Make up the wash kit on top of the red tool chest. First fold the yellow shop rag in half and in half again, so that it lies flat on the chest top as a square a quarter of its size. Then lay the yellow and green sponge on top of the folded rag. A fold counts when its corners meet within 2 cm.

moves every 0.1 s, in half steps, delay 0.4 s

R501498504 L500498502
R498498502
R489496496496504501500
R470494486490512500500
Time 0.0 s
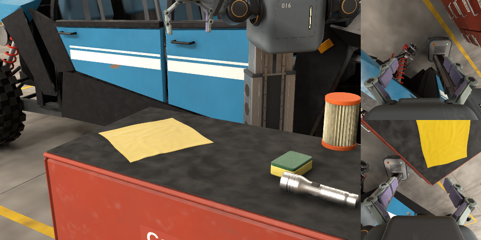C519 R505550598500600500402500481106e484509675 L701558632500600500402500481106e701484712

R447492472484520499500 L501500504
R422492461477530499500
R400496452473540498500
R382504446471550496500
R369520442472558494500
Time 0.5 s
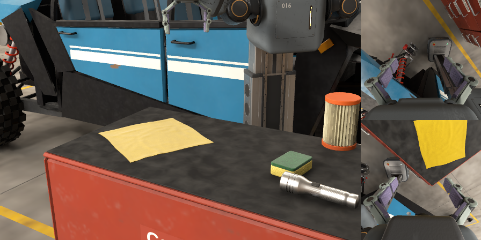C519 R499550595500600494401500488106e482512675 L701558632500600500402500481106e701484712

R365540441476566491500 L500498502
R369564442481572488500e498624445
R386586445489576486500
R410608444497574484500
R443624443505572485500
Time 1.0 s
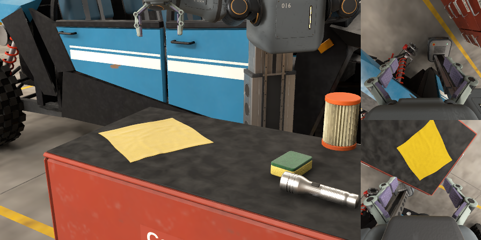C519 R477552584500597477402505520106e477531671 L701558632500600500402500481106e702485712

R477634441513566485500
R510632443520558488500
R539622445524550489500
R560606448525540493500
R574588455526532496500
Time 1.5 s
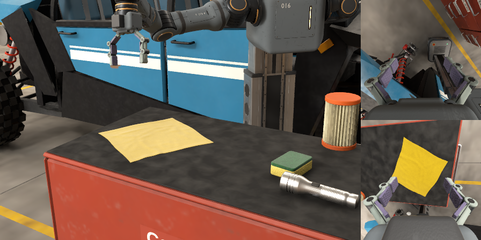C519 R459574572500597476426516565106e483555654 L701558632500600500402500481106e701485712

R576568463523524501500
R569548471519518502500
R555532480515512503500
R536516488
R520506496
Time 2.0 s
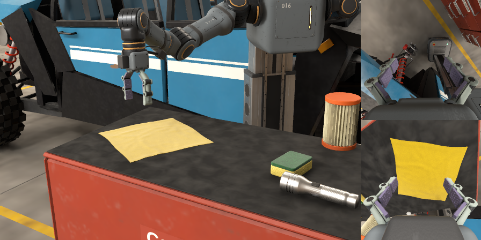C519 R470596561502600493449507586106e499565636 L701558632500600500402500481106e701484712

R508500500
R503498503500500500500
hold
hold
hold
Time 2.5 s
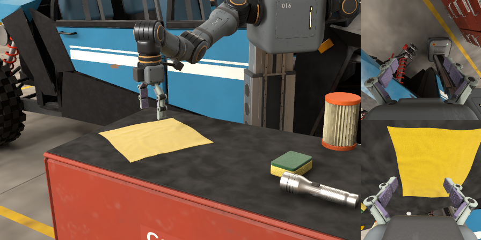C519 R477600558500600500453500588106e506566631 L701558632500600500402500481106e701485713

hold
R501496504
R501496506
hold
R501496506
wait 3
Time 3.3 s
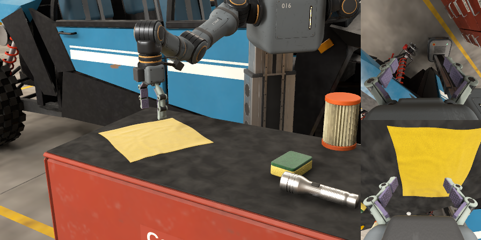C519 R478600558500600500453500588106e506567631 L701558632500600500402500481106e701485712

R503526503500500500460
R503552503500500500460
R503566503500500500460
R500556502500500500460
R500538502500500500460
R500524502498500500460
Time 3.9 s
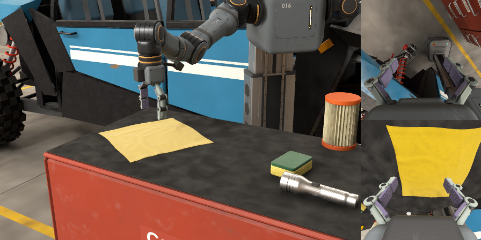C519 R478605558500600500453500588098e506568632 L701558632500600500402500481106e701485712

R503512503498500500461
R501504504
hold
hold
hold
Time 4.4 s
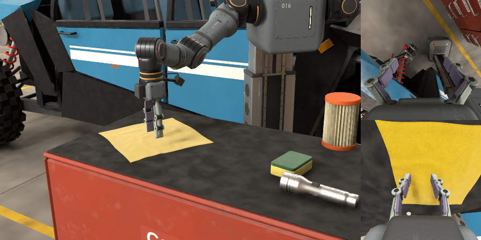C519 R478613558500600500453500588035e506571633 L701558632500600500402500481106e701485713

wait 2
R506504507
R513516512
R518526517
R518530517502500500500
R513524514
R510518508
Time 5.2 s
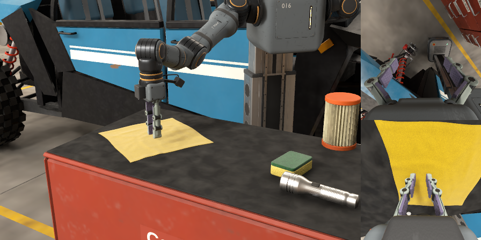C519 R478614559500600500453500588026e505573634 L701558632500600500402500481106e701485712

R505512503500500500500
hold
R501504504
R501502504
hold
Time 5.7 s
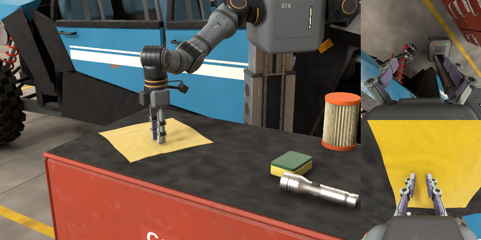C519 R481618561500600500453500588026e504576637 L701558632500600500402500481106e701484712

R500502502
R504502501
R512502499
R523502495
R537502490
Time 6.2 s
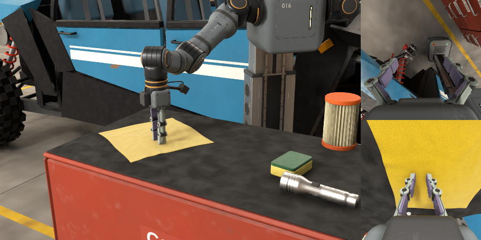C519 R481618561500600500453500588026e504576637 L701558632500600500402500481106e701484712

R548502486
R560502483
R564502482
R567502479
R567502479
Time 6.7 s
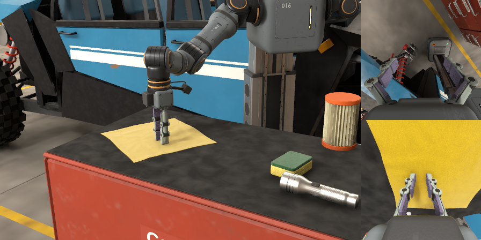C519 R485618559500600500453500589026e507577636 L701558632500600500402500481106e701484712

R567502479
R568502481
R568502481
R564502482
R560502483
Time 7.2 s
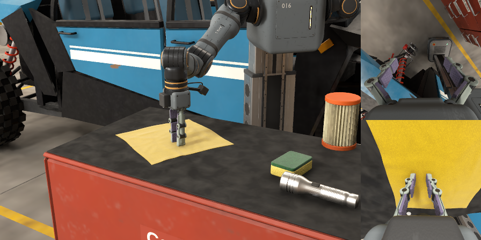C519 R498618555500600500453500589025e513580633 L701558632500600500402500481106e701484712

R548502486
R537502490
R523502495
hold
R506502501
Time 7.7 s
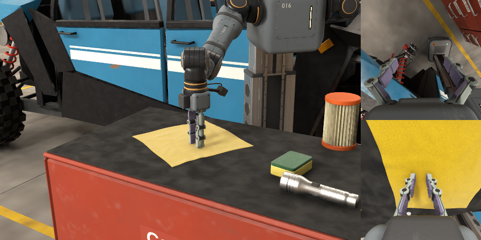C519 R510618551500600500453500589026e521581629 L701558632500600500402500481106e701484712

hold
hold
hold
hold
R500504502
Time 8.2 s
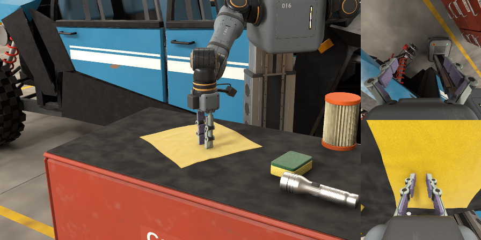C519 R514618550500600500453500589026e523581628 L701558632500600500402500481106e701485712

R498504502500500500492
R499506504
R497506507500500500490
R496506509500500500490
R494506510502500500492
R494506511
R496506509502500500495
R496506511
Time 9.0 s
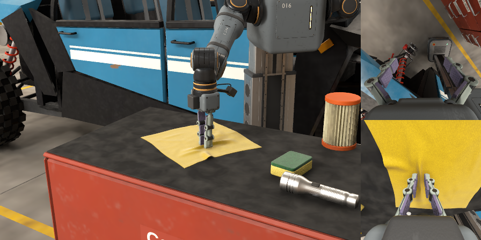C519 R514619550500600500453500589013e522582629 L701558632500600500402500481106e701484712

R496506509
R496506509
hold
hold
hold
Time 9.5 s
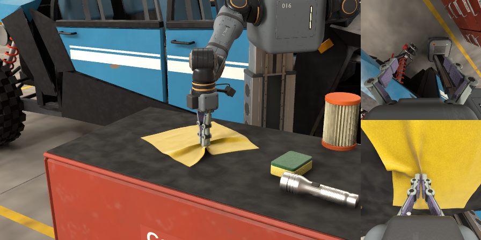C519 R513619552500600500453500589002e521583630 L701558632500600500402500481106e701484712

R497492505498500498500
R494486510495500497500
R488474519490500494500
R484466528486500493500
R478462541484500491500
R476466550482500492500
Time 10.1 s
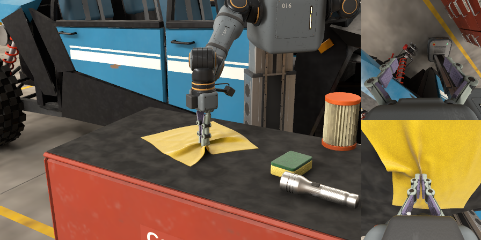C519 R513618552501600499453501588002e520583631 L701558632500600500402500481106e701485712

R471476557482500492500
R470488560481498490500
R473502555483498489500
R479512547485498489500
R488518531488500490500
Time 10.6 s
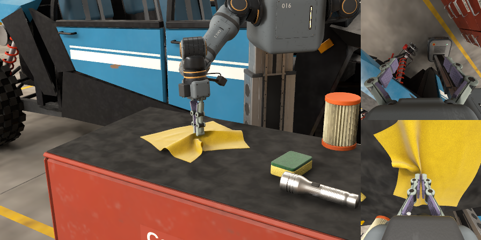C519 R508612561506599486454515588002e505585643 L701558632500600500402500481106e702485713

R494518520492500493528
R498512509
hold
R500500502
hold
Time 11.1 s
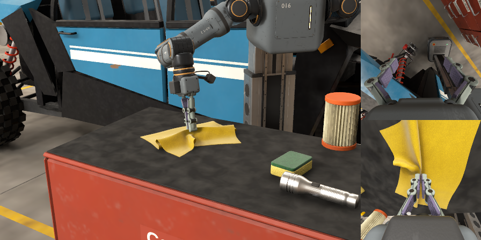C519 R504615568511597478454525585003e487574660 L701558633500600500402500481106e701484712

hold
hold
R501498504
hold
hold
hold
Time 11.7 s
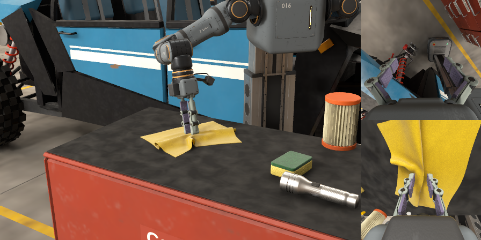C519 R504616569512597478455526585030e486574661 L701558632500600500402500481106e701484712

R501492504 L501494504
R501482504e502488498 L501484504e500484498
R500468502e502474498 L500470502e499470496
R500454502e503460497 L500456502e499454496
R500444502e503452497 L501446504e497446497
R501434504e502444498 L503434503e493440497
R501432504e502444498 L503432503e493440497
R501436504e502446498 L500436502e495442497
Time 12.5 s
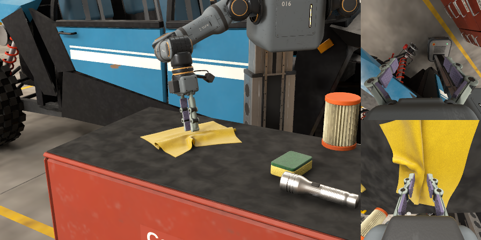C519 R504611568512597477454526585030e486570661 L701554632500600500402500481106e701481712

R500440502e502448498 L500442502e497444497
R500442502e502450498 L500444502e497444497
R500446502e502450498 L503446503e499446496
R501448504e504452499 L503450503e502448498
R501446504e502450500 L501448504e502446498
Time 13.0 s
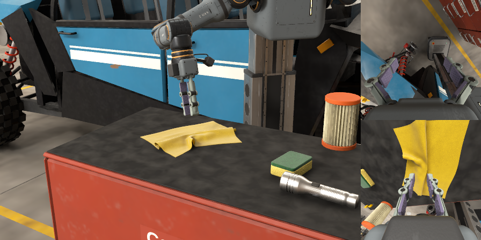C519 R504599569512597478455526585030e486558661 L701541632500600500402500481106e700469713

R501444504e502448498 L501446504e499444496
R501442504e502448498 L501442504e497442497
R500444502e503450497 L500446502e499444496
R500442502e503450497 L500444502e499444496
R500444502e503450497 L500446502e499444496
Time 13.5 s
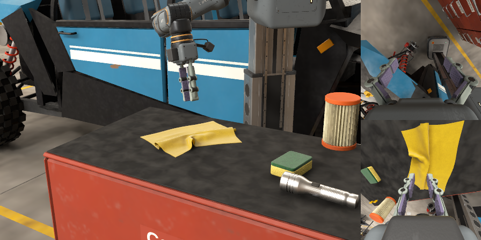C519 R504588569512597477455526585030e486547661 L701530632500600500402500481106e701458713

R501442504e502448498 L503444503e499444496
R501444504e502448500 L503444503e499444496
R501442504e502448498 L501442504e499444496
R501444504e503450497 L501444504e499444496
R501448504e504452499 L501448504e501446496
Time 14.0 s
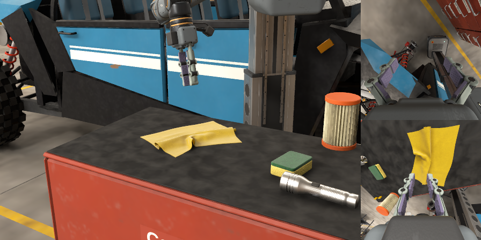C519 R504575568512597478455526585030e486535661 L701518632500600500402500481106e700446713

R501456504e504456499 L501458504e505450495
R501468504e504468499 L501470504e505462495
hold
hold
hold
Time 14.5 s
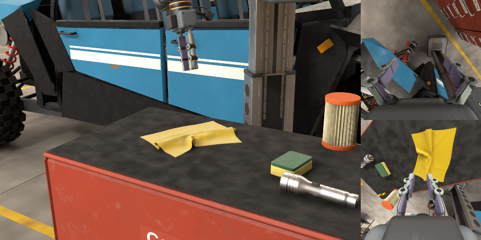C519 R504566568512597477454526585030e486524661 L701508632500600500402500481106e701435713

hold
R518516496500498500496
R537540490500498502500
R564572482503496503500
R578592475506492507500 L502498502
R588606473510488508500
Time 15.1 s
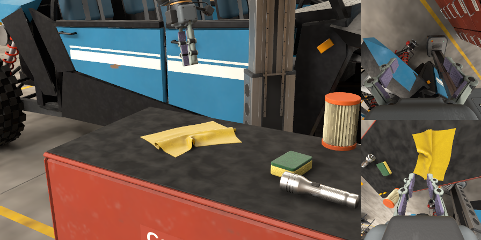C519 R504564568512597478454526585030e486522661 L701506632500600500402500481106e701433712

R592610472513484512500
R590612472517478515500
R586612473520474516500
R575604478522472516500
R562594483519476514500
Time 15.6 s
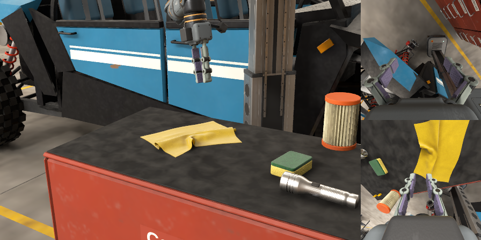C519 R517581564510598482450521584026e507543653 L701506632500600500402500481106e701433712

R541576489515482511500
R523560495508488507500
R508542500
R502528502
R498514502
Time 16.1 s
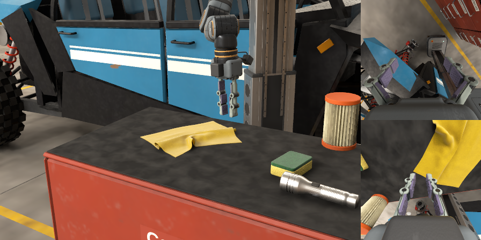C519 R533603559502600498435503576026e532548641 L701506632500600500402500481106e701433713

hold
hold
hold
hold
hold
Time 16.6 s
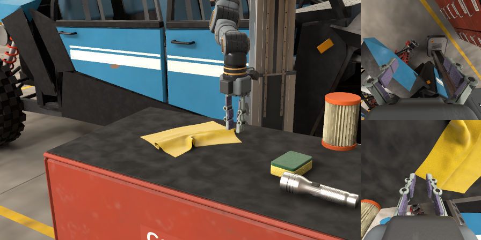C519 R535611558500600500432500573026e535547639 L701506632500600500402500481106e701433713

R497498503
hold
hold
hold
R500500502
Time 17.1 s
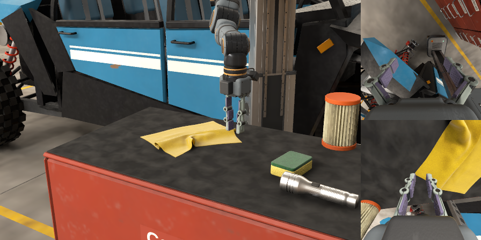C519 R535611558500600500432500573026e535547640 L701506632500600500402500481106e701433713

R509514502500502500500
R517528503
R521536504500502502500
R519534502
R511528502
R505520503
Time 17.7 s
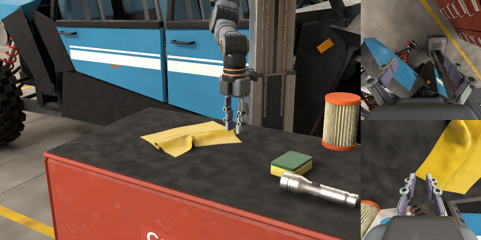C519 R536613558500600500432500574026e536547639 L701506632500600500402500481106e701433713

R500514502
R498508502500500500493
R497508505
R495506507500500498487
R495506507
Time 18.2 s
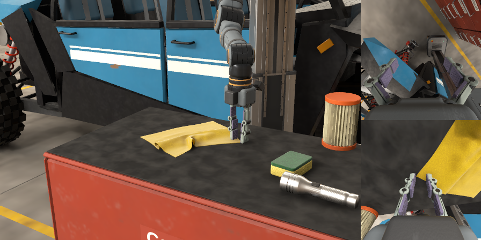C519 R539618558499600500433499574026e539547638 L701506632500600500402500481106e701433713

R493506508500500498494
R492506510
R492506510
R492506510500500500495
R492506510
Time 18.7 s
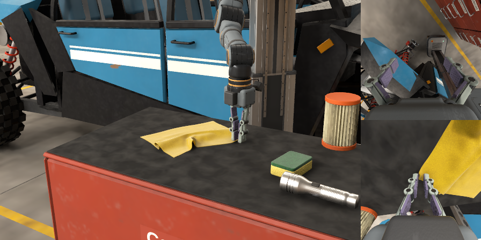C519 R538619558500600500432500574011e538547639 L701506633500600500402500481106e701433712

R494506510
hold
hold
hold
R497486507498506500500
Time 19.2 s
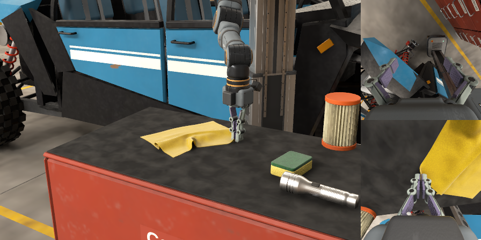C519 R537619559500600500432500574002e537548640 L701506633500600500402500481106e701433713

R494472511496510499500
R491452522490520500500
R485440536487528499500
R480434558483536497500
R475434573483540496500
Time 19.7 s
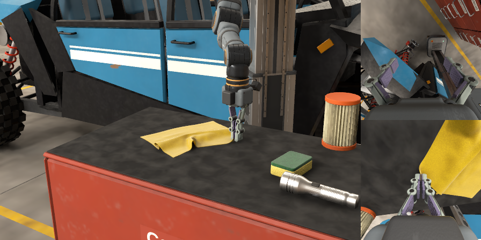C519 R537617560500600498435501576002e536549642 L701506632500600500402500481106e701433713

R469446586483540496500
R467458593485538495500
R464476598484538493500
R464488600484538493500
R465506602484538491500
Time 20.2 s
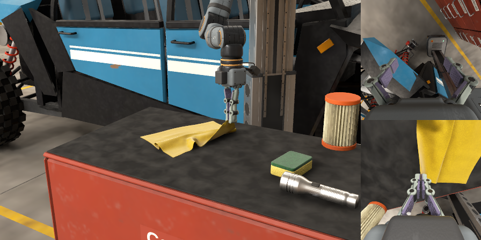C519 R533605571499599487454511588002e523555659 L701506633500600500402500481106e701433713

R468518599483538489500
R474530587485534489500
R479536572485532489500
R485538552488526490500
R490532537490520492500
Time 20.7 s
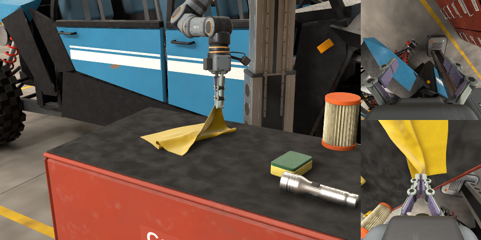C519 R525603590498597475480524595002e498545681 L701506632500600500402500481106e701433712

R494520522495512495500
hold
hold
hold
hold
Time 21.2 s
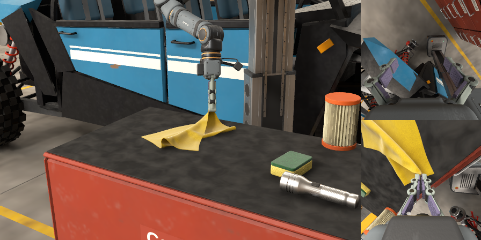C519 R522611601499595467499533595002e487533689 L701506632500600500402500481106e701432712

R502504508
R501510514
R502518520498502498500
R503522522
R502522520
R501518514498502498528
hold
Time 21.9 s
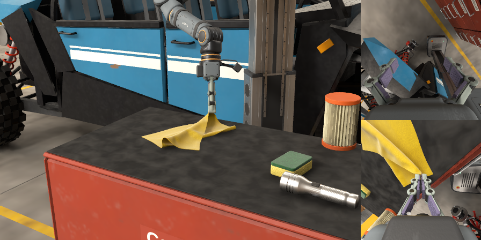C519 R522612602499595468499532595002e487534691 L701506632500600500402500481106e701432712

hold
R500500502
hold
hold
hold
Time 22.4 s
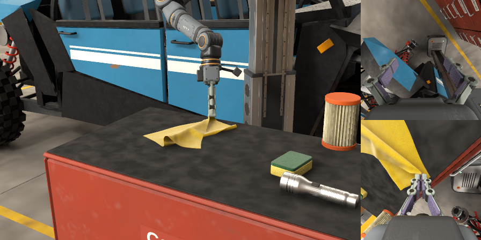C519 R522616605500594466501534594002e489535694 L701506632500600500402500481106e701432712

hold
hold
hold
R500498502502500502500
R498496500515500501500
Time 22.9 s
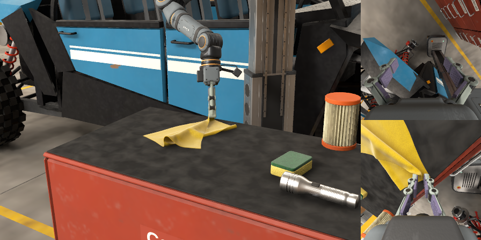C519 R522616605500594466501534594030e489535694 L701506632500600500402500481106e701432712

R498496500531500500500
R498496502543500499500
R502498508547500498500
R503500516541500499500
R503502522533500499500
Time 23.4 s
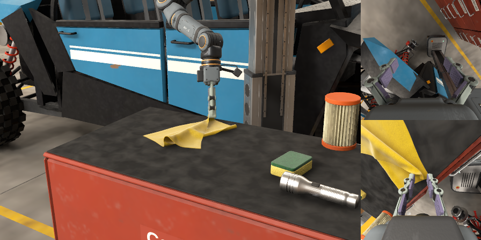C519 R522616605499596472501528596030e490538692 L701506633500600500402500481106e701432712

R502504530
R501502533510500500500
R501502533
R501502524
R499502516
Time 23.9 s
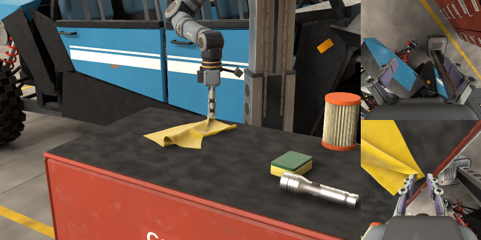C519 R522616608500600499501501600030e498546685 L701506632500600500402500481106e701433712

hold
hold
hold
hold
hold
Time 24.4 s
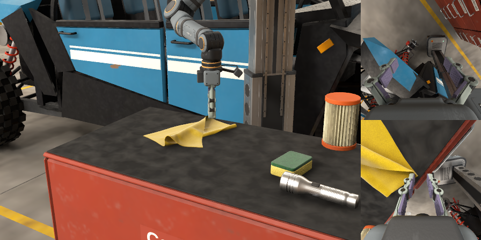C519 R522617612500600500501500600030e496544687 L701506632500600500402500481106e701432712

R500472500
R499442494
R494406481498498500500
R490388463500498500496
R483382442500490500500
R479388423500482500500
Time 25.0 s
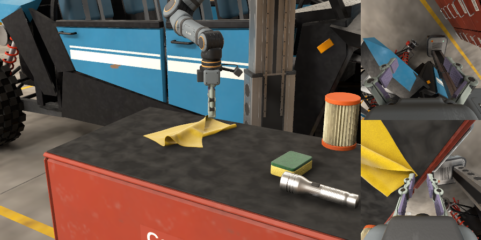C519 R522614612500600500501500600030e494542686 L701506632500600500402500481106e701433712

R475400403500470500500
R473414391500460500500
R470428382500450500500
R470440378500444500500
R471450373498438500500
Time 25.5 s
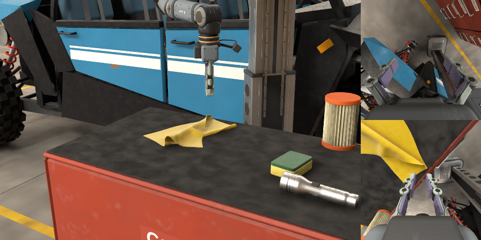C519 R519592599500600500493500600026e487531674 L701506632500600500402500481106e701433712

R470460369498432500500
R471468367498426500500
R472476369498422502500
R478484386498426502500
R483492410498434502500
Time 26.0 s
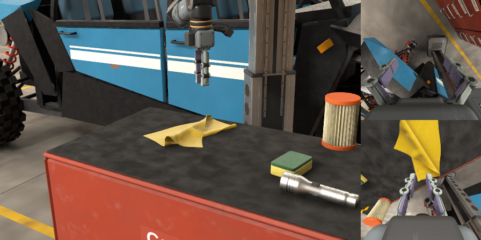C519 R512579574501600500455500589026e504540653 L701506632500600500402500481106e701433712

R489498437497450503500
R494502460497464503500
R498502480497478503500
R500502492
hold
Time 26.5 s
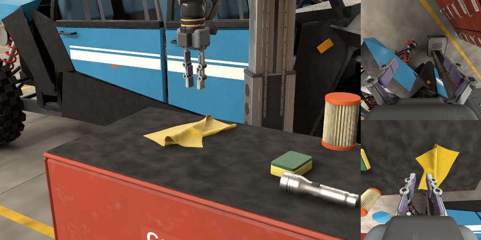C519 R507577551502600501419501559026e520531631 L701506632500600500402500481106e701433713

hold
hold
hold
hold
hold
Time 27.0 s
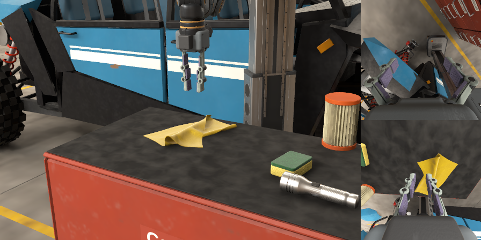C519 R507577548500600499414501550026e522528628 L701506632500600500402500481106e701433713

R501496506
hold
hold
R501498504
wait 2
R501500504 L501502504
R501510504e505508495 L501512504e499510494
R501526504e505522495 L501526504e497526495
R500544502e505538495 L501544504e499542494
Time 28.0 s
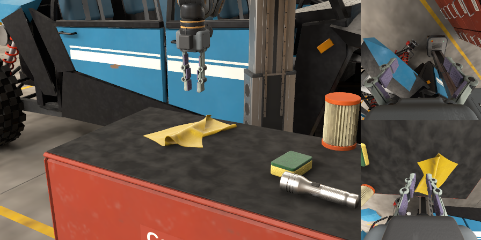C519 R507577548500600499414501551026e521529628 L701506632500600500402500481106e701433713

R500556502e505548495 L500558502e501552494
R500560502e505550495 L500562502e503556493
R501556504e503552497 L500558502e501554494
R501552504e503550497 L501552504e499552494
R501550504e503550495 L501550504e497550495
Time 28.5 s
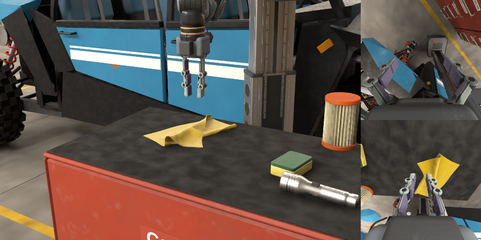C519 R507585548500600499414501550026e522534628 L701514632500600500402500481106e702439713

R501550504e503548495 L501550504e497550495
R501550504e503548495 L501550504e497550495
R500548502e503548495 L500550502e497548495
R500548502e503548495 L501550504e497550495
R500548502e503548495 L501550504e497550495
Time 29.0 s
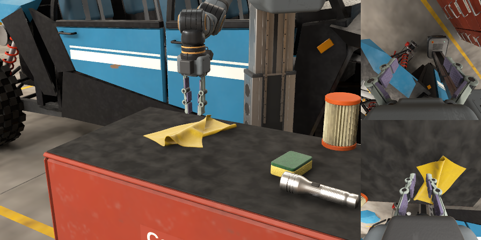C519 R507596548500600500414501551026e522545628 L701524632500600500402500481106e702450712

R501548504e503548495 L501550504e497550495
R501544504e503548495 L499546504e495548495
R501534504e501546496 L499536504e489542496
Re501530496 L500520502e489528496
R498506502
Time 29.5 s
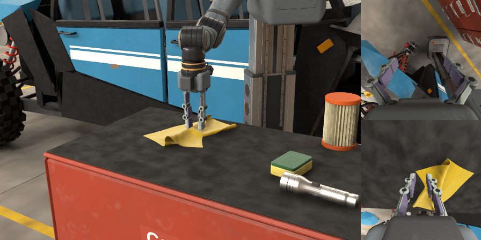C519 R507606548500600499414501550026e522556628 L701535632500600500402500481106e703461712

L501500504
hold
R501500504
hold
L500500502
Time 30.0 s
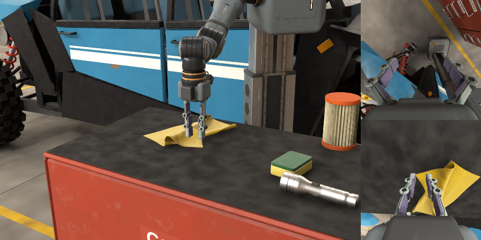C519 R507611548500600499414501550026e522562628 L701540632500600500402500481106e701466713

R505506505500504500500
R515520511500512500500
R520534516502518500500
R522538518502520500500
R517534515502516500500
R510526510
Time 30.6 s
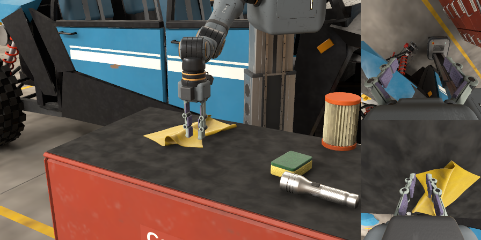C519 R507611548500600499414501551026e522563629 L701540632500600500402500481106e701466713

R503518505
R500512502
R499510504500500500493
R497508505500500500500
R493508508500500500487
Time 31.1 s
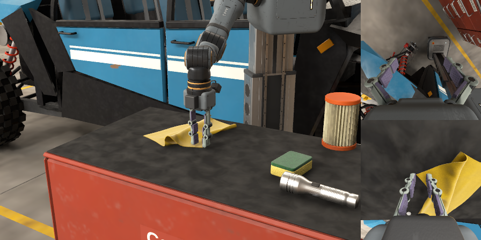C519 R511618551500600501420500560026e523567631 L701540632500600500402500481106e701466713

R493506508
R493508508500500498491
R493506508500500498495
R493506508
R491506508500500500495
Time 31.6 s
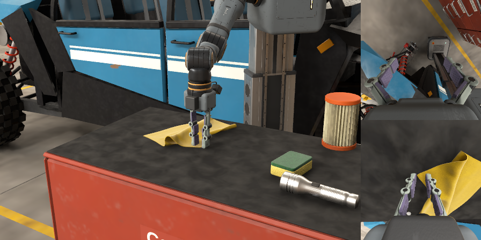C519 R510619551499600500421499561013e522567631 L701540633500600500402500481106e701466712

R491506508
hold
hold
hold
R498496502
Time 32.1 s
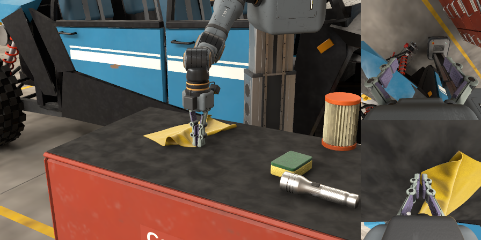C519 R509619552500600500421500561001e521568632 L701540632500600500402500481106e701466712

R497486505500498498500
R491472508499498494500
R481454514496494491500
R468440523495494487500
R454434532493490485500
R439434540493490485500
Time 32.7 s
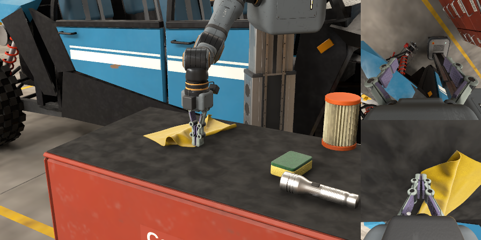C519 R508617552500600500420501560001e520568633 L701540632500600500402500481106e701466712

R424446547490490484500
R417458551490492484500
R412474556490492484500
R412488556491490486500
R412502558491490486500
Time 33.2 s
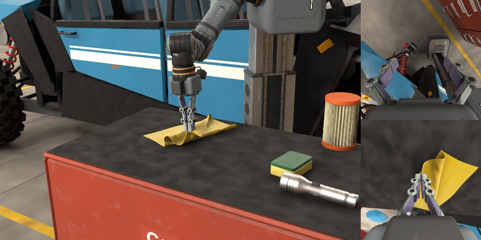C519 R498605558510599495417511555001e507564640 L701540632500600500402500481106e701466713

R416516555491490486500
R427528548491492486500
R439536540491494488500
R457536528494494489500
R472530520494496493500
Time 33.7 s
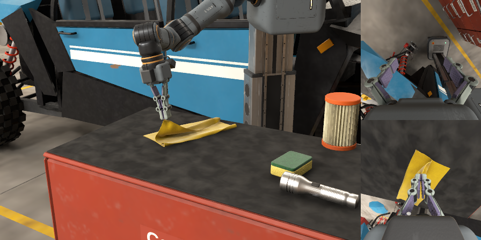C519 R482603568520597490416523549001e491556653 L701540632500600500402500481106e701466712

R486518513
R495508507
R499500504
hold
hold
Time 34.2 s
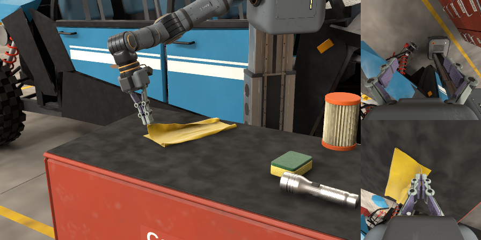C519 R471610574529595486416532544001e487554657 L701540632500600500402500481106e701466712

hold
hold
hold
R504496501
hold
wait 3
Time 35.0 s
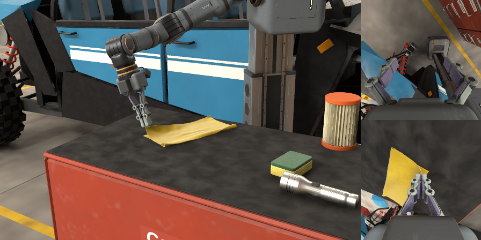C519 R470611574529595486416532544001e487554657 L701540632500600500402500481106e701466712

R501510504498498498500
R501522504
R501530506497498497500
R501524504498500498529
R501514504498500498500
hold
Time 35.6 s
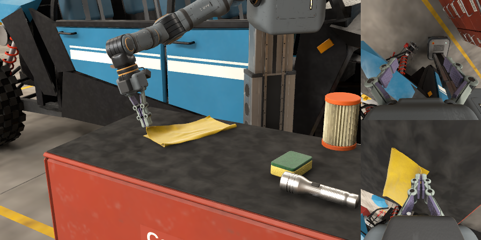C519 R470612574530594485416533543001e488555657 L701540632500600500402500481106e701466712

hold
hold
hold
R500496502500500502500
R502496502507500515500
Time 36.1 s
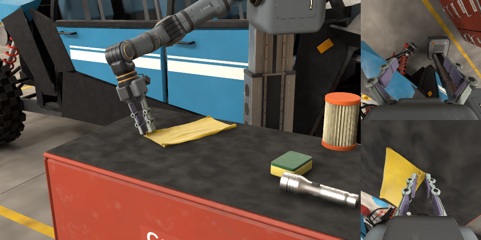C519 R470616575531594484416535542030e488556657 L701540632500600500402500481106e701466712

R502494502514500528500
R503496503521500539500
R497496505521500541500
R491500508518500537500
R484502512515500530500
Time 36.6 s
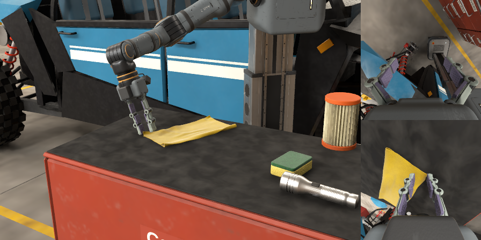C519 R470616575525596487414528543030e489557656 L701540632500600500402500481106e701466712

R477502515
R475502518
R477502515
R481502514
hold
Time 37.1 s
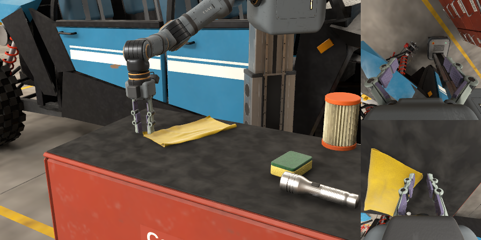C519 R468616576501600499411501545030e492560654 L701540632500600500402500481106e701466712

hold
hold
hold
R501492504 L503494503
R501480504e503484497 L501480504e500482498
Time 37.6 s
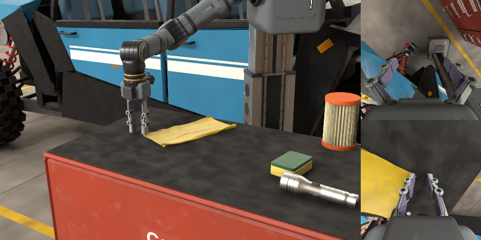C519 R464617578501600500411501545030e491559655 L701540632500600500402500481106e701466712

R500462502e503466497 L501464504e500464498
R500450502e505452495 L501452504e501450496
R503452503e503454497 L503454503e501452496
R503466503e503470497 L503468503e499466496
hold
hold
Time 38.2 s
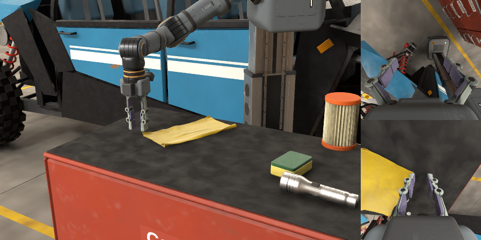C519 R464613578501600500411501545030e491555655 L701535632500600500402500481106e701462713

hold
R516476507
R536456515500496502500
R573448527498484502500
R609454540500468500497
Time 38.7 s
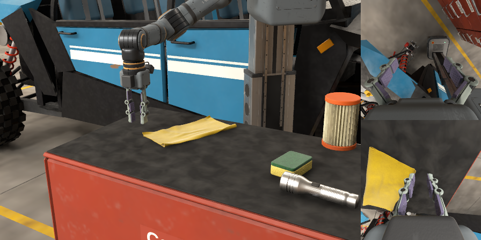C519 R464609578501600500411501545030e491551655 L701532632500600500402500481106e701458712

R633468547500452500500
R646480551502440498500
R648490552502430498500
R651496554502424498500
R646504552502418498500
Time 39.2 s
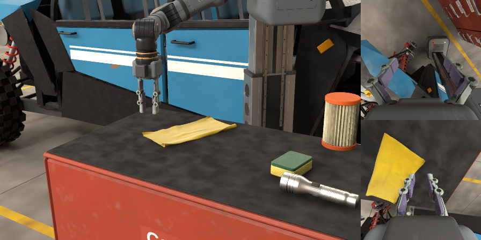C519 R481601583498600499404499528027e483543664 L701531633500600500402500481106e701458712

R640510552502416498500
R620522544502420498500
R595530533502430498500
R560540522502452498500
R533544511500472498500
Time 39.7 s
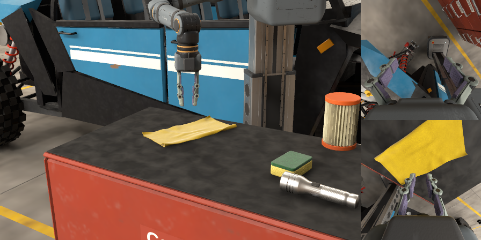C519 R508601592499600499402498480027e480537669 L701531632500600500402500481106e701458712

R512538508
R503528505
R501514504500500500500
hold
hold
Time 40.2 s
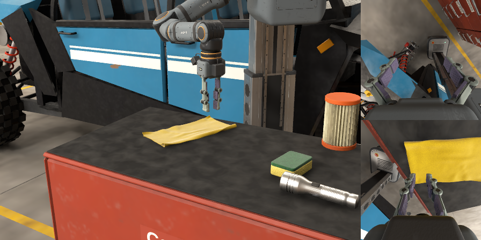C519 R521609597500600499415499448027e487556671 L701531632500600500402500481106e701458712

hold
hold
hold
R497498503
hold
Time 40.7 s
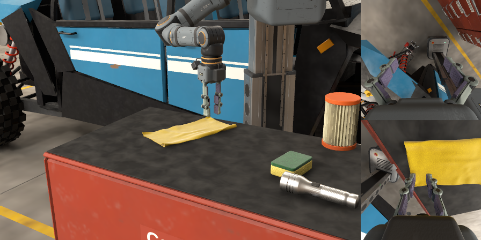C519 R521611597500600500415500448027e489558672 L701531632500600500402500481106e701458712

hold
R498498502
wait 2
R495506507
R488520513
R483532518500498500500
R483534518
R488528513
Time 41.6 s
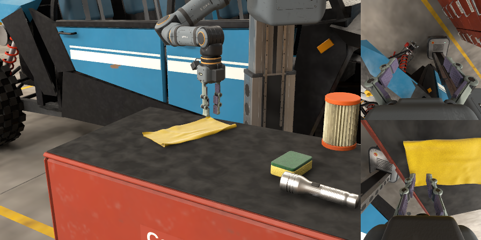C519 R521611597500600500415500448027e488557672 L701531632500600500402500481106e701458712

R494522510
R499514504
R501510504
R498508502500500500494
R496508499
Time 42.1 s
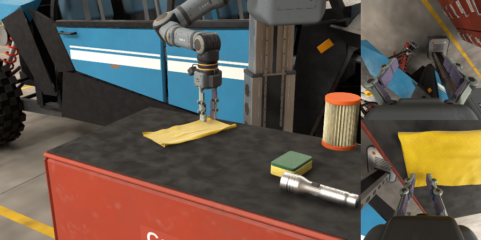C519 R518617599500600500415500447027e486556674 L701531632500600500402500481106e701458712

R491506498500500502490
R491506496500500502490
R489506496498500502491
R489506496
R489504496498500500495
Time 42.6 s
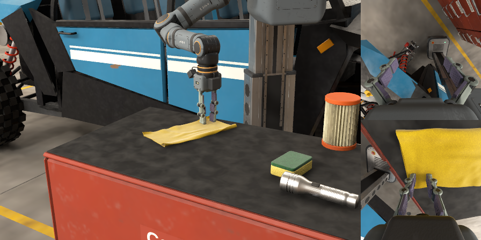C519 R518618599500600500415500447017e487557675 L701531633500600500402500481106e701458712

R489506496
R489504498
hold
hold
R496504501
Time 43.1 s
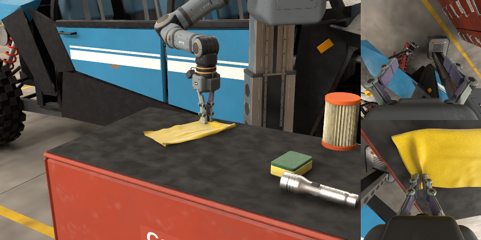C519 R517618598500600499415499447004e487557674 L701531633500600500402500481106e701458712

hold
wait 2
R494484499502500500500
R489466496
R479444490502500498500
R475434487503500495500
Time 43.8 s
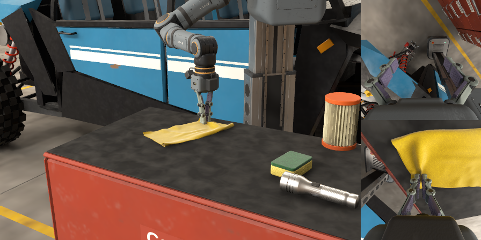C519 R516619598500600499415499447004e487556674 L701531633500600500402500481106e701458712

R472438485
R475452489503500495500
R482470494
hold
hold
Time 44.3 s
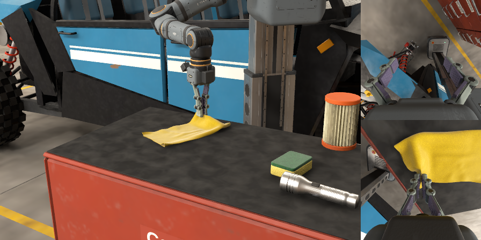C519 R512609596502600501415502447003e482546671 L701531632500600500402500481106e701458712

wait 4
R501498504
hold
hold
R491486498500500498500
R482472492501498496500
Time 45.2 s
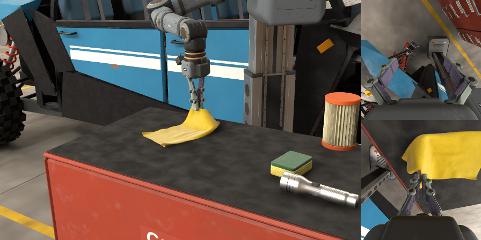C519 R510606594503600502415503447003e481542670 L701531632500600500402500481106e701458712

R463462479501496496500
R447460471503496493500
R428466460503496493500
R418478452505498493500
R411496449505498493500
R416516451507498492500
R428532458505496493500
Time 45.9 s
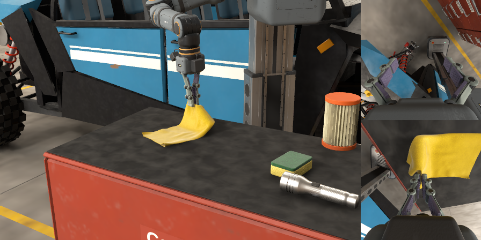C519 R502599589506600504417507445003e481540667 L701531632500600500402500481106e701458712

R441540466505496495500
R460540476
R472534485502498500500
R487522495
hold
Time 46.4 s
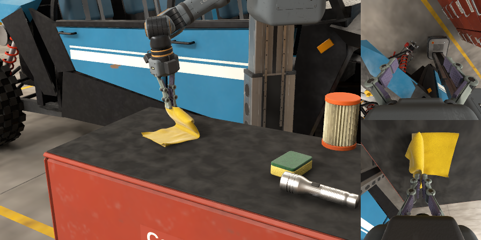C519 R486601580513599507418515444003e492552655 L701531632500600500402500481106e701458712

hold
hold
hold
R496506499
R491516496
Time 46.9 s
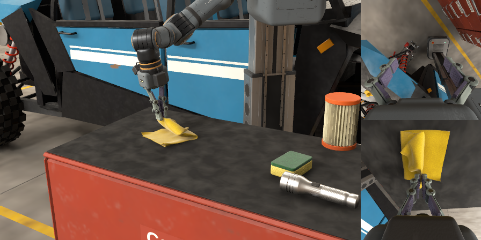C519 R482607577514599509419517443003e496554650 L701531632500600500402500481106e701458713

R489530494502500500500
R490538494
R493536495
R495526497500498500526
R498514500
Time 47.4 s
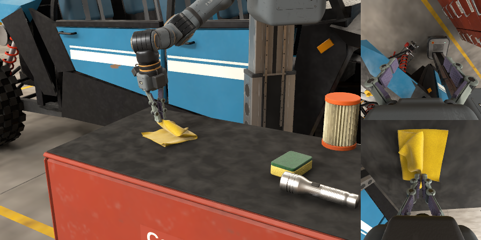C519 R480610576514599509419516444003e497555649 L701531632500600500402500481106e701458712

hold
hold
hold
hold
hold
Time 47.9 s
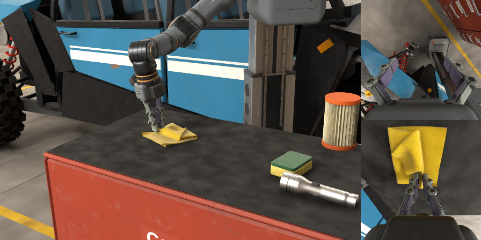C519 R479615575514598510420517443020e500555646 L701531632500600500402500481106e701458713

hold
hold
hold
R502496502
hold
hold
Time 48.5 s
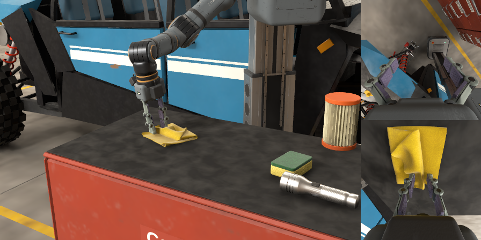C519 R479615575514599510420517443030e500555646 L701531632500600500402500481106e701458713

hold
R503480505
R506460509498500502500
R516444515495494505500
R528442525490486510477
R540456532485470516500
R547472539481458518500
R547492537483454516500
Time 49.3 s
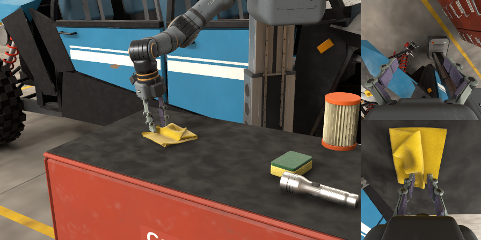C519 R480611576513599509420516442030e498555648 L701531632500600500402500481106e701458713

R542508532488460513500
R529516520493474508500
R517518511497486503500
hold
hold
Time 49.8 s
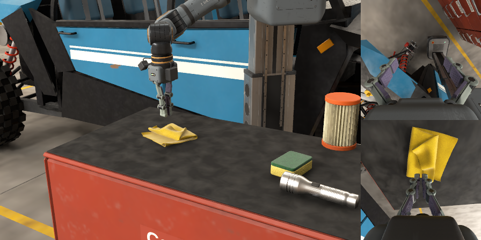C519 R488606582499600499436499423003e486550664 L701531633500600500402500481106e701458712

R501500504
hold
hold
hold
R498516500
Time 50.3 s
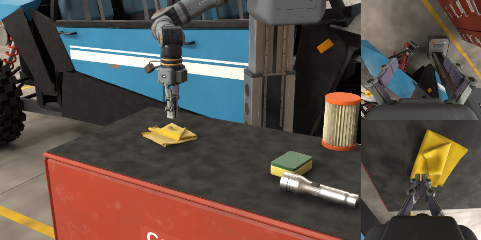C519 R490608583498600498441497419003e485549666 L701531632500600500402500481106e701458712

R496534499500498500500
R496546499
R498544500
R500534502
R500526502
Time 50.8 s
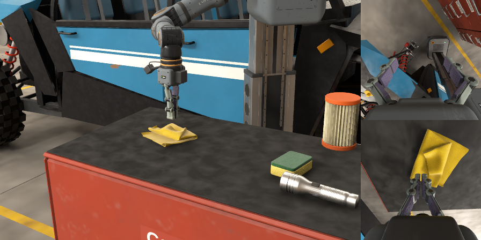C519 R490612583499600498441498419003e486551665 L701531632500600500402500481106e701458712

R500514502
R500508502498500500512
R498502498
R494500493500500500524
R492500490
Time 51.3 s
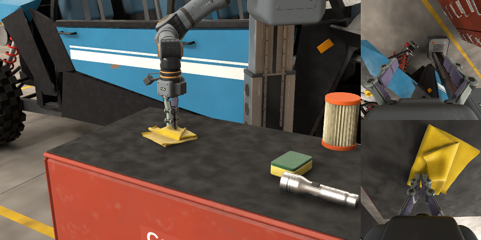C519 R490618583499600498442498419003e490557665 L701531632500600500402500481106e701458712

R489500488500500500520
R489500488
R489500488500500500519
R489500488
R489502488500500500518
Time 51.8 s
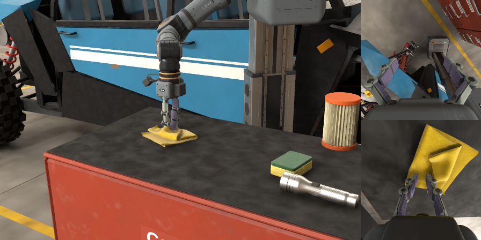C519 R488618581498600498442497419032e491558663 L701531632500600500402500481106e701458712

R489502488
R491504488498500500518
R489504488
R489506486498500500519
R489508486
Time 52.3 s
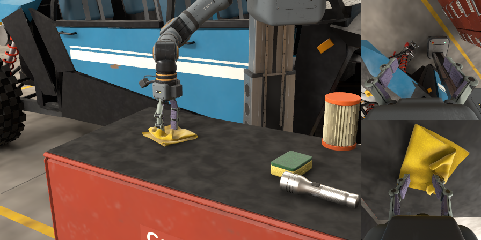C519 R486618578499600498442498419064e494559660 L701531632500600500402500481106e701458712

R489508486500500502520
R489510488
R491510488
R494508493
R497504497498500500500
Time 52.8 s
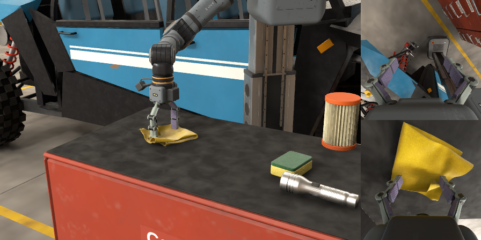C519 R484620575499600498442498419093e497561656 L701531632500600500402500481106e701458712

hold
R500500502498500500497
R500500502498500500508
hold
hold
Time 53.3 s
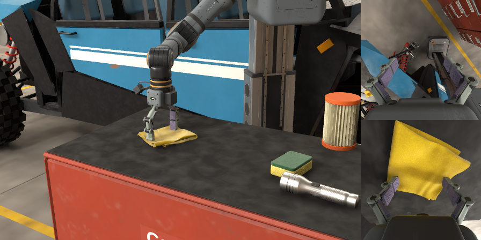C519 R483622573498600498442498419101e499561654 L701531633500600500402500481106e701458712

hold
hold
hold
R500476500
R500446498
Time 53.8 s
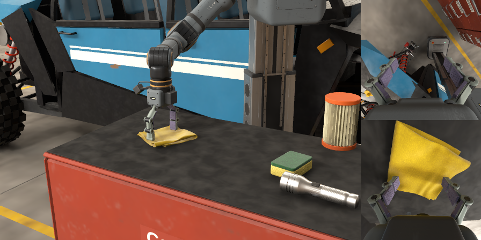C519 R483622573499600498442498419100e499561654 L701531632500600500402500481106e701458712

R502406491498502500500
R504382483500506500500
R509378465500520500500
R509412467502522500500
R508454478
hold
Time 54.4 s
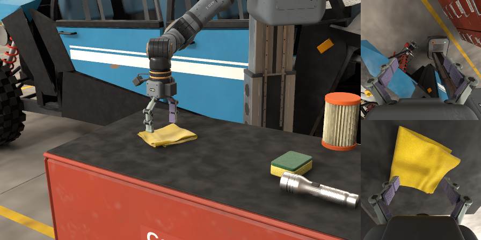C519 R483610571498600497441497419099e496557653 L701531632500600500402500481106e701458712

hold
hold
R492488491500504500460
R485478479502508498460
R478468464503520495460
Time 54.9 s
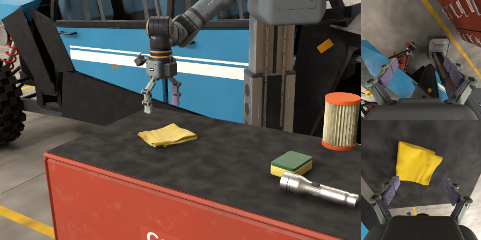C519 R484599567498600499433498425099e499555647 L701531632500600500402500481106e701458713

R475468460505528493460
R478476466505532493460
R487484478505526495464
R494492491503518497500
hold
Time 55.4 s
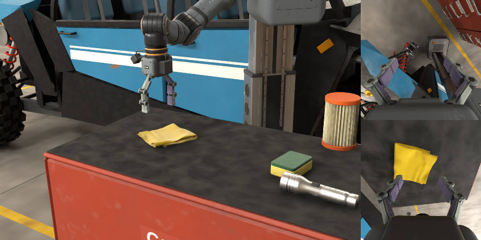C519 R480595562501600500427501432073e504551639 L701531632500600500402500481106e701458713

hold
hold
hold
hold
hold
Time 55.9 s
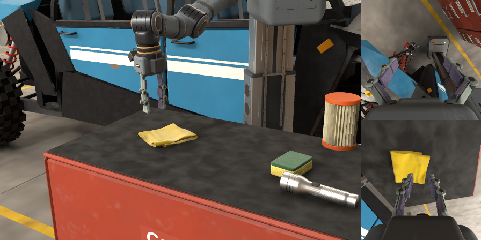C519 R478594559504600503419505441038e507545632 L701531632500600500402500481106e701458713

R501502504 L501504504
R501514504e503514497 L501516504e497514495
R501532504e503532497 L501534504e499532494
R501552504e503548497 L503552503e501548494
R500560502e503554497 L502562502e503554493
R500560502e503554497 L502562502e503556493
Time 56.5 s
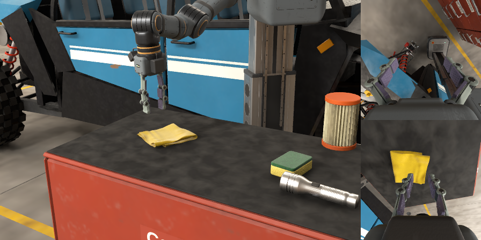C519 R478595559504600503419505441037e507546632 L701533632500600500402500481106e702458713

R503554503e503554497 L501556504e499554494
R503544503e502552498 L501548504e495550497
R501532504e502546498 L501534504e489542498
hold
hold
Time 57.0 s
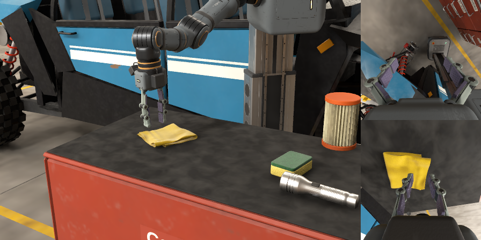C519 R478607558504600503419505441038e507556632 L701544632500600500402500481106e702470712

hold
hold
R503498503
hold
R503500503
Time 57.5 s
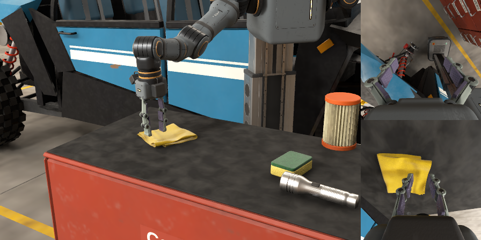C519 R478611558504600502419505441037e507562632 L701548632500600500402500481106e701475713

R503514503
R503530505 L501498504
R503540505
R503540505
R503532503
R503526503
R503520503
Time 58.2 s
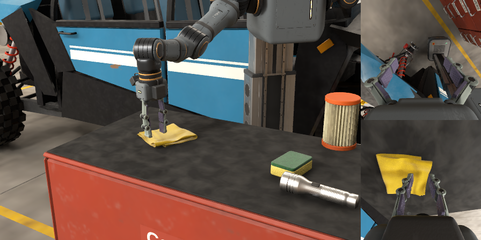C519 R479614559504600503419505441037e508563632 L701548632500600500402500481106e701475713

R503516503502498500500
R503512503
R500510502
R500508502502500500500
hold
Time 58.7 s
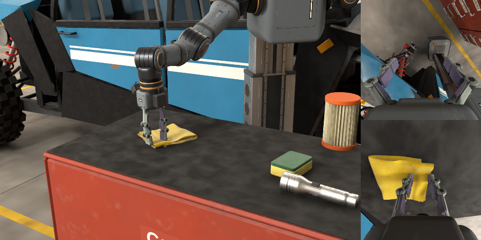C519 R479618559503600502419504441038e508564632 L701548633500600500402500481106e701475712

hold
hold
hold
hold
R501508504502500498495
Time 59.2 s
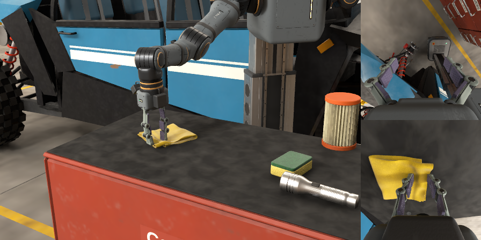C519 R479618559504600503419504441037e508564632 L701548633500600500402500481106e701475712

R503506503
R505506505502500498490
R506506507502500500490
R506508507502500500492
R506508507
R506506507497500505497
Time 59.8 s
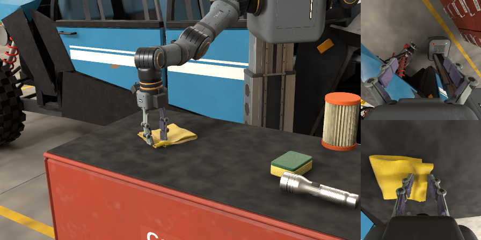C519 R479618559504600503420505441031e508564632 L701548633500600500402500481106e701475712

R506504509489500515500
R508504510485500524495
R511506512484500522500
R510508510487500517495
R508508509492500510500
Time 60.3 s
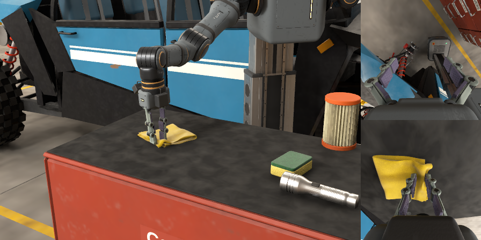C519 R480618560500600500419500441020e507567635 L701548632500600500402500481106e701475712

R506508507498500502500
R503508503505500495500
R500510502510500488500
R498510500514500481500
R498508500514500481500
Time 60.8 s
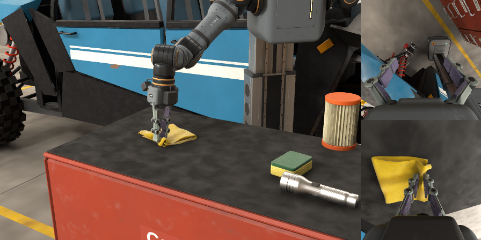C519 R482618561490599493420487441012e503574644 L701548633500600500402500481106e701475712

hold
hold
hold
hold
hold
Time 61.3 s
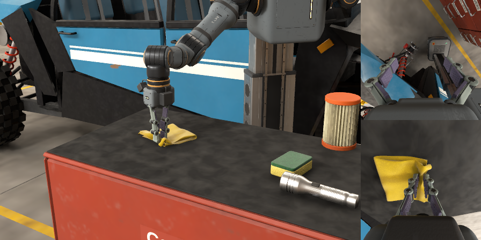C519 R481618561501600500419501441012e506569638 L701548632500600500402500481106e701475712

R503506503498500502500
R503508505497500505507
R506506507497500505500
R506506507
R506506507
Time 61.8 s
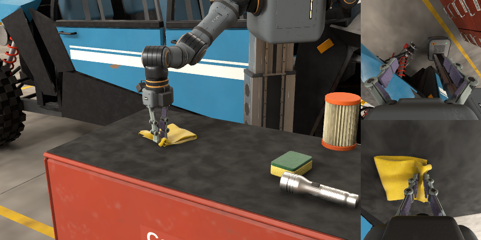C519 R482618561500600500419500441012e506569637 L701548633500600500402500481106e701475712

hold
hold
hold
R501506504498500502500
R503506505494500510500
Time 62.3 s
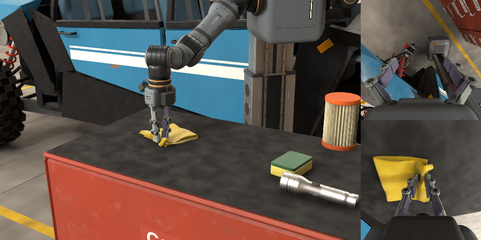C519 R482618561498600499419498441019e505571640 L701548633500600500402500481106e701475712

R506506507491500514492
R506508507490500512500
R504508507495500505500
R501510504503500495500
R500512502512500487500
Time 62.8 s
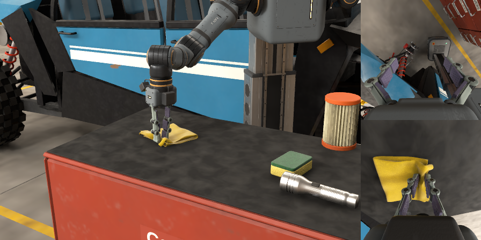C519 R483618562493600495420491441015e503573642 L701548633500600500402500481106e701475712

R498512500516500480500
R498510500514500481500
hold
R503508503505500495511
R508508509
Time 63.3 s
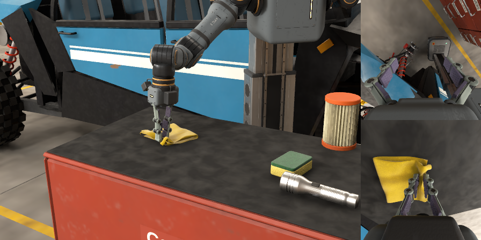C519 R483618562497600498419496441012e504572641 L701548633500600500402500481106e701475712

R513508512500500502522
R515508513
R515508513500500500528
R513508514500500500500
R513506514500500500513
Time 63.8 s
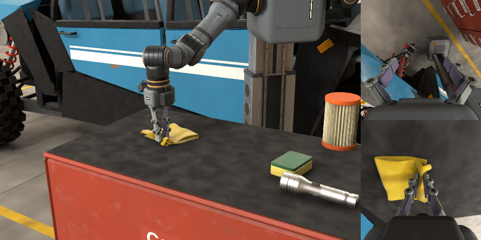C519 R484618562501600501419501441022e505570639 L701548633500600500402500481106e701475712

R515508513
R513506512
R508506510500500500500
hold
hold
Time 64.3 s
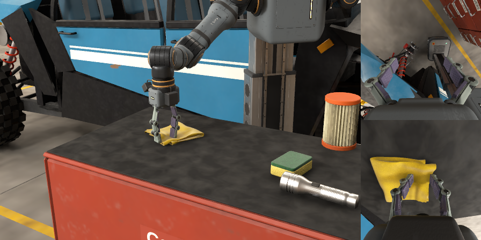C519 R486619564500600501419501441054e504573642 L701548632500600500402500481106e701475712

hold
R500490502500500500507
R500480502502500500528
R502468502
R506464499500500500540
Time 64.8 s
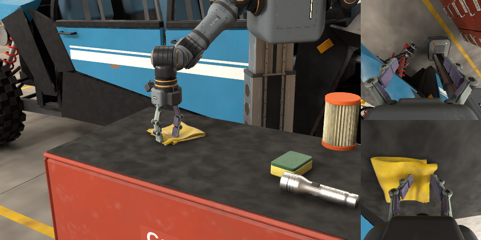C519 R487619565500600500419500441054e503574644 L701548632500600500402500481106e701475712

R512476497500500500500
R514494497
R512506497
R506510499
hold
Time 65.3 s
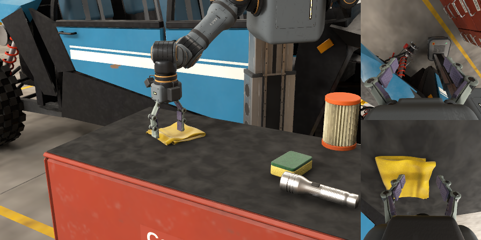C519 R488614564500600500419500441096e503572643 L701548632500600500402500481106e701475713

hold
hold
R501498504
hold
hold
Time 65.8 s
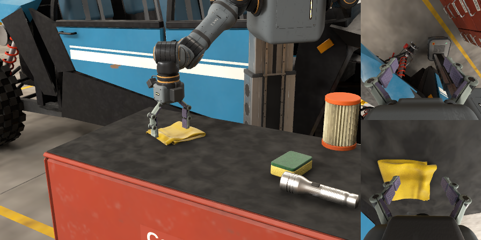C519 R489616564500600501419501441097e504573642 L701548632500600500402500481106e701475713

R496498517498512502500
R489498533497526505500
R484500548495536505500
R484504550495538505500
R488512541497530503500
R494516528498520502500
R499514515500510500500
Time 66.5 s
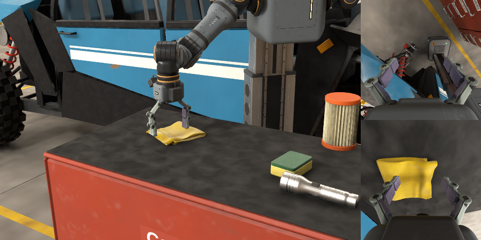C519 R488616567498600499413498450097e500573647 L701548632500600500402500481106e701475713

hold
hold
hold
hold
R500502502
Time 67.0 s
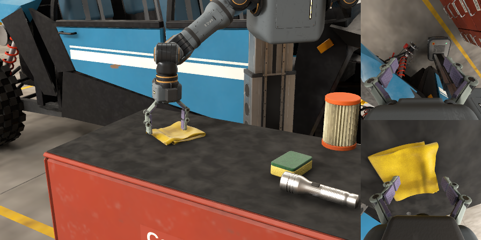C519 R486619573496600498407496464097e494573654 L701548632500600500402500481106e701475712

R500510502
R500516502
R500516502
R500514502
R500510502
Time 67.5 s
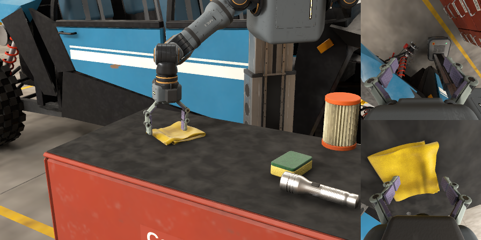C519 R486619573496600498407496464097e495573654 L701548632500600500402500481106e701475712

R501504504500500502492
R503498503
R507496505499500504482
R510496506
R512498508498500502490
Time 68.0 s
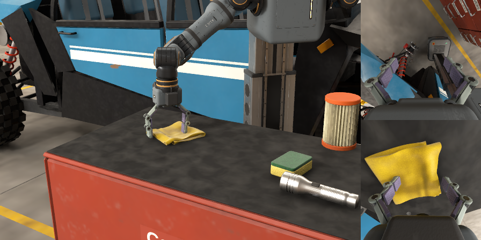C519 R487622573497600499407497463098e495574654 L701548633500600500402500481106e701475712

R512502508498500502490
R512500508498500502490
R512500508499500504490
R511498506498500502490
R508500507500500502490
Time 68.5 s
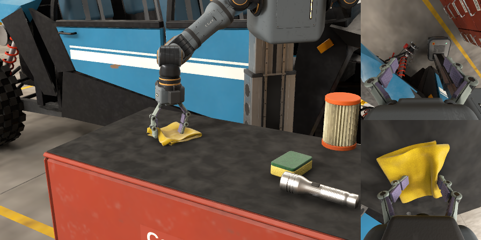C519 R489621574496600498407495463082e495574655 L701548632500600500402500481106e701475712

R503502503500500500490
R500502502500500500490
R500502502500500500490
R501504504500500500493
hold
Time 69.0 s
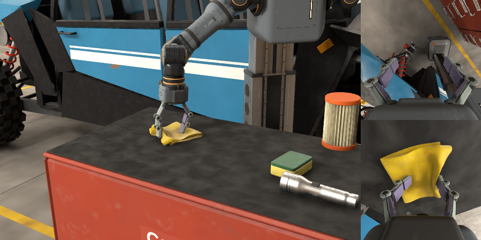C519 R490620574494600498407494464072e494574656 L701548633500600500402500481106e701475712

hold
hold
R500508502502500498505
R503506503
R505506505503500495511
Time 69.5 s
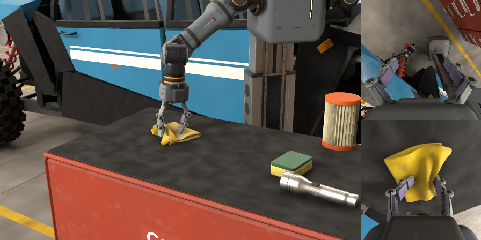C519 R490620574493600497407493464060e494574657 L701548633500600500402500481106e701475712

R507506505
R510504506503500493506
R511506506
R510504506501500496500
hold
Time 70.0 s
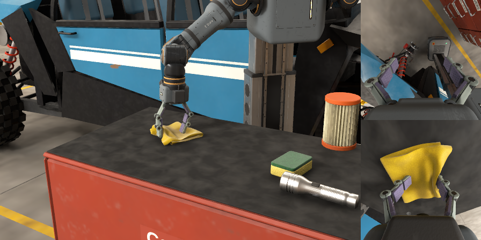C519 R491620574495600498407495463074e494574656 L701548632500600500402500481106e701475712

hold
hold
R500494502500500498505
R500486502502500498504
R498470498
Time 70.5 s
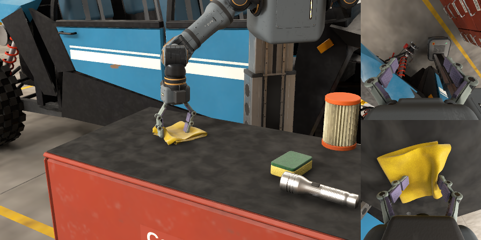C519 R492621575497600499407497463081e494574656 L701548633500600500402500481106e701475712

R496454493502498498482
R491446477500482498500
R485448466502462498460
R483460457502446498464
R480472453502440500500
R479484449502438500500
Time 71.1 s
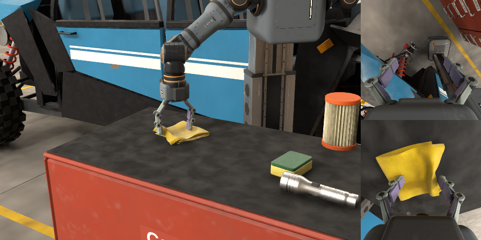C519 R492615573499600499408498462071e494573654 L701548632500600500402500481106e701475712

R477490448502438500500
R476496446500448500500
R479500449500462500500
R486504464498478500500
R494506481498490502500
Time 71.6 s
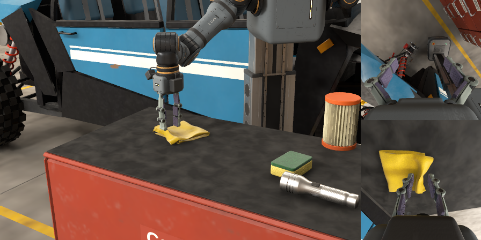C519 R488610564501600501427501431036e503570641 L701548632500600500402500481106e701475712

hold
R498502502
hold
hold
hold
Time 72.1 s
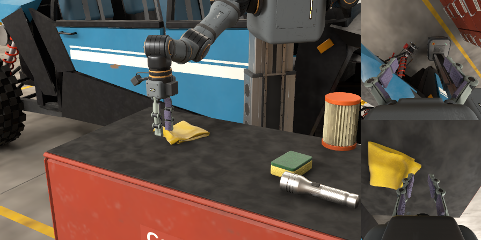C519 R485610556501600501444502417036e509565632 L701548632500600500402500481106e701475713

R500496520500504500527
R498494539498512500500
R497494562498526502500
R497496570497542505500
R498498568497552507500
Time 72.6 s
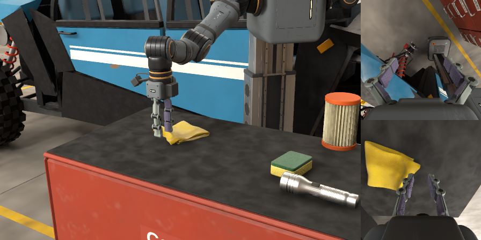C519 R484611557500600501443501418036e509566633 L701548632500600500402500481106e701475713

R500500559495558507500
R500500549495558505500
R501504541495558503500
R499510533495548503500
R500518527497536503500
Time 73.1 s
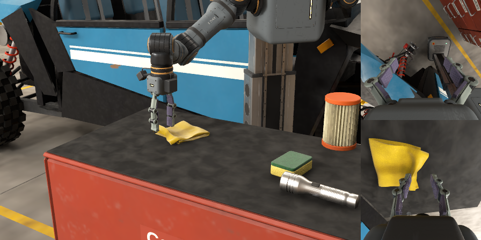C519 R484610568496600499423496436061e497571648 L701548633500600500402500481106e701475713

R499524516498520500500
R500526510
R501524504
R503520503
R500512502
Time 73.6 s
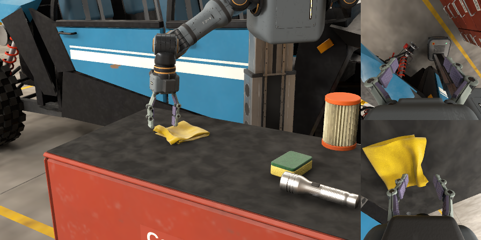C519 R483614575493600497407492464063e490569657 L701548632500600500402500481106e701475712

R501506504500500500491
R505500505498500502500
R510498506498500502482
R514496507499500504500
R514494507499500504474
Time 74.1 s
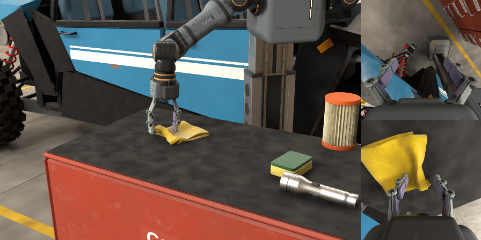C519 R483618575493600497407493464063e491570657 L701548632500600500402500481106e701475712

R514496509499500504500
R514496507497500507466
R514496507497500507500
R512496508497500507500
R510498506
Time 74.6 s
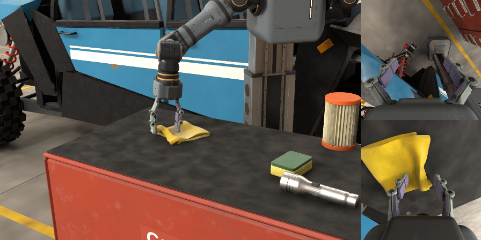C519 R486617576490599496407490464054e490570659 L701548632500600500402500481106e701475712

R505498505498500502500
hold
hold
hold
R500502502501500496500
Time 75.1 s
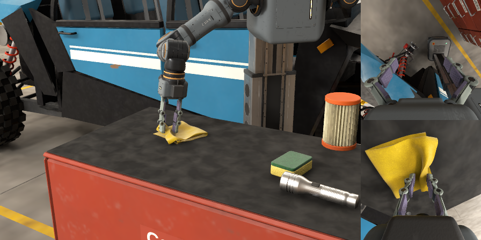C519 R488617577487599495408486464029e490570660 L701548632500600500402500481106e701475712

R498506500504500491500
R496508501507500484500
R496510501508500478500
R496508501508500480500
hold
hold
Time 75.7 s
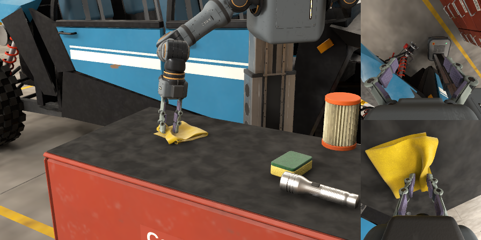C519 R488617577491600497407490464029e490571659 L701548633500600500402500481106e701475712

hold
hold
R500504502501500494500
R498504500505500485500
R496504501506500482500
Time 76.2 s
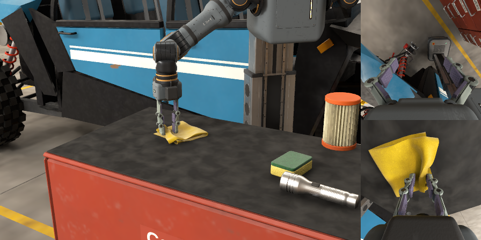C519 R487618576500600500407500464029e491571657 L701548632500600500402500481106e701475712

R498506502505500485500
R500506502
hold
hold
hold
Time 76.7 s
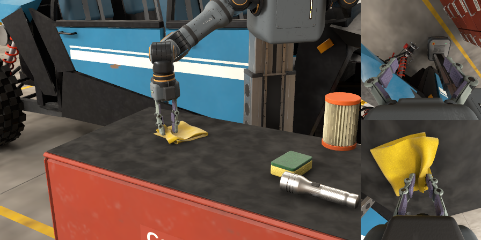C519 R487618576506600502407507464028e492570655 L701548633500600500402500481106e701475712

R503504503500500502505
R505504505
R507504505499500504513
R510504506
R510502506497500505507
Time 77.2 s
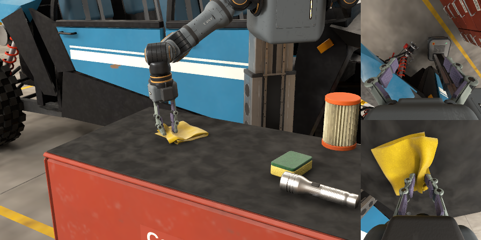C519 R487618576508600503407509464028e492570655 L701548632500600500402500481106e701475712

R512504508
R510502506
hold
hold
hold
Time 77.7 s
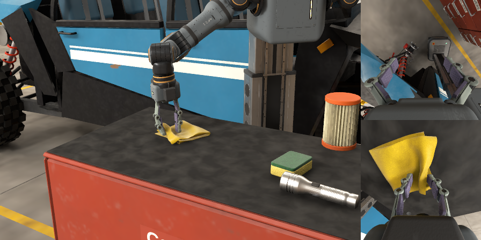C519 R488619577505600502407506464047e492571657 L701548632500600500402500481106e701475712

R503502503500500500506
R505504505
R507506505500500502511
R508504507
R510504506
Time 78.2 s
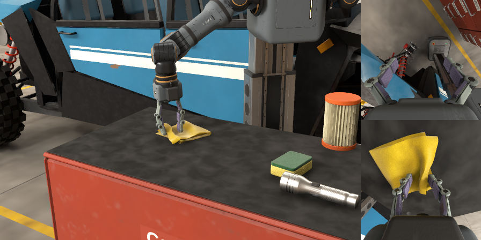C519 R489619577505600502407505464047e491571657 L701548632500600500402500481106e701475712

hold
hold
hold
hold
R500498502500500500504
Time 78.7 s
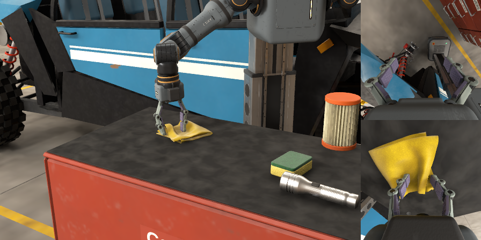C519 R490619578504600502407504464060e491571658 L701548632500600500402500481106e701475712

hold
R500494502
R502488502
R504474501
R507460496498500500490
R519452484497500503474
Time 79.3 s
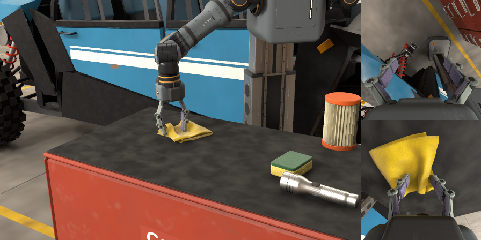C519 R491619578504600502407504464065e491571658 L701548632500600500402500481106e701475712

R531454471497500505460
R539468463497500507460
R537484463499500504460
R525496474499500504462
R512504489
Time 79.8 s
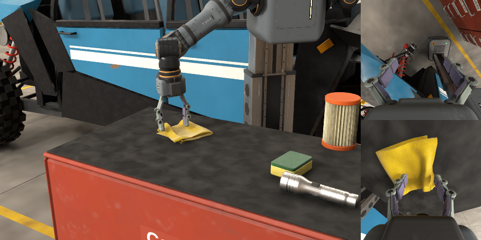C519 R492613576503600501407503464062e492571655 L701548632500600500402500481106e701475712

hold
hold
hold
hold
hold
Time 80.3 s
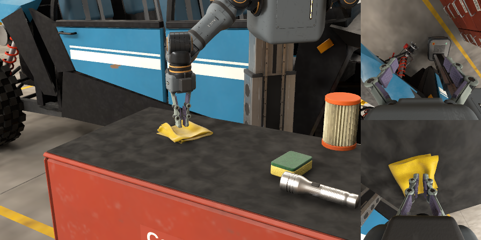C519 R498611570500600500407500464003e499575649 L701548632500600500402500481106e701475713

hold
R498496492500498500540
R496496480500496500540
R493496467500488500540
R491498459500478500540
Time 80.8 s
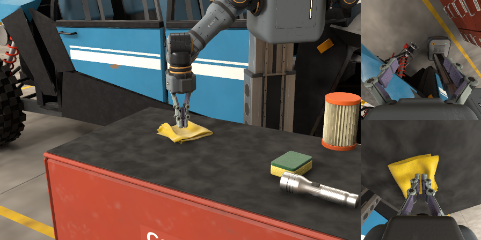C519 R498611570500600500407500464003e499575649 L701548632500600500402500481106e701475712

R492500461498468502540
R493504467498462502534
R495510478498468502500
R497516486498476502500
R499522496
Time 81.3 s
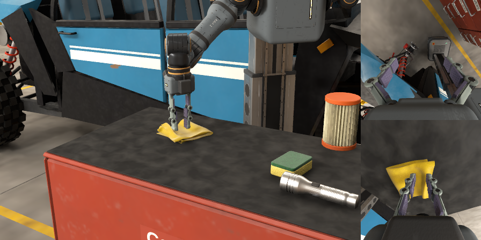C519 R496611564500600500410500457040e505574642 L701548632500600500402500481106e701475712

R500526500
R500526502
R500522502
R500516502
R501508504498500500491
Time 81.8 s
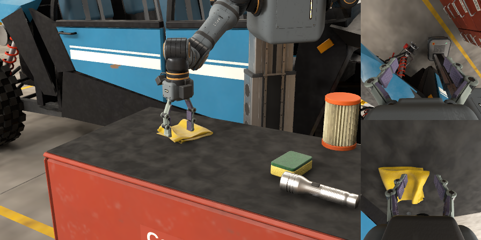C519 R495614560499600500419499441067e508574639 L701548632500600500402500481106e701475713

R505502505
R508496509498500500483
R510492510497500505500
R513492512494500510481
R513492512491500514500
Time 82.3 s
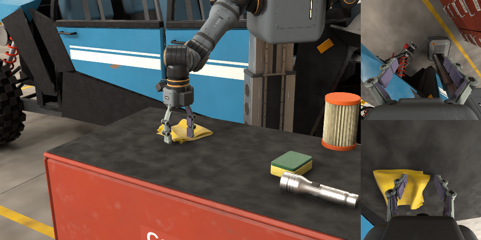C519 R496618560499600499419499441067e508576640 L701548632500600500402500481106e701475713

R513492512489500515490
R513494512489500515500
R513496512490500512496
hold
hold
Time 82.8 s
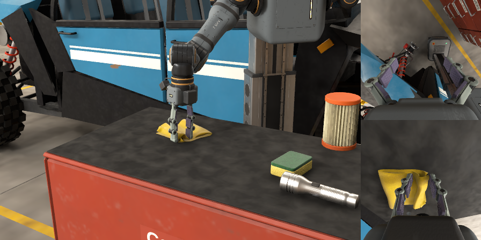C519 R498617562493600495420492441039e507578645 L701548632500600500402500481106e701475713

hold
R500498502
hold
hold
R498498502498500500505
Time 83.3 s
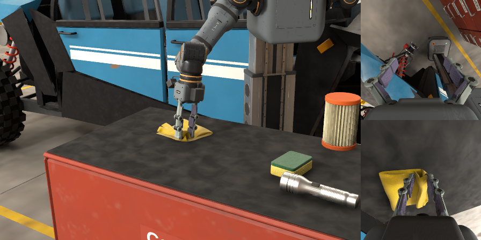C519 R500617563487599490420484442032e506580648 L701548632500600500402500481106e701475712

R496498501498500502510
R494498499
hold
R498498498
R498498500
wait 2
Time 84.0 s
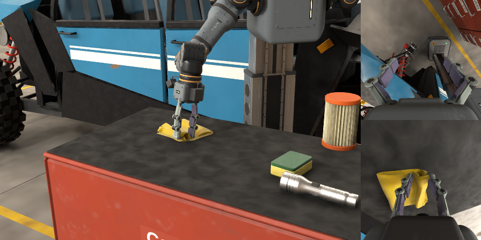C519 R499617563486599490421483442042e506580648 L701548632500600500402500481106e701475713

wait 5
R500498502495500507500
R503496503490500512493
R505496505487500517500
R508494509487500517490
R508496509489500515500
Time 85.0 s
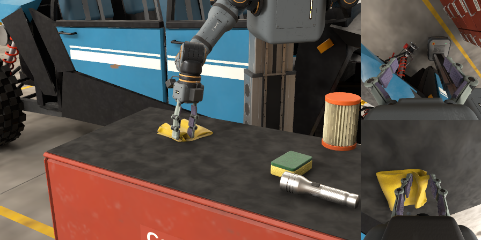C519 R499617562485598489421482442042e506580648 L701548632500600500402500481106e701475712

R508496509490500512500
hold
hold
hold
hold
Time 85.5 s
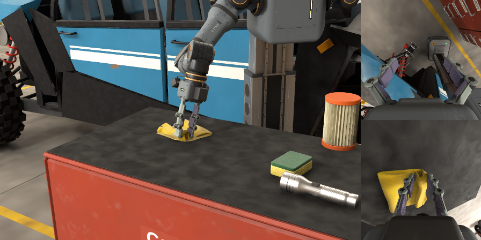C519 R500616563475595481423468444031e505583652 L701548632500600500402500481106e701475712

R502500502500484500500
R502500500500470500500
R502500500502456500500
R502500500503454497500
R500500498510464492500
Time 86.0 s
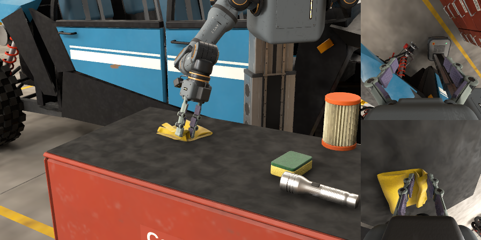C519 R500616564473594480425467443031e505584653 L701548632500600500402500481106e701475712

R497502497517476484500
R495504495526488478500
R495506495529494475500
R497506497532498477500
R500504498530500479500
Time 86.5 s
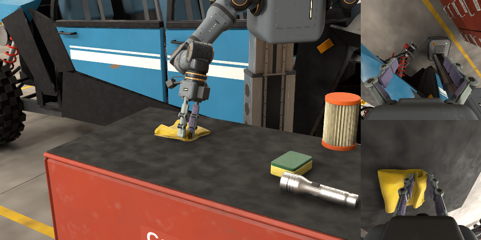C519 R500616563483596478442473424031e501581654 L701548633500600500402500481106e701475712

R500502500521500485500
hold
hold
hold
hold
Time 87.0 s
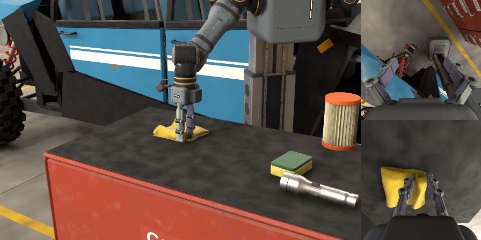C519 R500618562499600499441499419031e508577642 L701548632500600500402500481106e701475712

hold
R500500502498500500496
R503502503
R501504504503500497500
R500508502510500492500
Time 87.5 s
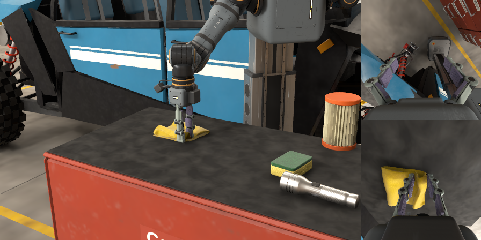C519 R500618562500600501441501419031e509577641 L701548632500600500402500481106e701475713

R500506500514500491500
hold
R501504504505500497507
R504504507500500500500
R506504511498500500514
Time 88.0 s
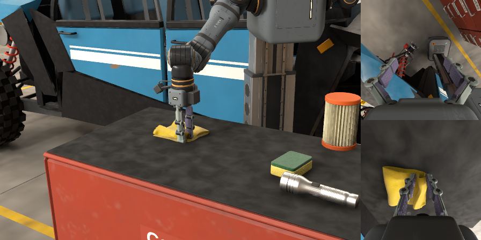C519 R500618562504600504441506419027e510575638 L701548633500600500402500481106e701475712

R507504513497500503500
R507502513497500503508
R509504512
R509504512496500501510
R507504513
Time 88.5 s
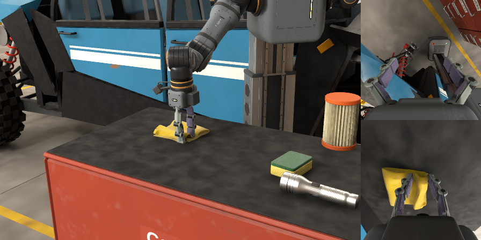C519 R500618563504600505441507419041e510576639 L701548632500600500402500481106e701475712

R504504511498500500500
hold
hold
R501502504
hold
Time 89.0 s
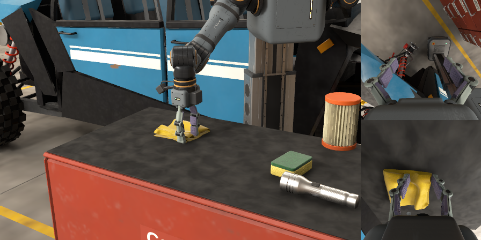C519 R502619565503600503441504419056e508578642 L701548632500600500402500481106e701475712

hold
R500498502500500500503
R501498504
R501494504
R501488504
R501478504
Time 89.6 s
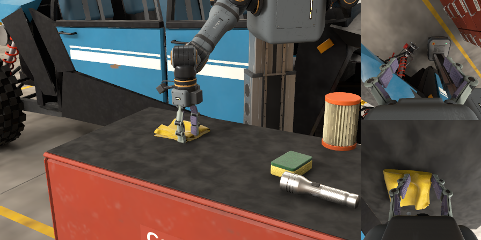C519 R502619565502600503441504419057e508578643 L701548632500600500402500481106e701475712

R501468504500500500480
R500460508498502502500
R499454515498504502460
R499462523497506503460
R498474527497506503460
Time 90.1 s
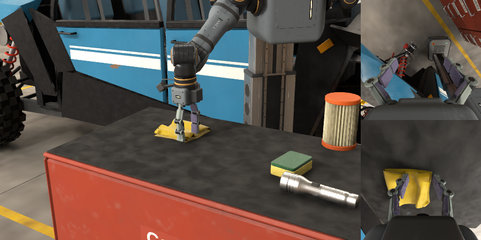C519 R502616565502600503441504419060e507577643 L701548632500600500402500481106e701475713

R499490523497504503463
R501500512
hold
hold
hold
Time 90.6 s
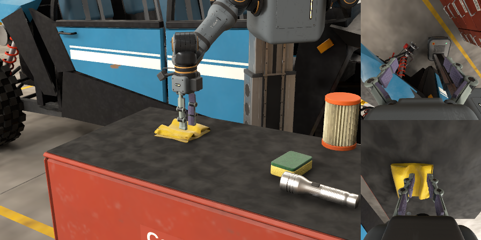C519 R502610569500600501439501421018e503576646 L701548632500600500402500481106e701475713

hold
hold
hold
hold
hold
R508512509502500498500
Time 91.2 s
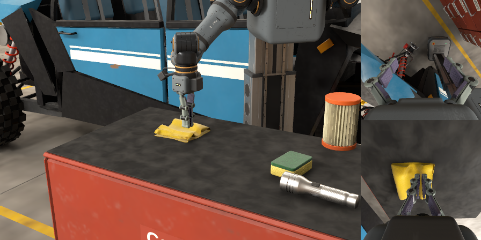C519 R502610569500600500439500421004e502576647 L701548632500600500402500481106e701475713

R514526516
R516536519
R514536516
R508528510
R505520505
R500512502
R500506502500500500511
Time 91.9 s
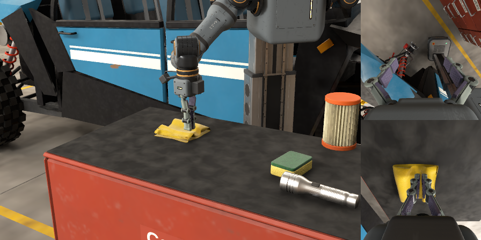C519 R504615571501600501439501421004e502578649 L701548632500600500402500481106e701475712

R504500507
R509500512500500500524
R510500516
R510500516500500500524
R510500516
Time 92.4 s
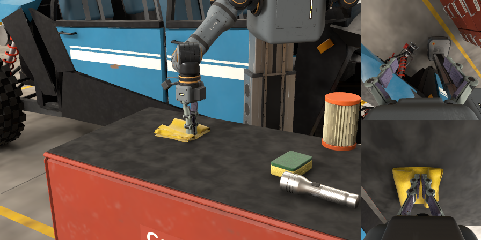C519 R504618571501600501439501421004e502579650 L701548632500600500402500481106e701475712

R512500516502500500516
R512500518
R512502518502500498519
R512504518500500498500
R512504518500500498520
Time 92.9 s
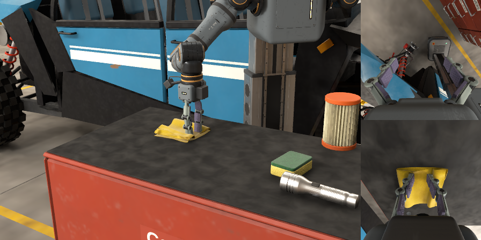C519 R506618574501600501438501421040e501579653 L701548632500600500402500481106e701475712

R510506518500500500500
R512506516500500500519
R512508516
R512508516
hold
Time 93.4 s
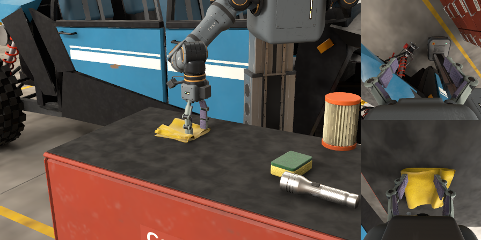C519 R509619577501600501439502421074e499579656 L701548632500600500402500481106e701475712

hold
hold
hold
R500492502502500500504
R498480502
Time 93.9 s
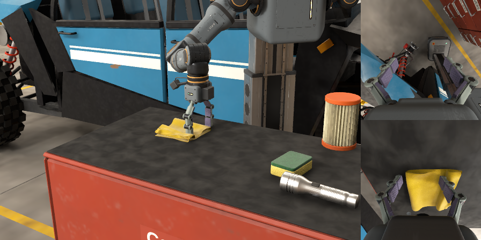C519 R511620580501600501439501421088e498580658 L701548632500600500402500481106e701475712

R493462504
R480448504500500500469
R454444506
R428450507500500500460
R406462508500500500460
R395474508498500500460
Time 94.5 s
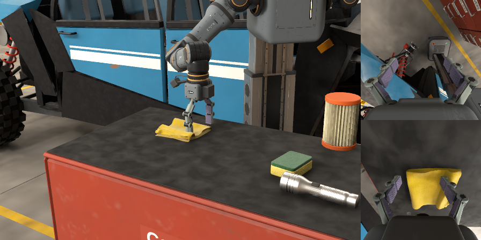C519 R510616580501600501439502421092e496577657 L701548632500600500402500481106e701475712

R391486507498500500460
R393492507498500500468
R404498508
R420500507
R440502507
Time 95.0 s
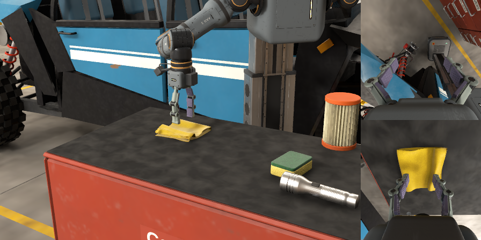C519 R494609581501600501439502421044e486564660 L701548632500600500402500481106e701475712

R458502505
R477504505
R491506504
hold
hold
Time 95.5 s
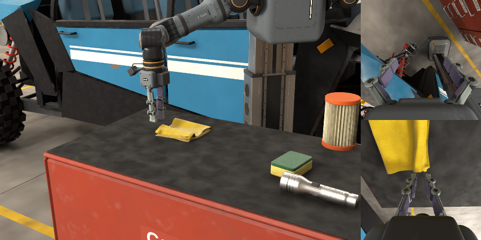C519 R476609581501600501439502421020e483558662 L701548632500600500402500481106e701475712

hold
hold
hold
hold
hold
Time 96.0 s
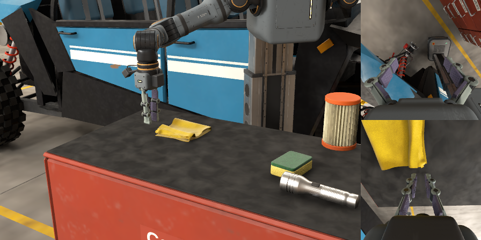C519 R474610581501600501439501421020e483558662 L701548632500600500402500481106e701475712

hold
R503492503 L503496503
R503482503e502488500 L503486503e499484496
R501466504e502472500 L503468503e499468496
R501448504e502454498 L501450504e497450497
R501434504e500444498 L501436504e493440497
R501432504e500442498 L501434504e493438497
R501434504e500444498 L503434503e493440497
R501442504e502448498 L502442502e497444497
R503444503e502450498 L502446502e499444496
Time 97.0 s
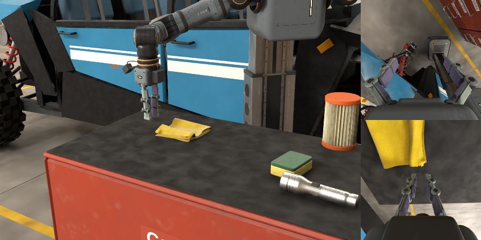C519 R474605581501600501439501421020e483552662 L701543632500600500402500481106e701469713

R503444503e502450498 L500446502e499444496
R503446503e502450498 L501448504e499444496
R501444504e502450498 L501446504e499446496
R501450504e504454499 L503452503e503448495
R501462504e504462499 L503464503e507456494
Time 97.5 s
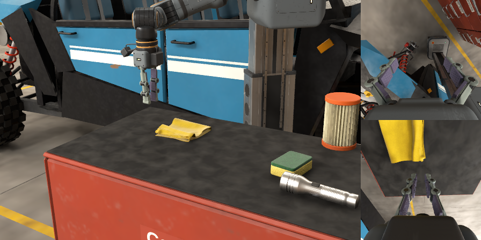C519 R474592581501600501439501421020e483540662 L701530632500600500402500481106e700457713

hold
hold
hold
hold
hold
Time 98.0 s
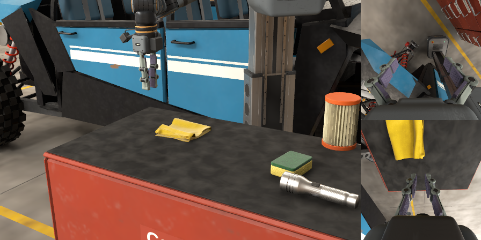C519 R474582581501600501439501421020e483530662 L701521632500600500402500481106e701447712

hold
R506518507500500500487
R508540510
R518568517
R523584524498498502500
R535590531497498503500
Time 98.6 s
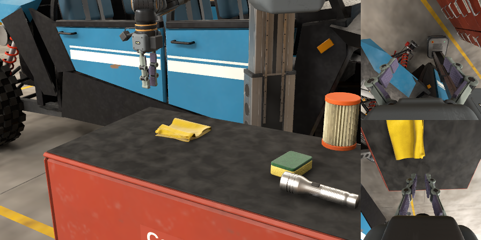C519 R474583581501600501439501421020e483530662 L701520632500600500402500481106e701447712

R543588540497498503500
R553578548497498503500
R561568554
R560554553498498500500
R551540546
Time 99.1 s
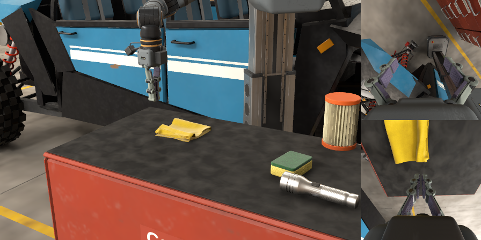C519 R479598585500600500439500421004e483534667 L701520632500600500402500481106e701447712

R538530535
R525524523
R512522510
R502522500
R497522497
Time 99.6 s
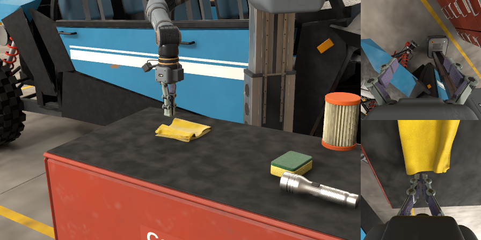C519 R490611595498600499440498420004e480530673 L701520632500600500402500481106e701447712

R498520498
R500516502
R501512504
hold
R500504502498500500511
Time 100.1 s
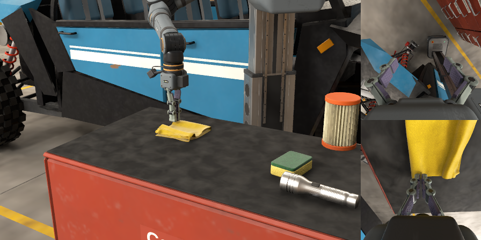C519 R491616596499600499440498420004e483538674 L701520632500600500402500481106e701447712

R495502497
R492500491500500500524
R489500488
R489500488500500500529
R489502488
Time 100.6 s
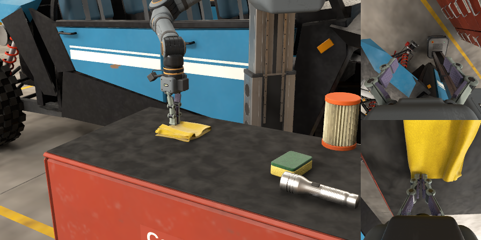C519 R491618596499600498440498420004e484539674 L701520633500600500402500481106e701447712

R487502488500500500516
R487502486
R487504486500500500520
R487504486
R489504488498500502516
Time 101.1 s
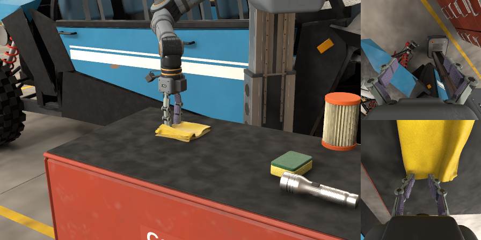C519 R490618593499600499440498420041e486542673 L701520632500600500402500481106e701447712

R491504488
R492506490498500502513
R492506490
R492508491500500500511
R492506491
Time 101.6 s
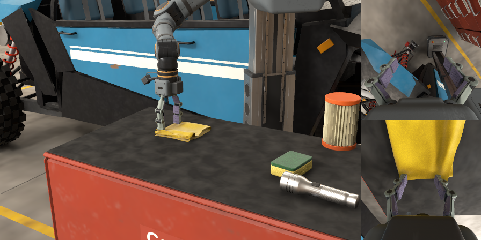C519 R487619590499600499440498420075e488546670 L701520632500600500402500481106e701447712

R492508493500500500508
R492506493
R495506495
hold
hold
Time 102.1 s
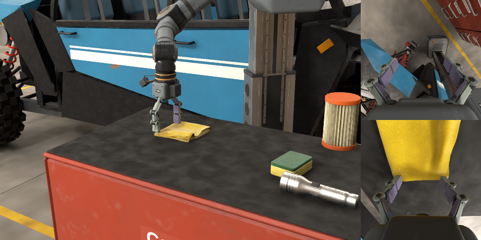C519 R485621587499600499440499420093e491549668 L701520632500600500402500481106e701447712

R498496500
R498488500
R502472500
R507458496
R513452493
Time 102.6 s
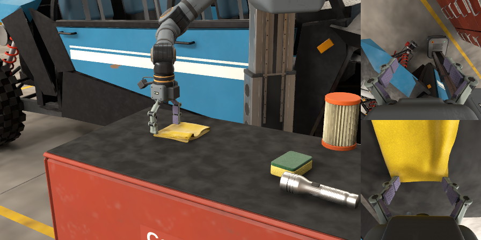C519 R485621586499600499441499420098e492550667 L701520632500600500402500481106e701447712

R515456493
R513472495
hold
R502494500
hold
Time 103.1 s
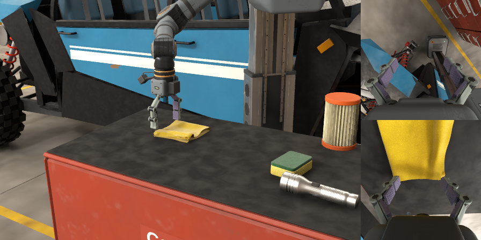C519 R486614585498600499440498420098e490547667 L701520632500600500402500481106e701447712

hold
hold
R518484496500502500460
R536474486500502500460
R564474474500504500460
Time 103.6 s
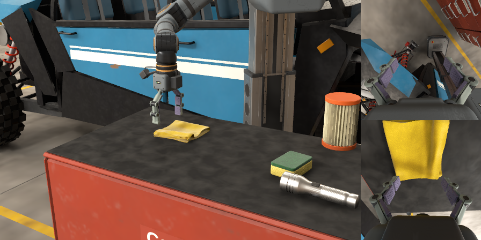C519 R486613584499600499440498420098e490547666 L701520632500600500402500481106e701447712

R582486464500504500500
R584500464500504500460
R573512468500502500460
R551520479500500500460
R532524489498500500462
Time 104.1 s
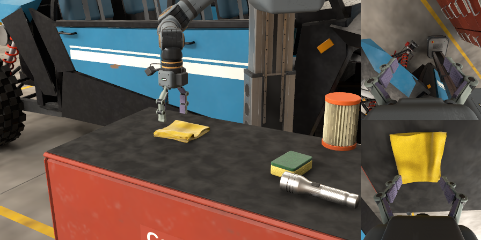C519 R494610581499600499439498421079e495551663 L701520632500600500402500481106e701447712

R516526497
R504526501
R500522502500500498500
R500518502
R500512502
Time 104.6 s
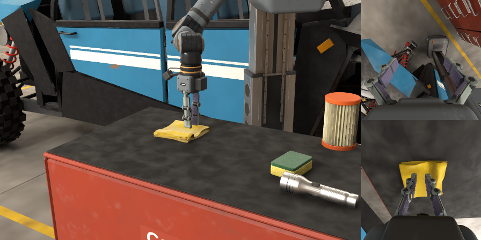C519 R505614576498600499438498421012e504558658 L701520632500600500402500481106e701447713

R500510502
hold
R498502502500500500513
R496500499
R492500493500500500526
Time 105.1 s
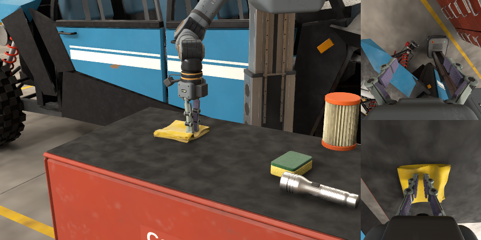C519 R505618576499600499438498421012e506560658 L701520632500600500402500481106e701447712

R489500488
R489500486500500500531
R489502486
R489502486500500500517
R487502486
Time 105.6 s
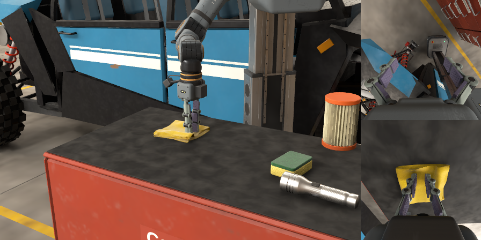C519 R504618574499600499438498421038e507559657 L701520632500600500402500481106e701447712

R487502488498500502518
R487504488
R490504490
R492502493
hold
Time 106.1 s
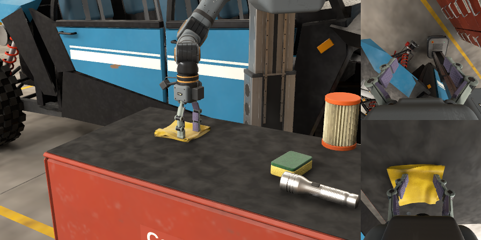C519 R502619571499600499438499421067e508559653 L701520632500600500402500481106e701447712

R500496500
R498486498
R489468488
R478452474
R465446459
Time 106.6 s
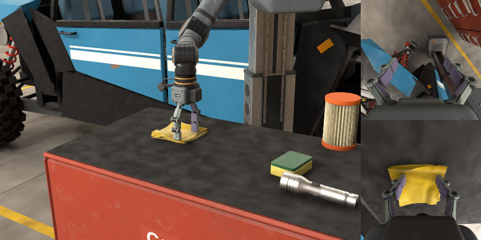C519 R501619570499600499438498421074e509558652 L701520632500600500402500481106e701447713

R458452450
R469468462
R483484479500500500500
hold
hold
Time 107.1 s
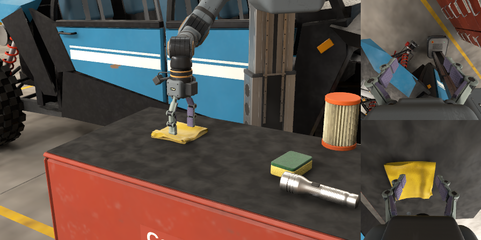C519 R496611564499600499438498421074e510554645 L701520632500600500402500481106e701447713

hold
hold
R507478484498494500500
R513456465498484500500
R519434445498462502500
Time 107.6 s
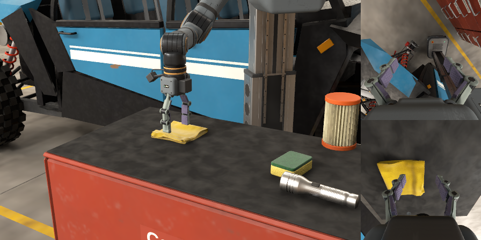C519 R494610561499600499438498421074e511551641 L701520632500600500402500481106e701447713

R521426438498440502500
R520430442497424505500
R518438451497418505500
R514450460495416505500
R511456467495416505500
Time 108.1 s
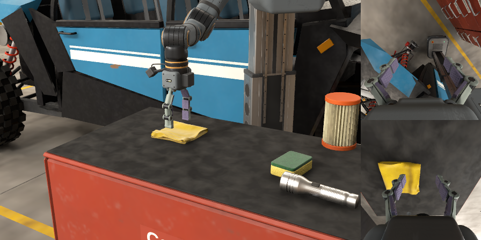C519 R496602553499600498453497412074e515546634 L701520632500600500402500481106e701447713

R510464471495416507500
R509466476497416507500
R509470478498414509500
R510472479498414509500
R508474480496414509500
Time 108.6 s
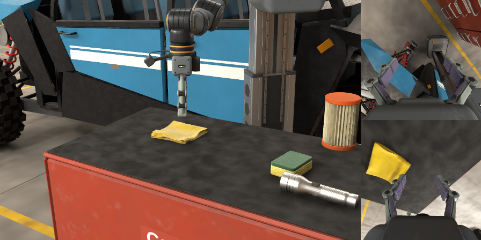C519 R499591544498600494510494401074e520539626 L701520632500600500402500481106e701447713

R506476482498418509500
R505478487498426509500
R506482489498436509500
R505488493499450506500
R505490493499464504500
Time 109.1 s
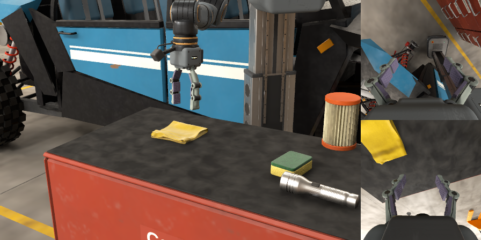C519 R500586539497600491566495425074e523534623 L701520632500600500402500481106e701447713

hold
hold
R501498504500498500500
R501498504
hold
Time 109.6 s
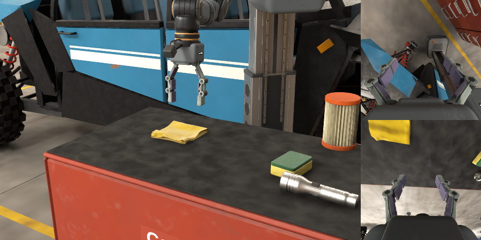C519 R501584536496599489588498452074e524532622 L701520632500600500402500481106e701447713

hold
hold
R501500504 L501502504
R501512504e502514500 L501514504e497512495
R501528504e502530500 L501530504e497528495
R501548504e502548500 L501548504e496546493
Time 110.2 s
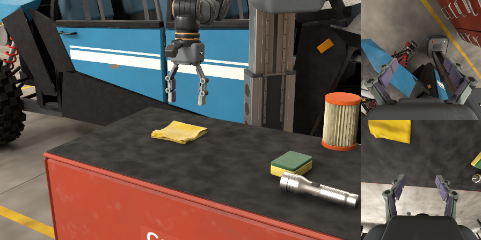C519 R501584536496599489588498453074e524531621 L701520632500600500402500481106e701447713

R501560504e503554497 L500562502e501556494
R501566504e503556497 L500568502e503560493
R501564504e504556499 L500566502e503558493
R501556504e502554498 L501558504e499554494
R501552504e502554498 L501554504e497552495
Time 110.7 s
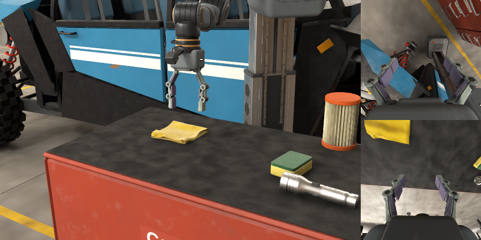C519 R501591536496599489588498453074e524538622 L701527632500600500402500481106e702454713

R501552504e502554498 L499554504e497554495
R499556504e502554498 L501556504e497554495
R501552504e502554498 L501552504e495552495
R501540504e502550498 L501540504e491546496
Re502532498 L501522504e491528496
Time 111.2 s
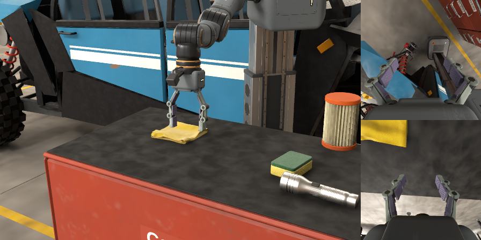C519 R502603536496599489588498453074e524550622 L701540632500600500402500481106e702466712

L501508504
hold
hold
R501500504
hold
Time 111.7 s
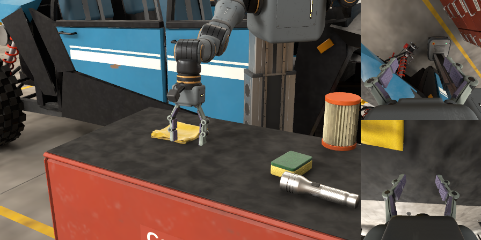C519 R501611536496599489588498453074e524560622 L701548632500600500402500481106e701475713

hold
R485492524500508500460
R468488544500520498460
R449484568501542496460
R441484578502560491500
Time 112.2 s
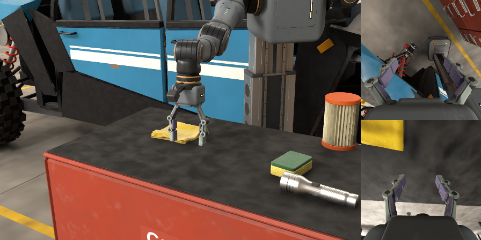C519 R501611536496599489588498453074e524559622 L701548632500600500402500481106e701475713

R441484580504574491461
R445486575506580490500
R451488568506582490500
R454490563506582490500
R457492558505582493500
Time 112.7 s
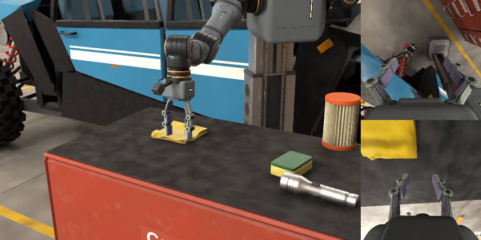C519 R492609548496599490571496430044e513567631 L701548633500600500402500481106e701475713

R459492556505582495500
R461494555505582495500
R462494553505582495500
R464496553505582495500
R464498551503582497500
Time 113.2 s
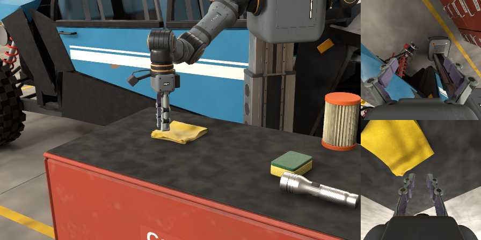C519 R483607560498600496520496402030e503568640 L701548632500600500402500481106e701475713

R462502553503582497500
R461508555502578500500
R464522553502558500500
R471536545502534500500
R484542528
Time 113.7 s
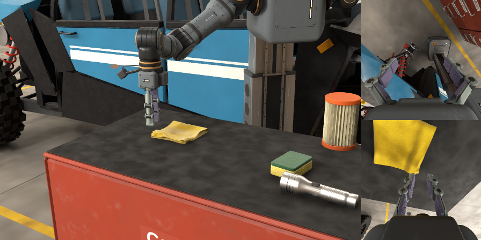C519 R475607570499600499462499408030e494566648 L701548632500600500402500481106e701475713

R497540513
R503530503
R506522501500500500500
hold
hold
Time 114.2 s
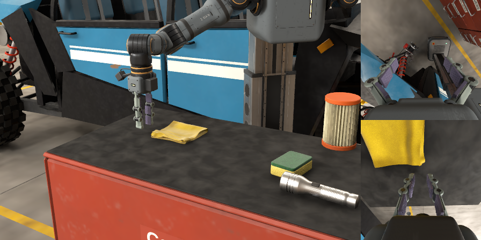C519 R469614578500600501439500421030e488564656 L701548633500600500402500481106e701475712

hold
hold
hold
R509500496498500500500
R515502493498502498500
R518502488
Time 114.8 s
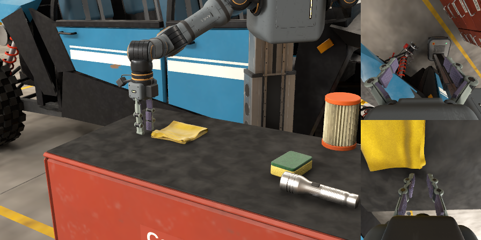C519 R469617577500600501439500421030e489565656 L701548632500600500402500481106e701475712

R516500490
R511498494
R507498496
hold
R502498502
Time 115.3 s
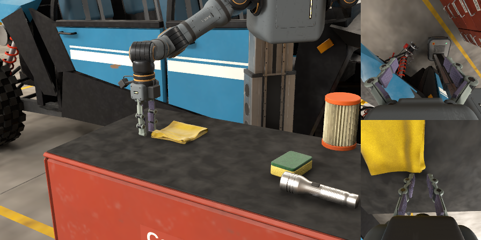C519 R472618576500600500438500421030e490567655 L701548632500600500402500481106e701475712

hold
R501498504500500500489
hold
hold
hold
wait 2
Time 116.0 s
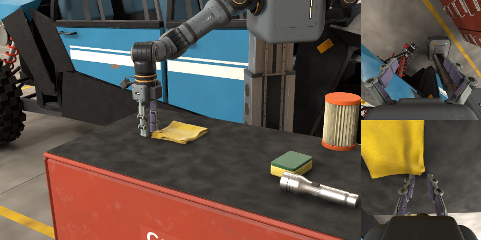C519 R473618575501600500438500421030e491567654 L701548632500600500402500481106e701475713

R502496502500500502491
hold
hold
hold
R501498504
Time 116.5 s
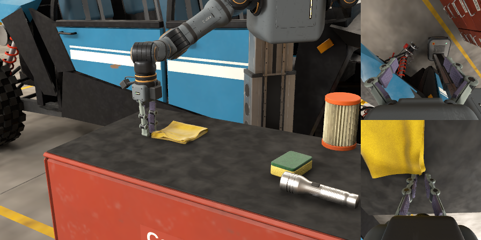C519 R472618575501600500438500421017e491567654 L701548632500600500402500481106e701475712

R501498504498500500490
hold
hold
hold
hold
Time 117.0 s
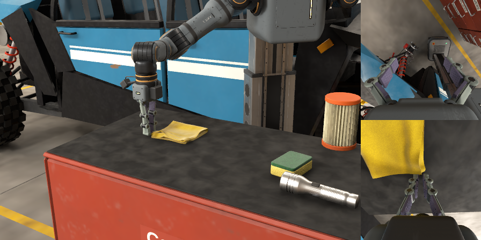C519 R473618575500600500438500421005e491567654 L701548632500600500402500481106e701475712

hold
hold
hold
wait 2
R500492500502500498500
R498486498
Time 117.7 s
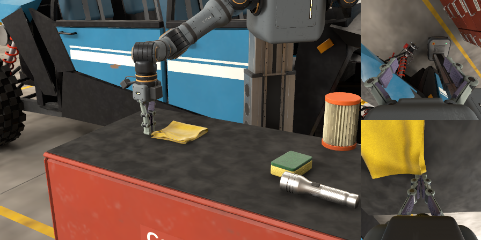C519 R473618575500600500438499421001e491567654 L701548632500600500402500481106e701475712

R497480497
R497480497
R495486495
R494494493
R495504495
R497510497
hold
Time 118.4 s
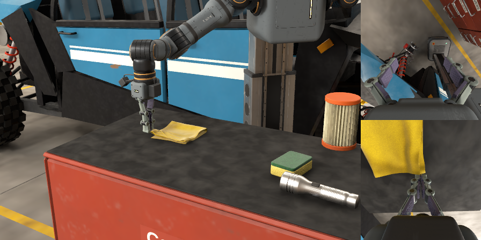C519 R472615574501600500438501421001e492567652 L701548632500600500402500481106e701475712

hold
hold
hold
R500500500498498502500
R498502498498498502510
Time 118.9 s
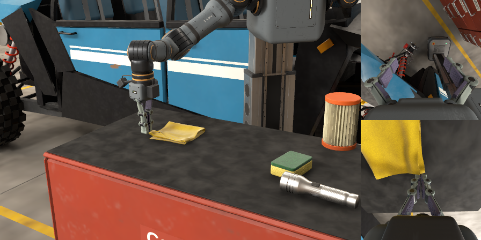C519 R471616572501600500438501421001e494567650 L701548632500600500402500481106e701475713

R497502497498498502508
R495500495500500500513
R492498491
R492496490500500500509
R492496490
R492496490
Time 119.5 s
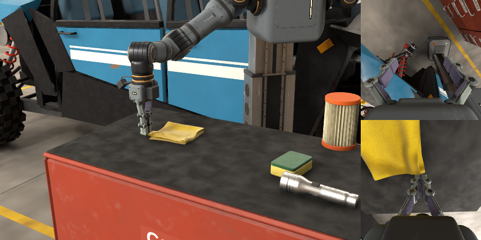C519 R470617572500600500439500421007e494567649 L701548632500600500402500481106e701475713

R492498491
R490498494
R486494503
R483492516498500500520
R486492532
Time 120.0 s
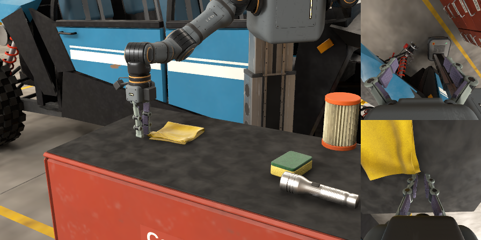C519 R468617569500600500439500421016e497567645 L701548632500600500402500481106e701475713

R497492542
R504494536500500500500
hold
hold
hold
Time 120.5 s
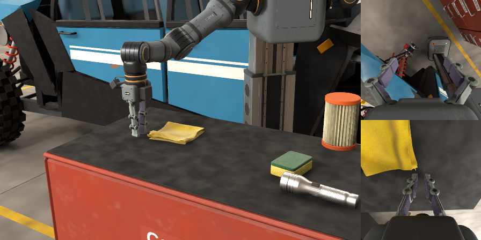C519 R465616573500600499439499421030e494566649 L701548632500600500402500481106e701475713

hold
hold
hold
hold
hold
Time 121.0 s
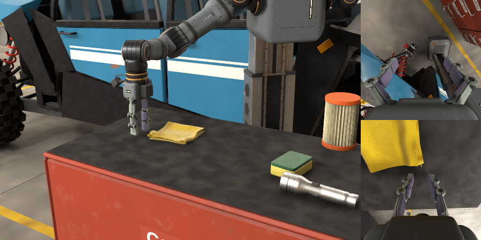C519 R466616574500600500439500421036e492565652 L701548632500600500402500481106e701475712

R502496502
hold
hold
R506502489
R509506478500502500500
R514506470
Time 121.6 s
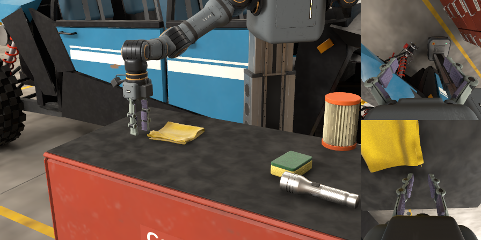C519 R466616574500600500439500421036e492565652 L701548632500600500402500481106e701475712

R517504474
R519498482
R518496488
R517492492
R515494493
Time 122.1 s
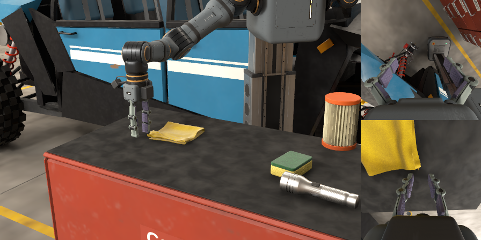C519 R467617571500600500438500421036e496567646 L701548632500600500402500481106e701475712

R513496495
R507496496
hold
R500496502
hold
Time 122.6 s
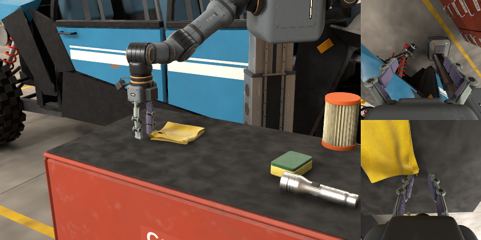C519 R471617567500600500438500421036e498567644 L701548633500600500402500481106e701475713

hold
R497498497
R494498489
R490498484
R490498484500498500500
R493500485
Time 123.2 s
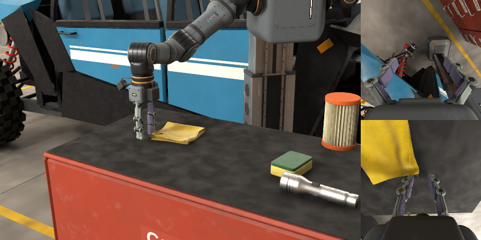C519 R471617567500600500438500421036e499567643 L701548632500600500402500481106e701475713

R494500489
R494502491
R495504495
R497506497
R497506497
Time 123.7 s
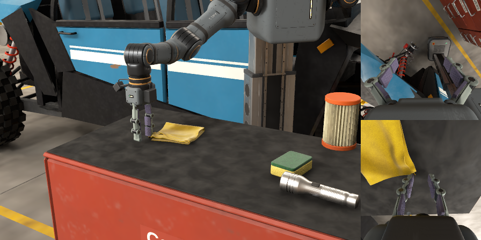C519 R469617564500600500439500421036e502564637 L701548632500600500402500481106e701475713

R495502497
R493498495
R495496497
R496492501
R490488510
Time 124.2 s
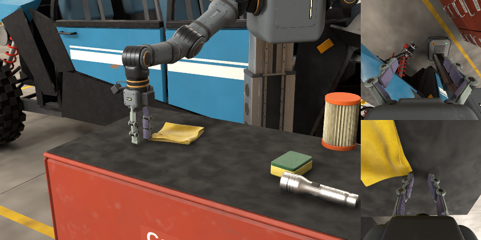C519 R467618562500600500439500421036e504562634 L701548632500600500402500481106e701475713

R480484521
R482484539
R492486551
R505490550
R511494541
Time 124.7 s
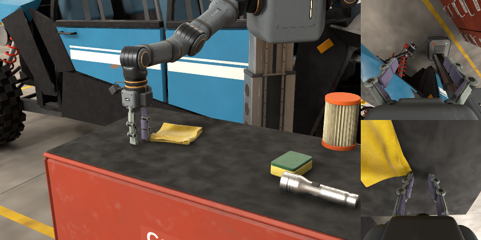C519 R466618561500600500439500421036e504560634 L701548632500600500402500481106e701475713

R509496525
R507498513
hold
R503498503
hold
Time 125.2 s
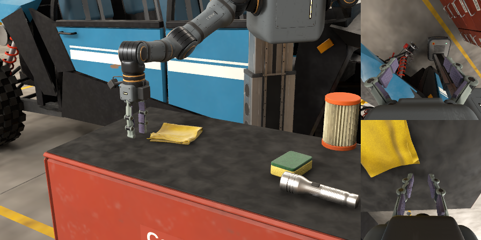C519 R465616570499600500439499421036e496565645 L701548633500600500402500481106e701475713

hold
R508480500500510500540
R515464495500522500540
R524458489500544500540
R530466487500560498540
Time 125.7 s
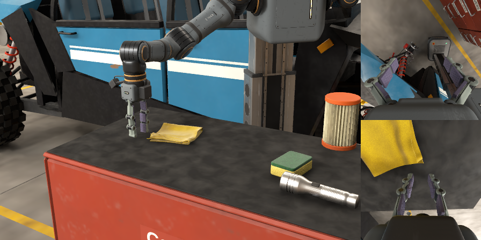C519 R465616570500600500439500421036e496565646 L701548632500600500402500481106e701475713

R535478484500572498539
R535486484501576496500
R535492484502578498500
R535496482502578498500
R537502484502578498500
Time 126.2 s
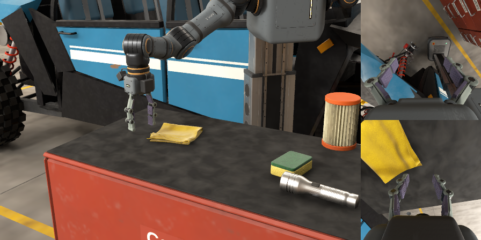C519 R469610568500600500418500443072e497565644 L701548632500600500402500481106e701475713

R539504481500576498500
R537508484500568498500
R535512484500556498500
R532518485500536498500
R526520488500520498500
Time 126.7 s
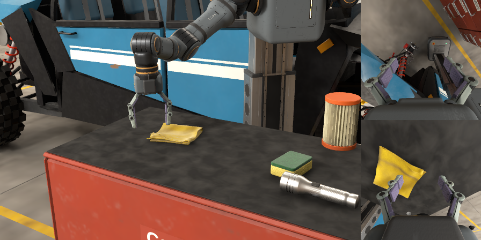C519 R477610564502600500400502495085e501566640 L701548632500600500402500481106e701475713

R517518492500508500500
R510514498
R504508501
hold
hold
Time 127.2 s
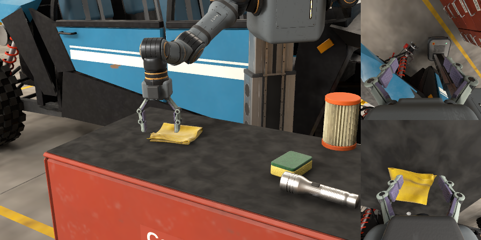C519 R483614560503600500402503522085e505568638 L701548632500600500402500481106e701475713

hold
R503508503
R501520504
R501526504
R501524504
R500516502
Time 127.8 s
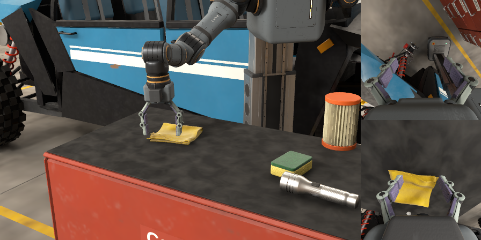C519 R483616560503600499402503522085e505569638 L701548632500600500402500481106e701475713

R500510502
R500506502
hold
R501502504
hold
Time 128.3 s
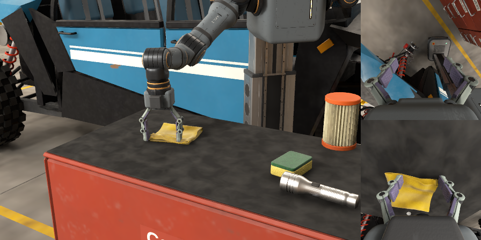C519 R483620560503600500402503522085e506570638 L701548632500600500402500481106e701475713

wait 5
R500502502500500500503
hold
R498504502500500500507
R497504505
R495502505500500500503
R495502505
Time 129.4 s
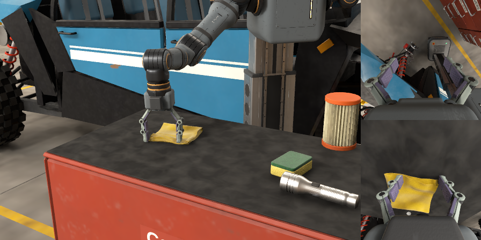C519 R483621560503600499402503522090e506570638 L701548632500600500402500481106e701475713

R495502503
hold
hold
hold
R501498504 L500498502
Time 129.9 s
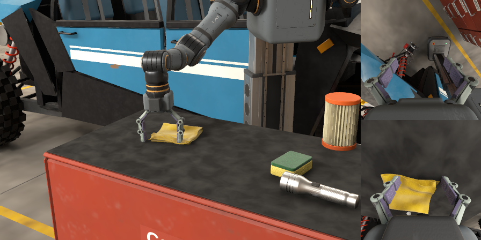C519 R482622561503600499402503522096e506570638 L701548632500600500402500481106e701475713

R501488504e502490500 L500488502e497486495
R501472504e502474500 L500472502e497470495
R500458502e503458497 L500456502e497456497
R500454502e503454497 L501454504e499452496
R501464504e503464497 L501464504e499464496
L501482504
hold
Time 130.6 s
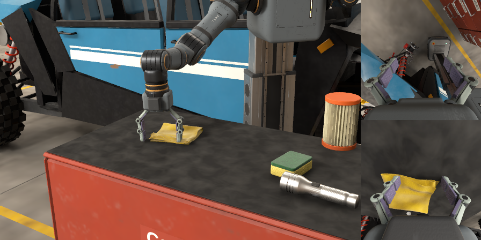C519 R482619561503600500402503522096e506567638 L701546632500600500402500481106e701471713

hold
hold
hold
hold
R518472496
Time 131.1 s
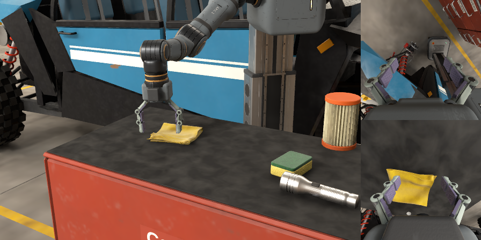C519 R482614561503600500402503522096e506562638 L701540632500600500402500481106e701467712

R538450486498498500500
R575436468491482504500
R607440457484462510505
R628454448479438515500
R630464450477422517500
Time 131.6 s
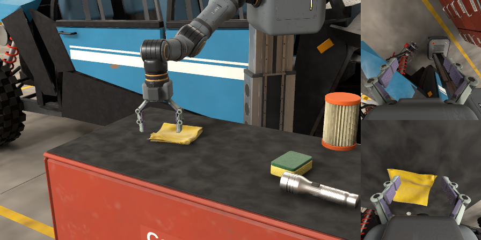C519 R484611560503600499402503522096e506562638 L701540632500600500402500481106e701467712

R624474451480412521500
R617480452483410524500
R611486454484410528500
R605488457486410530500
R604490459486410532500
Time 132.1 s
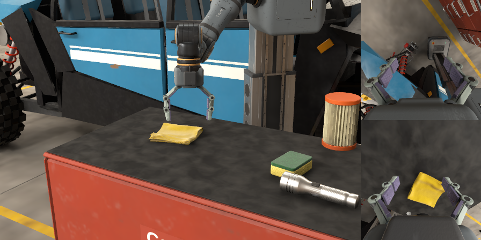C519 R508602550496599486402493480101e515569636 L701540632500600500402500481106e701467712

R600490460489410535500
R598494461490412537500
R594494459490414541500
R590498462493414542500
R588498463494416546500
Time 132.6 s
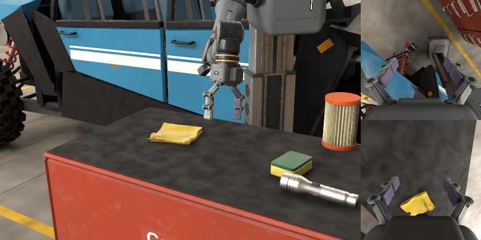C519 R530600540489595471437471428101e531575633 L701540632500600500402500481106e701467713

R584500464496416548500
R582500464496418550500
R576502465497418554500
R572504466498420556500
R569508467500422557500
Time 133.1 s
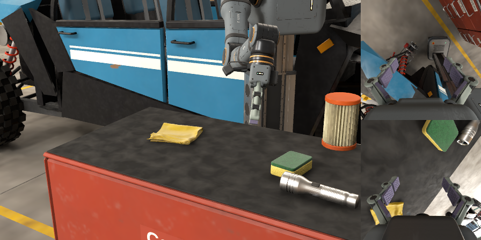C519 R549600532483589458501457410101e548577632 L701540632500600500402500481106e701467713

R562510466502426559500
R553514468502434555500
R538516469502444549500
R522524469501460535500
R506528470501474522500
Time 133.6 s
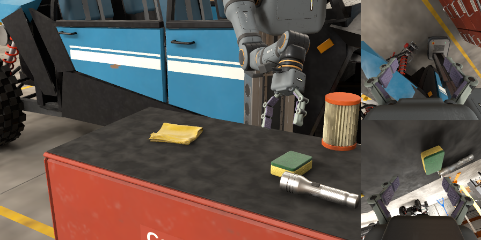C519 R564601524477581446564471429101e561576633 L701541632500600500402500481106e701467713

R498528480
R494522491
R496514499
hold
hold
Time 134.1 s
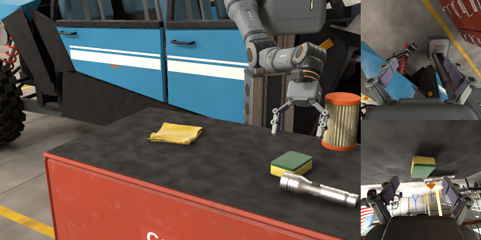C519 R570606518473575439587491451101e566573631 L701541632500600500402500481106e701467713

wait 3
R497498503
R495498503
hold
R494498501
hold
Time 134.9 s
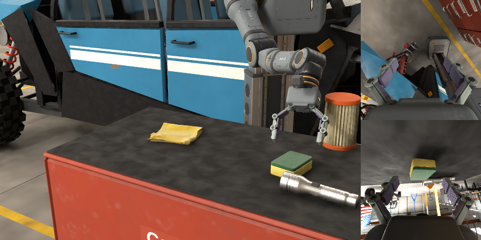C519 R569608517474575439587491451101e565573631 L701541632500600500402500481106e701467713

hold
R498498502
hold
R500502500
R500510492
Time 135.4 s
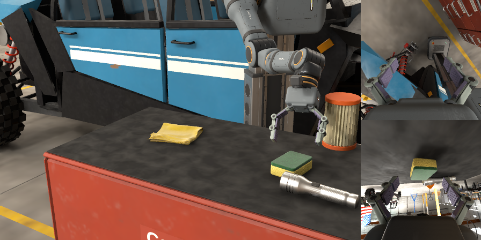C519 R569608517474575439587491451101e565573631 L701541632500600500402500481106e701467713

R498522480498500500500
R491534469
R487538468 L498498502
R488532474
R490520484
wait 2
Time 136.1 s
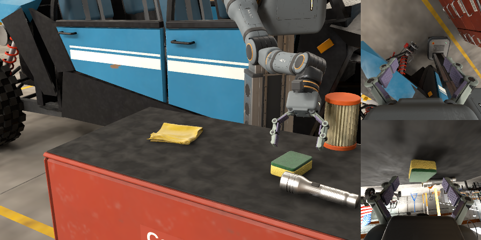C519 R569612513473574439587491451101e565568627 L701541632500600500402500481106e701467713

R497498503
R497498503500500500460
R497498503500500500460
R499498504500500500460
R499498504500500500460
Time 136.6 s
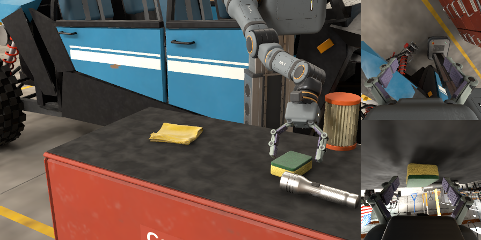C519 R567616510473574438587491451101e564564624 L701540632500600500402500481106e701467713

R499498504500500500466
hold
hold
hold
hold
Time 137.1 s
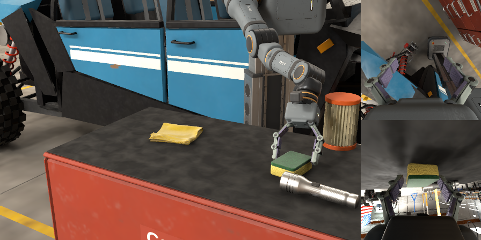C519 R567616510473574439587491451070e564563624 L701540632500600500402500481106e701467713

hold
R492482510
R486466519
R465452536502506498500
R444446553503514495500
R419450571509528492500
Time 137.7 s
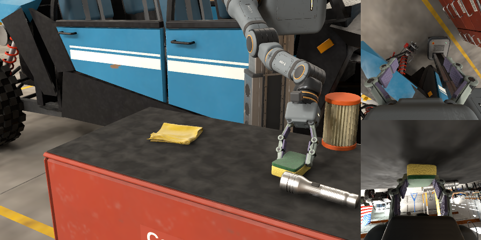C519 R567615510473574439587491451057e564564624 L701541632500600500402500481106e701467713

R401458583510542490500
R392468587512554489500
R386478590512564491500
R384484588511568494500
R382490591509572496500
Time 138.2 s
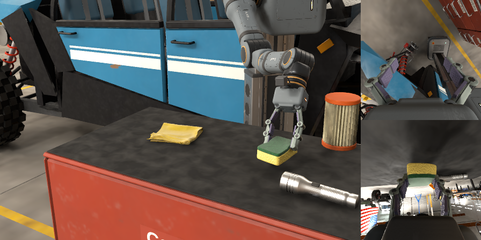C519 R556607521469577445580489441057e559575631 L701540632500600500402500481106e701467713

R380494589506572501500
R380500591505572505500
R382502589504570509500
R382508591501568512500
R384510588499564515500
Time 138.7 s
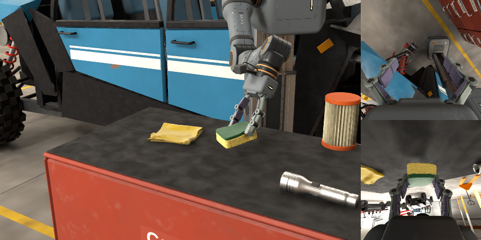C519 R533604538453582468544491411057e549579634 L701540632500600500402500481106e701467713

R386514588497558515500
R394516580497546515500
R409518571497534513500
R428518556498522509500
R448514544
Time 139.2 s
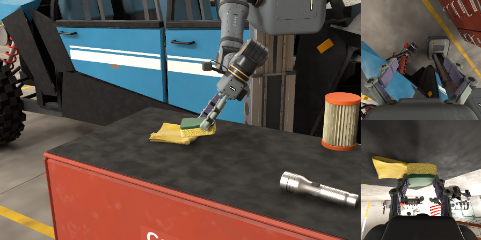C519 R509606556438578494501493400057e537581638 L701540632500600500402500481106e701467713

R466510530500506502500
R478508519
R486504511
hold
hold
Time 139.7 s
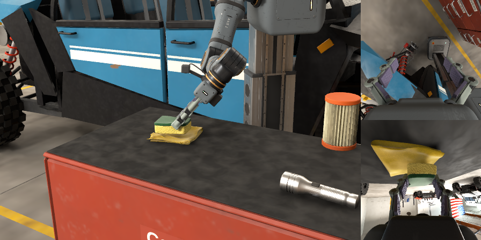C519 R494609567433575503485491402057e526583645 L701540632500600500402500481106e701467713

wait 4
R503498503
hold
hold
R500498502
hold
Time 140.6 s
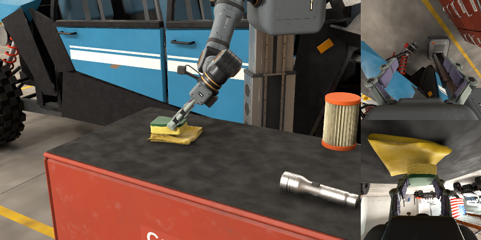C519 R493610568433574504484491402057e525583646 L701540632500600500402500481106e701467713

hold
R498508500
R496516499
R494522499
R496520501
R498516500
R500510502
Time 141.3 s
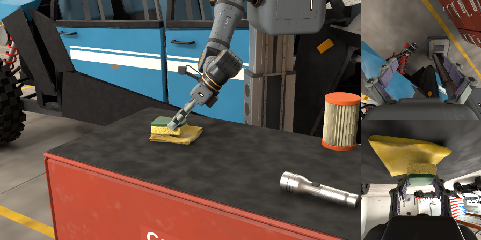C519 R493611568433574504484491402057e525584646 L701540632500600500402500481106e701467713

hold
hold
hold
R498500502500500500531
hold
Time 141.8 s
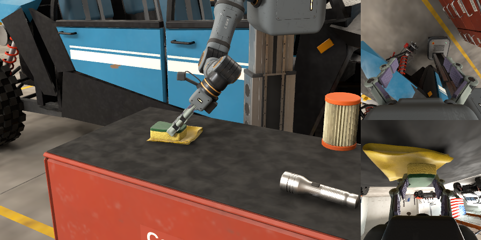C519 R492615568433574504484491402057e526584646 L701540632500600500402500481106e701467713

hold
R500498502
hold
hold
R500494502
R503480503
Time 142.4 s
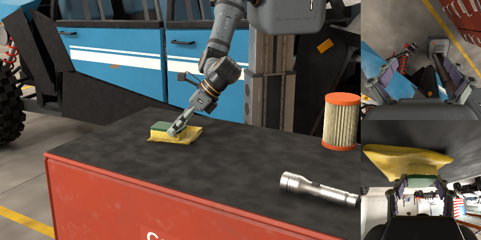C519 R492615568433574504484491402078e525584646 L701540632500600500402500481106e701467713

R505462503500500498500
R501438504497504484500
R491426504493506467500
R473428508490510451500
R459442509489512439500
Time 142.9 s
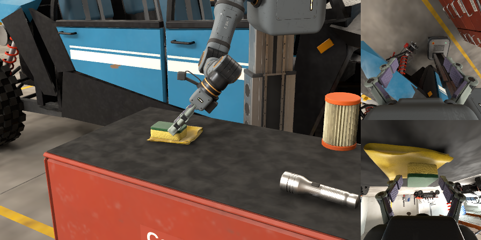C519 R493613568433574504484491402088e525584646 L701540632500600500402500481106e701467713

R441460513490514435500
R429470513492516432500
R415480514492516436500
R405486514492514442500
R397496516493510457500
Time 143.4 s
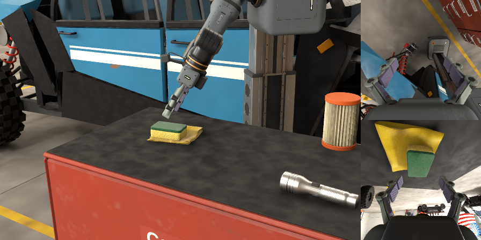C519 R486600569464593502474492404088e508572645 L701540632500600500402500481106e701467713

R395504514494508471500
R404510512497504484500
R421512511
R442510508
R461506508
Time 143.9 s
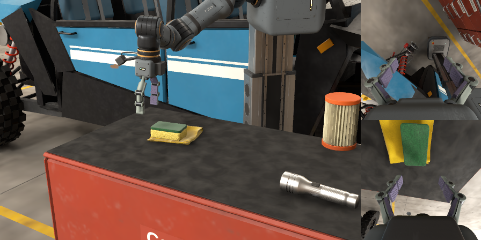C519 R466599571498600500465500406088e494557647 L701540632500600500402500481106e701467713

R478502505
R493500504500500502500
hold
hold
hold
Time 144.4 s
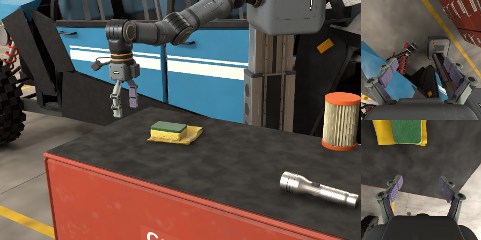C519 R455601572500600500464500407088e494552644 L701540632500600500402500481106e701467712

hold
R501496504
hold
R503494505
hold
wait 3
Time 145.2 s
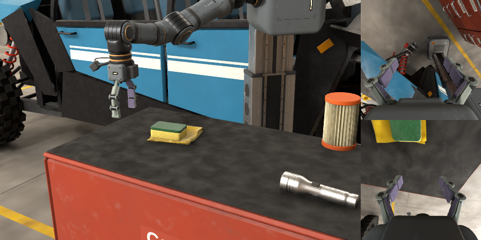C519 R455601572500600500464500407088e494552643 L701540632500600500402500481106e701467712

hold
hold
hold
hold
hold
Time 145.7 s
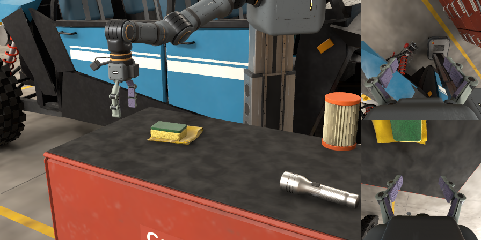C519 R456601572500600500464500407088e494552644 L701540632500600500402500481106e701467712

hold
hold
hold
hold
hold
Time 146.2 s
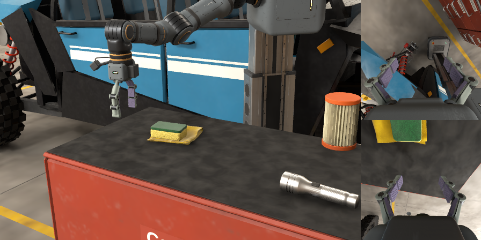C519 R456601572500600500464500407088e494552644 L701540632500600500402500481106e701467712

done
